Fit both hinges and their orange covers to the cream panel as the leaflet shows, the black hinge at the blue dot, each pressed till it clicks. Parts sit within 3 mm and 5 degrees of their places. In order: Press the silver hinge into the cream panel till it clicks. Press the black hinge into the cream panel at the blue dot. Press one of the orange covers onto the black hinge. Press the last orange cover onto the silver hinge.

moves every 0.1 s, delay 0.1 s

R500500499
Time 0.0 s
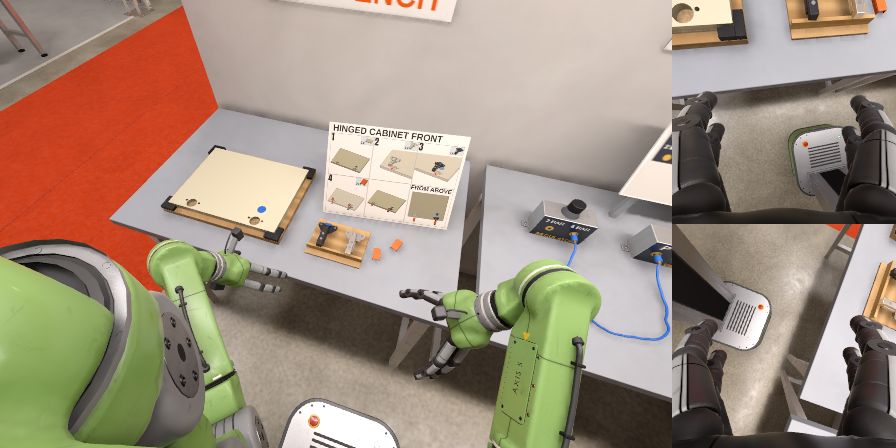C553 R546649291449586506493489599126t518426647i518574647m482574647r482426647e555619218 L455671335531586540588490453126t518574647i518426647m482426647r482574647e469639243

L501500503
L502500508
L503500517501499500500
L504501527502499500500t500499500i500501500m500501500r500499500
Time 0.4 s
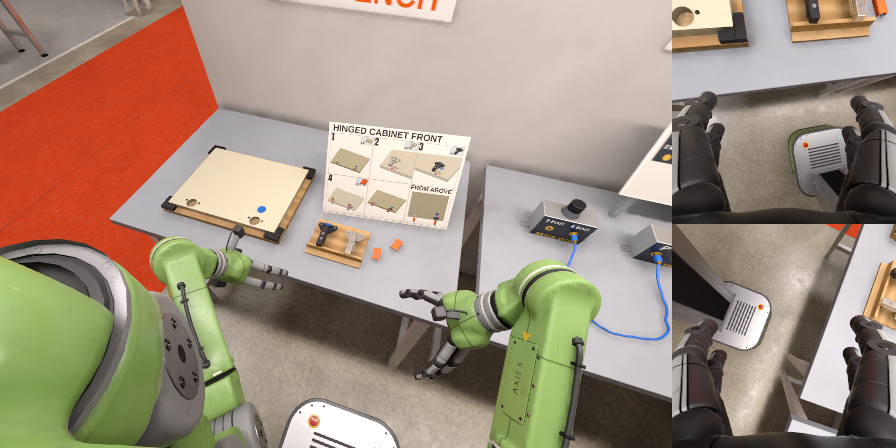C553 R546649291449586506492489599126t518426647i518574647m482574647r482426647e555619218 L456671337531586540588490453126t518574647i518426647m482426647r482574647e468639245

L507503537502499500500t500494500i500506500m500506500r500494500
L510504544503498500500t500488500i500512500m500512500r500488500
L517504543504498500500t500489500i500512500m500512500r500488500
L525504537504498500500t500491500i500511500m500511500r500489500
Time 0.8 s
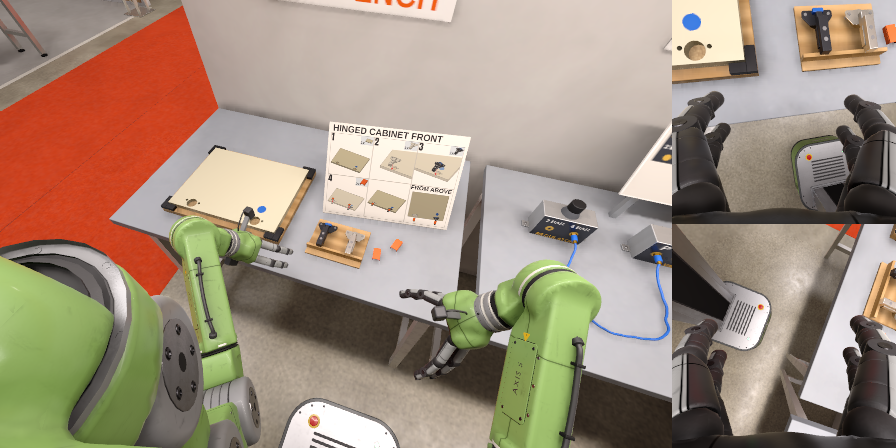C553 R547649291449586506492489599126t518426647i518574647m482574647r482426647e555619218 L459673354530585544589491455114t518565647i518435647m482435647r482565647e463640254

L534504529505497500500t500494500i500511500m500511500r500489500
L543505520505497500500t500495500i500511500m500511500r500489500
L549506513506497500500t500495500i500511500m500511500r500489500
L551507509506497499500t500493500i500511500m500511500r500489500
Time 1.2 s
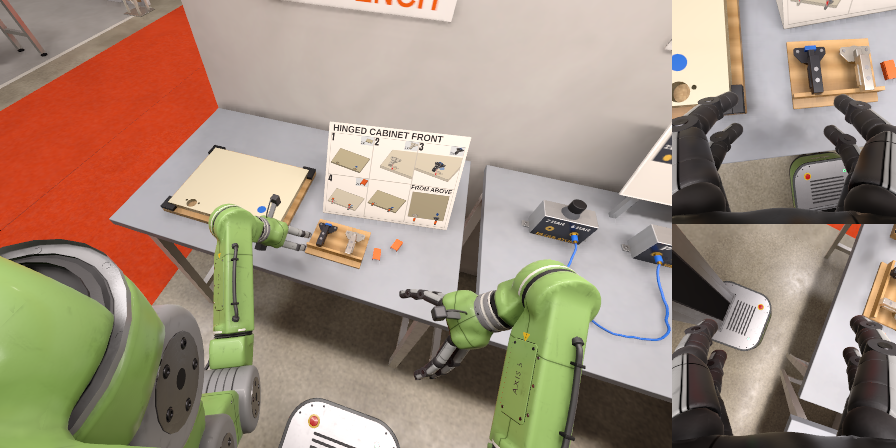C553 R547650290449586506492489599126t518426647i518574647m482574647r482426647e555619217 L472675365529583548590493457095t518557647i518447647m482447647r482553647e462641260

L552508506507497499500t500492500i500511500m500511500r500489500
L553508503507496499500t500491500i500505500m500505500r500495500
L552509501507496499500t500491500i500505500m500505500r500495500
L550509500507496499500t500491500i500504500m500504500r500496500
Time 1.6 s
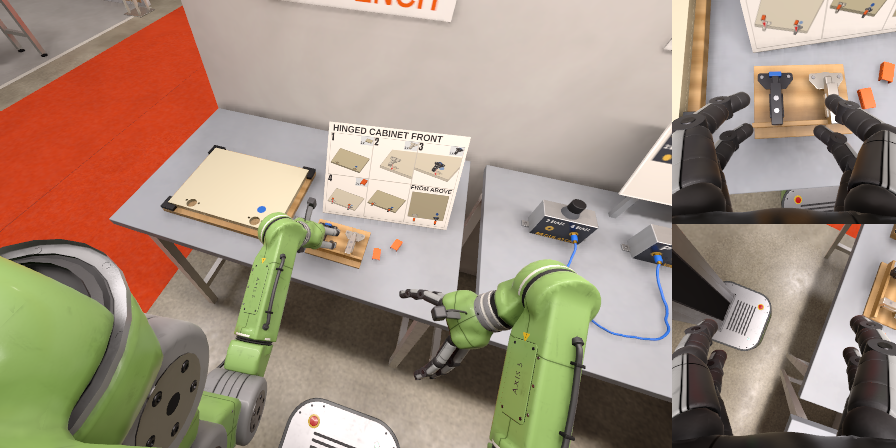C553 R546650291449586506492489599126t518426647i518574647m482574647r482426647e555619218 L497679369526578558593497463072t518547647i518458647m482458647r482542647e464642259

L545508499507497500500t500503500i500502500m500502500r500498500
L538507499506497500500t500493499i500516498m500516498r500484498
L528505500505498499500t500497500i500501500m500501500r500499500
L518504500503499499500
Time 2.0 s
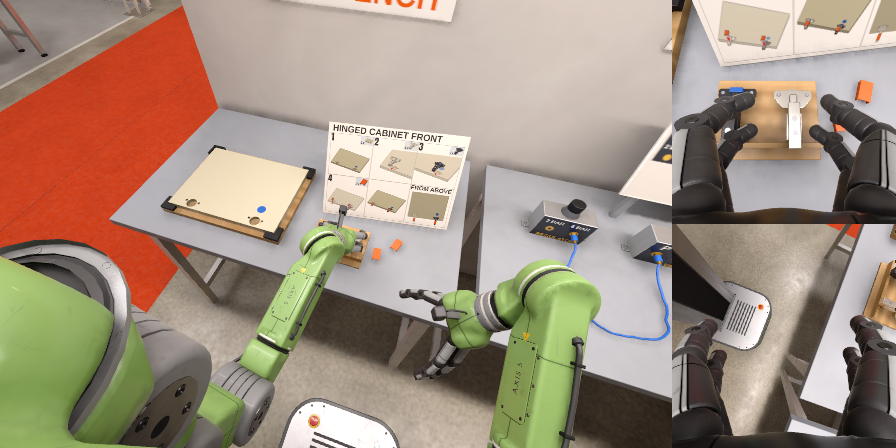C553 R546650291449586506492489599126t518426647i518574647m482574647r482426647e554619218 L514682370523572565594500467058t518541647i518467646m482467646r482533646e465643260

L509502500t500499500
L503500499501500499500
hold
hold
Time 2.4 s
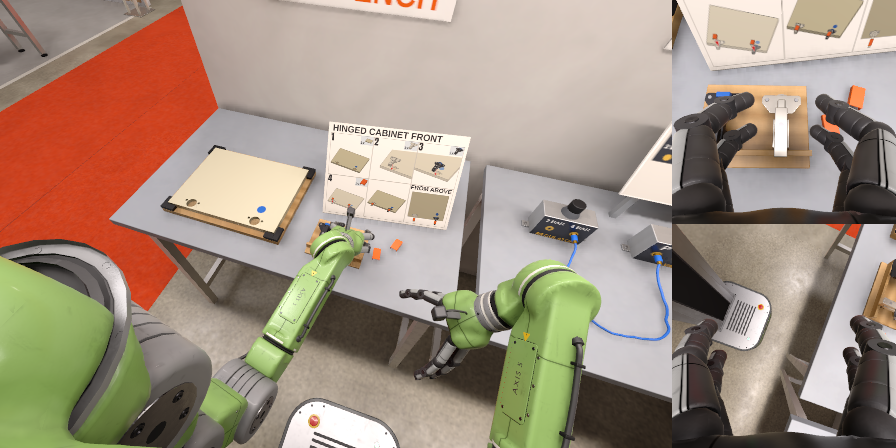C553 R546650291449586506492489599126t518426647i518574647m482574647r482426647e554619217 L518683370523571567595500468060t518538647i518463647m482463647r482537647e466643261

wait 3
L499499499
hold
hold
L499499499
hold
R500501499 Le500504500
R500504499
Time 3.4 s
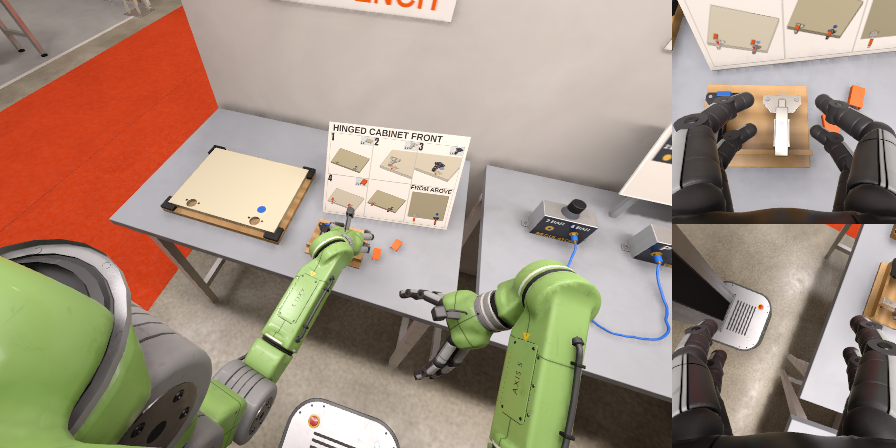C553 R546649291449586506492489599126t518426647i518574647m482574647r482426647e554619218 L518683370523571567595500468060t518538647i518462647m482462647r482538647e466643261

R499507499e500507500 L500499499e501509501
R499508499e500509500 L500498499e501509501
R499511499e500512500 Le501512501
R500512500e500513500 Le501512502
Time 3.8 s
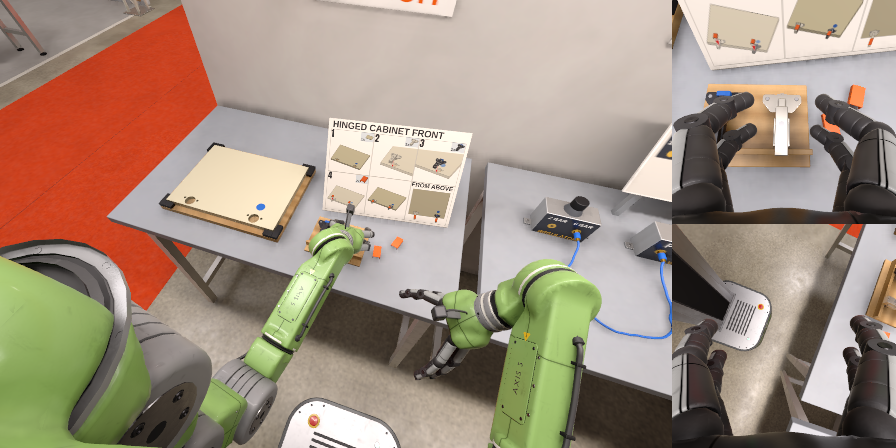C553 R546649290449586506492489599126t518426647i518574647m482574647r482426647e554619217 L518680370523571567595500468060t518538647i518462647m482462647r482538647e466643261

R500515499e500515500 Le501514503
R500516499e500517500 Le502514503
R500518499e500519500 Le502516503
R499519499e500520500 Le502517504
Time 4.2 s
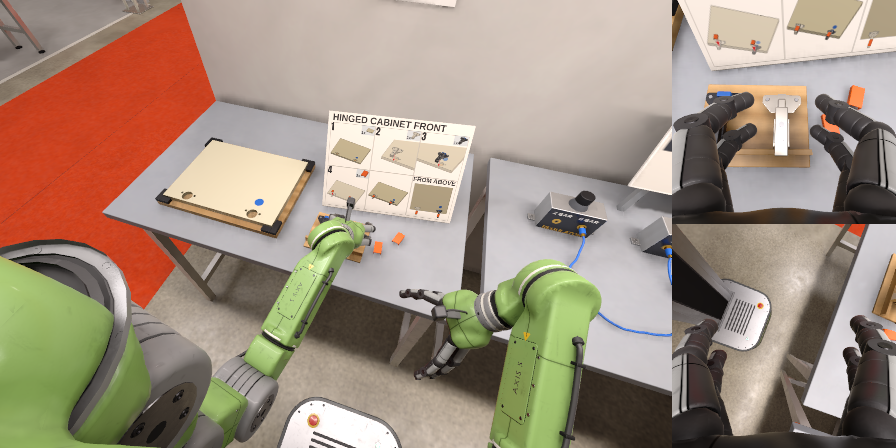C553 R546649291449586506492489599126t518426647i518574647m482574647r482426647e555618218 L518673370523571567595500468060t518538647i518462647m482462647r482538647e467642262

R499520499e500521500 Le503518505
R499521499e500521500 Le503518505
R500522499e500522500 Le503517505
R500522499e500522499 Le503516506
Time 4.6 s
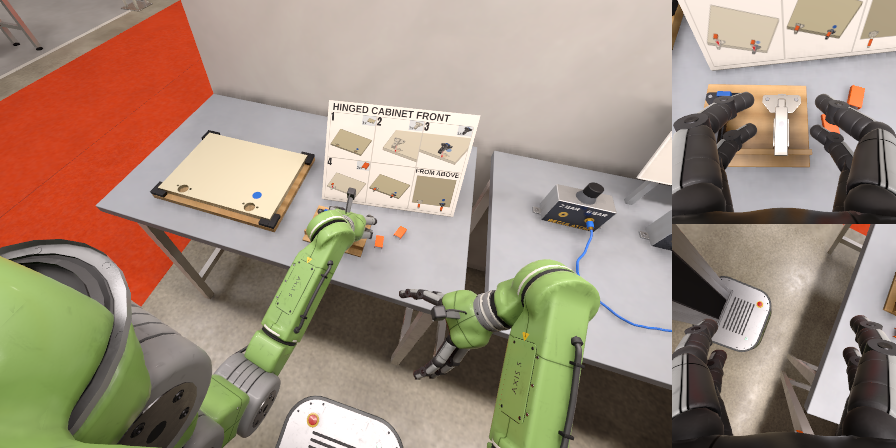C553 R546650291449586506492489599126t518426647i518574647m482574647r482426647e555618218 L518664370523571567595500468060t518538647i518462647m482462647r482538647e468641263

R500522499e500522499 Le503515506
R500521499e500520499 Le503514506
R500518499e500518500 Le503513506
R499515499e500516500 Le503513506
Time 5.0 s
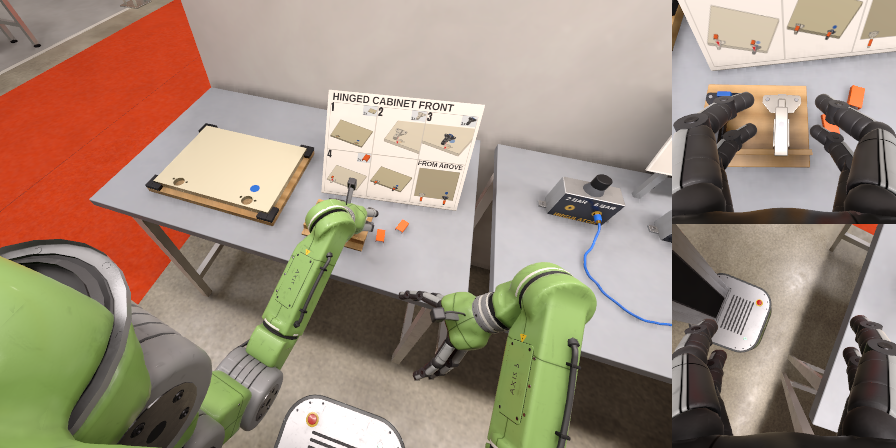C553 R546652291449586506492489599126t518426647i518574647m482574647r482426647e554620218 L518656370523571567595500468060t518538647i518462647m482462647r482538647e469640265

R499515499e500516500 Le504513506
R500515499e500516500 Le504512506
R500514499e500515500 Le504511506
R499513499e500514500 Le503510506
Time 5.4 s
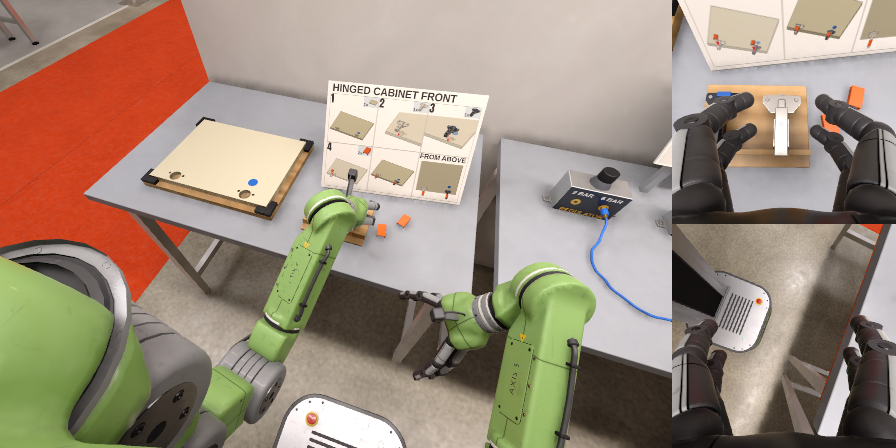C553 R547652291449586506492489599126t518426647i518574647m482574647r482426647e555620218 L518650370523571567595500468060t518538647i518462647m482462647r482538647e470639267

R499513498e500514500 Le503510505
R500513498e500513500 Le503509505
R500511499e500511500 Le503508505
R500510500e501510500 Le503507505
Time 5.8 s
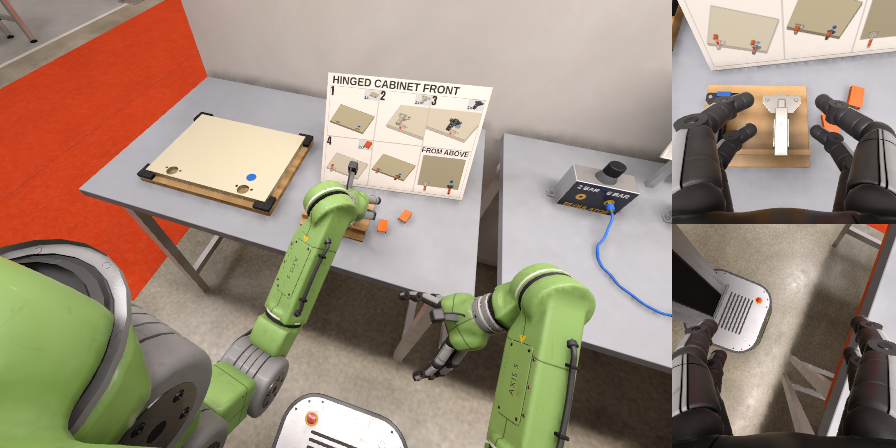C553 R546652290449586506492489599126t518426647i518574647m482574647r482426647e554621217 L518645370523571567595500468060t518538647i518462647m482462647r482538647e471638269

R499509499e500510500 Le503507504
R499509499e500510500 Le503506504
R500508499e500509500 L499500499e502506504
R500507499e500508500 L499500499e502505503
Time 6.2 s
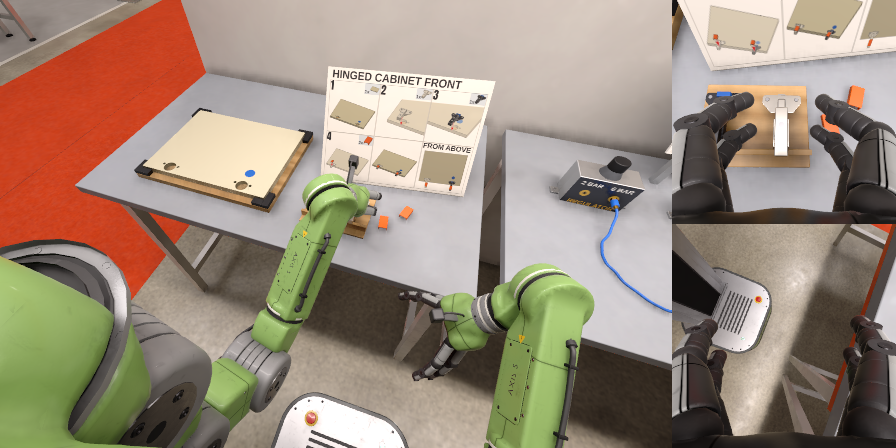C553 R546652291449586506492489599126t518426647i518574647m482574647r482426647e554622217 L518641370523571567595500468060t518538647i518462647m482462647r482538647e472638271

R500506499e500507500 Le502504503
R499505499e501505500 Le502504503
Re501503501 Le502504503
Re501502501 Le502503503
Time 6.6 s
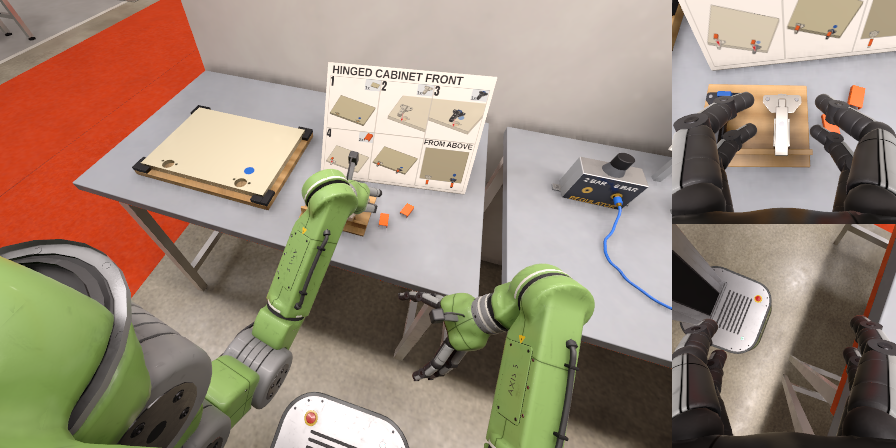C553 R546652290449586506492489599126t518426647i518574647m482574647r482426647e554622217 L518638370523571567595500468060t518538647i518462647m482462647r482538647e472637272

Re501501501 Le502502502
hold
R500500499
Lt500499500i500501500m500501500r500499500e502506505
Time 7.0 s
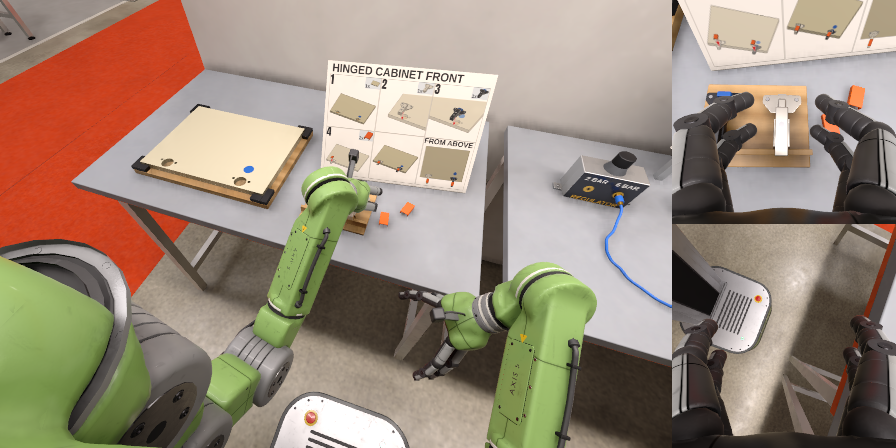C553 R546651291449586506492489599126t518426647i518574647m482574647r482426647e555621218 L518637370523571567595500468060t518538647i518462647m482462647r482538647e473637273

L501503503t500495500i500505500m500505500r500495500
L502506508500499500500t500494500i500506500m500506500r500494500
L504511515t500490500i500511500m500511500r500489500
L506518521t500496499i500507499m500507499r500493499
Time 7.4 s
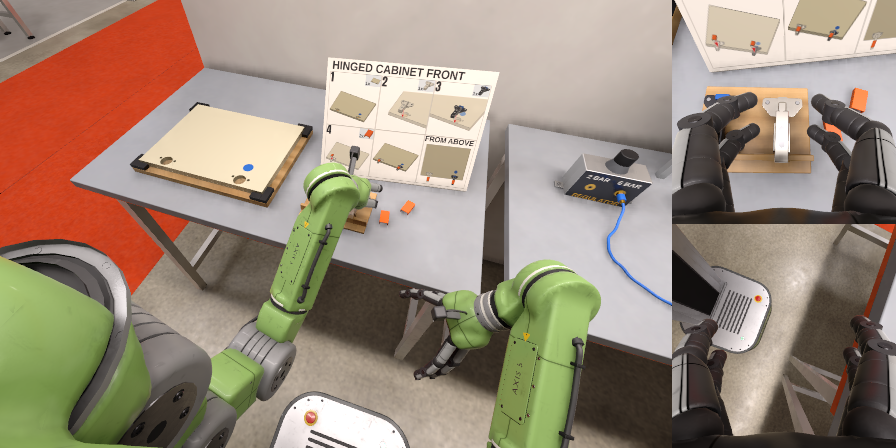C553 R546650291449586506492489599126t518426647i518574647m482574647r482426647e555620218 L518638373523571567595500468050t518533647i518467647m482467647r482533647e474637275

L506519521t500499500i500501500m500501500r500499500
L505518516t500496500i500503500m500503500r500496500
L503513509i500505500m500505500r500495500
L501508503i500505500m500505500
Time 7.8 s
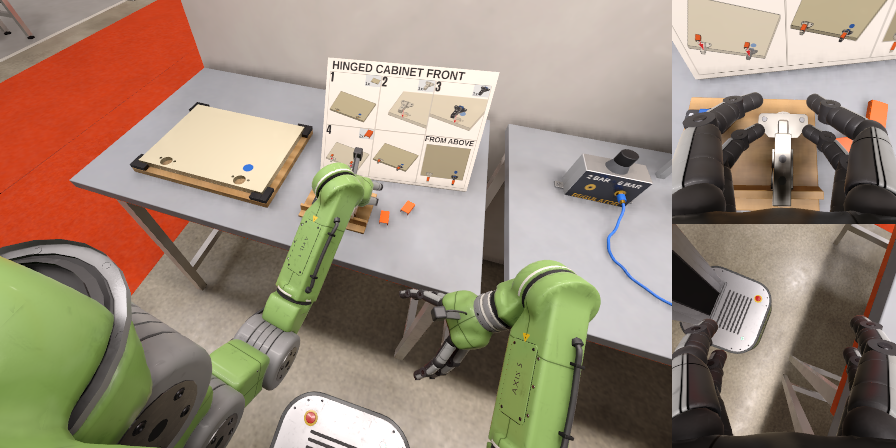C553 R546650290449586506492489599126t518426647i518574647m482574647r482426647e554620217 L521646381522571567595500469040t518528647i518472647m482472647r482528647e475637278

L499504500t500497499i500505499m500505499r500495499
L499503499t500486495i500519493m500520493r500480493
Lt500477491i500531486m500532486r500467486
Lt500480492i500528487m500529487r500470486
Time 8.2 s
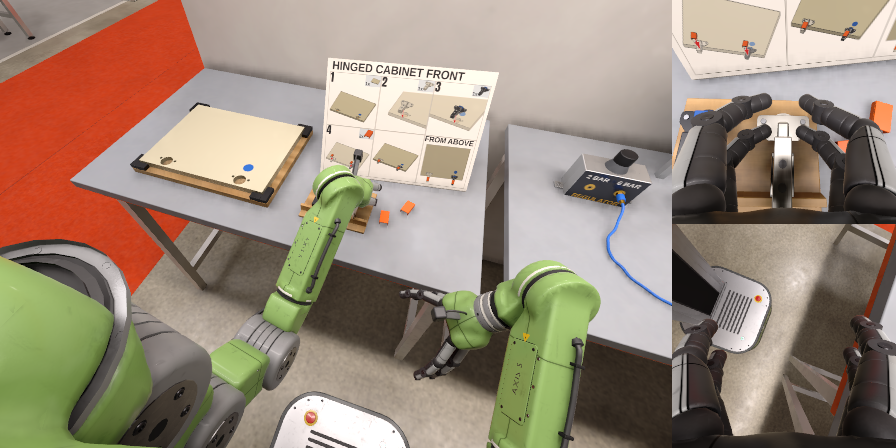C553 R546650291449586506492489599126t518426647i518574647m482574647r482426647e555620218 L521647382523570567595500468025t518522645i518480645m482479645r482521646e475638279

Lt500486495i500519491m500523489r500476489
Lt500487494i500517491m500529484r500471484
Lt500486493i500518490r500471483
Lm500529483
Lr500471483
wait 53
L500496500
L498490500
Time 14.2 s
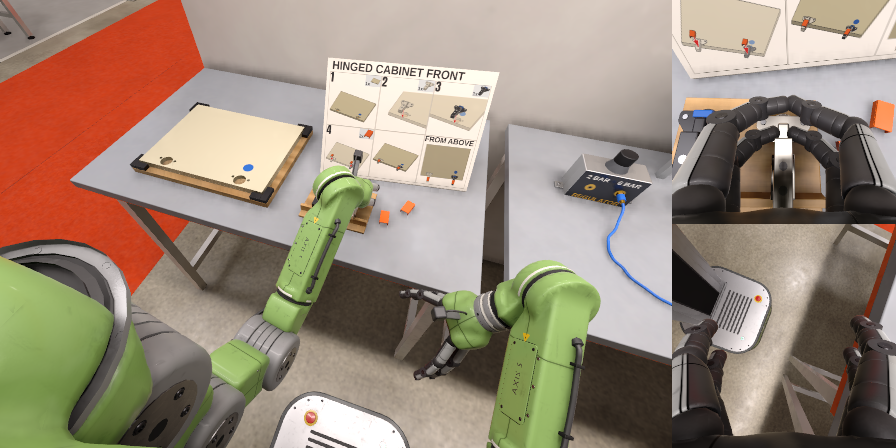C553 R546650291449586506492489599126t518426647i518574647m482574647r482426647e555620218 L521647382522571567595500468000t518508641i518498639m482489642r482511643e475638278

L494481500m500529483
L487475501
L477471502
L467472503
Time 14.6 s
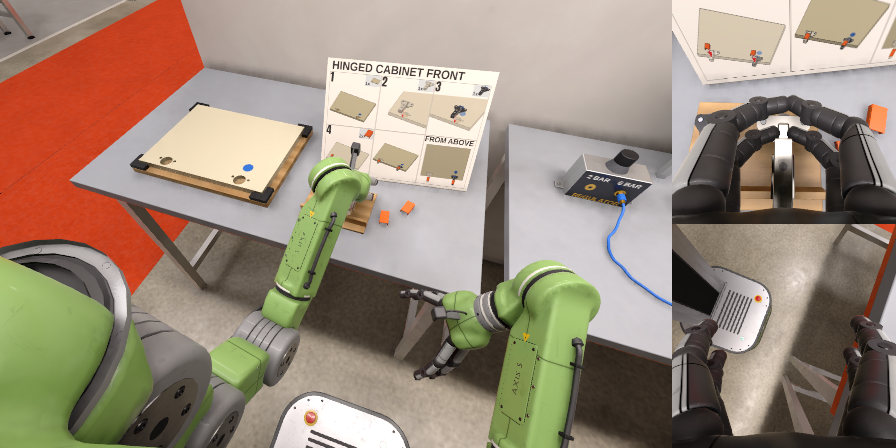C553 R546650290449586506492489599126t518426647i518574647m482574647r482426647e554620217 L519642382523571567595500468000t518508641i518498639m482489642r482511643e475636280

L458479505
L452487506
L448493506
L447497506
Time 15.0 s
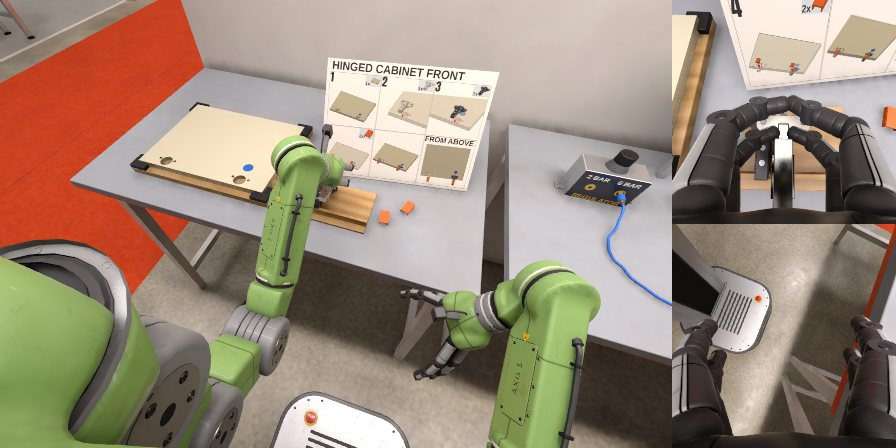C553 R546650290449586506492489599126t518426647i518574647m482574647r482426647e554620218 L502632384523570567595500468000t518508641i518498639m482489642r482511643e471634282

L447499506
L447499506
L446499506
L446499506500499501500
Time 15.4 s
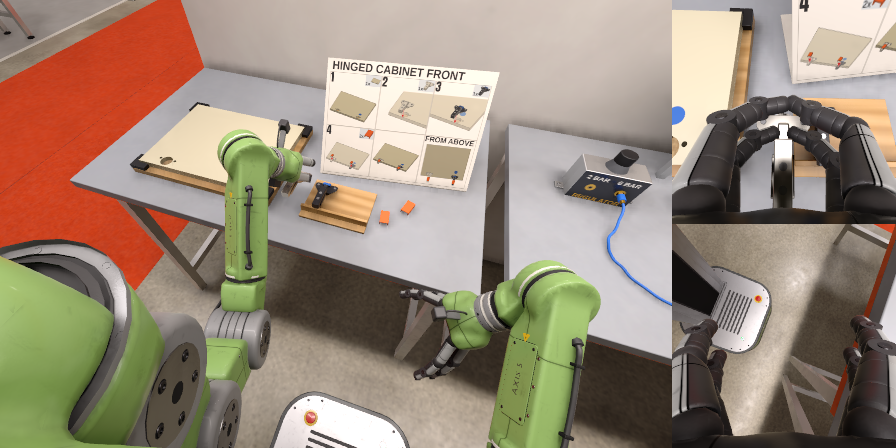C553 R546650290449586506492489599126t518426647i518574647m482574647r482426647e555620218 L479632387523571567595500468000t518508641i518498639m482489642r482511643e464633283

L447499506e482498509
L448499506e481497511
L447499506e480495511
L447499506e478493511
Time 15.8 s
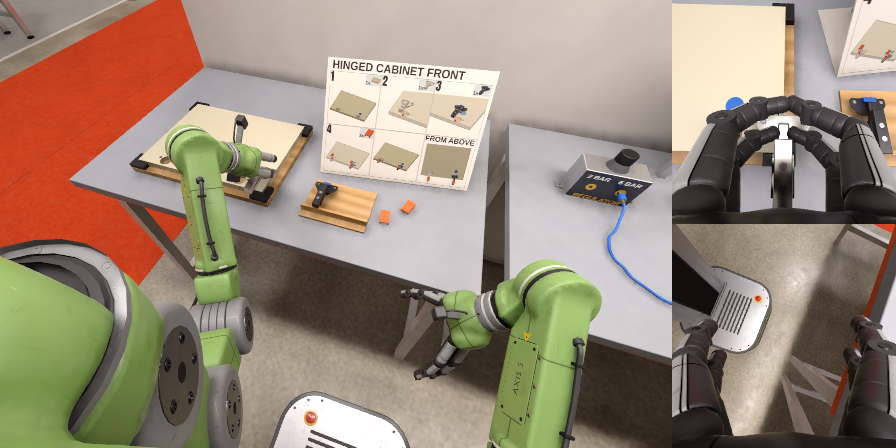C553 R546649290449586506493489599126t518426647i518574647m482574647r482426647e555620218 L459631389522571567595500469000t518508641i518498639m482489642r482511643e456632287

L447499505e477492511
L447499505500500500500e476491512
L447499506e475489512
L447499506e474488512
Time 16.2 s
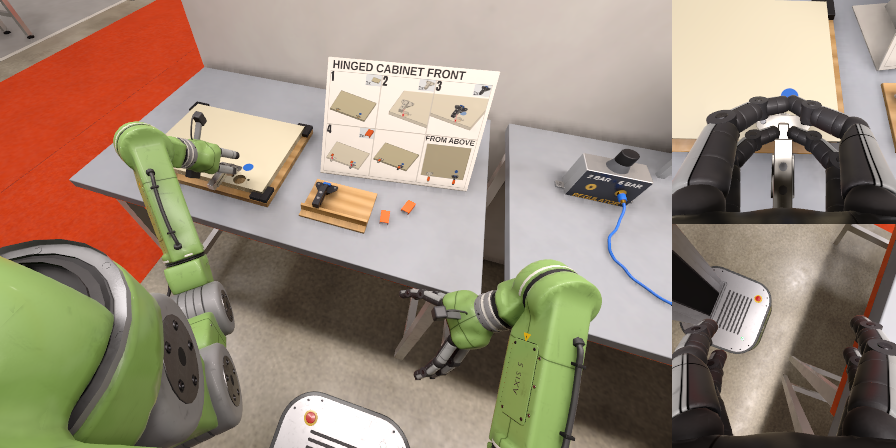C553 R547649290449586506492489599126t518426647i518574647m482574647r482426647e555620218 L434631392523571567595500468000t518508641i518498639m482489642r482511643e446628291

L447498506e473487512
L447498505e472485512
L448498505e472483511
L448499505e471482511
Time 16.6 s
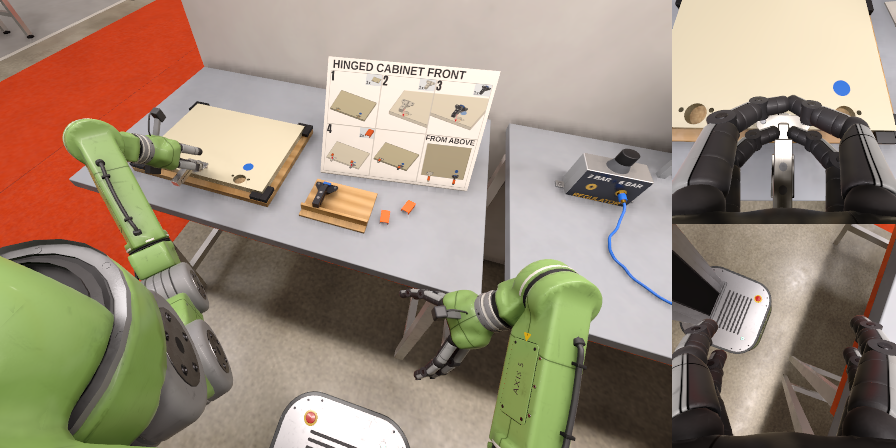C553 R547649290449586506492489599126t518426647i518574647m482574647r482426647e555620217 L414631395523571567595499468000t518508641i518498639m482489642r482511643e435622297

L450501505e472482511
L453503505
L460504504
L468504503
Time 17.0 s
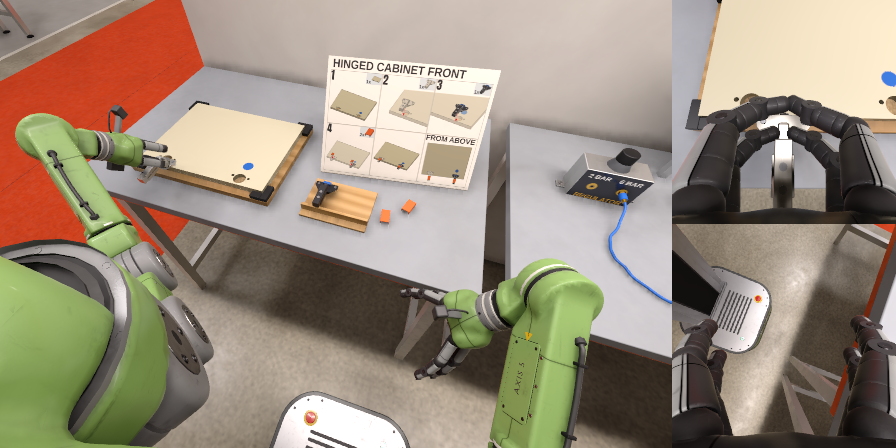C553 R547649290449586506492489599126t518426647i518574647m482574647r482426647e555619217 L389631398523571567595499468000t518508641i518498639m482489642r482511643e422613301

L479504502
L488502501
L495501499
hold
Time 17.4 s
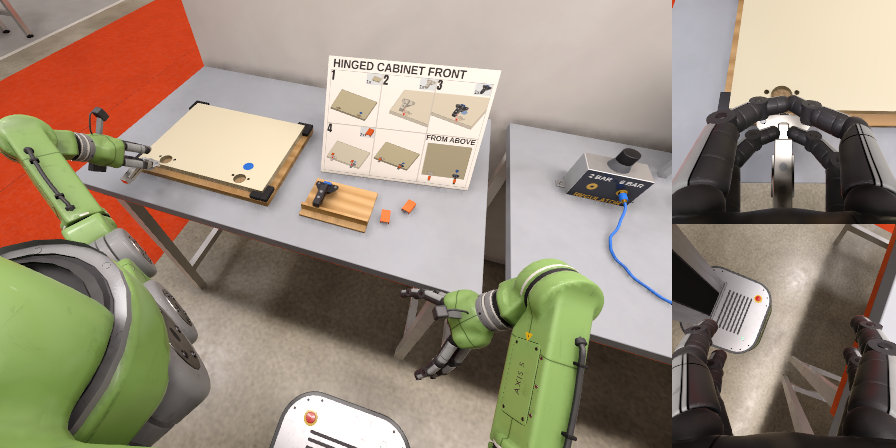C553 R547649290449586506492489599126t518426647i518574647m482574647r482426647e555619217 L379634399523571567595499468000t518508641i518498639m482489642r482511643e416608303

hold
hold
hold
hold
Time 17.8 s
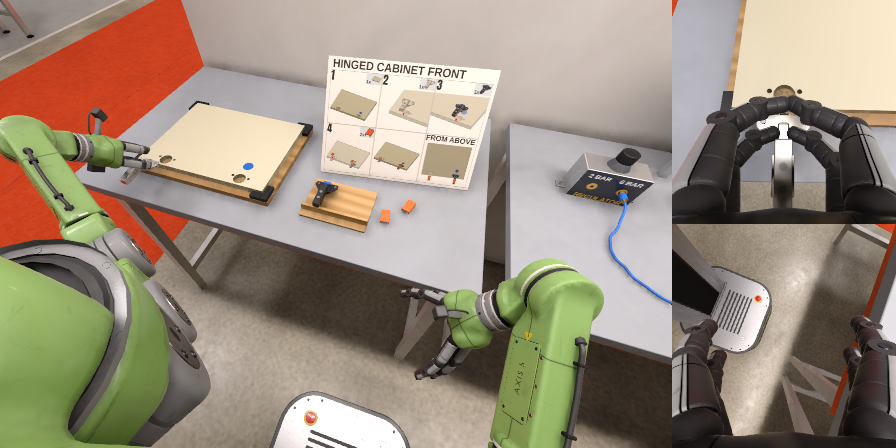C553 R547649290449586506492489599126t518426647i518574647m482574647r482426647e555619217 L378634399522571567595500469000t518508641i518498639m482489642r482511643e416608303

L502498499
L502497499
L502497499
hold
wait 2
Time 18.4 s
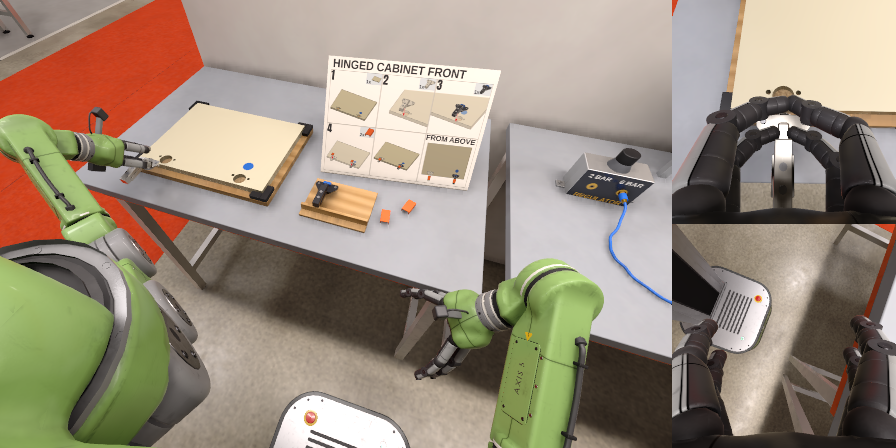C553 R547649290449586506492489599126t518426647i518574647m482574647r482426647e555619217 L379633399522571567595500469000t518508641i518498639m482489642r482511643e417608303

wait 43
L503499504499500501500
L505500510497500501500
L507502519495501502500
L509503525493501502500
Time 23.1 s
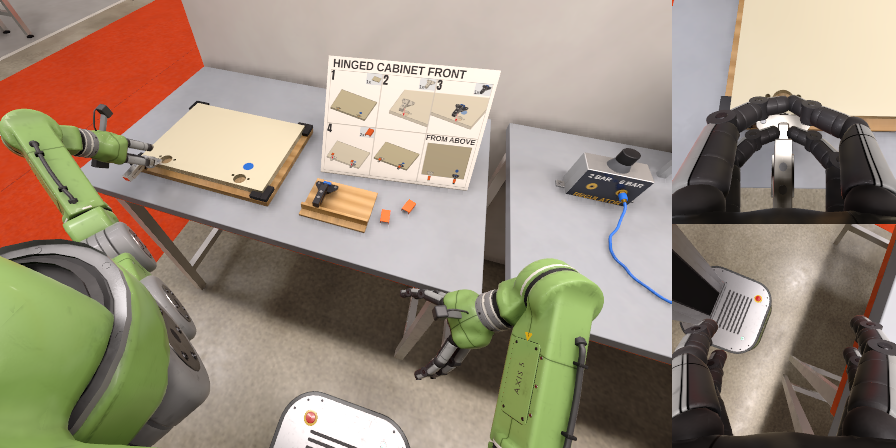C553 R547649290449586506492489599126t518426647i518574647m482574647r482426647e555619218 L380634402522572566595500468000t518508641i518498639m482489642r482511643e417607305

L509503525494500503500
L508504520495500502500
L505504511
L502502504499500501500
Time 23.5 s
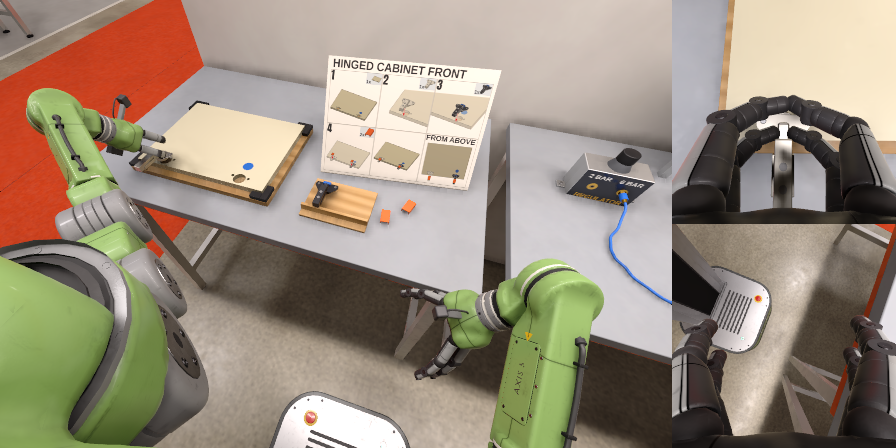C554 R547649290449586506492489599126t518426647i518574647m482574647r482426647e555619217 L383637412521579558594499467000t518508641i518498639m482489642r482511643e417597314

L501504500
L501504499
L502505498
L501503499
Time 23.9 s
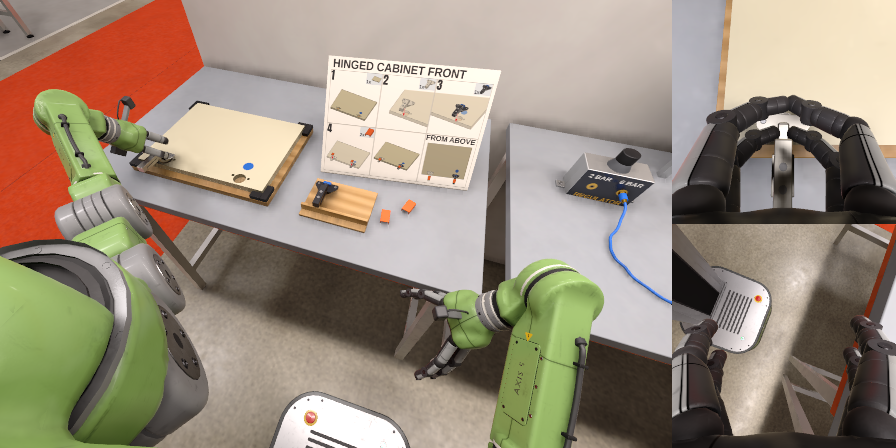C553 R547649290449586506492489599126t518426647i518574647m482574647r482426647e555619217 L383639413520579558594500467000t518508641i518498639m482489642r482511643e417595315

L501500500
L501499501
L502501500501500500500
L501503499502500500500
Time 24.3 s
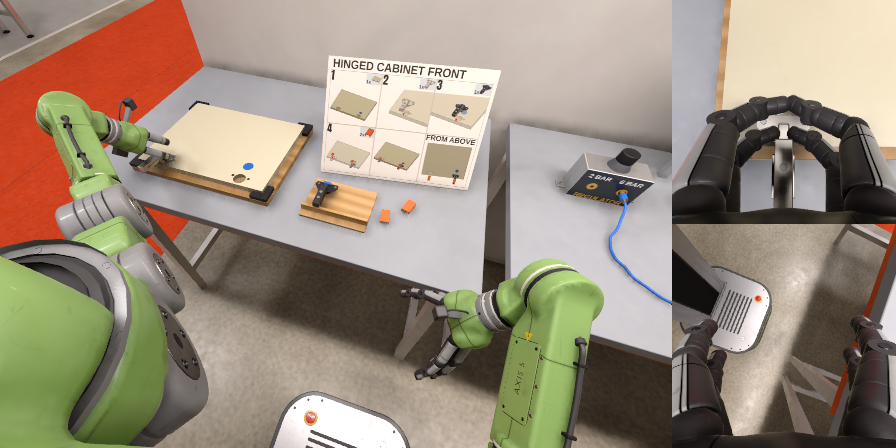C553 R547649290449586506492489599126t518426647i518574647m482574647r482426647e555619217 L383640414520579558594500467000t518508641i518498639m482489642r482511643e417596316

L501506497503500499500
L500506497503500499500
L500505497502500499500
L501504498
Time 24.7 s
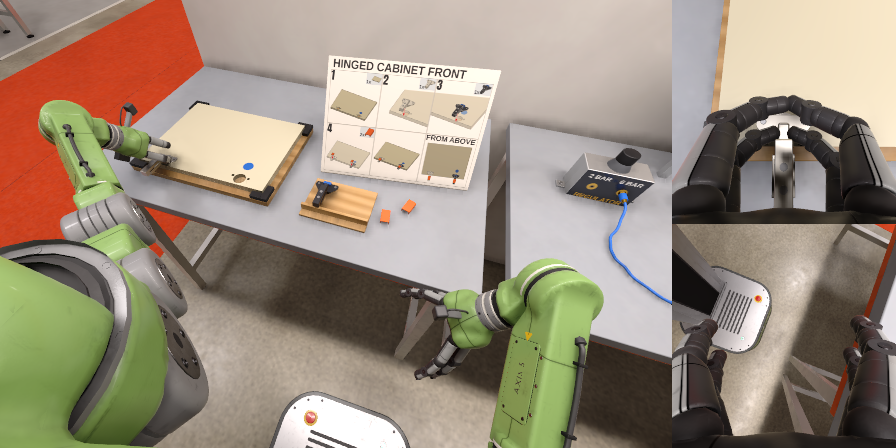C553 R547649290449586506492489599126t518426647i518574647m482574647r482426647e555619218 L383642413521577561594500467000t518508641i518498639m482489642r482511643e417599314

hold
L501504499500500500500
L501501499
L501499499
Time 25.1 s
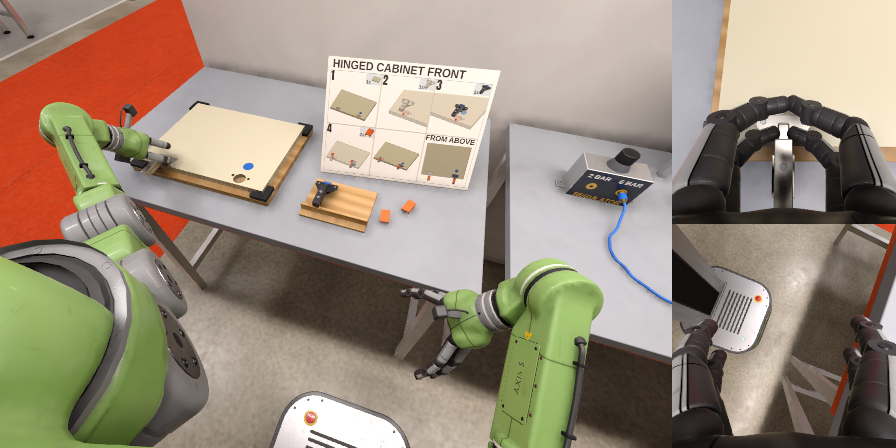C553 R547649291449586506492489599126t518426647i518574647m482574647r482426647e555619218 L383642413521576561595500467000t518508641i518498639m482489642r482511642e417599314

L501497499
L501495499
hold
hold
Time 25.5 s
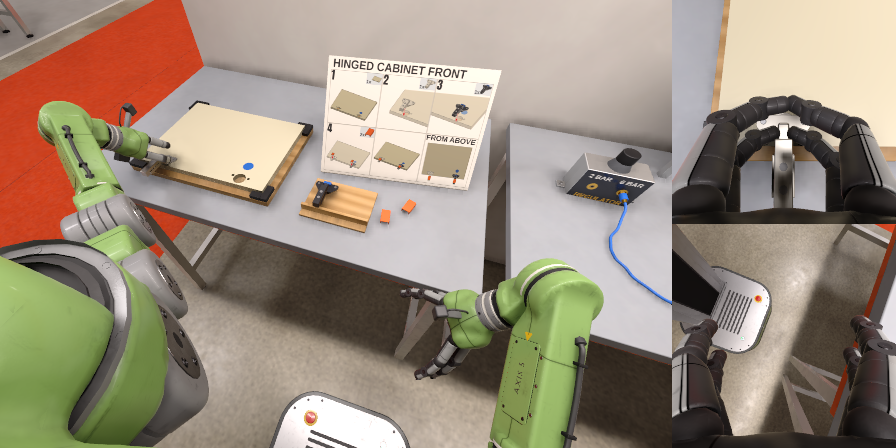C554 R547649290449586506492489599126t518426647i518574647m482574647r482426647e555619217 L383642413521576561594500467000t518508641i518498639m482489642r482511643e417599313

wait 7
L501498498
hold
hold
hold
hold
hold
hold
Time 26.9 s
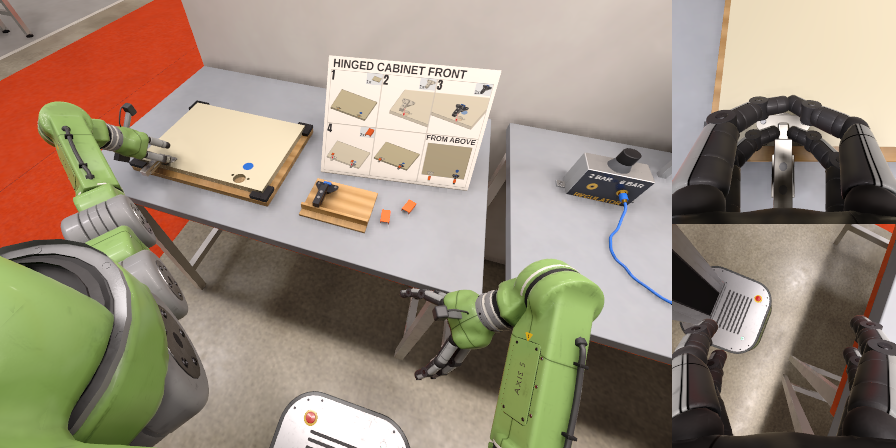C554 R547649290449586506492489599126t518426647i518574647m482574647r482426647e555619217 L383642413521576561594500467000t518508641i518498639m482489643r482511643e417599313

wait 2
L501497498t500491495i500512494m500523488r500477488
L501496498t500503501i500495502m500506498r500494498
L501495498t500514505i500480507m500490503r500510503
Lt500516505i500478507m500487504r500514504
Lm500485503r500515503
Lm500492502r500508502
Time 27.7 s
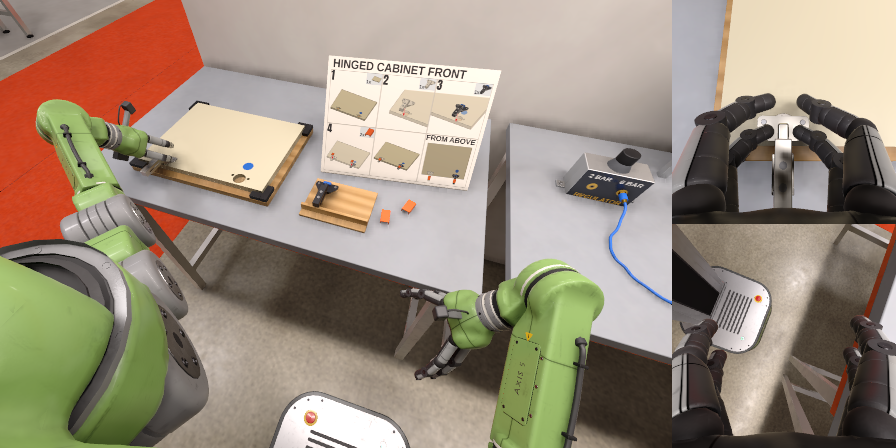C553 R547649290449586506492489599126t518426647i518574647m482574647r482426647e555619217 L383641413521576561595500467025t518522646i518481646m482479646r482521646e417599314

Lm500498500r500502500
hold
hold
L501497498t500502500i500497500m500499500r500501500
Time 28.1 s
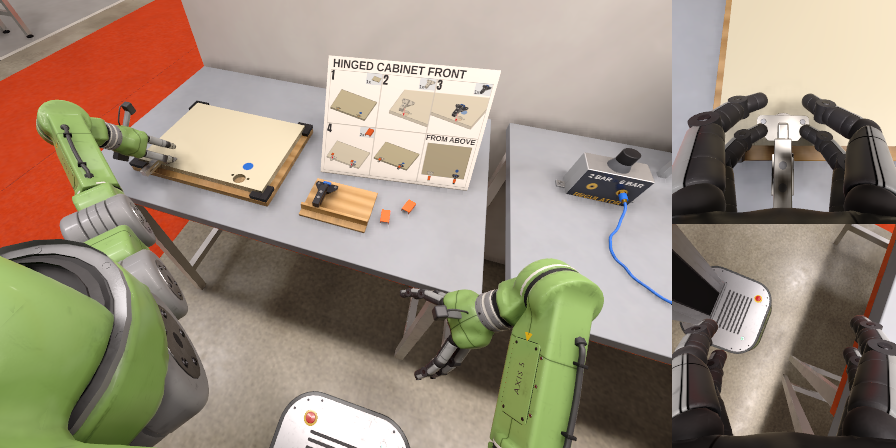C553 R547649290449586506492489599126t518426647i518574647m482574647r482426647e555619217 L383641413521576561594500467033t518525647i518476646m482475647r482525647e417599314

L501493498t500503500i500496500m500497500r500503500
L502490498t500502500i500498500m500499500r500501500
L508486497t500506500i500494500m500494500r500506500
L516484495t500511500i500489500m500489500r500511500
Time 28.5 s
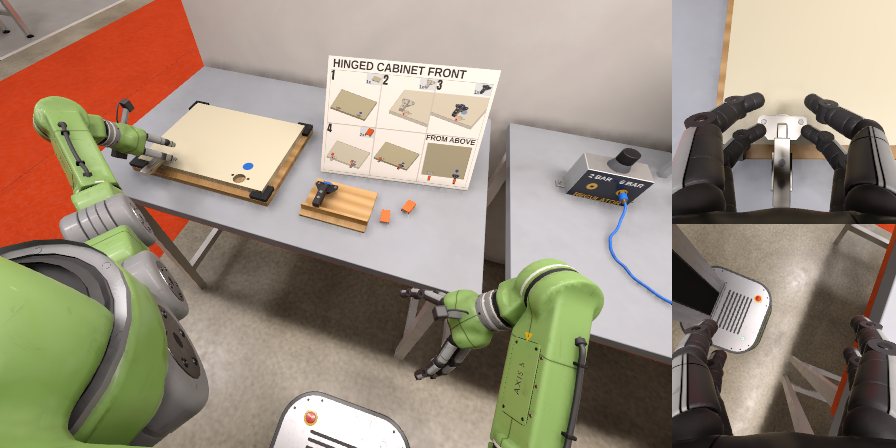C553 R547649290449586506492489599126t518426647i518574647m482574647r482426647e555619217 L384638413521576561595500467038t518527647i518473646m482473647r482527647e417599314

L527485491501500500500
L538488488t500506500
L548493485
L553496484501500499500
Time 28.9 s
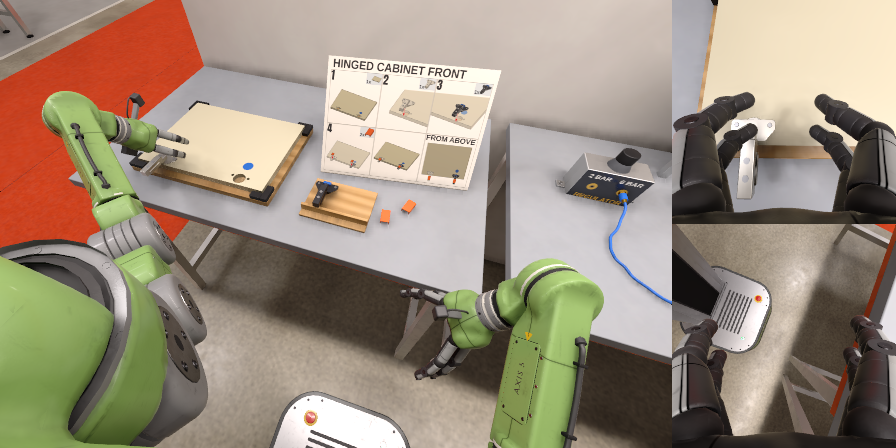C553 R547649290449586506492489599126t518426647i518574647m482574647r482426647e555619217 L396633409520576562595501468059t518538647i518463646m482463647r482537647e424606310

L554499483
L554500483501501499500
L555500484
L555500484
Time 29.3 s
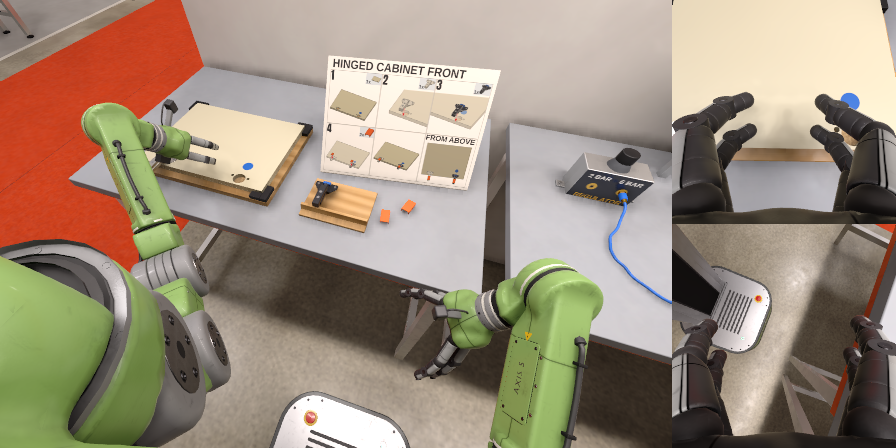C553 R547649290449586506492489599126t518426647i518574647m482574647r482426647e555619218 L418633402521574564595501468059t518538647i518462646m482462647r482538647e437618302

L554499483501501499500e526518482
L555499483e525517482
L555500483e524514482
L555499484501500498500e523511482
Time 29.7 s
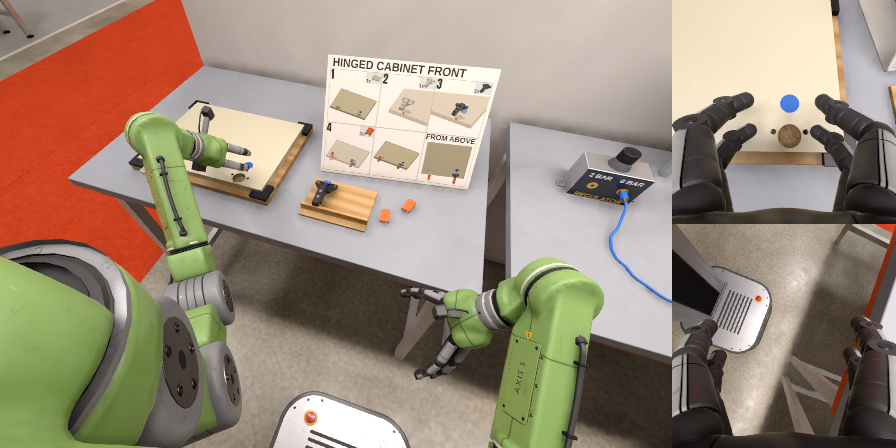C553 R546648290449586506492489599126t518426647i518574647m482574647r482426647e555619218 L441632396521574564595501468059t518538647i518462646m482462647r482538647e448625294

L554500483e522511481
L554500483501501499500e520509482
L554499484e519507483
L554499484e518507485
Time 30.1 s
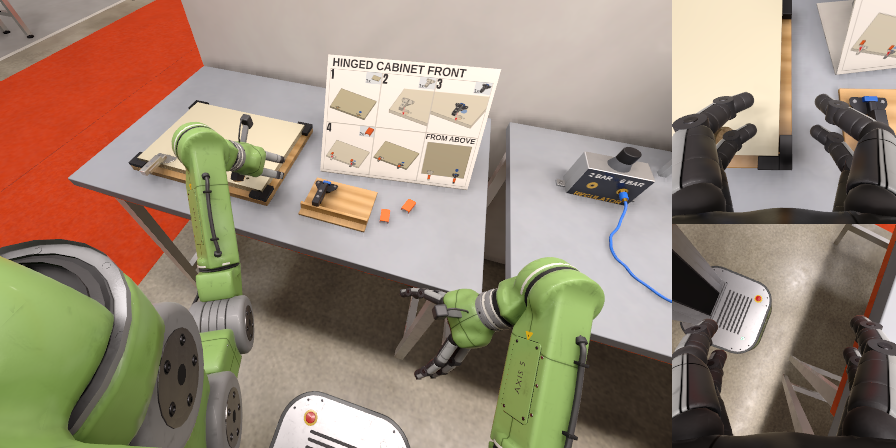C553 R546648290449586506492489599126t518426647i518574647m482574647r482426647e555619218 L464632389522572566595501468060t518538647i518462646m482462647r482538647e458630286

Re500499500 L552500484501500499500e516507486
L550500484
L544499486501501499500
L537499488
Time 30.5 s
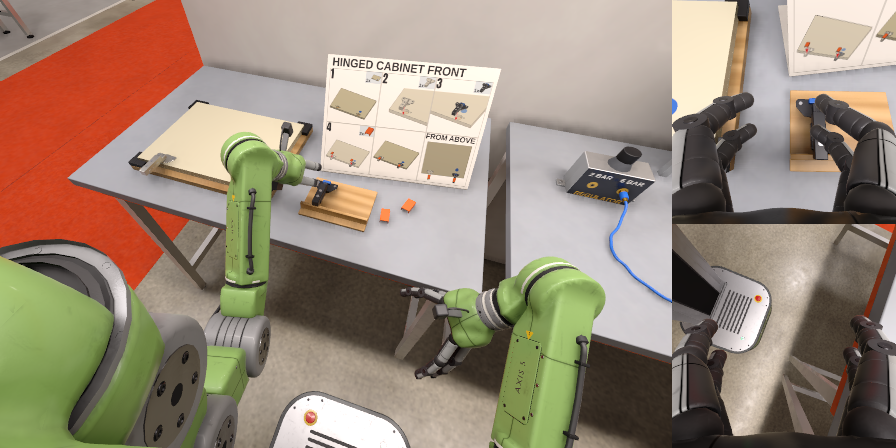C553 R546648291449586506492489599126t518426647i518574647m482574647r482426647e555618218 L483632384522572566595500468060t518538647i518462646m482462647r482538647e465632280

L526500491
L516500494
L508500497
hold
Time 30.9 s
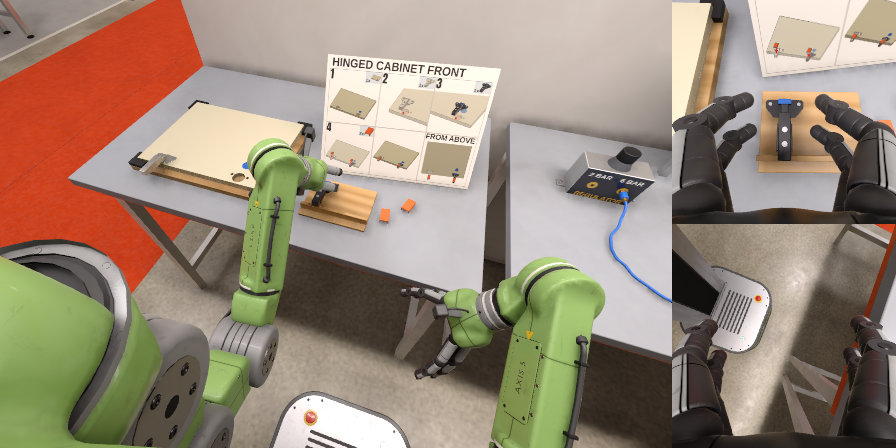C553 R546648291449586506492489599126t518426647i518574647m482574647r482426647e555618218 L496632380523571567595500467060t518538647i518462646m482462647r482538647e468632277

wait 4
L499499499
hold
L499500499
hold
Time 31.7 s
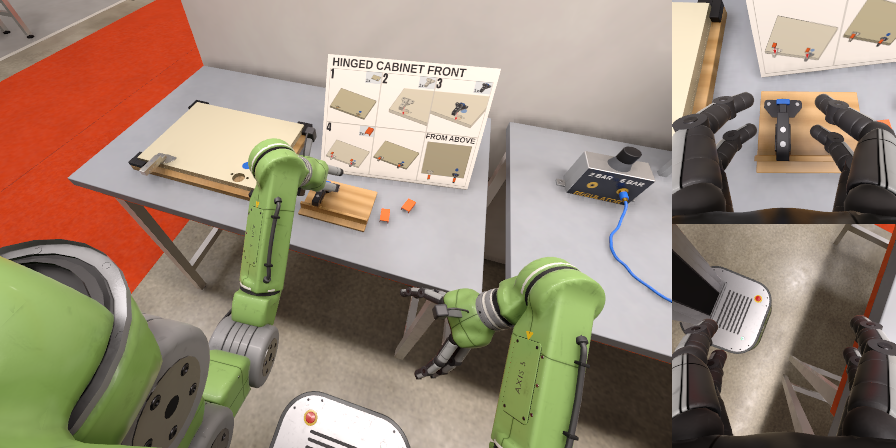C553 R546648290449586506492489599126t518426647i518574647m482574647r482426647e555618218 L496632380523571566594500467060t518538647i518462646m482462647r482538647e468632277

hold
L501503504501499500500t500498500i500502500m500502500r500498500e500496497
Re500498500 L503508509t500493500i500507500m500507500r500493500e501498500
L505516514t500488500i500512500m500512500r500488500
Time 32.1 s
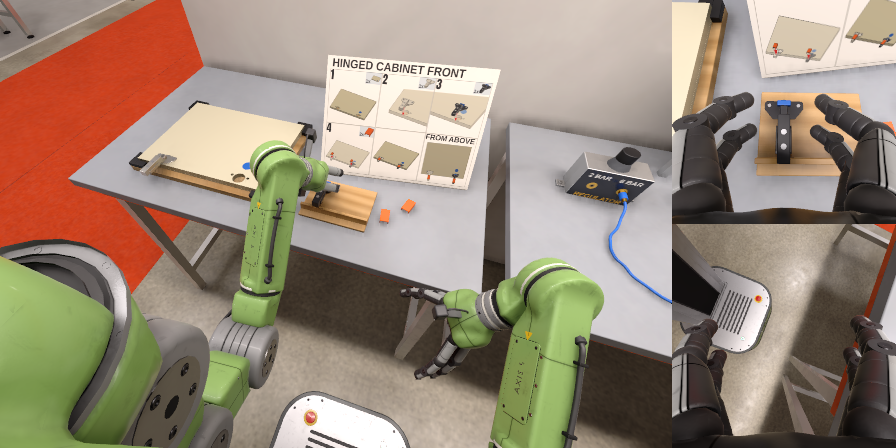C553 R546649290449586506492489599126t518426647i518574647m482574647r482426647e555619218 L496634382523571567595500468058t518537647i518463646m482463647r482537647e468633277

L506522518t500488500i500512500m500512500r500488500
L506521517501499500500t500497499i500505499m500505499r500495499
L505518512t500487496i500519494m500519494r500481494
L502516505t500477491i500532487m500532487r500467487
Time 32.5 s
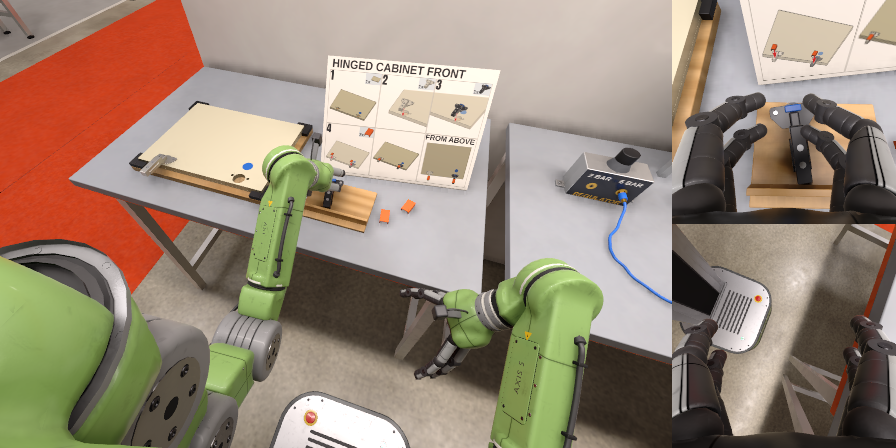C553 R546649291449586506492489599126t518426647i518574647m482574647r482426647e555619218 L499641389522570568595500469036t518526646i518474646m482474646r482527646e469633280

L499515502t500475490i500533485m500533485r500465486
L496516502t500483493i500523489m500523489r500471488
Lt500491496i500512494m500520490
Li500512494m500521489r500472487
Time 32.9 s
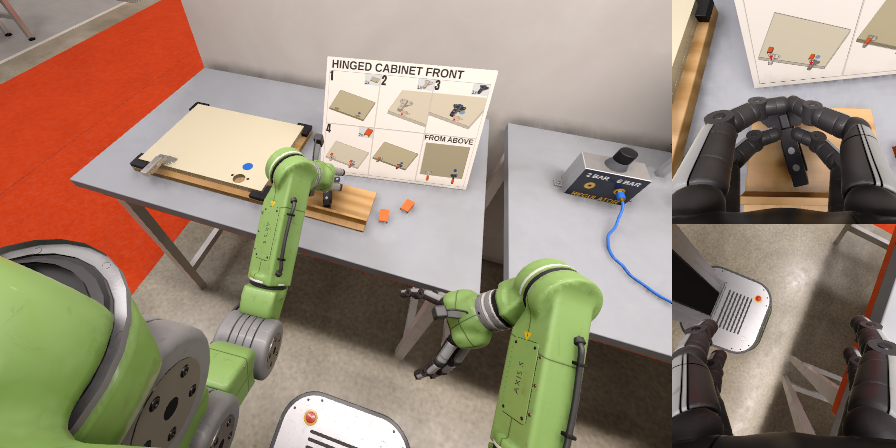C553 R546649291449586506492488599126t518426647i518574647m482574647r482426647e554619219 L499642391523569569595499469000t518508641i518498638m482491641r482516642e469634282

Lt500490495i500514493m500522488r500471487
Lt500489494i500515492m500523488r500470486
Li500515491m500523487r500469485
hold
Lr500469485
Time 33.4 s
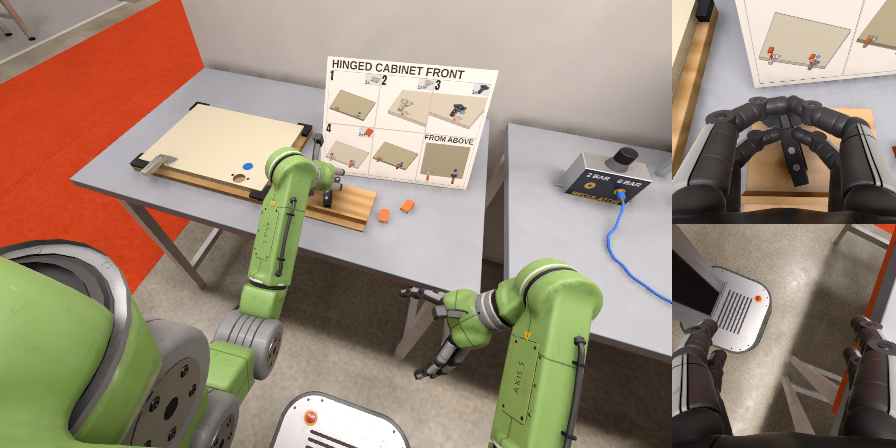C553 R546649291449586506492488599126t518426647i518574647m482574647r482426647e554619219 L499642391523569568595499469000t518508641i518498638m482491641r482516642e469634282

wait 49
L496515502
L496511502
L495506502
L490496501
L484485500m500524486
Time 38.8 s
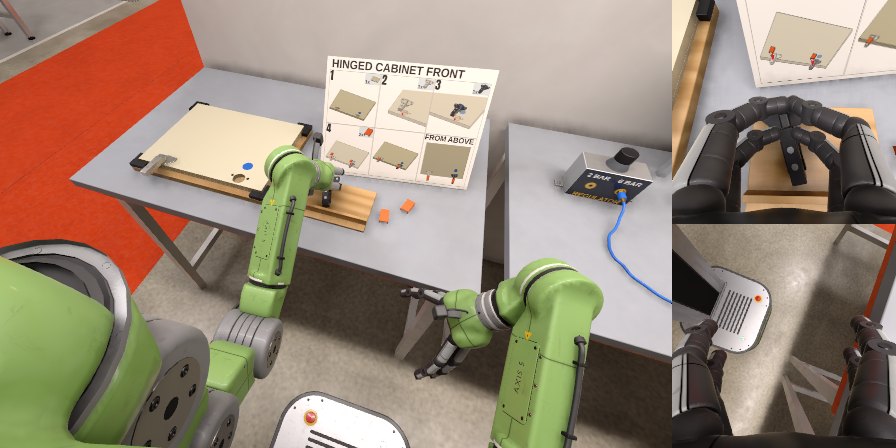C553 R546648291449586506492488599126t518426647i518574647m482574647r482426647e554619218 L499642390523570568595499469000t518508641i518498638m482491642r482515642e469633282

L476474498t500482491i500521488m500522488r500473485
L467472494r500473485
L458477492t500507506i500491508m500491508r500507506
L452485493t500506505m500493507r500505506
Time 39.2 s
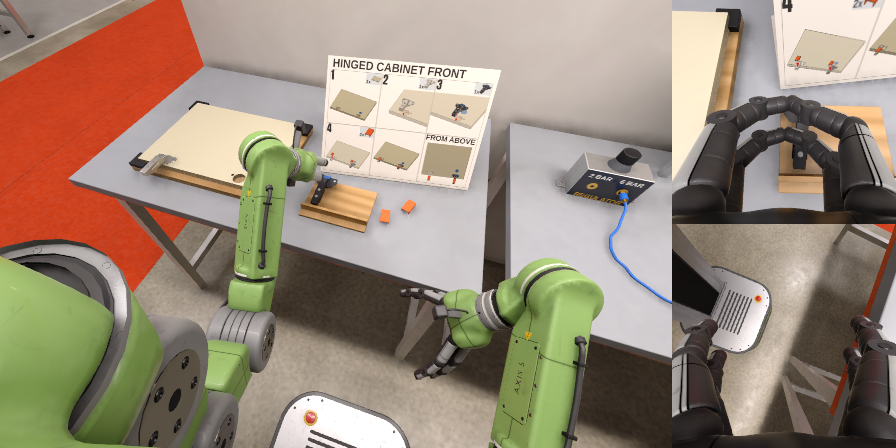C553 R546648290449586506492489599126t518426647i518574647m482574647r482426647e555618217 L487632388522570568595500469000t518508642i518498639m482496640r482506641e467631282

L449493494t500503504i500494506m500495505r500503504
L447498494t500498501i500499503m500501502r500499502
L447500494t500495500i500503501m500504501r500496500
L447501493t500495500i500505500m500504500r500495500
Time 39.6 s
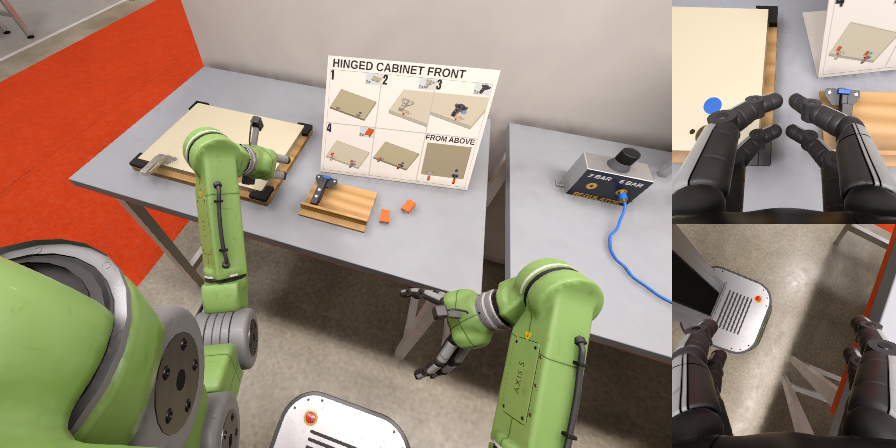C553 R546648291449586506492489599126t518426647i518574647m482574647r482426647e555618218 L465629386522570568595500469003t518511647i518491647m482491646r482509647e460630281

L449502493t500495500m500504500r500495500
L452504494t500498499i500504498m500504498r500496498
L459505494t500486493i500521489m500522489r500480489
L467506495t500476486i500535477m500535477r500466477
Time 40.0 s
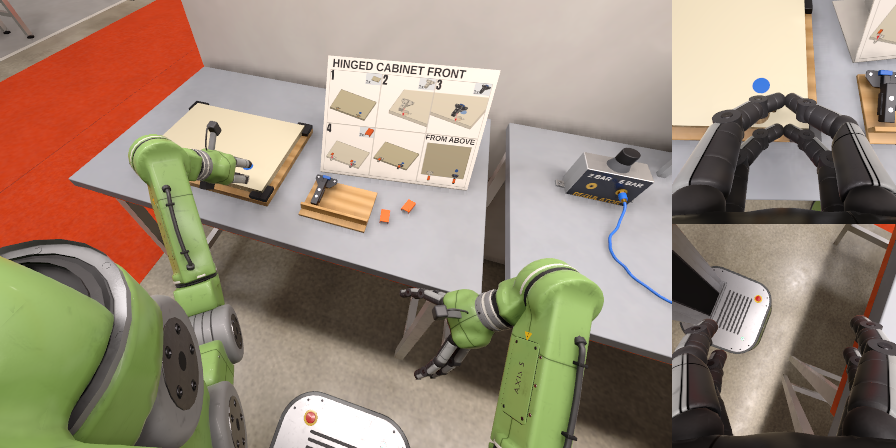C553 R546648291449586506492489599126t518426647i518574647m482574647r482426647e555618218 L446631384522570568595500469000t518507647i518494647m482493647r482507647e454629280

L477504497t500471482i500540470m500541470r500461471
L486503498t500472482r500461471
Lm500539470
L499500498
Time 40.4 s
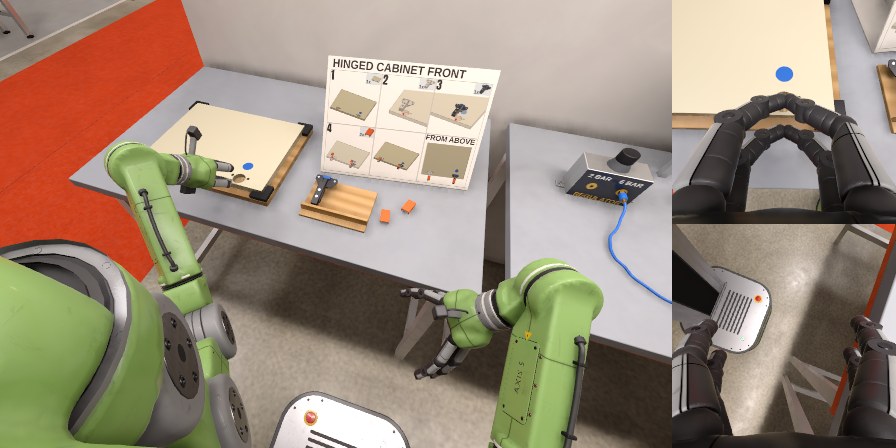C553 R547649291449586506492489599126t518426647i518574647m482574647r482426647e555618218 L435633382522570568595500469000t518505646i518496646m482496646r482505646e451628281

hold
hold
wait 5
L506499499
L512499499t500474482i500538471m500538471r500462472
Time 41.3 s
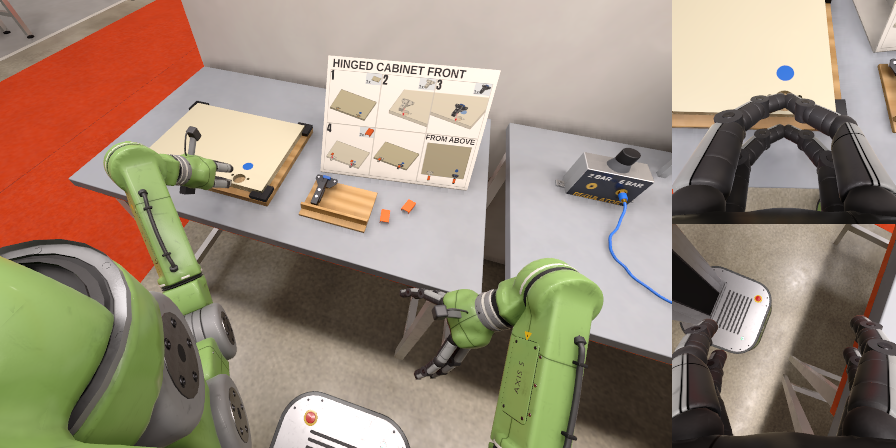C553 R547649291449586506492489599126t518426647i518574647m482574647r482426647e555618218 L435633382522570568595500469000t518505646i518496646m482496646r482505646e451628280

L521499499501500499500t500486491i500524484m500524484r500476484
L530499499502501499500t500512499i500493498m500493498r500506498
L540499500503502499500t500527501i500469501m500469501r500530501
L547499500503502499500t500525502i500466502m500467501r500532502
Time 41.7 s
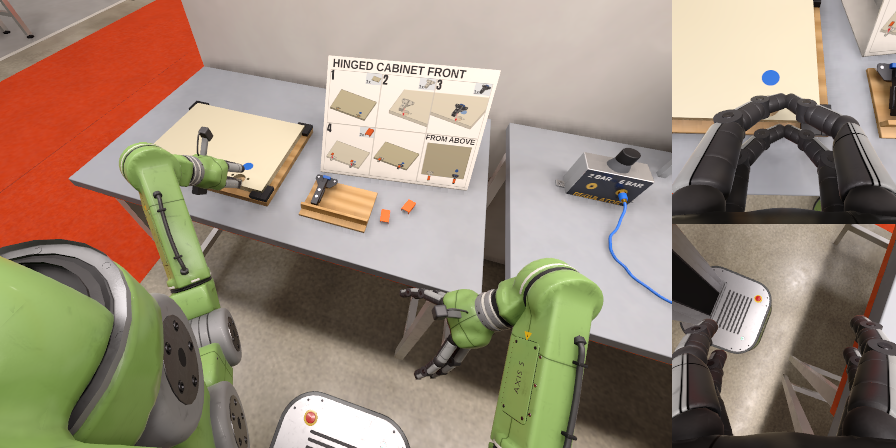C553 R547649291449586506492489599126t518426647i518574647m482574647r482426647e555618218 L444633383523569568595500469000t518508645i518496645m482495645r482506645e454630278

L550499500503502499500t500522502
L550499500503502499500r500512500
L550500500503502498500
L550501500503502498500
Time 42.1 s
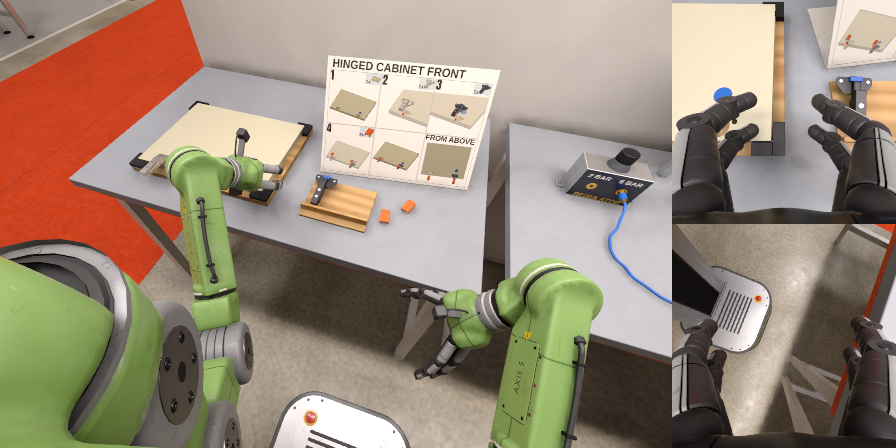C553 R546649291449586506492489599126t518426647i518574647m482574647r482426647e555618218 L464633383525566571594500466056t518536647i518464647m482463647r482536647e460632274

L548501500503502498500
L544502500503502499500
L538503499502501499500
L530503499502501499500
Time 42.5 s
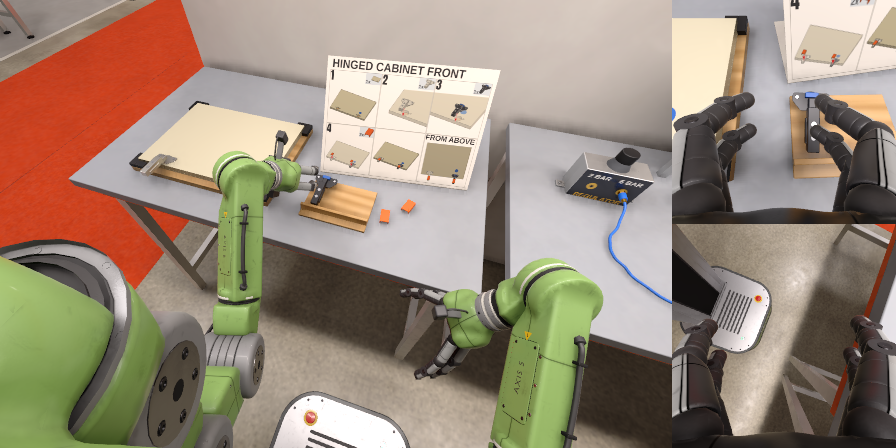C553 R546649291449586506492489599126t518426647i518574647m482574647r482426647e555618218 L485634384528563572593500464059t518538647i518463647m482462646r482538647e464633272

L520502499
L512501499501501499500
L506500499
hold
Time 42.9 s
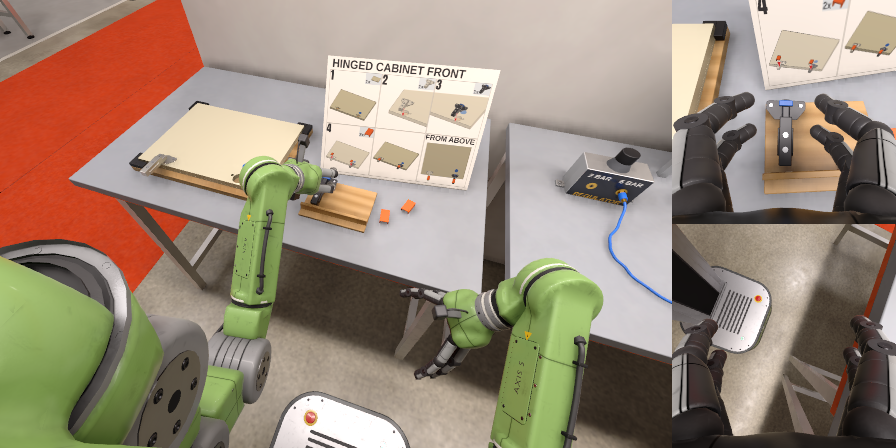C553 R546649291449586506492489599126t518426647i518574647m482574647r482426647e555618218 L494635384529561573593500463059t518538647i518463647m482462646r482538647e466634272

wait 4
L499499499
hold
L499499499
hold
hold
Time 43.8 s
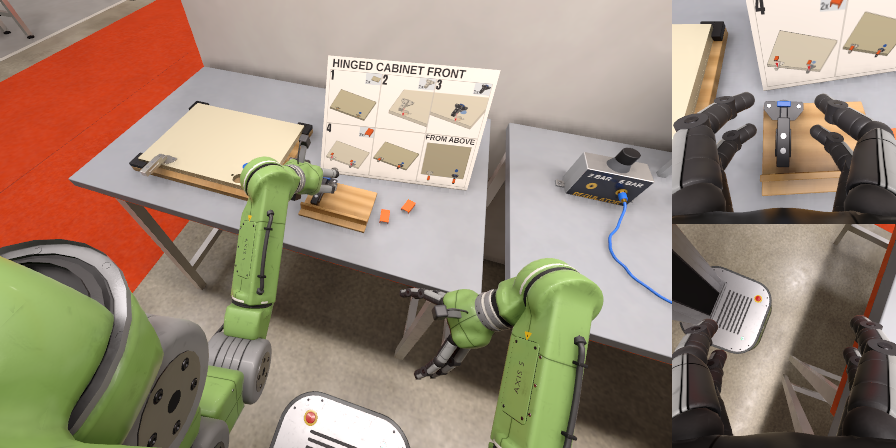C553 R546649291449586506492489599126t518426647i518574647m482574647r482426647e555618218 L495635384530561573593499463059t518538647i518463647m482462646r482538647e466634271

L501502503t500497499i500503500m500503500r500497500
L503506508t500492499i500508500m500508500r500492500
L506512514t500488500i500512500m500512500r500488500
L508516517t500488500i500512500m500512500r500488500
L507516516501500500500t500496499i500506499m500506499r500494499
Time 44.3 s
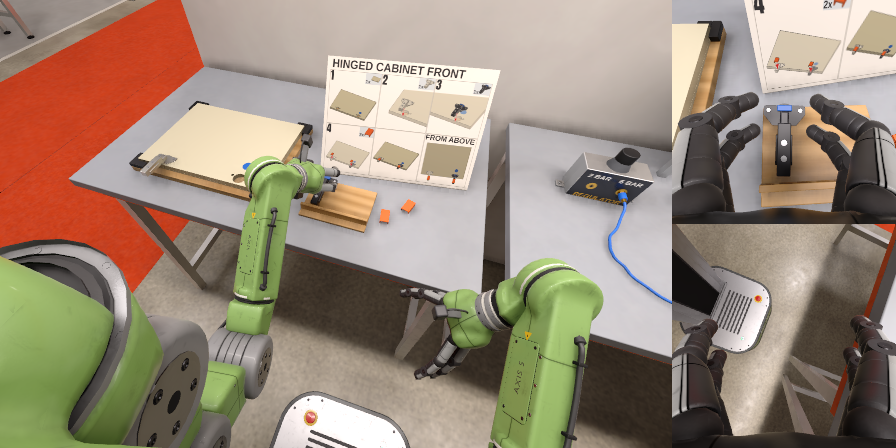C553 R546649291449586506492489599126t518426647i518574647m482574647r482426647e555618218 L495637387530561573593499463050t518533646i518467647m482466646r482533647e466634274

L505515511t500487496i500520494m500520494r500480494
L503511505t500498500i500502500m500503500r500498500
L501506501t500492498i500511497m500511497r500489497
Lt500504502i500493503m500493503r500507503
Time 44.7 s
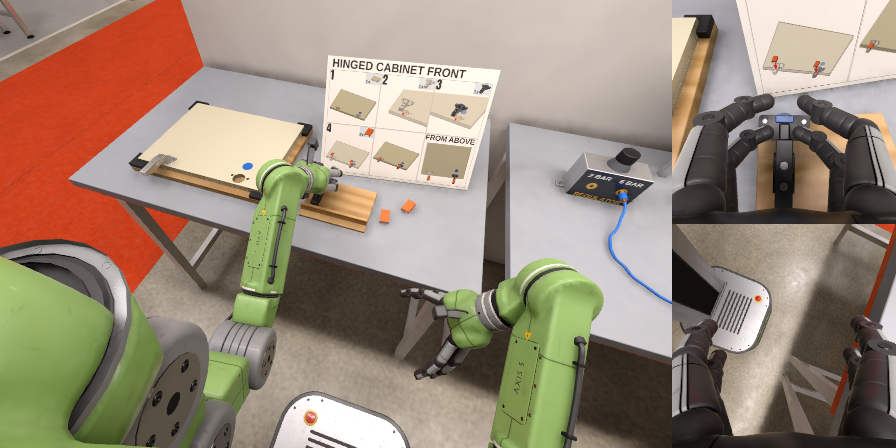C553 R546649290449586506492489599126t518426647i518574647m482574647r482426647e555618217 L498644393530561573593500463018t518519644i518484644m482484644r482516644e467635276

Lm500495502
L500500499r500507502
Lt500497501i500504501m500502501r500497501
Li500505500
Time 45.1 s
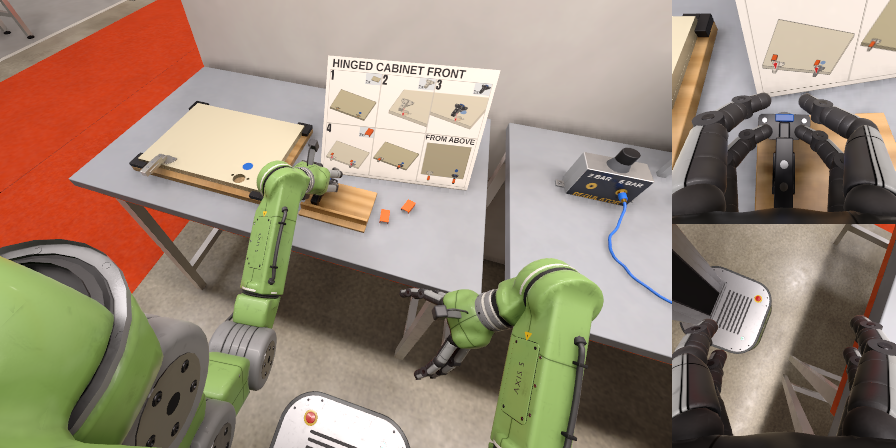C553 R546649291449586506492489599126t518426647i518574647m482574647r482426647e555619218 L498645393530561574593500463027t518522646i518479647m482480646r482521646e467635277

Lt500495500i500506500m500504500
Lt500495500i500506500m500505500r500494500
Lt500495500i500505500m500505500r500494500
Lt500495500i500506500m500505500r500494500
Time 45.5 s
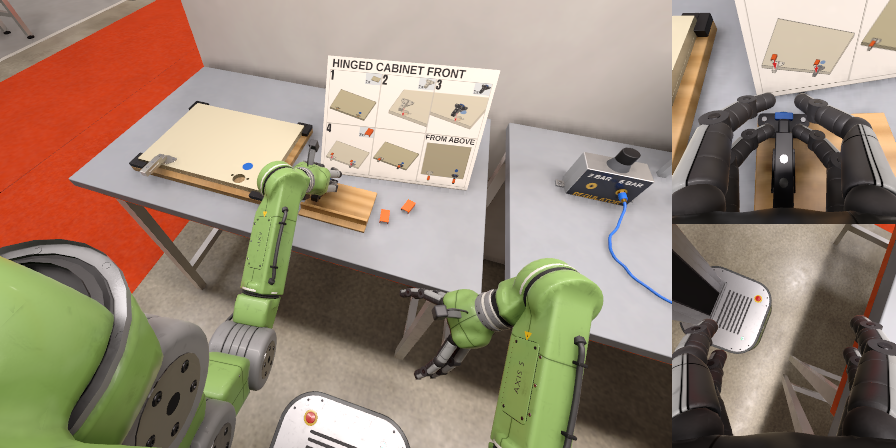C553 R546649291449586506492489599126t518426647i518574647m482574647r482426647e555618218 L498645393530561574593500463016t518517647i518485647m482483646r482517647e467635276

Lt500495500i500506500m500505500r500493499
Lt500495500i500506500m500500499r500498499
Lt500495500i500506500
Lt500495500
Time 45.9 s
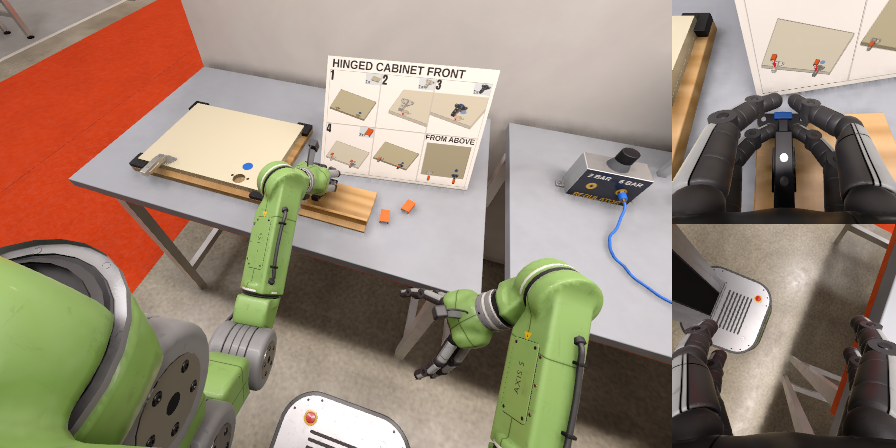C553 R546649291449586506492489599126t518426647i518574647m482574647r482426647e555619218 L498645393530561574593500463003t518510647i518491647m482485647r482515648e467635277

Lt500498499i500504498m500505499r500493498
Lt500490494i500517491m500518493r500480492
Lt500480488i500530480m500532484r500467482
Lt500473482i500538471m500539474r500459472
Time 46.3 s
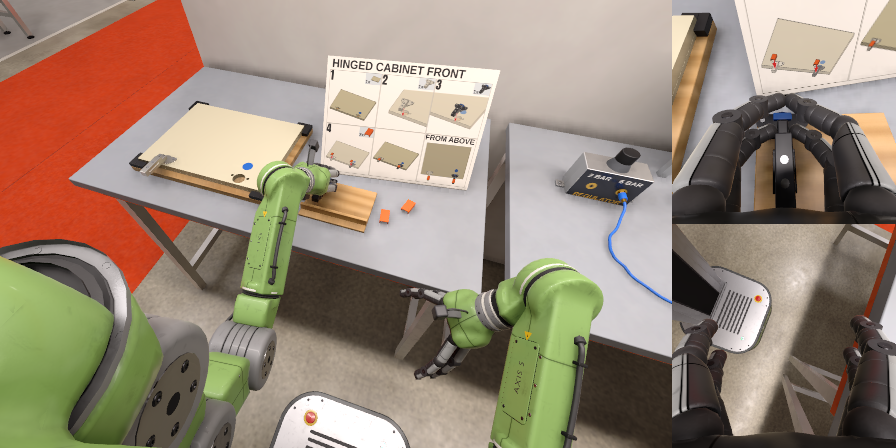C553 R546649291449586506492489599126t518426647i518574647m482574647r482426647e555618218 L498645393530561574593500463000t518507646i518495646m482486646r482513647e467635277

Lm500538475
Lr500461473
hold
L500498499t500475484
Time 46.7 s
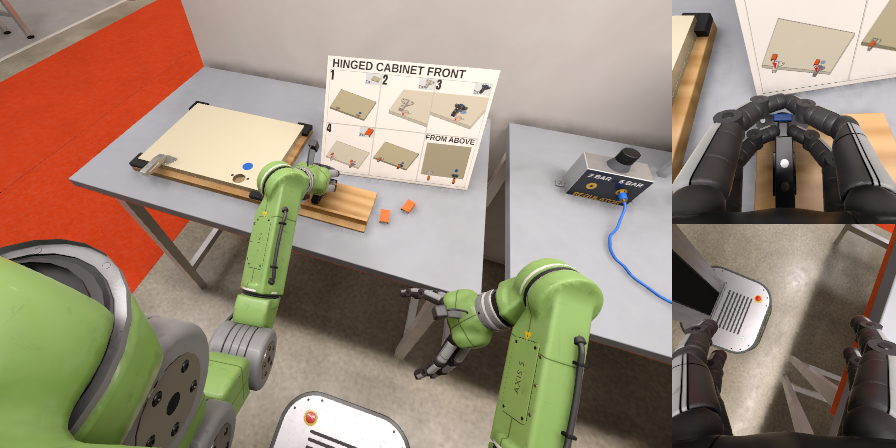C553 R546649291449586506492489599126t518426647i518574647m482574647r482426647e555618218 L498645393530561574593500463000t518505645i518496645m482489645r482511646e467635276

L499493499
L496486499500500501500
L491478498499499501500
L483473497498499501500
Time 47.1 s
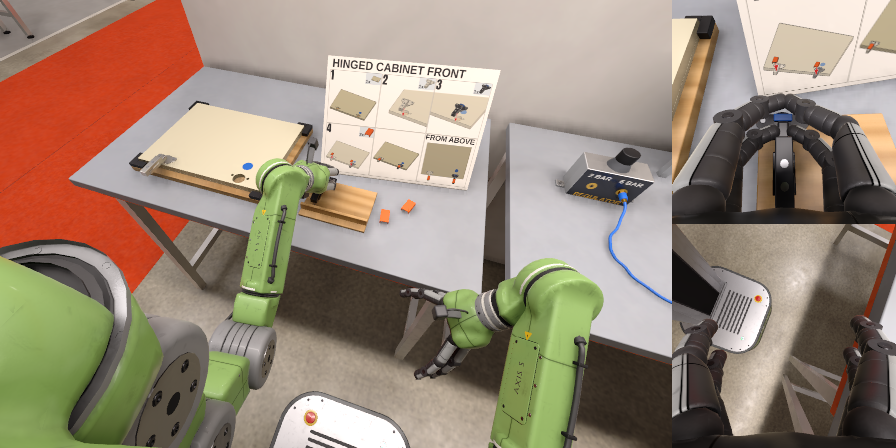C553 R546649290449586506492489599126t518426647i518574647m482574647r482426647e555618217 L498643393529561574593500463000t518505645i518496645m482489645r482511646e467634277

L473472496497499501500
L463476495495499502500
L455483494494499502500
L450489493494499502500
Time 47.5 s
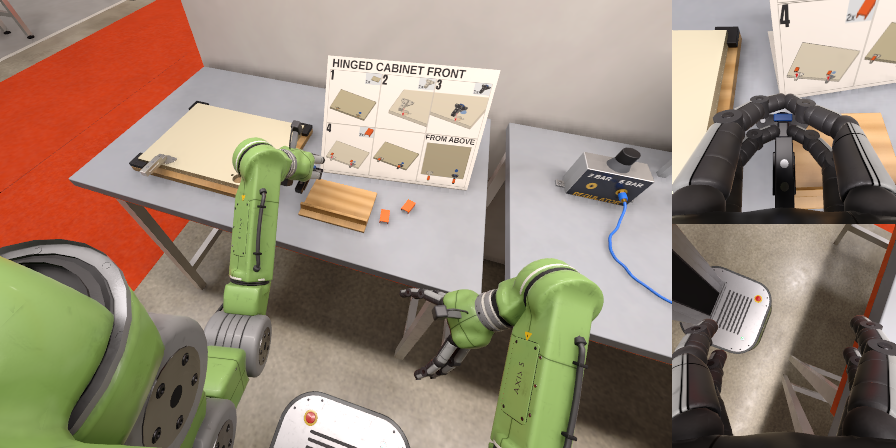C553 R546649290449586506492489599126t518426647i518574647m482574647r482426647e554618217 L487632392527565571593500464000t518505645i518496645m482489645r482511646e465630280

L449495493493499502500
L448498493493498503500
L448499493493498503500
L449500493494498503500
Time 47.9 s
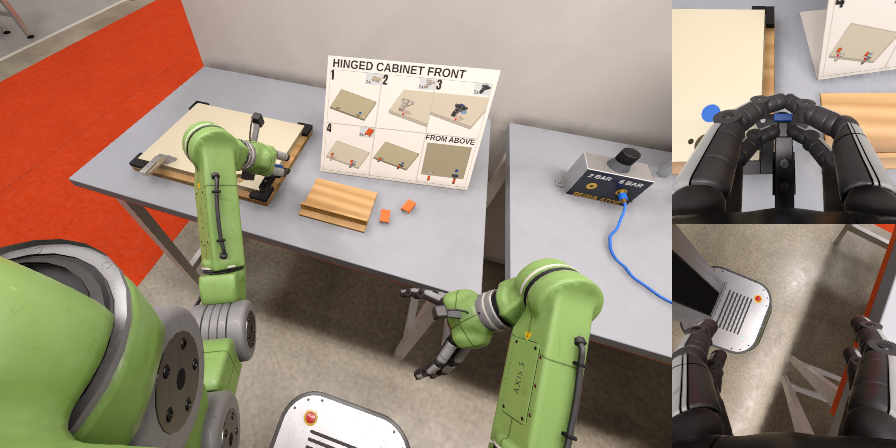C553 R546649290449586506492489599126t518426647i518574647m482574647r482426647e555618217 L465630389524572565594500466000t518505645i518496645m482489645r482511646e459626283

L451501493494499503500e484493509
L457504493494499502500e485495510
L464505495495499502500
L474506496496499502500
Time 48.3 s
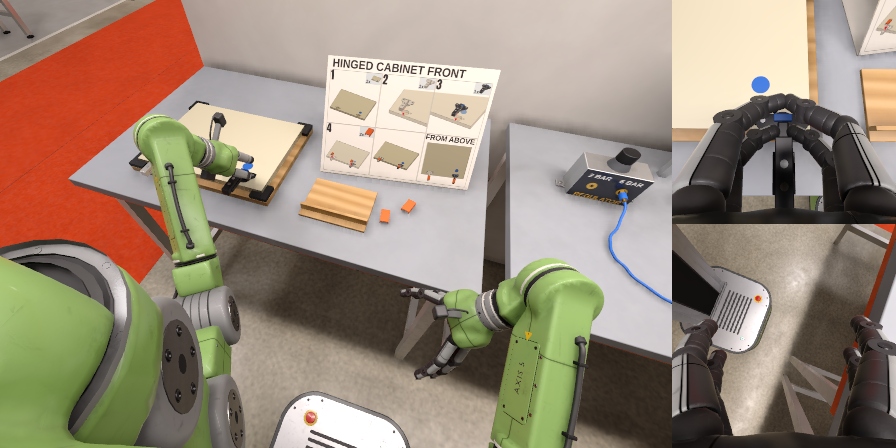C553 R547648290449586506492489599126t518426647i518574647m482574647r482426647e555618217 L445631386521578559594500467000t518505645i518496645m482489645r482511646e452622287

L484504497
L491501498499499501500
hold
hold
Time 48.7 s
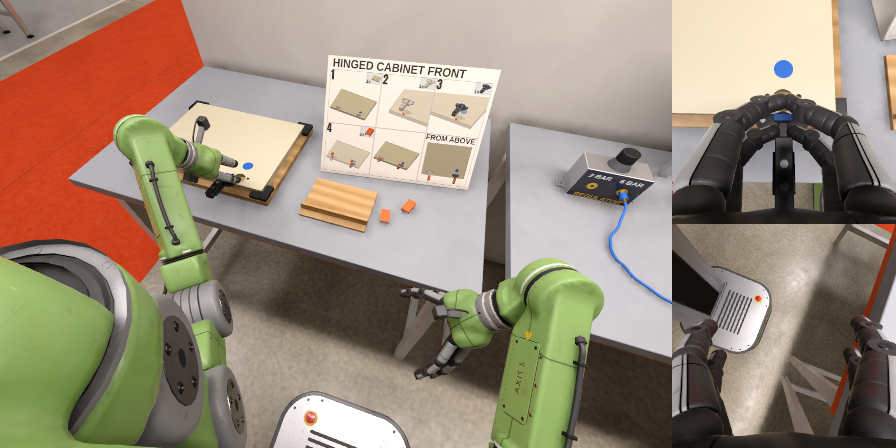C553 R547648290449586506492489599126t518426647i518574647m482574647r482426647e555618217 L436633385519581556595500468000t518505645i518496645m482489645r482511646e450621288

hold
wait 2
L502499498
hold
hold
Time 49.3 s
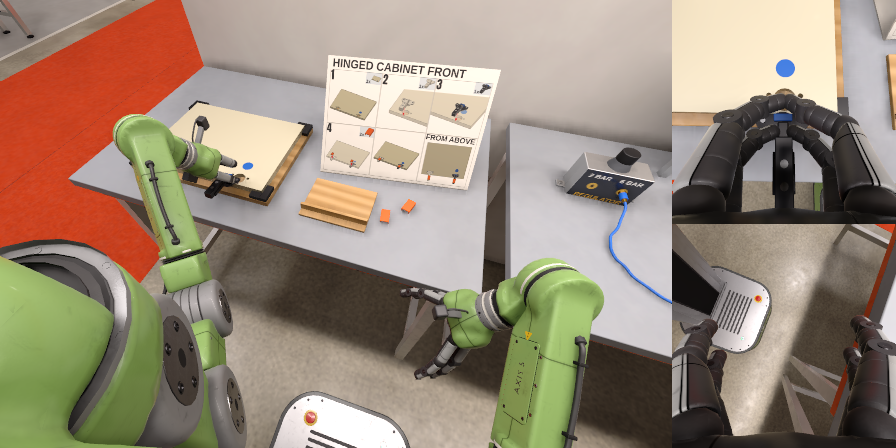C553 R547648290449586506492489599126t518426647i518574647m482574647r482426647e555618217 L436633385518581556595500469000t518505645i518496645m482489645r482511646e450621288

hold
L502500505501501500500
L504502512501501499500
L507505518502502499500
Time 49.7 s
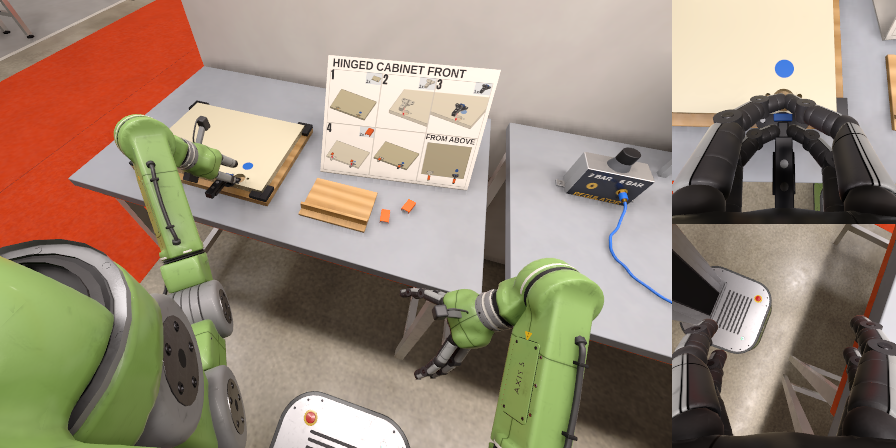C553 R546648290449586506492489599126t518426647i518574647m482574647r482426647e555618217 L437633385518581556595500468000t518505645i518496645m482489645r482511646e450622288

L508507521503502499500
L506506514502502499500
L503504506
L501504500
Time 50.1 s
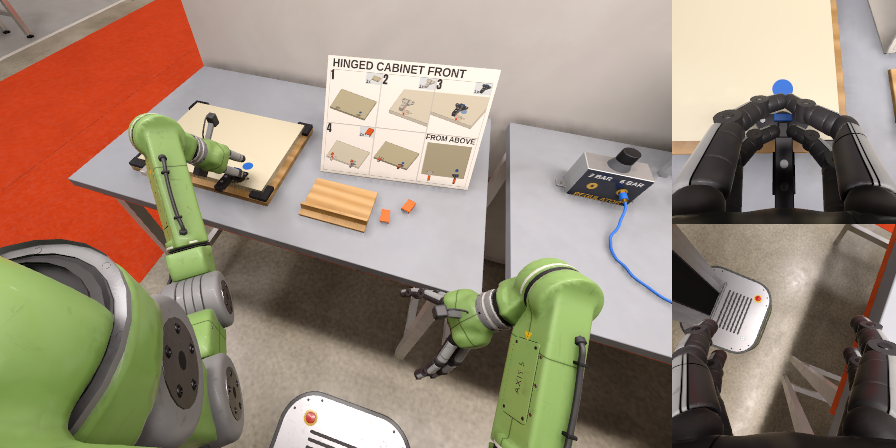C553 R547648290449586506492489599126t518426647i518574647m482574647r482426647e555618217 L440636393522579558594499465000t518505645i518496645m482489645r482511646e449621292

L500505499
L500505498
L500504499
L501502500
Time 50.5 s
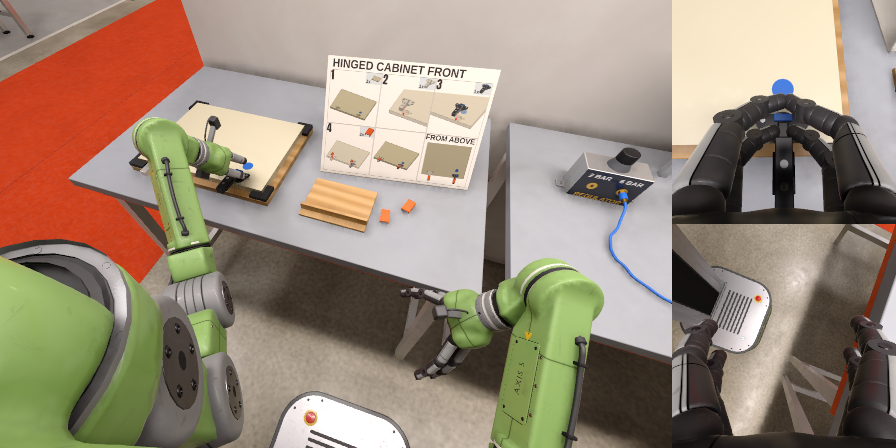C553 R546648290449586506492489599126t518426647i518574647m482574647r482426647e555618217 L440638394522579558594499465000t518505645i518496645m482489645r482511646e449622292

L501501501
L501501501501500500500
L500503499502500500500
L500505498503500499500
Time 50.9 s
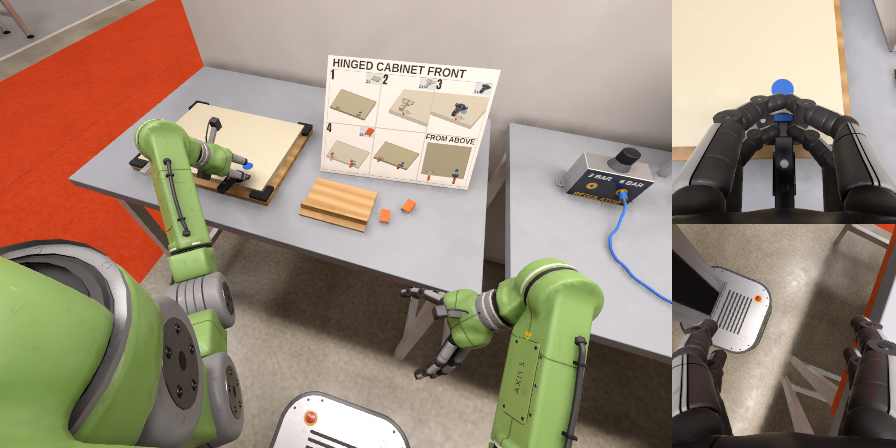C553 R546648291449586506492489599126t518426647i518574647m482574647r482426647e555618218 L440640394522578558594499465000t518505645i518496645m482489645r482511646e450623292

L500506498504500499500
L500506498
L500506498
L500506499
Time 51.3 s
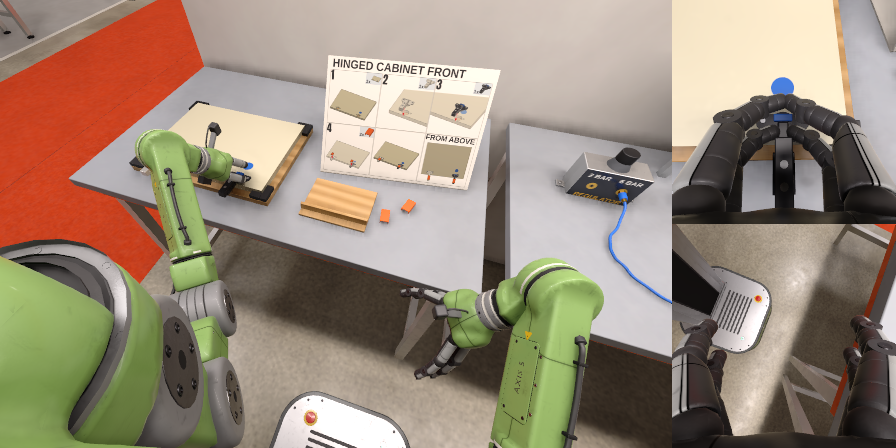C553 R546648291449586506492489599126t518426647i518574647m482574647r482426647e555618218 L440641394523575562594500465000t518505645i518496645m482489645r482511646e450625290

hold
L500504499r500462474
L500501499
L500499499
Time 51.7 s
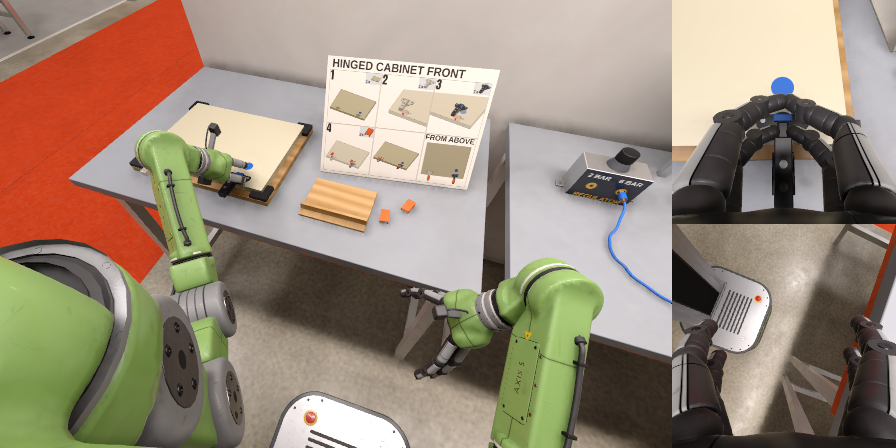C553 R546648291449586506492489599126t518426647i518574647m482574647r482426647e555618218 L439641394523575562594500465000t518505645i518496645m482488645r482511645e450625290

L500498499
L500497499
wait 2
Lt500479486i500532476m500533479r500465477
Lt500494494i500513490m500517491r500483490
Lt500512501i500489500m500495500r500505500
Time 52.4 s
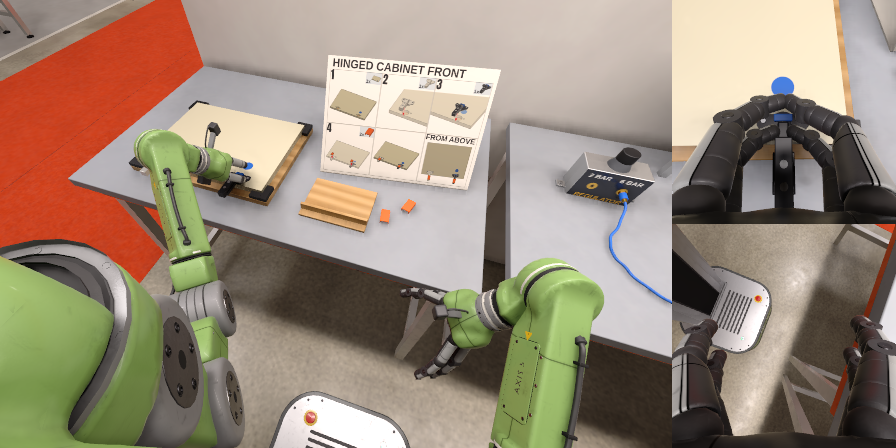C553 R546648290449586506492489599126t518426647i518574647m482574647r482426647e555618217 L440641394523576561594500465000t518505645i518496645m482489645r482511646e450625289

Lt500519502i500479502m500487502r500514501
Lm500485502r500515501
hold
Lm500496500r500504500
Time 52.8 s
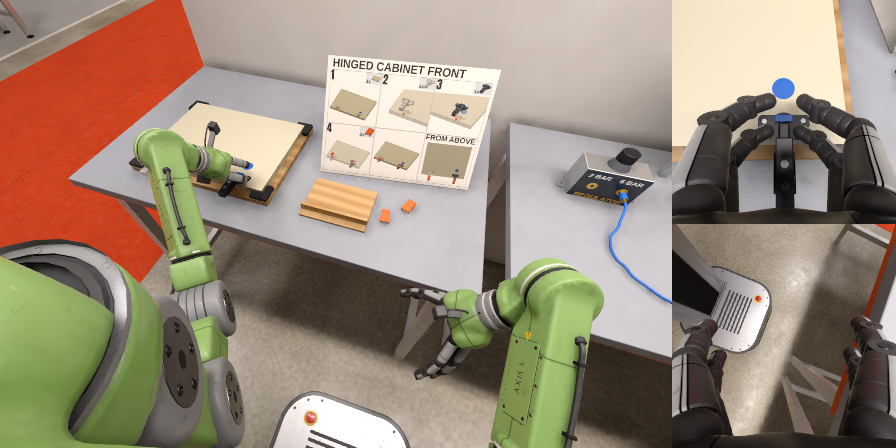C553 R546648290449586506492489599126t518426647i518574647m482574647r482426647e555618217 L439640394523576561594500465025t518522646i518481646m482479646r482521646e450625289

L501500499
Lr500499500
L501498499r500499500
L501495499t500503500i500497500m500498500r500502500
L501491499
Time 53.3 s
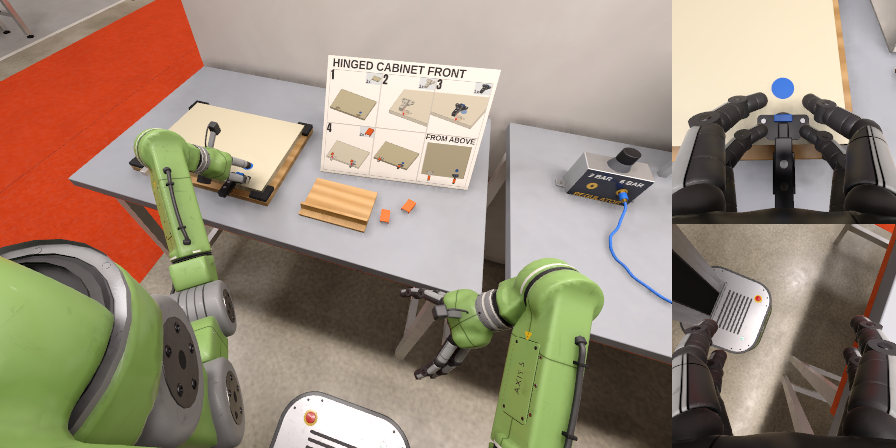C553 R547648290449586506492489599126t518426647i518574647m482574647r482426647e555618217 L440640394523576561594500465033t518525647i518476647m482475647r482525647e450625289

L505488498t500505500i500494500m500495500r500505500
L512485496500501500500t500509500i500490500m500490500r500510500
L522485494500502499500t500509500i500490500m500490500r500510500
L533487492501503499500t500507500
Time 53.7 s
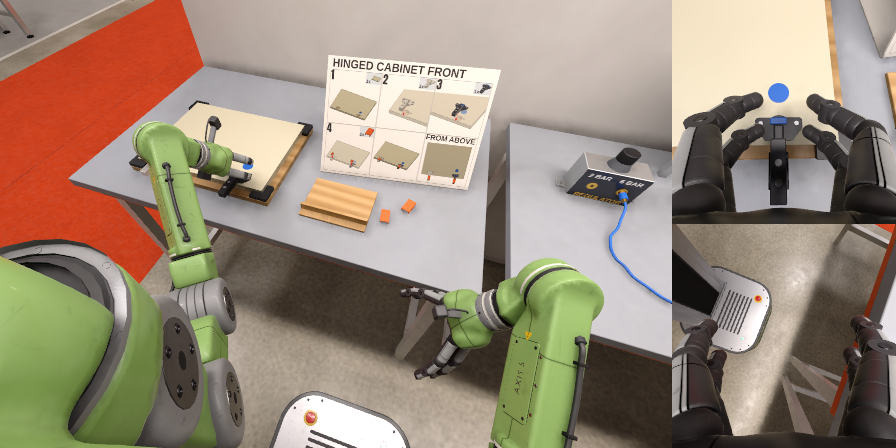C553 R547648290449586506492489599126t518426647i518574647m482574647r482426647e555618217 L442636393523576561594500465045t518531647i518470647m482470647r482530647e451623290

L543492490501503500500m500496500
L550495488501504500500i500498500e517507489
Re500499500 L553498488501504499500e516509490
L553500488501504499500
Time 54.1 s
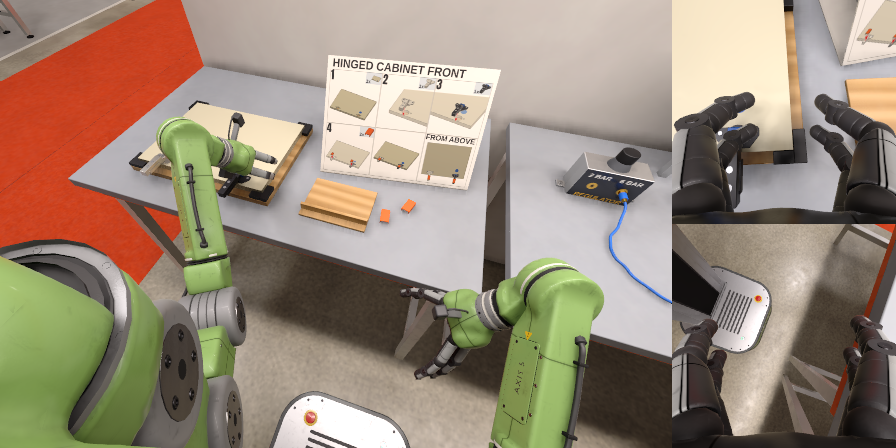C553 R546648290449586506492489599126t518426647i518574647m482574647r482426647e555618218 L459632390526575561592500461059t518538647i518463647m482463647r482537647e456624286

L553499488501505499500
L553499488500505499500
L553499488501504499500
L553499488501504499500
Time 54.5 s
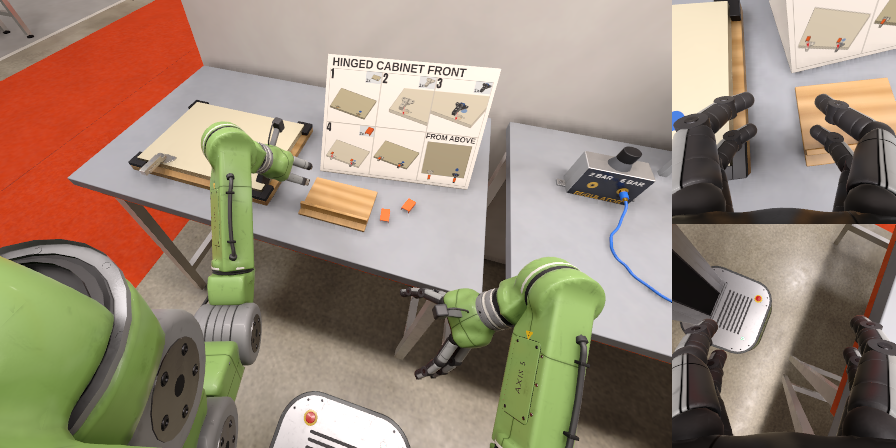C553 R546648290449586506492489599126t518426647i518574647m482574647r482426647e555617217 L482632385530574560589500455059t518538647i518462647m482463647r482537647e463626282

L553500487501505499500
L553499487501505499500
L553499488501505499500
L553500488501504499500
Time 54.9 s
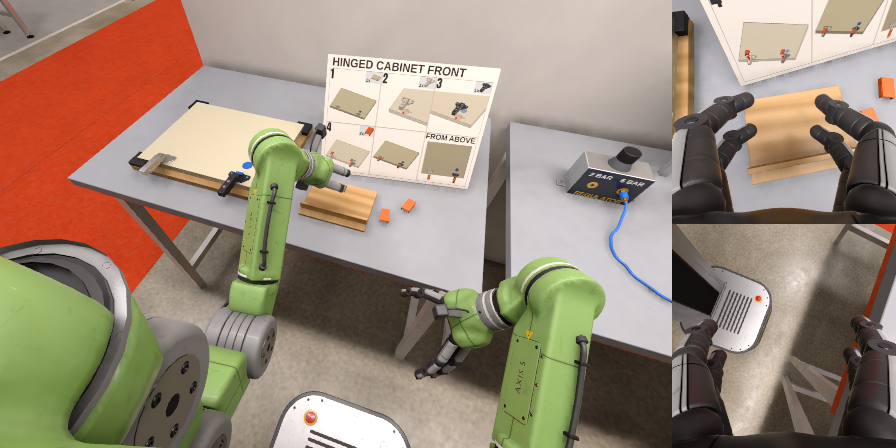C553 R546648290449586506492489599126t518426647i518574647m482574647r482426647e555617218 L504632380534573559587500450059t518538647i518462647m482463647r482537647e469627279

L552500488501504499500
L552500488501505499500
L551501488501505499500
L549504488501504499500
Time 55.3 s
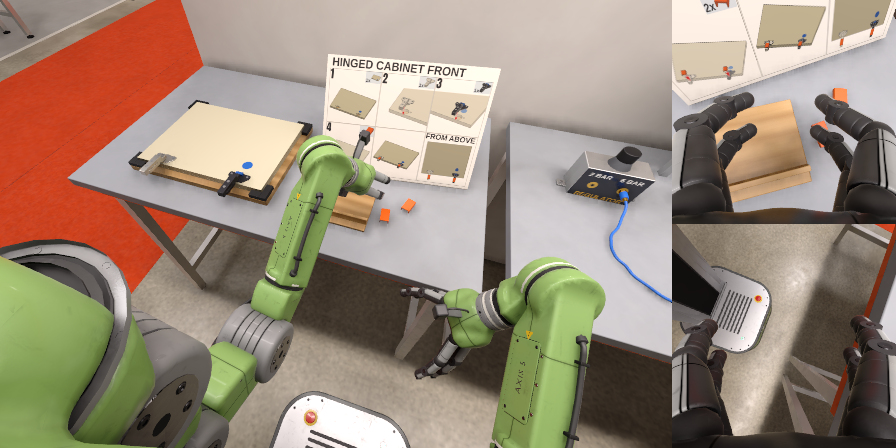C553 R546648291449586506492489599126t518426647i518574647m482574647r482426647e554617218 L527632376538572558583500445059t518538647i518462647m482463647r482537647e475626279

L543507490501503499500
L535508491501503499500
L526507493
L516506495500502499500
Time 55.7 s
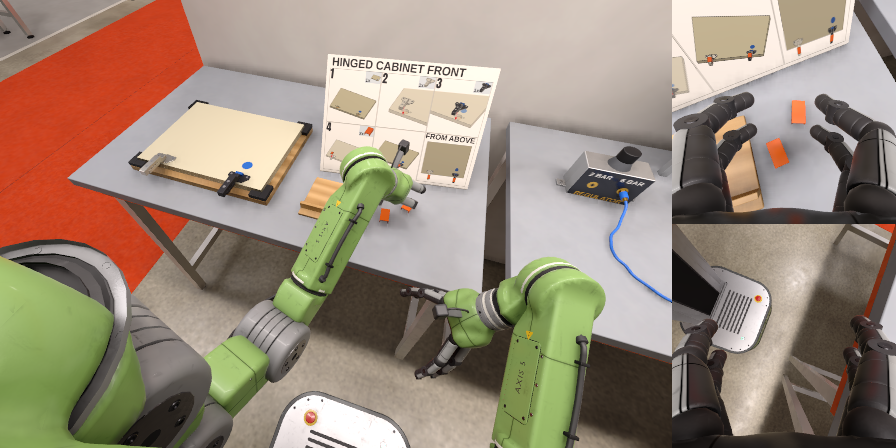C553 R546648290449586506492489599126t518426647i518574647m482574647r482426647e554617217 L546635372541571557581500441059t518538647i518462647m482463647r482537647e481626280

L508504497
hold
hold
hold
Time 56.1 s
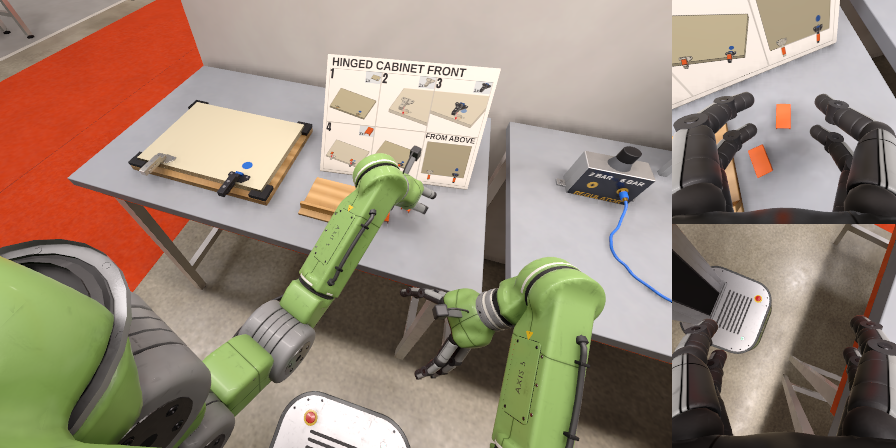C553 R546648290449586506492489599126t518426647i518574647m482574647r482426647e554617217 L551637370543571556580500440059t518538647i518462647m482463647r482537647e482626280

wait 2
L499500500
L498500500
hold
L499499499
hold
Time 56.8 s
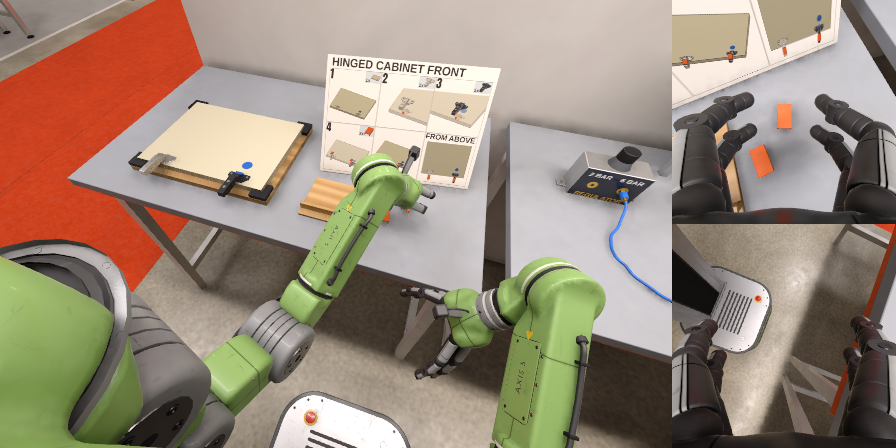C553 R546648290449586506492489599126t518426647i518574647m482574647r482426647e554617217 L550637371543571556580500440059t518538647i518462647m482463647r482537647e482626280

L500500499t500497500i500503500m500503500r500497500e499495497
L502504502t500495500i500505500m500505500r500495500e500495498
Re500499500 L504509505t500493500i500505500m500508500r500492500e502500502
L508517509i500505500m500505500r500495500
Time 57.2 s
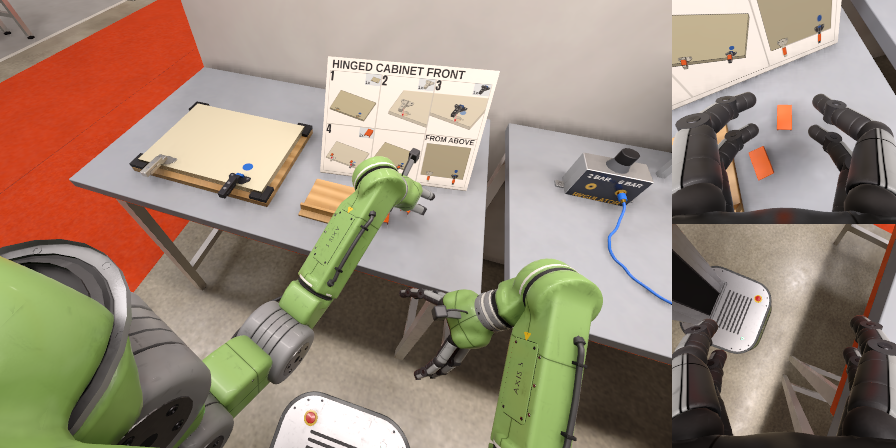C553 R546649291449586506492489599126t518426647i518574647m482574647r482426647e554618218 L551640372543571556580500440053t518534647i518465647m482465647r482534647e482626280

L510521512501499500500t500495500i500505500m500505500r500495500
L509522510t500495500i500505500m500505500r500495500
L506518506t500495500i500506500m500505500r500495500
L503511503t500496499i500506499m500505499r500495499
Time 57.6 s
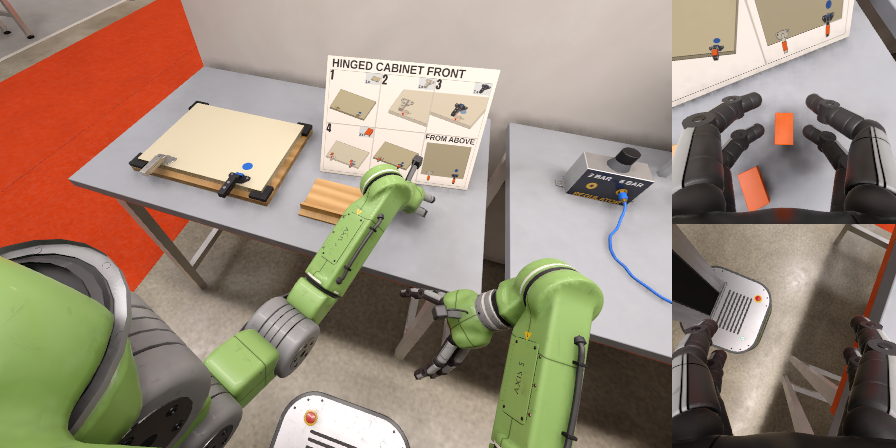C553 R546649290449586506492489599126t518426647i518574647m482574647r482426647e554618217 L554647376542571557580500440042t518529647i518470647m482471647r482529647e484627282

L501507501t500489497i500517496m500516496r500484496
L500502500t500499500i500501500m500501500r500499500
Lt500502501
Lm500493502r500507502
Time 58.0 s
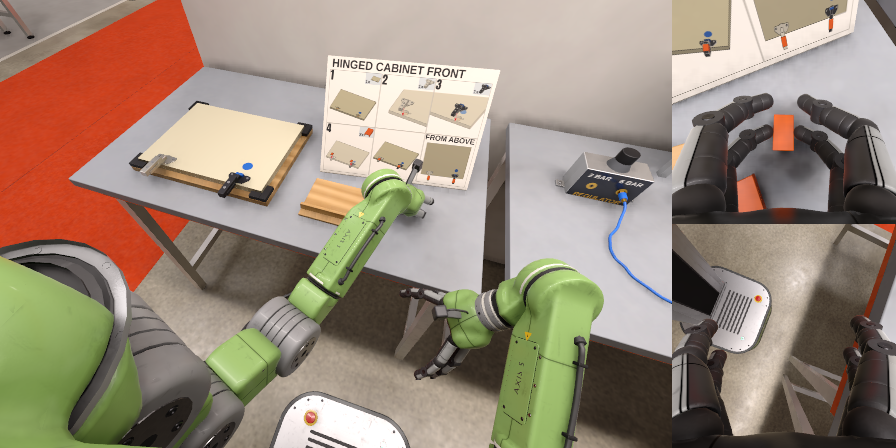C553 R546649290449586506492489599126t518426647i518574647m482574647r482426647e554618217 L556651377542571557580500440025t518521645i518480645m482480645r482520645e484628282

L499500499t500498501i500502501m500501501r500499501
Lt500495500i500505500m500504500r500496500
Lt500495500m500505500r500496500
Lt500495500i500506500m500505500r500495500
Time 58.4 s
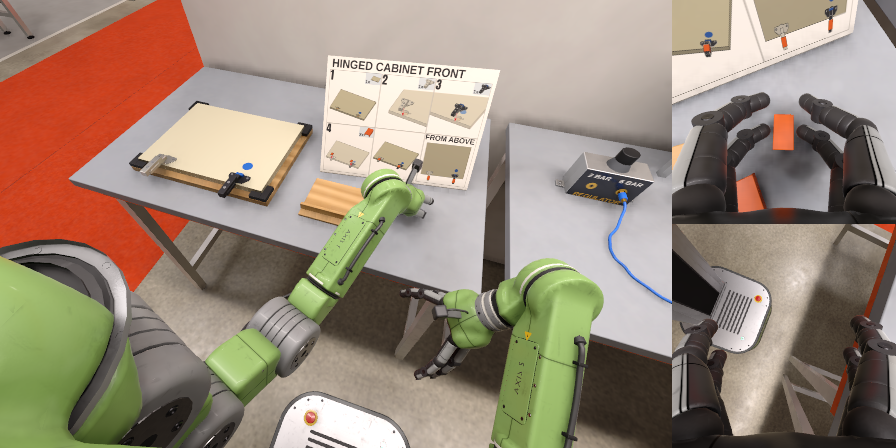C553 R546649290449586506492489599126t518426647i518574647m482574647r482426647e554618217 L556650377542570557580500440028t518522647i518478647m482477647r482522646e484628282

Lt500495500i500505500m500505500r500496500
Lt500495500i500505500m500505500r500496500
Lt500495500i500506500m500505500r500495500
Lt500495500i500505500m500501500r500501500
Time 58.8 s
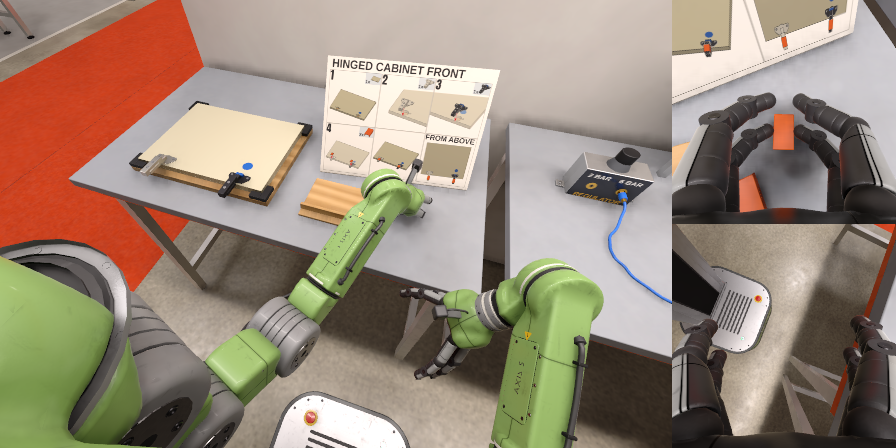C553 R546649291449586506492489599126t518426647i518574647m482574647r482426647e554618217 L555650377542571557580500440014t518515647i518485647m482482647r482519647e484628282

Lt500495500i500505500r500501500
Lt500495500i500506500m500500499
Lt500495500i500506500
Lt500495500i500506500
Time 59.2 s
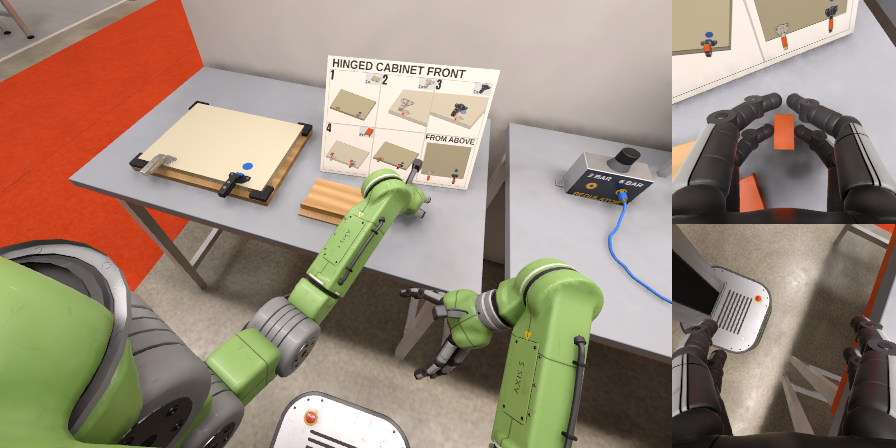C553 R546649291449586506492489599126t518426647i518574647m482574647r482426647e554618217 L555650377542571557580500440002t518509647i518491647m482482647r482519647e484628282

Lt500497498i500505497m500506498r500494498
Lt500489493i500517490m500520492r500481492
Lt500480487i500530480m500533483r500467484
Lt500474483i500536472m500540475r500460476
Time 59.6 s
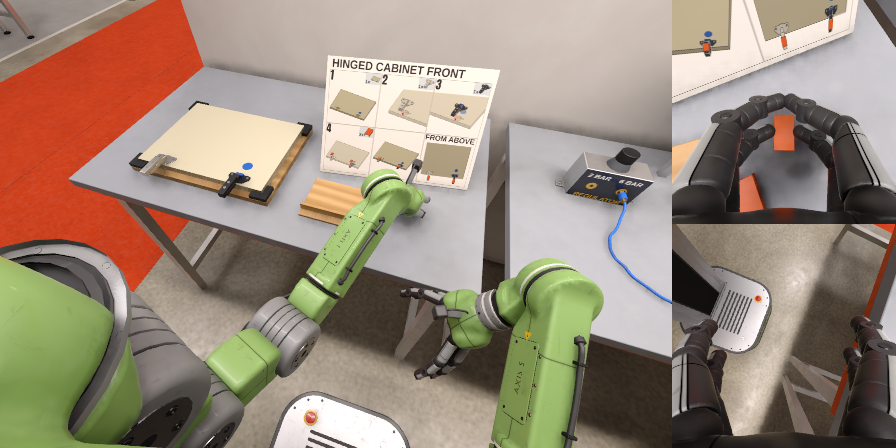C553 R546649291449586506492489599126t518426647i518574647m482574647r482426647e554618217 L556651377542571557580500440000t518506645i518495645m482484646r482518646e484628282

Li500536473
hold
Li500535474m500539476
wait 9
L499495500
L498490500
L494480500
L488474500500499500500
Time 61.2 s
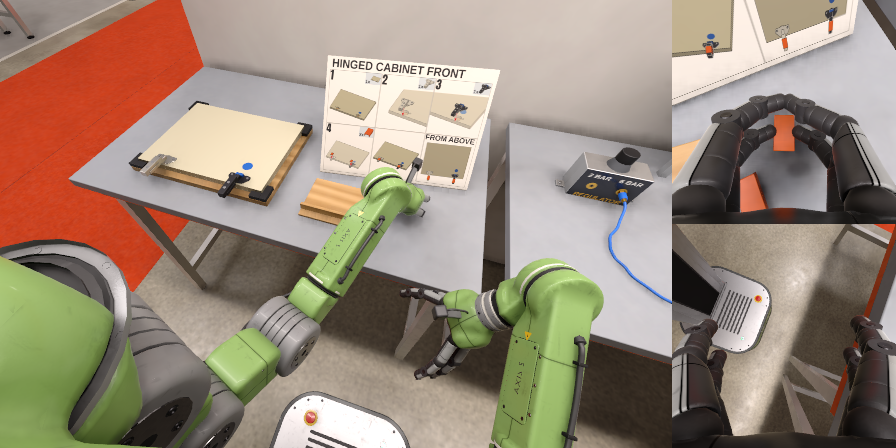C553 R546649290449586506492489599126t518426647i518574647m482574647r482426647e554618217 L555649377542571557580500440000t518505645i518495645m482485645r482517645e484627282

L479470500500498500500
L470470501500498500500
L460475502500497500500
L454483502500496500500
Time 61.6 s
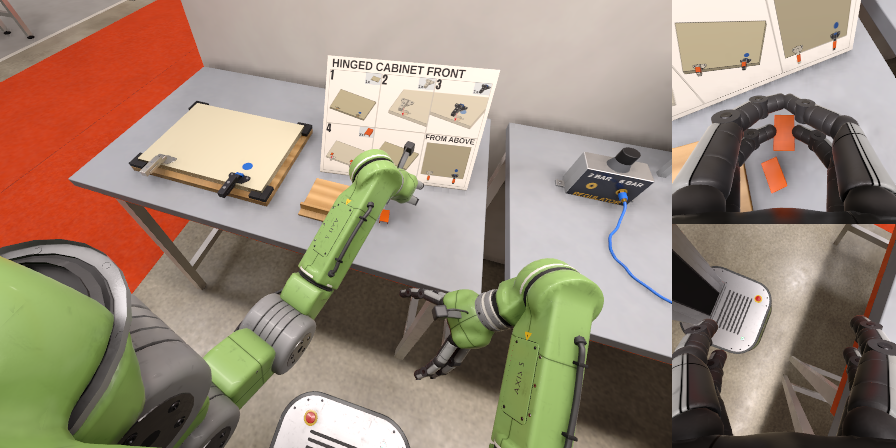C553 R546649290449586506492489599126t518426647i518574647m482574647r482426647e554618217 L547637377541570558581500442000t518505645i518495645m482485645r482517645e482625283

L450491502500496500500
L447496502500496500500
L446499502500496501500
L446499502500496501500
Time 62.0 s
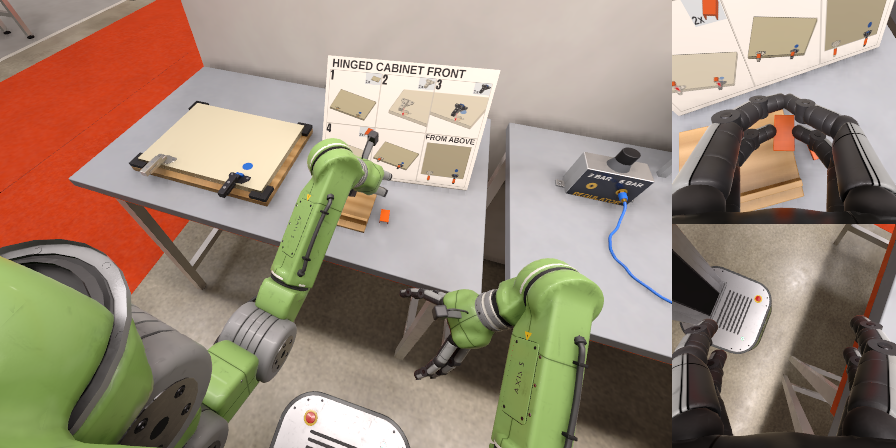C553 R546649290449586506492489599126t518426647i518574647m482574647r482426647e554618217 L526633378538570560584500446000t518505645i518495645m482485645r482517645e474625279

L446500503499496500500
L446500503500495500500
L446500502500495501500
L447499502500496501500
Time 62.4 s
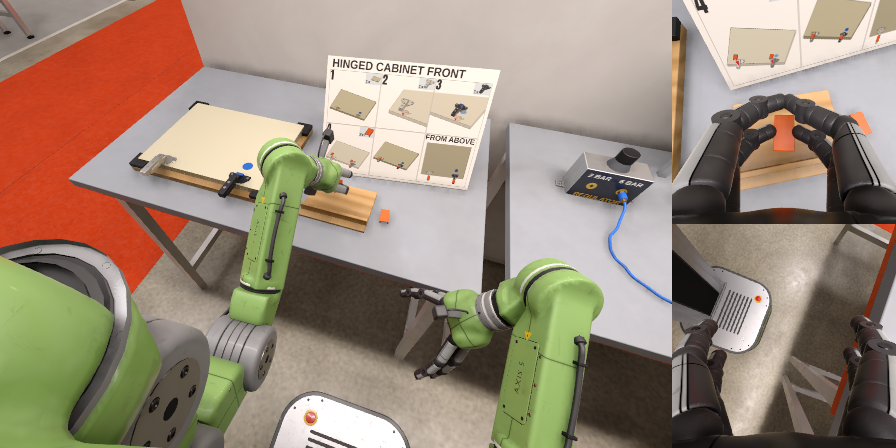C553 R546649291449586506492489599126t518426647i518574647m482574647r482426647e555618217 L503633380534570562588500452000t518505645i518495645m482485645r482517645e467626275

L447499502500496500500
L447500502500495500500
L446500502500495500500
L446499502500496501500
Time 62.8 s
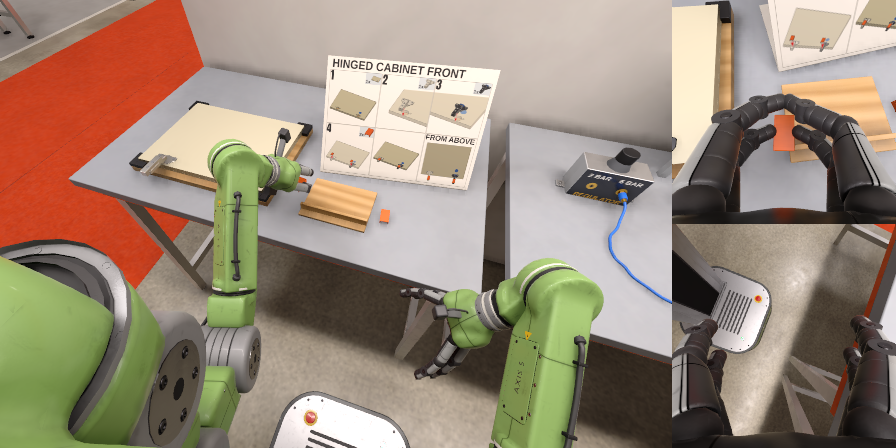C553 R546649291449586506492489599126t518426647i518574647m482574647r482426647e555618217 L481633381531570564590500457000t518505645i518495645m482485645r482517645e463626273

L447499502500496501500
L448499502500495500500
L449500502500495500500
L451499502500496501500
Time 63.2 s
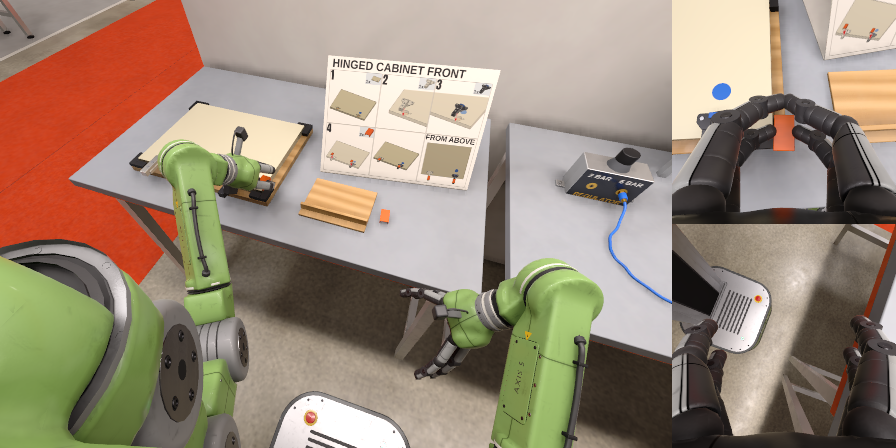C553 R546649291449586506492489599126t518426647i518574647m482574647r482426647e555618217 L458633382527570566593500462000t518505645i518495645m482485645r482517645e458625275

L458499501500496501500
L467499501
L477500500500498500500
L486499499
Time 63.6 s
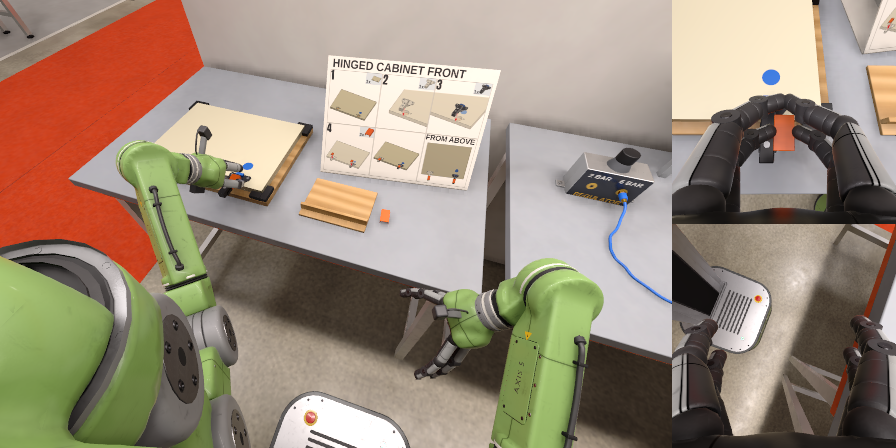C553 R547648291449586506492489599126t518426647i518574647m482574647r482426647e555618217 L440633383524570567594500467000t518505645i518495645m482485645r482517645e453623278

L494499499
L498498499500499501500
hold
hold
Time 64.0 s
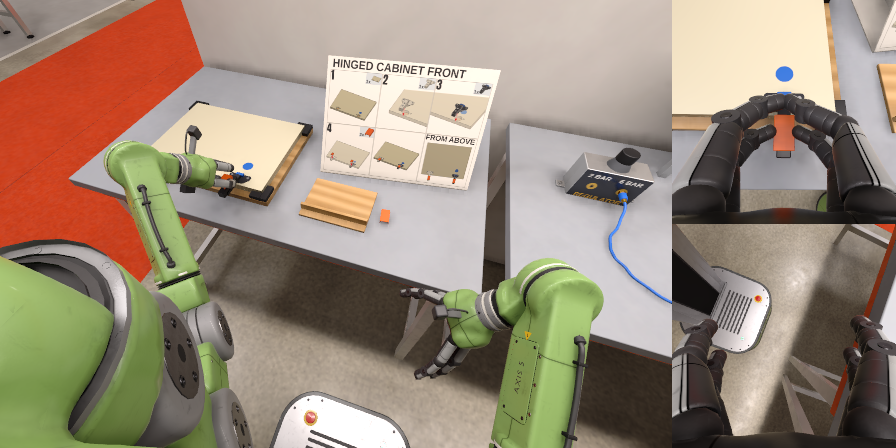C553 R547649291449586506492489599126t518426647i518574647m482574647r482426647e555618217 L436633383522571567595500468000t518505645i518495645m482485645r482517645e451623279

L501499499
hold
L501499499
L502499499
hold
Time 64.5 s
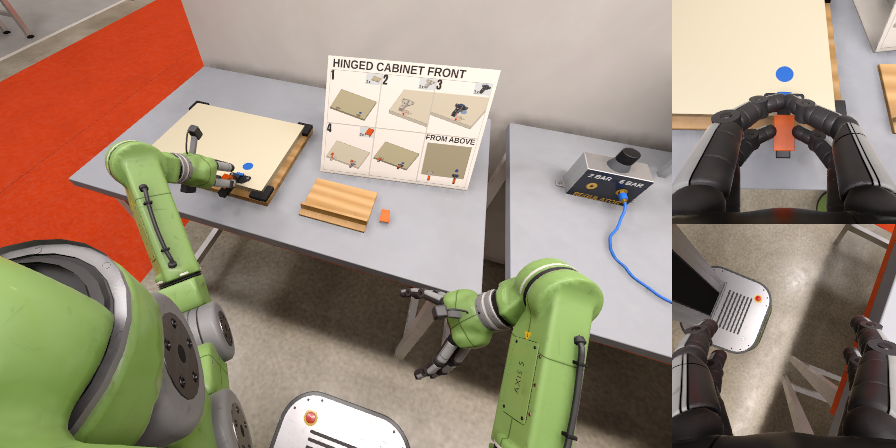C553 R547649291449586506492489599126t518426647i518574647m482574647r482426647e555618217 L436633383522571567595500468000t518505645i518495645m482485645r482517645e452623279

hold
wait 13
L501501499502500503500
L502502499503500507500
L503503499503500509500
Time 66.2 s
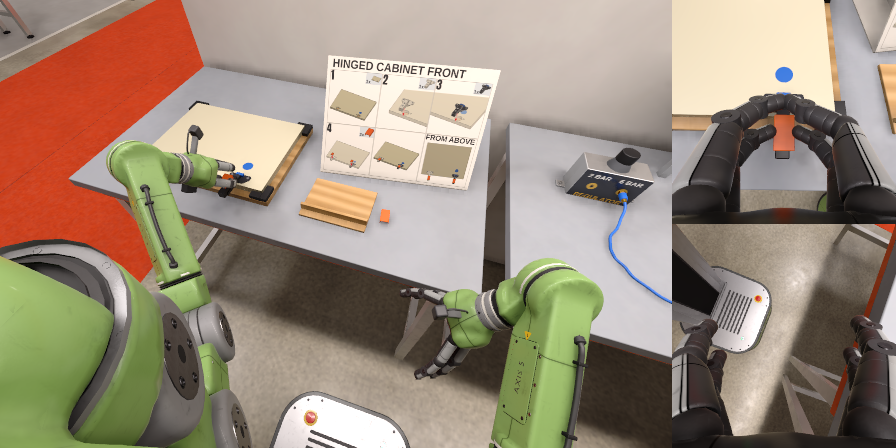C553 R547649291449586506492489599126t518426647i518574647m482574647r482426647e555618217 L436633383521570568595502468000t518505645i518495645m482485645r482517645e452623278

L504503499503500508500
L502504499502500505500
L501504499
L500503499
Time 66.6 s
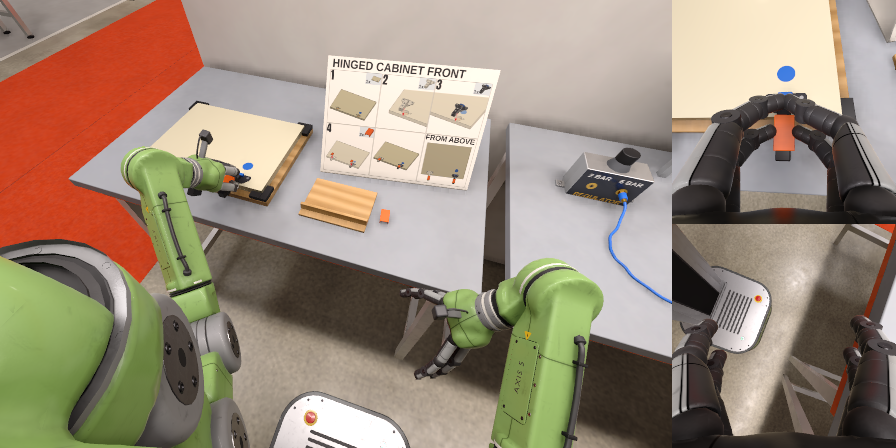C553 R546649291449586506492489599126t518426647i518574647m482574647r482426647e555618217 L437635383513570570594514469000t518505645i518495645m482485645r482517645e454626276

L499502499
L498501499
L498500500
L498499500500500499500
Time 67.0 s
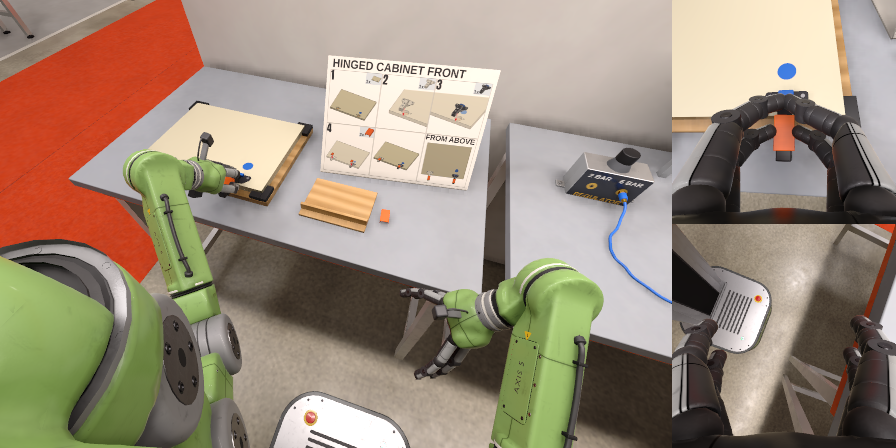C553 R547649291449586506492489599126t518426647i518574647m482574647r482426647e555618217 L437636383513570570594514469000t518505645i518495645m482485645r482517645e455626275

L498500500499500497500
L498501500498500495500
L497502500498500494500
L498504500498500493500
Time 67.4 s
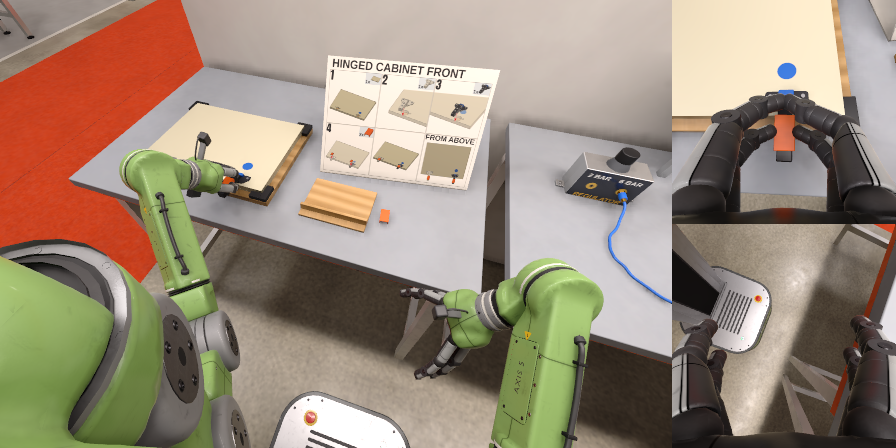C553 R546649291449586506492489599126t518426647i518574647m482574647r482426647e555618218 L436636384516570569594509469000t518505645i518495645m482485645r482517645e453625277

L499506499498500493500
L500506499
L500506499
L500506499
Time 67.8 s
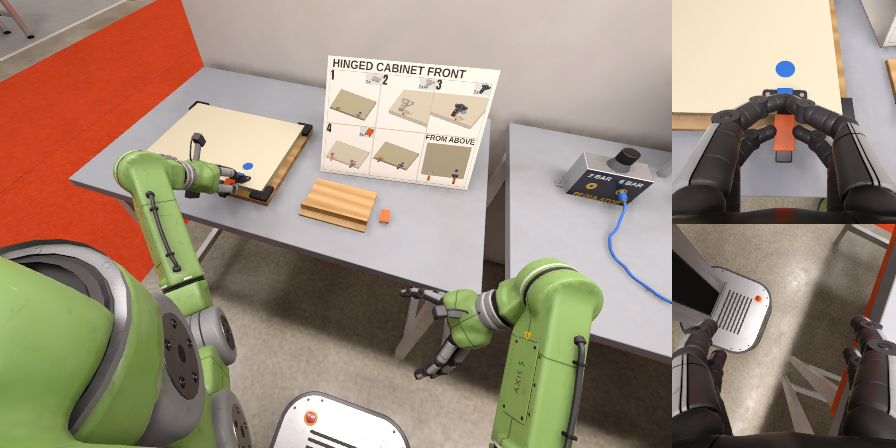C553 R546649291449586506492489599126t518426647i518574647m482574647r482426647e555618218 L436638384522570568595500468000t518505645i518495645m482485645r482517645e452625278

hold
L500503499
L501500499
L501498499
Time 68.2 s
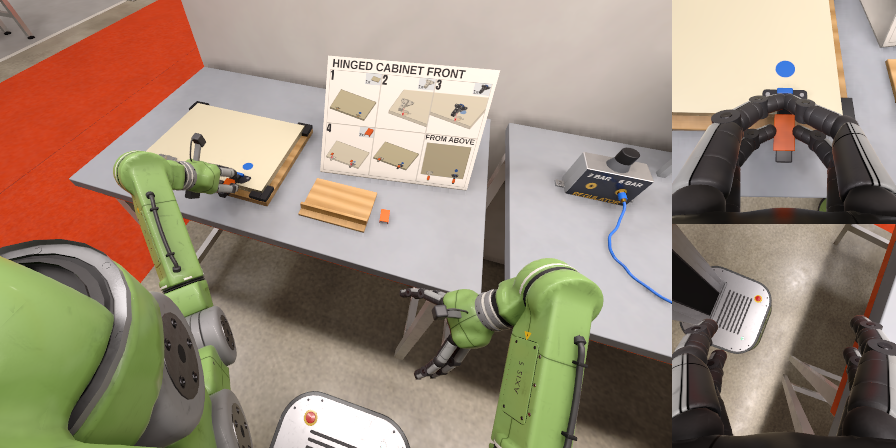C553 R546649291449586506492489599126t518426647i518574647m482574647r482426647e554618218 L436638384522570568595500468000t518505645i518495645m482485645r482517645e452625278

L500497499
hold
hold
hold
hold
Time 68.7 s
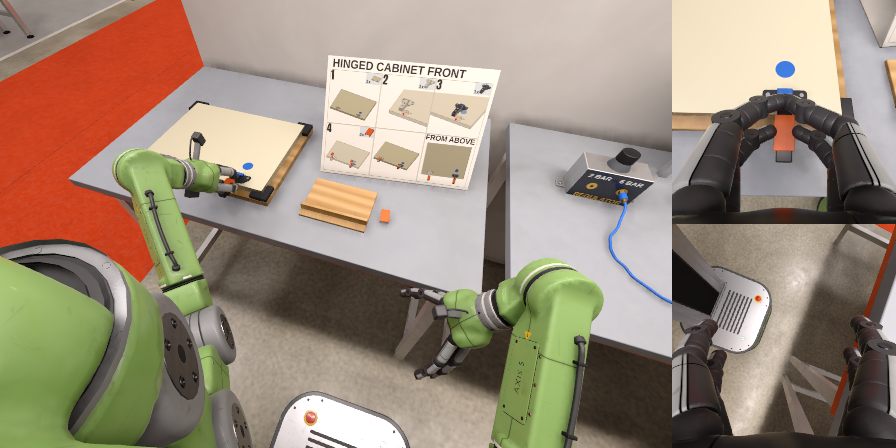C553 R547648290449586506492489599126t518426647i518574647m482574647r482426647e555618217 L436637384522570567595500468000t518505645i518495645m482485645r482517645e452624278

L500497498
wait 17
L500499499
hold
hold
hold
hold
L500499499
hold
hold
hold
Lt500478485i500533476m500537478r500463478
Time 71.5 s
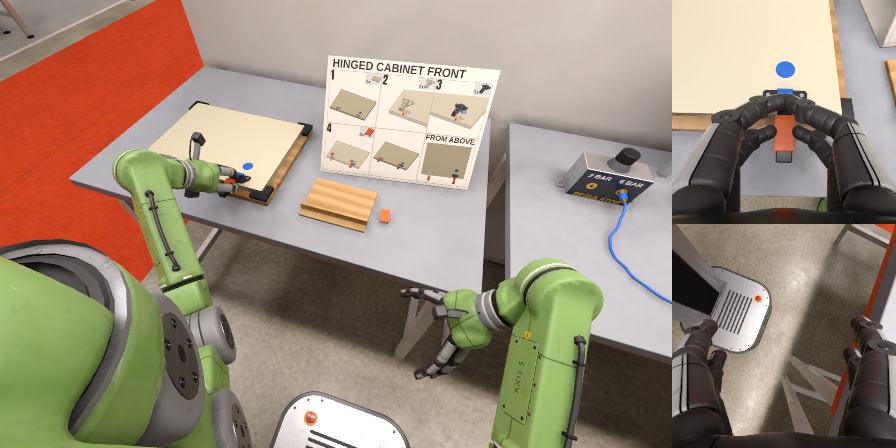C553 R546649291449586506492489599126t518426647i518574647m482574647r482426647e555618217 L436637384522570567595500468000t518505645i518495645m482485645r482517645e452624278

L500497498t500491494i500517489m500522489r500476489
Lt500512501i500491500m500500499r500498499
L500497498t500522502i500478502m500488501r500510501
Li500477503m500487501r500511501
Li500483502m500487501r500511501
Lm500495500r500505500
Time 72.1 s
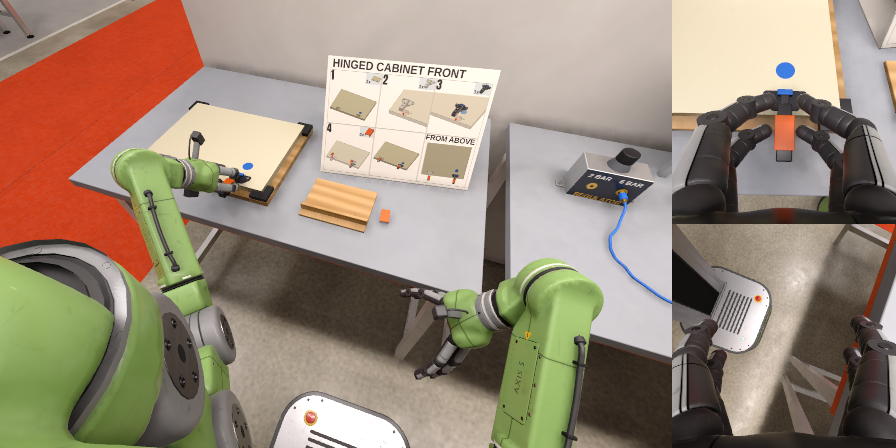C553 R547649290449586506492489599126t518426647i518574647m482574647r482426647e555618217 L436637384522570568595500468020t518520646i518484646m482479646r482521646e452624278

Lm500499500r500501500
Lr500499500
L500498499m500501500
L501496499t500505500i500495500m500496500r500504500
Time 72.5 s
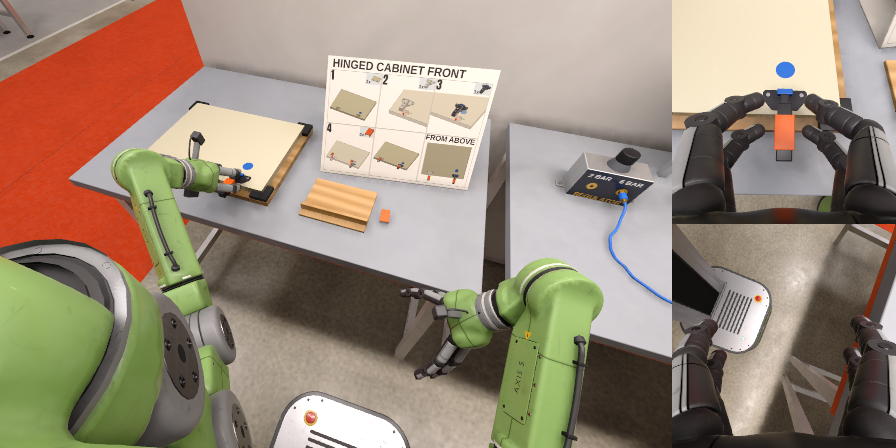C553 R547649291449586506492489599126t518426647i518574647m482574647r482426647e555618217 L436637384522570567595500468038t518527646i518473647m482472646r482528647e452624278

L503494498t500506500i500494500m500495500r500506500
L508493497t500504500i500496500m500496500r500504500
L517492495t500507500i500493500m500493500r500507500
L528492493500499500500
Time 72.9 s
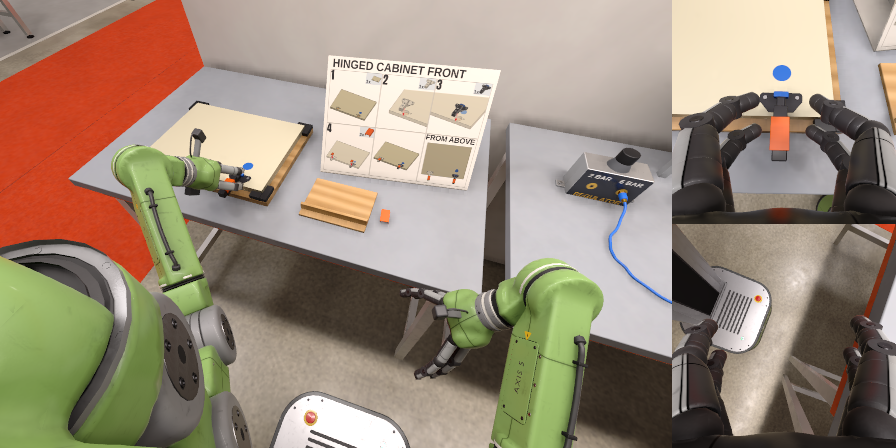C553 R547649291449586506492489599126t518426647i518574647m482574647r482426647e555618217 L437635383522570568595500468048t518532646i518468647m482468646r482532647e452624278

L539493491
L547496490500499500500
L551498491500498500500
L553499493
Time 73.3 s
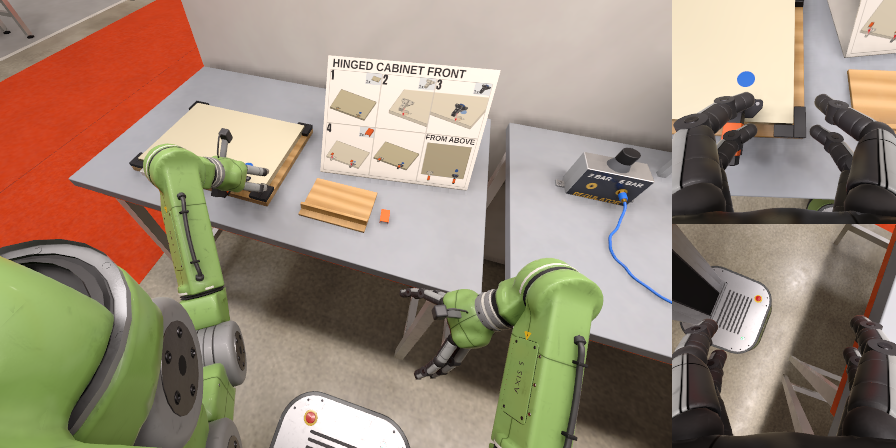C553 R546649291449586506492489599126t518426647i518574647m482574647r482426647e555618217 L455633380521570568596501470059t518538646i518463647m482463646r482537647e458624272

L553499494500499499500
L553499494500499499500
L553499494500499500500
L553499492500499500500e509502497
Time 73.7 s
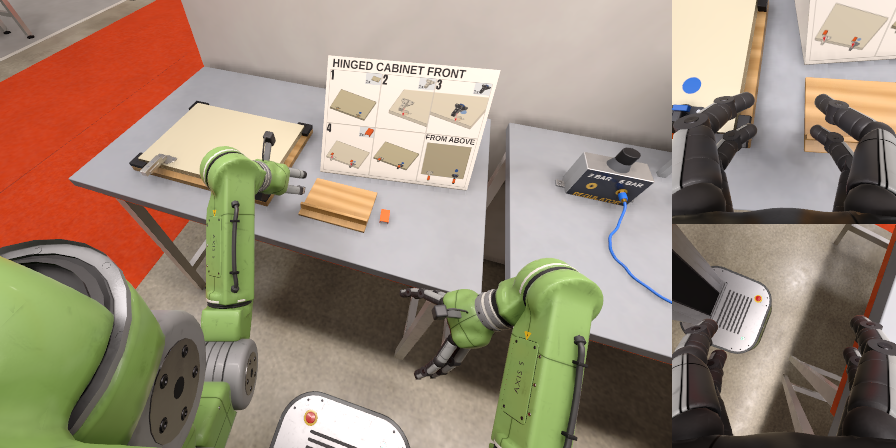C553 R546649291449586506492489599126t518426647i518574647m482574647r482426647e555618217 L477633378519571568596500473059t518538646i518463647m482463646r482538647e463625268

L553499489500499499500e509503497
L551499486500499499500e508502497
L550499483500498500500e508500496
L549500480e508499496
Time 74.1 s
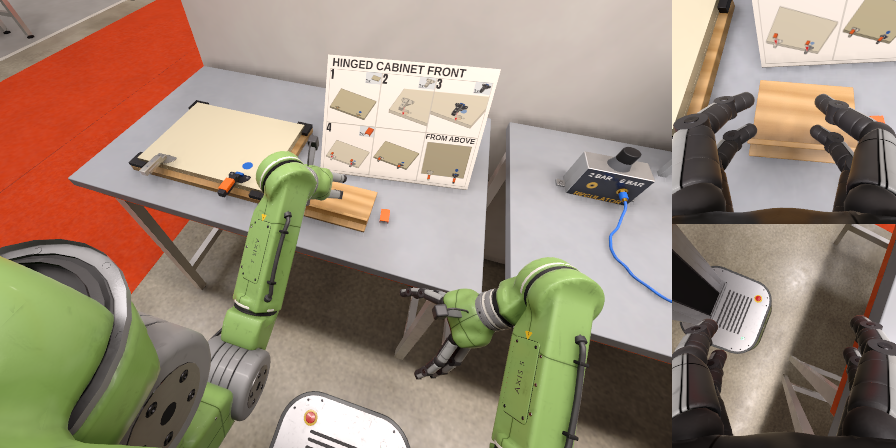C553 R546648291449586506492489599126t518426647i518574647m482574647r482426647e555617217 L500632373517571569597500475059t518538646i518463647m482463646r482538647e467625267

L549500479500499499500e509499498
L548501480500499499500e511499501
L546504483500499500500e513499503
L542507486500499500500e514500504
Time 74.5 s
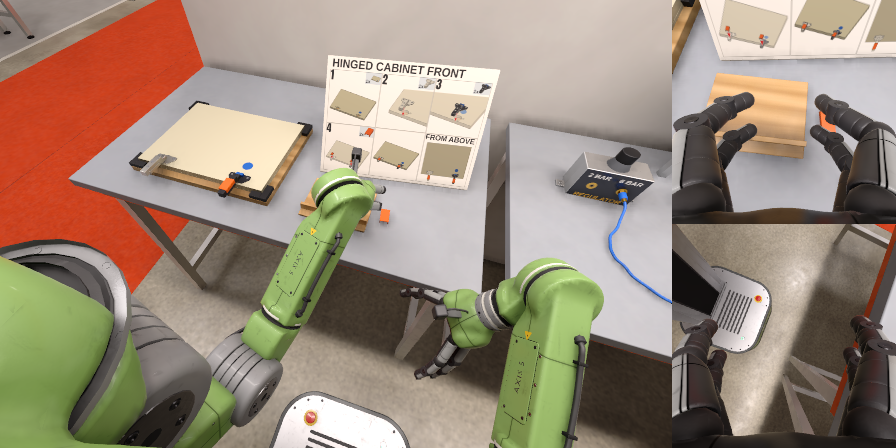C553 R546648291449586506492489599126t518426647i518574647m482574647r482426647e555618218 L518633366516570569597500478059t518538646i518463647m482463646r482538647e471625266

L536508490e513500504
L528508492e511500503
L518507495500500499500e507500502
L509504497e503501501
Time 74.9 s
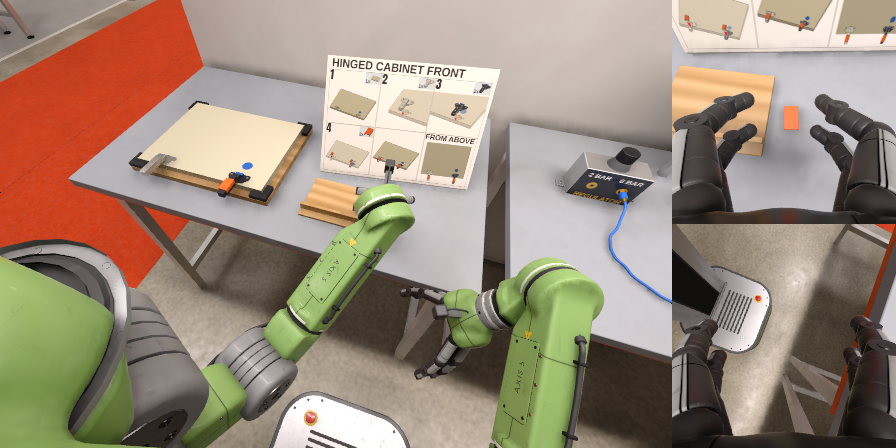C553 R546648291449586506492489599126t518426647i518574647m482574647r482426647e554618217 L534636361514571569598501479059t518538646i518463647m482463646r482538647e476625268

L503501498e501500501
Le500500500
L500499499500500500500
hold
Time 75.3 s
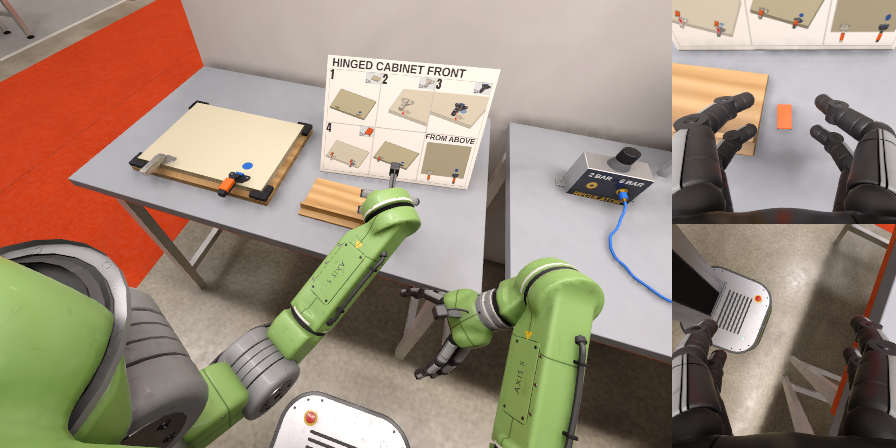C553 R546648291449586506492489599126t518426647i518574647m482574647r482426647e554617218 L536637361515570569598500479059t518538646i518463647m482463646r482538647e477625268

hold
L499499499
hold
L498500499
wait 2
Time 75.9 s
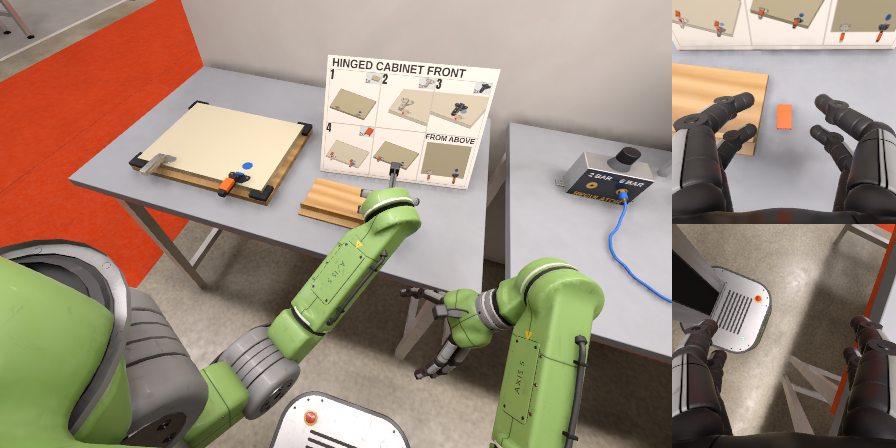C553 R546648291449586506492489599126t518426647i518574647m482574647r482426647e554618218 L536637361515570569598500479059t518538646i518463647m482463646r482538647e477625268

hold
L500504503t500496500i500505500m500504500r500496500
L501510507t500492500i500508500m500508500r500492500
L503518512t500497500i500504500m500504500r500496500
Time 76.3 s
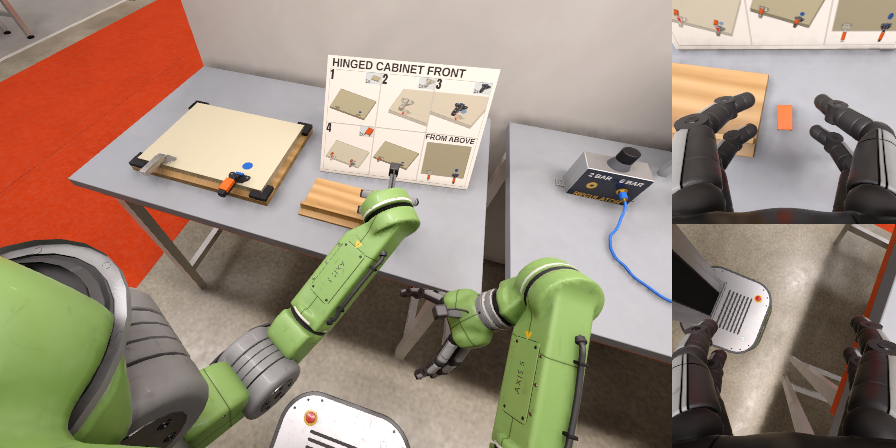C553 R546648291449586506492489599126t518426647i518574647m482574647r482426647e554618218 L536639362515571569598500479055t518536647i518465647m482464646r482536647e477625269

L504523515500499500500t500489498i500516497m500516497r500483497
L504522513t500496500i500504500m500503500r500496500
L503518509t500496500i500504500m500504500r500496500
L501513504t500497500i500505500m500504500r500495500
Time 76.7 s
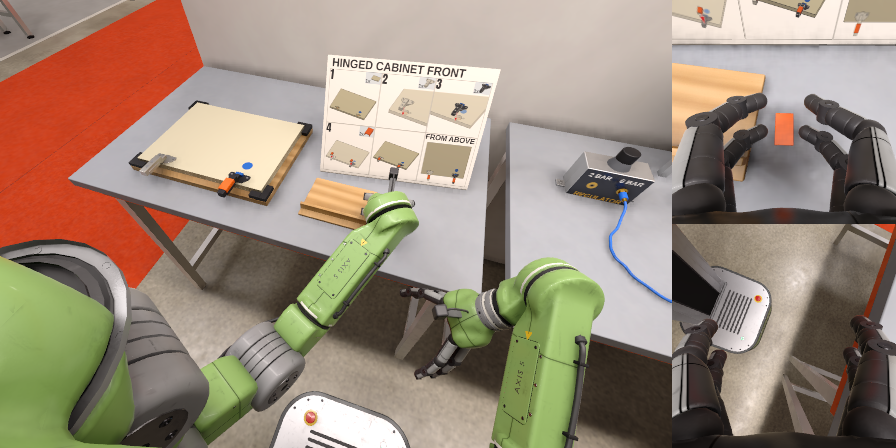C553 R546648291449586506492489599126t518426647i518574647m482574647r482426647e554618217 L538647367514571569598500480035t518527646i518476645m482475645r482525645e478627271

L500507501t500487496i500519494m500519494r500481494
L499503500t500499500i500502500m500501500r500498500
Li500494502m500495502r500506502
Lm500492503r500509503
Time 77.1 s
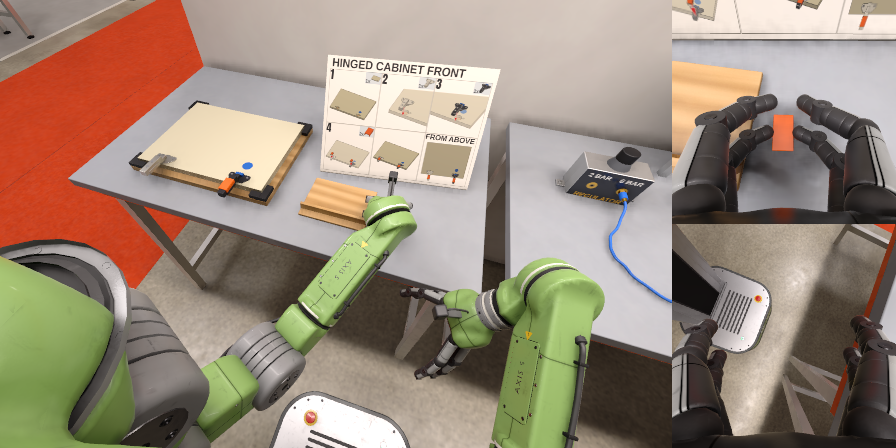C553 R546648291449586506492489599126t518426647i518574647m482574647r482426647e554618217 L538651369514571570598500480022t518521645i518484644m482480645r482518645e479628271

Lt500499501i500500501m500500502r500501502
Lt500497501i500505500m500504501r500497501
Lt500496500m500505500r500496500
Lt500495500i500505500m500506500r500495500
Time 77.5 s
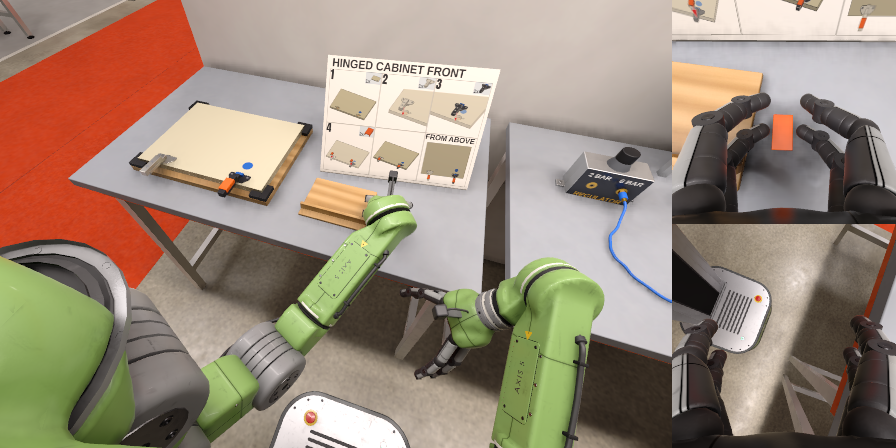C553 R546648291449586506492489599126t518426647i518574647m482574647r482426647e554618218 L538650369514570570598500480027t518523647i518480647m482478647r482521647e479627272

Lt500495500i500505500m500506500r500494500
Lt500496500i500505500m500506500
Lt500495500i500505500m500503500r500498500
Lt500495500i500505500m500501499r500500499
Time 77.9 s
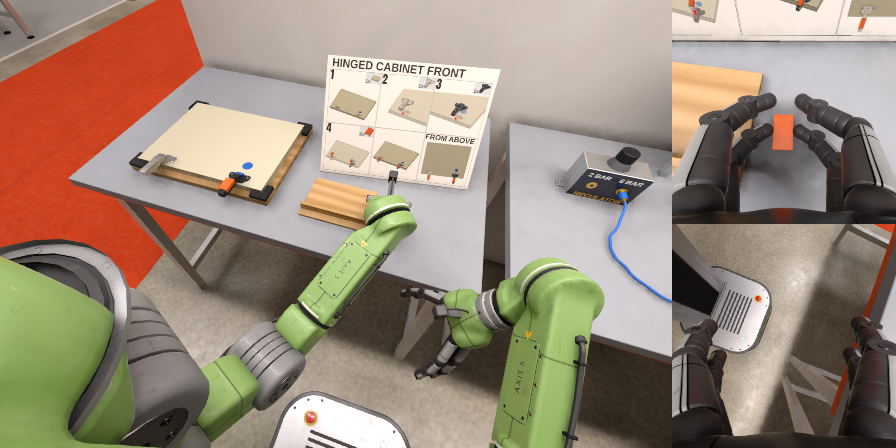C553 R546648291449586506492489599126t518426647i518574647m482574647r482426647e554618218 L538650369514570570598500480016t518517646i518485647m482481648r482518647e479627272

Lt500495500i500505500
Lt500495500i500505500
Lt500495500i500505500
Lt500495500i500505500
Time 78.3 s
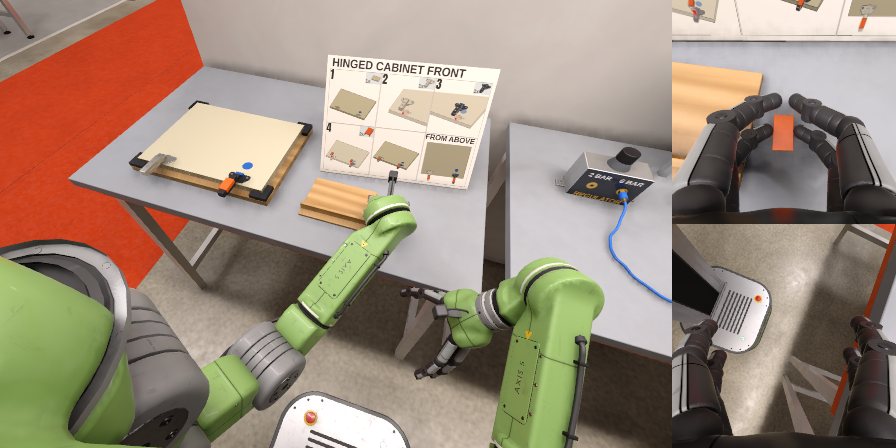C553 R546648291449586506492489599126t518426647i518574647m482574647r482426647e554618218 L538650369514570570598500480004t518511646i518491647m482481647r482518646e479627271

Lt500495500i500504500
Lt500497500i500501500
Lt500494497i500511495m500512496r500489497
Lt500485491i500525485m500526488r500475489
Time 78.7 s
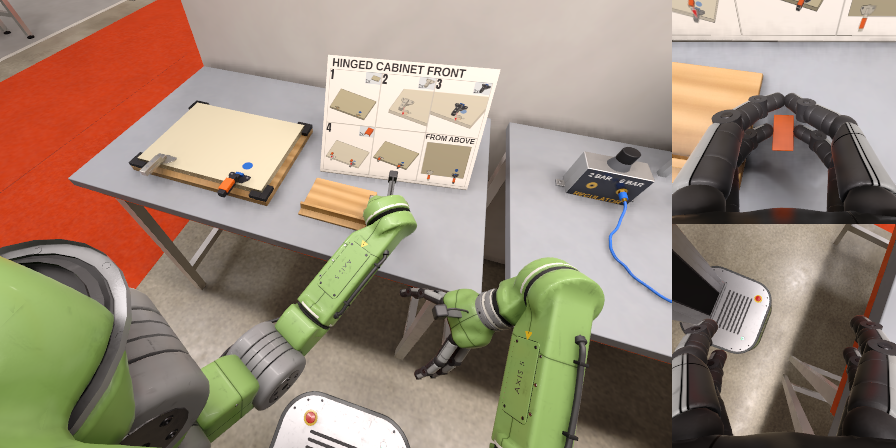C553 R546648291449586506492489599126t518426647i518574647m482574647r482426647e554618218 L538650369514570570598500480000t518507647i518493647m482481647r482518646e479627271

Lt500476484i500536474m500538478r500462479
Lt500474483i500537471m500539476r500460476
Lt500475483
Li500537472
Lr500461476
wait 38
L499496499
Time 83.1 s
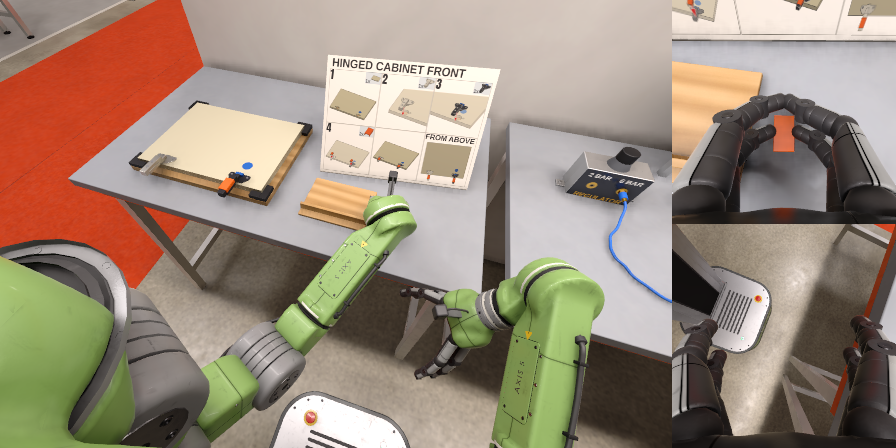C553 R546648291449586506492489599126t518426647i518574647m482574647r482426647e554618218 L538650369514570570598500480000t518505645i518496646m482484645r482517646e479627271

L497490499
L493480501
L486472502
L476468504
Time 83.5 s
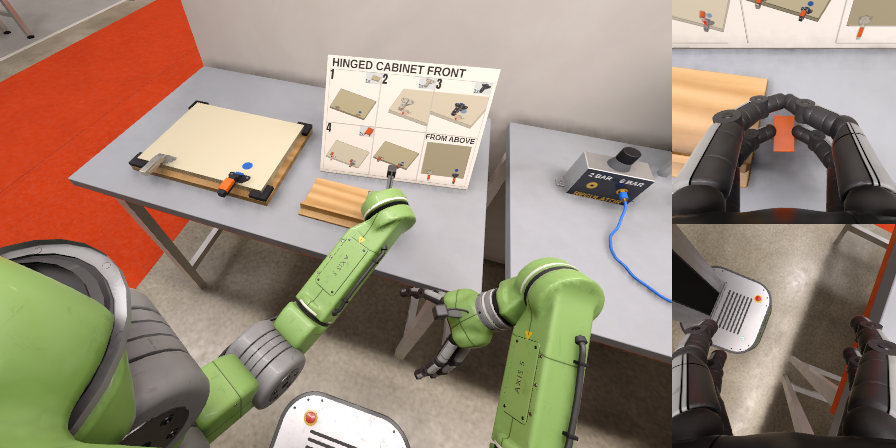C553 R546648290449586506492489599126t518426647i518574647m482574647r482426647e554617217 L536645369514571569598500480000t518505645i518496646m482484645r482517646e478626272

L467469506500501500500
L458476508
L452484510500501500500
L448492511500501500500
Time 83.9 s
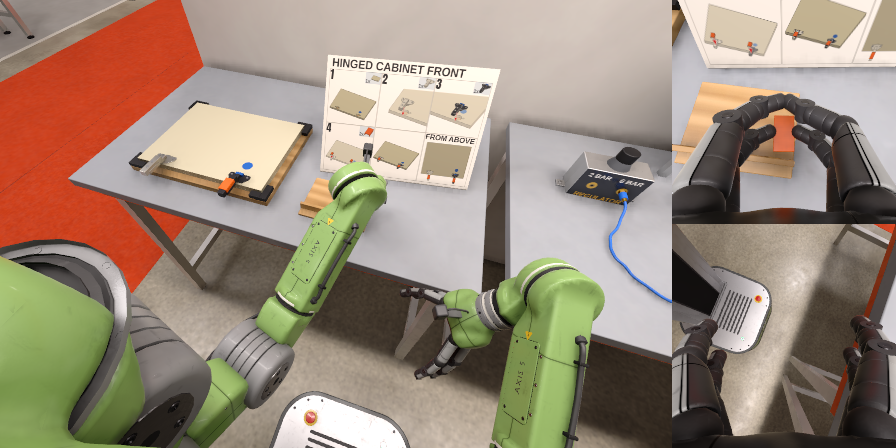C553 R546648291449586506492489599126t518426647i518574647m482574647r482426647e554617217 L521634372515570569598500479000t518505645i518496646m482484645r482517646e475624271

L445497511500501500500
L444499511500501500500
Re500499500 L445499511e489504500
L445499510500501501500
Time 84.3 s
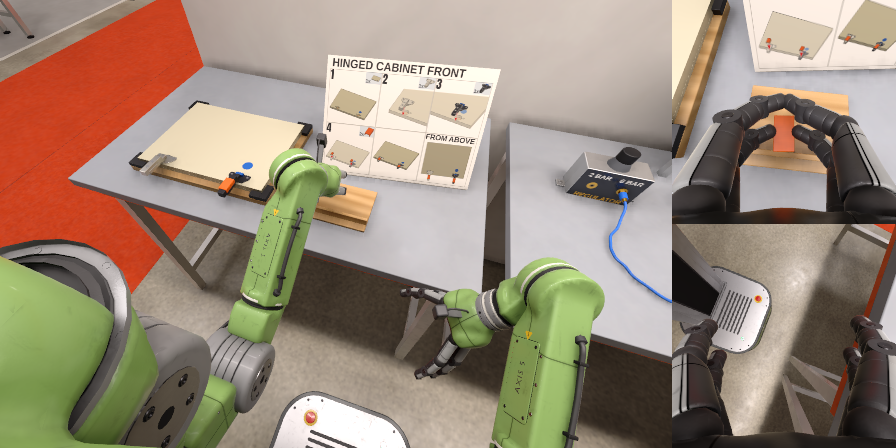C553 R546648291449586506492489599126t518426647i518574647m482574647r482426647e555617218 L498633377517571569597499477000t518505645i518496646m482484645r482517646e468624269

L445500510
L445500511500501500500
L445500511
L445499511
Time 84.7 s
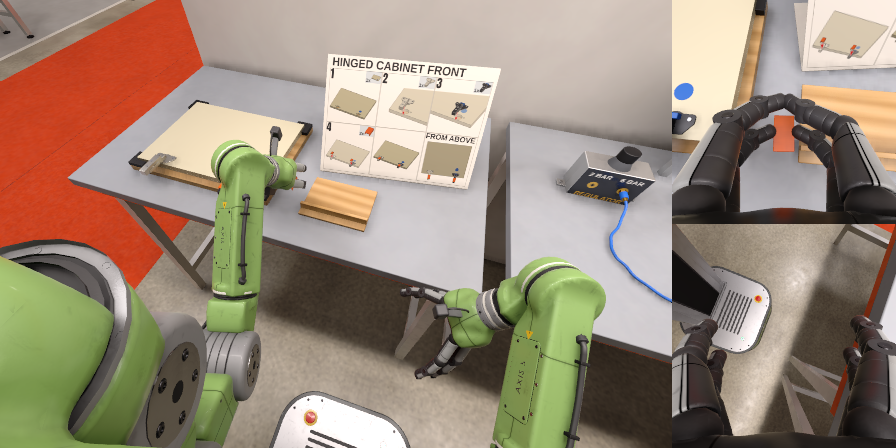C553 R546648291449586506493489599126t518426647i518574647m482574647r482426647e555617217 L475632382518571568597499475000t518505645i518496646m482484645r482517646e464624271

L445499511500501501500
L445499510
L445499510
L445499510500501500500
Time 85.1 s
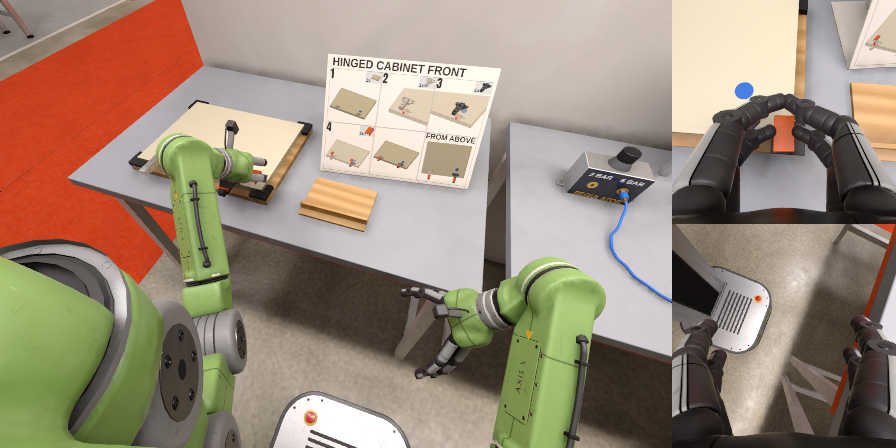C553 R546648291449586506493489599126t518426647i518574647m482574647r482426647e555617217 L454632386519571568596500473000t518505645i518496646m482484645r482517646e458622277

L446499511
L446499511
L445499510500500501500
L445499510501501501500
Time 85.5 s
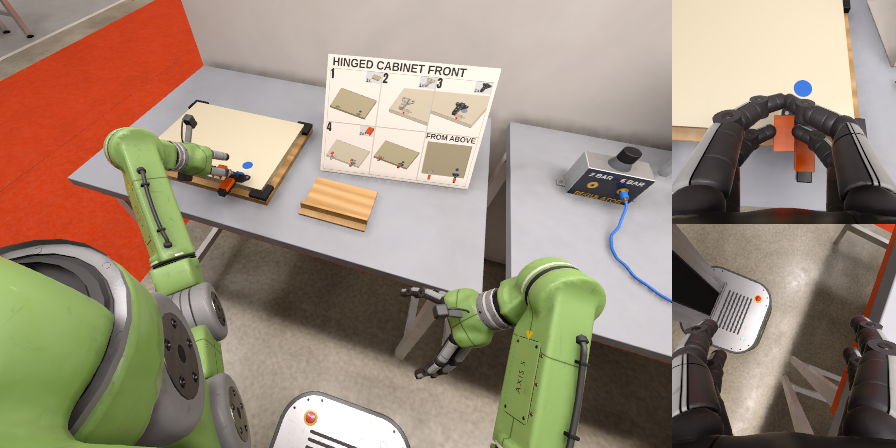C553 R547648291449586506493489599126t518426647i518574647m482574647r482426647e555617217 L428632392520571567596499472000t518505645i518496646m482484645r482517646e449618285

L446499510
L446499510500501500500
L446498510
L447498510501500501500
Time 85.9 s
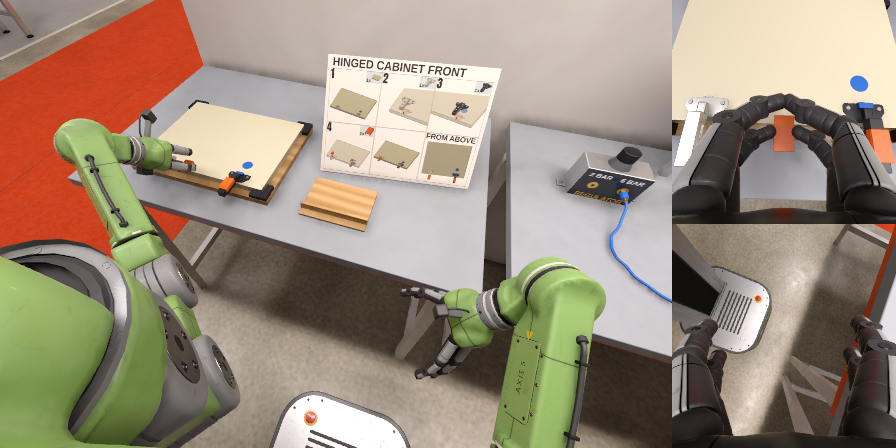C553 R547648290449586506493489599126t518426647i518574647m482574647r482426647e555617217 L405632396522571567595499470000t518505645i518496646m482484645r482517646e436612294

L450499510501500501500
L457498508
L465498507500500501500
L477498504
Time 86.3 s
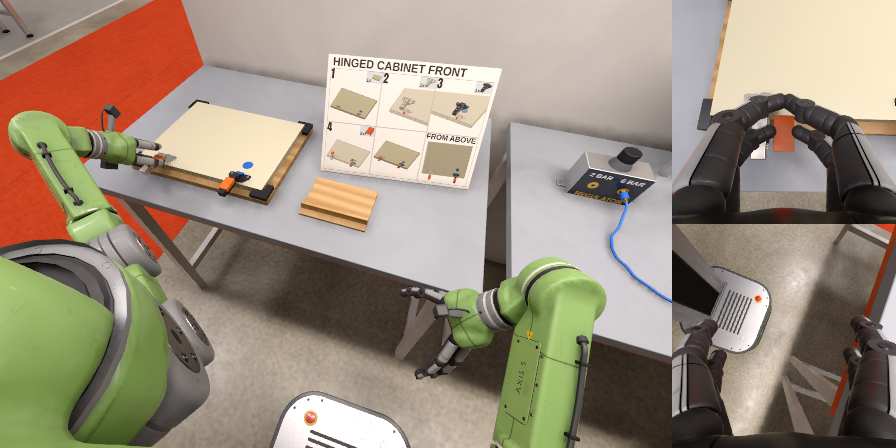C553 R547648290449586506493489599126t518426647i518574647m482574647r482426647e555617217 L386632400523571567595499469000t518505645i518496646m482484645r482517646e422603301

L486498502
L495499501
L499499500
hold
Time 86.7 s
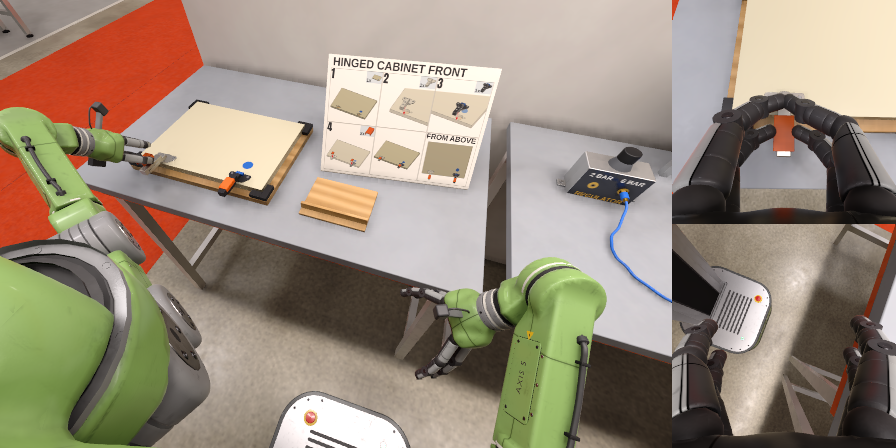C553 R547648290449586506492489599126t518426647i518574647m482574647r482426647e555617217 L379632402523571567595499468000t518505645i518496646m482484645r482517646e417598304

hold
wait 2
L503499499
hold
hold
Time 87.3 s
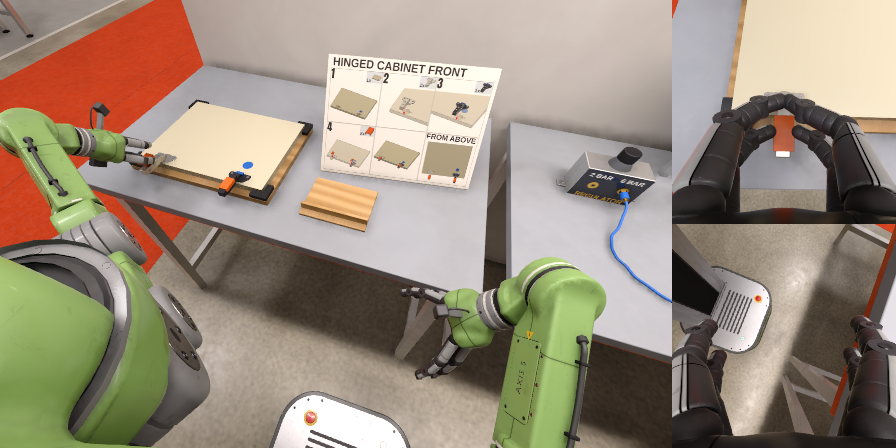C553 R547648290449586506492489599126t518426647i518574647m482574647r482426647e555617217 L379632402522571567595500469000t518505645i518496646m482484645r482517646e417598304

hold
hold
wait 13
L502499499502501504500
L504500500503501508500
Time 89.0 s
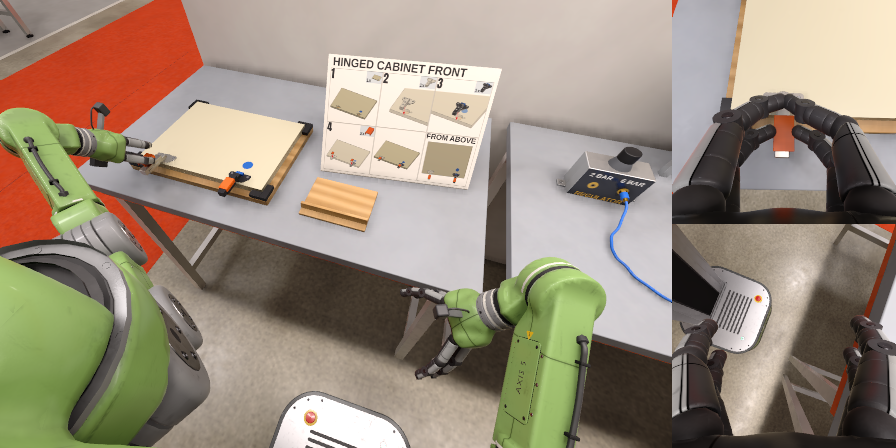C553 R547648290449586506492489599126t518426647i518574647m482574647r482426647e555617217 L379632402522571567595500469000t518505645i518496646m482484645r482517646e417598304

L504501500503500509500
L504501500503500508500
L503503500502500505500
L501505499
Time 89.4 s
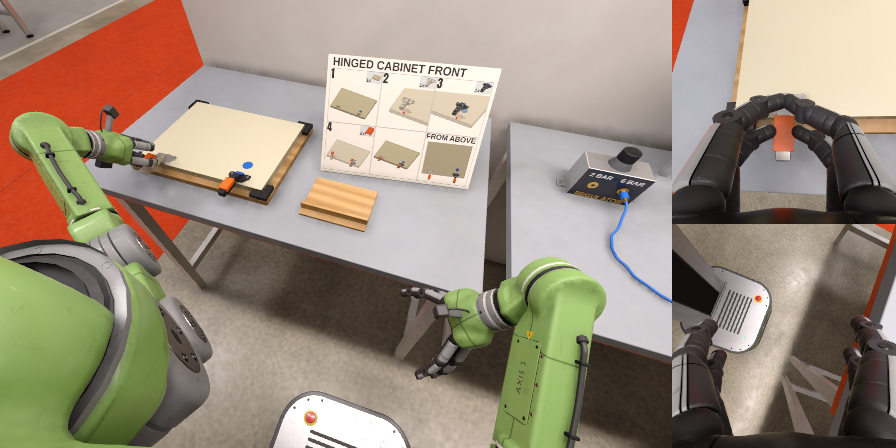C553 R547648290449586506492489599126t518426647i518574647m482574647r482426647e555617217 L380633402514570570594513468000t518505645i518496646m482484645r482517646e421603302

L500503499
L499501499
L499500499
L498499500
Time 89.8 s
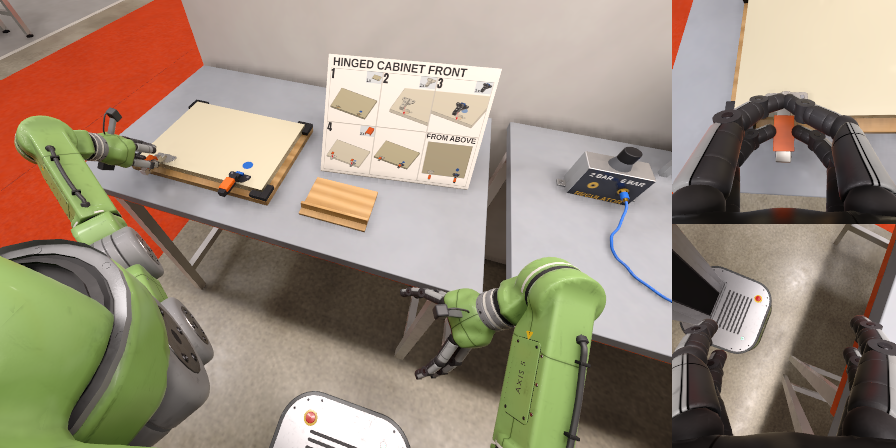C553 R547648290449586506492489599126t518426647i518574647m482574647r482426647e555617217 L380635403513570570594514468000t518505645i518496646m482484645r482517646e422605301

L498499500500500499500
L498499499499500497500
L498501499498500495500
L498502500498500494500
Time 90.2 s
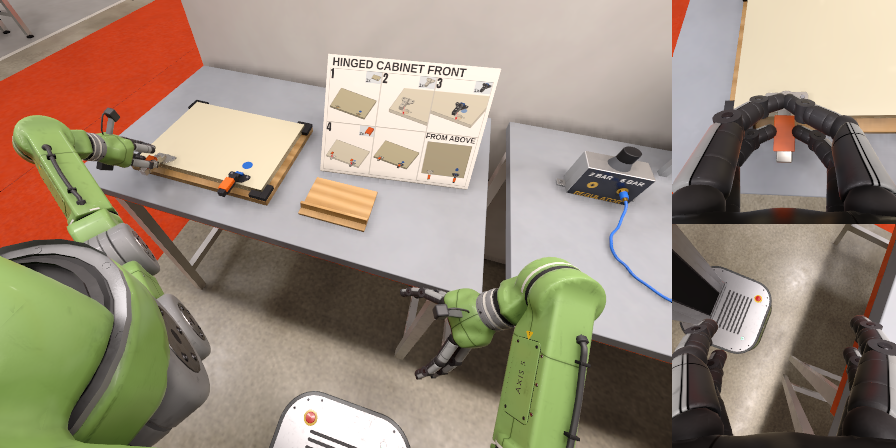C553 R547648290449586506492489599126t518426647i518574647m482574647r482426647e555617217 L379635403516570569594510468000t518505645i518496646m482485645r482517646e420603302

L499504500498500494500
L499504499498500494500
L500505498499500496500
L501506498
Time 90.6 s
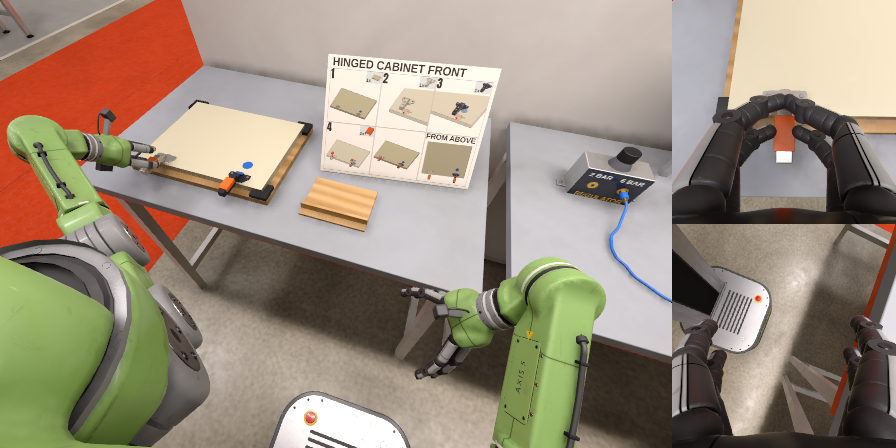C553 R547648290449586506492489599126t518426647i518574647m482574647r482426647e555617217 L379637403522571567595501468000t518505645i518496646m482485645r482517646e417600304

hold
hold
L501502499
L501499499
L501497499
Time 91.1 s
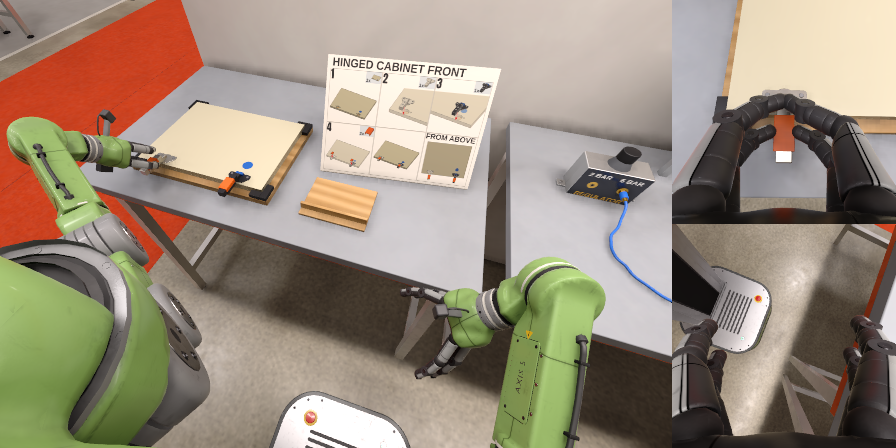C553 R546648291449586506492489599126t518426647i518574647m482574647r482426647e555617218 L379637403522570568595501468000t518505645i518496646m482485645r482517646e417600305

L501496499
hold
hold
hold
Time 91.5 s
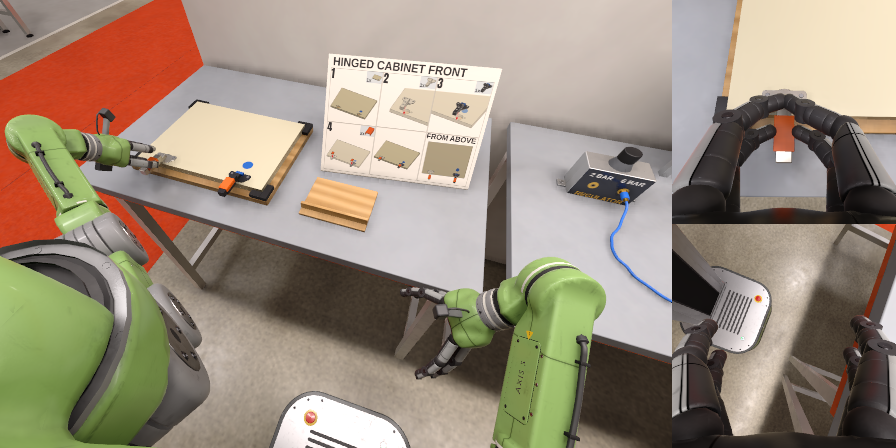C553 R547648290449586506492489599126t518426647i518574647m482574647r482426647e555617217 L379636403523571567595500468000t518505645i518496646m482485645r482517646e417599304

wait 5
L501498498
hold
hold
L501498499
hold
Lt500479487i500533477m500535480r500465480
L501497499t500496495i500513490m500518491r500481491
Lt500515501i500487500m500496500r500502500
Lt500521502i500477501m500488501r500510501
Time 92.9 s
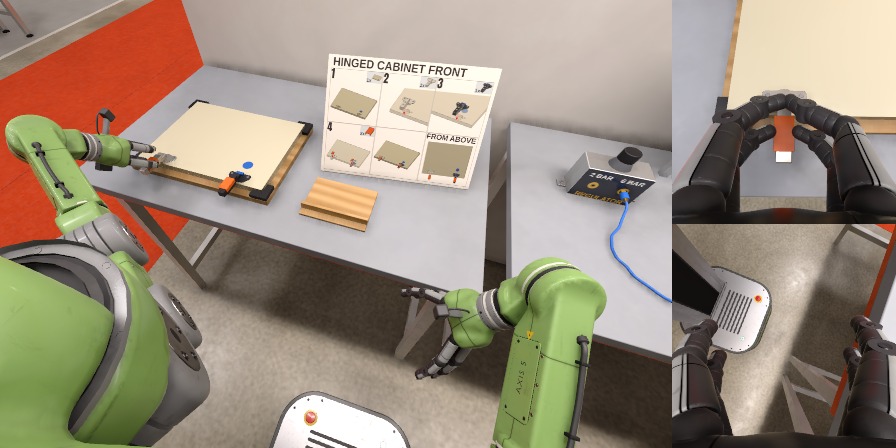C553 R547648290449586506492489599126t518426647i518574647m482574647r482426647e555617217 L379636403523571567595500468000t518507644i518496644m482484646r482517646e418599304

Li500477503m500487501r500512501
L501499498t500511501
Lm500496500r500504500
hold
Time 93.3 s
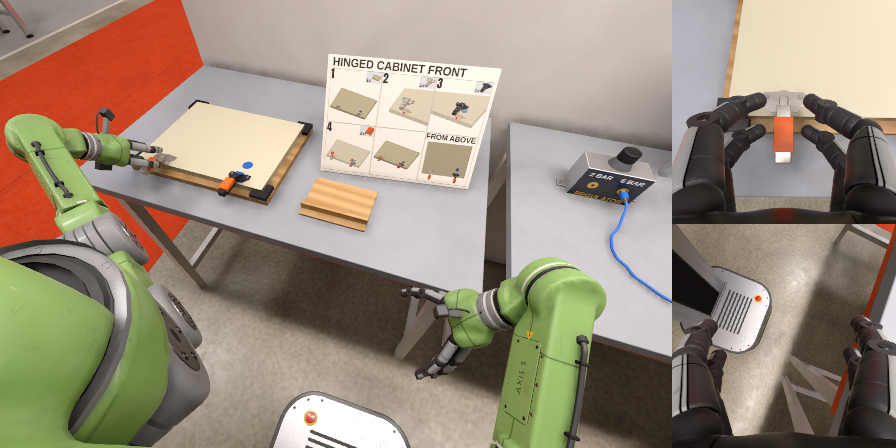C553 R547648290449586506492489599126t518426647i518574647m482574647r482426647e555617217 L379636403523570567595500468037t518527647i518474646m482472646r482528647e417599304

Lm500501500r500499500
L501497499
L501494499t500502500i500498500m500499500r500501500
L501491498
L499485495t500505500i500494500m500494500r500506500
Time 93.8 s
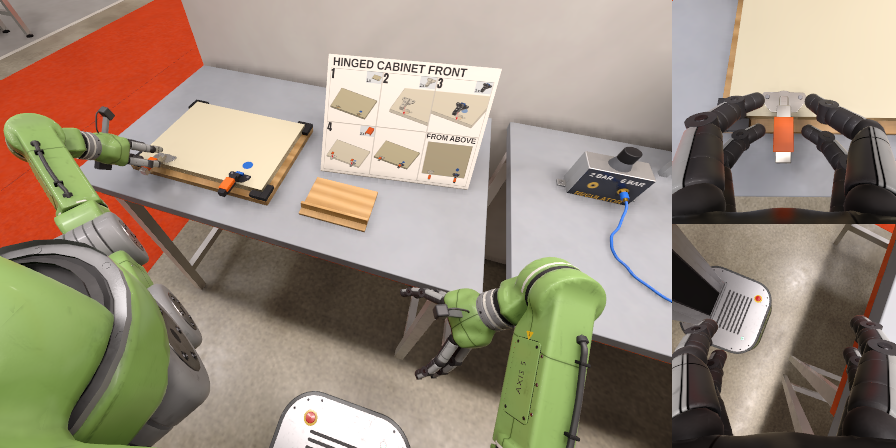C553 R547648290449586506492489599126t518426647i518574647m482574647r482426647e555617217 L379635403523571567595500468039t518528647i518473647m482472646r482528647e417599304

L497477490t500509500i500490500m500491500r500509500
L495470484t500505500i500495500m500495500r500505500
L493465476t500507500i500492500m500492500r500508500
L492464472t500510500i500489500m500489500r500511500
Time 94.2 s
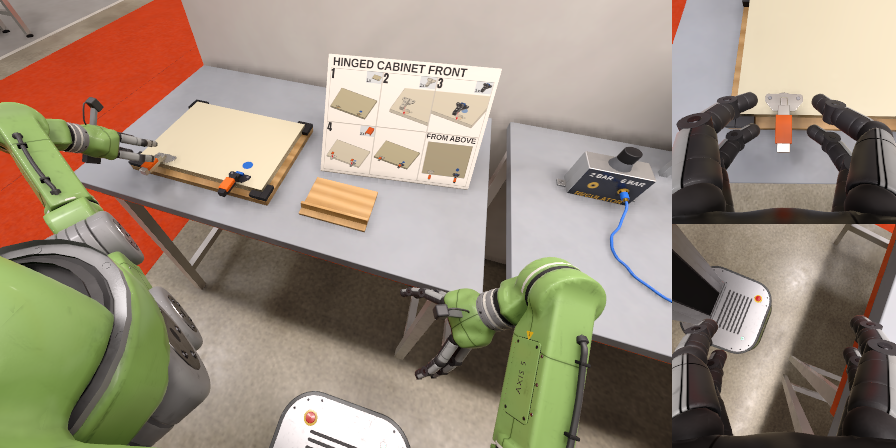C553 R547648290449586506492489599126t518426647i518574647m482574647r482426647e555617217 L378627399522571567595501468055t518536647i518465647m482465646r482535647e417596302

L491468471i500490500r500510500
L493475476
L495484483
L498491490
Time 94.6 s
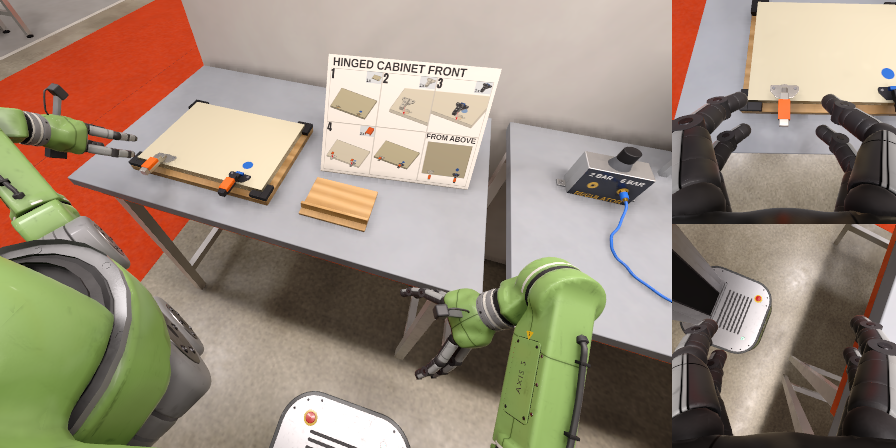C553 R547648290449586506492489599126t518426647i518574647m482574647r482426647e555617217 L375614389522570568595501468074t518545647i518455647m482455646r482545647e416593297

hold
L500498498
hold
hold
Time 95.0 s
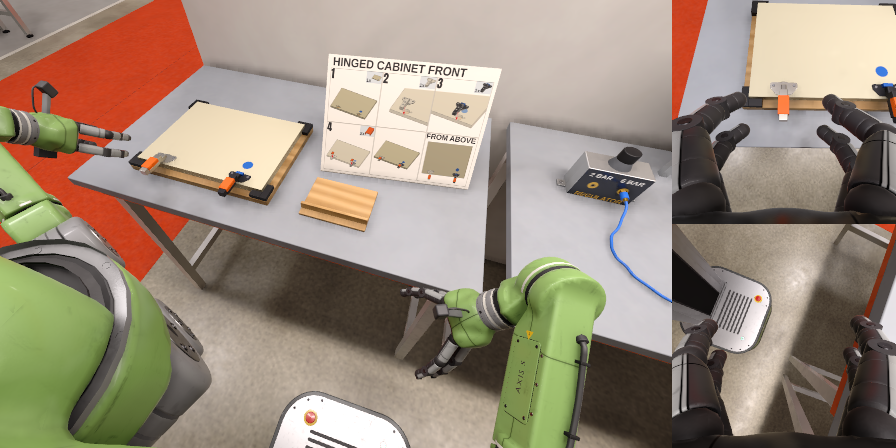C553 R547648290449586506492489599126t518426647i518574647m482574647r482426647e555617217 L374612386523571567595500468075t518545647i518455647m482454646r482545647e415592296

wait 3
L500498498
hold
hold
L501499499
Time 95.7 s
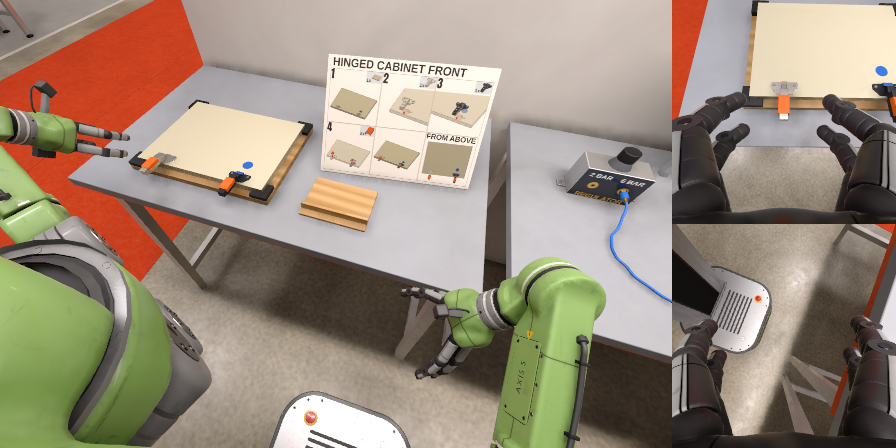C553 R547648290449586506492489599126t518426647i518574647m482574647r482426647e555617217 L374611386523571567595500468075t518545647i518455647m482454646r482545647e415591296

hold
hold
hold
hold
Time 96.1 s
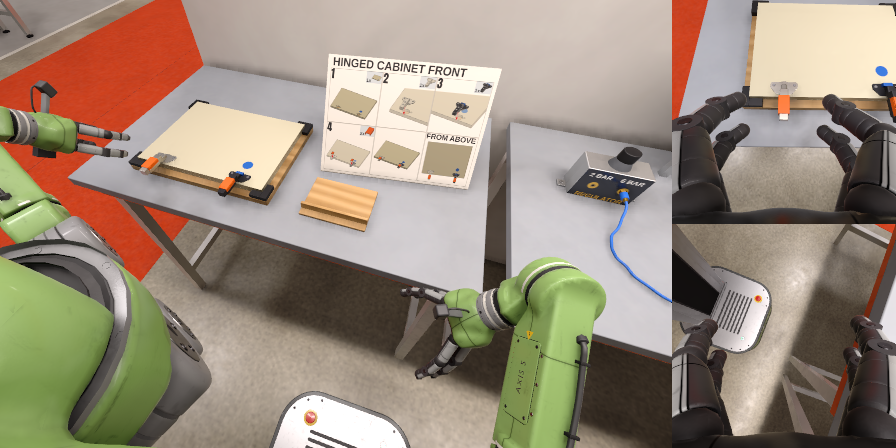C553 R547648290449586506492489599126t518426647i518574647m482574647r482426647e555617217 L374612386523571567595500468075t518545647i518455647m482454646r482545647e415591296

hold
hold
hold
hold
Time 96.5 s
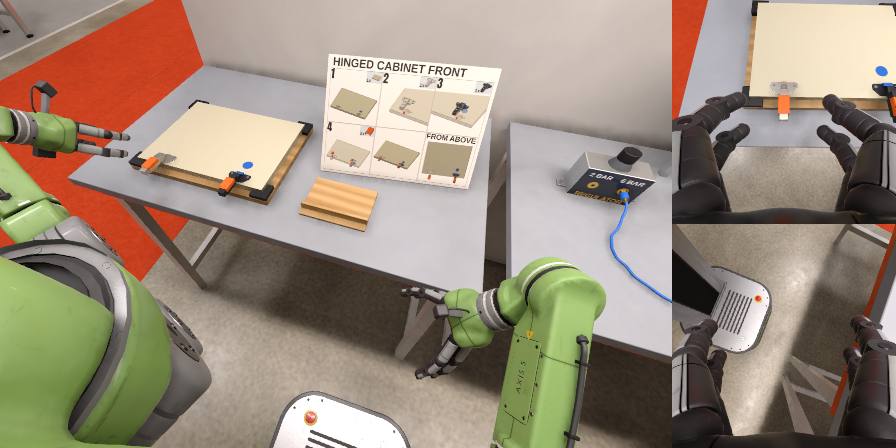C553 R547648290449586506492489599126t518426647i518574647m482574647r482426647e555617217 L374612386523571567595500468075t518545647i518455647m482454646r482545647e415591296

done
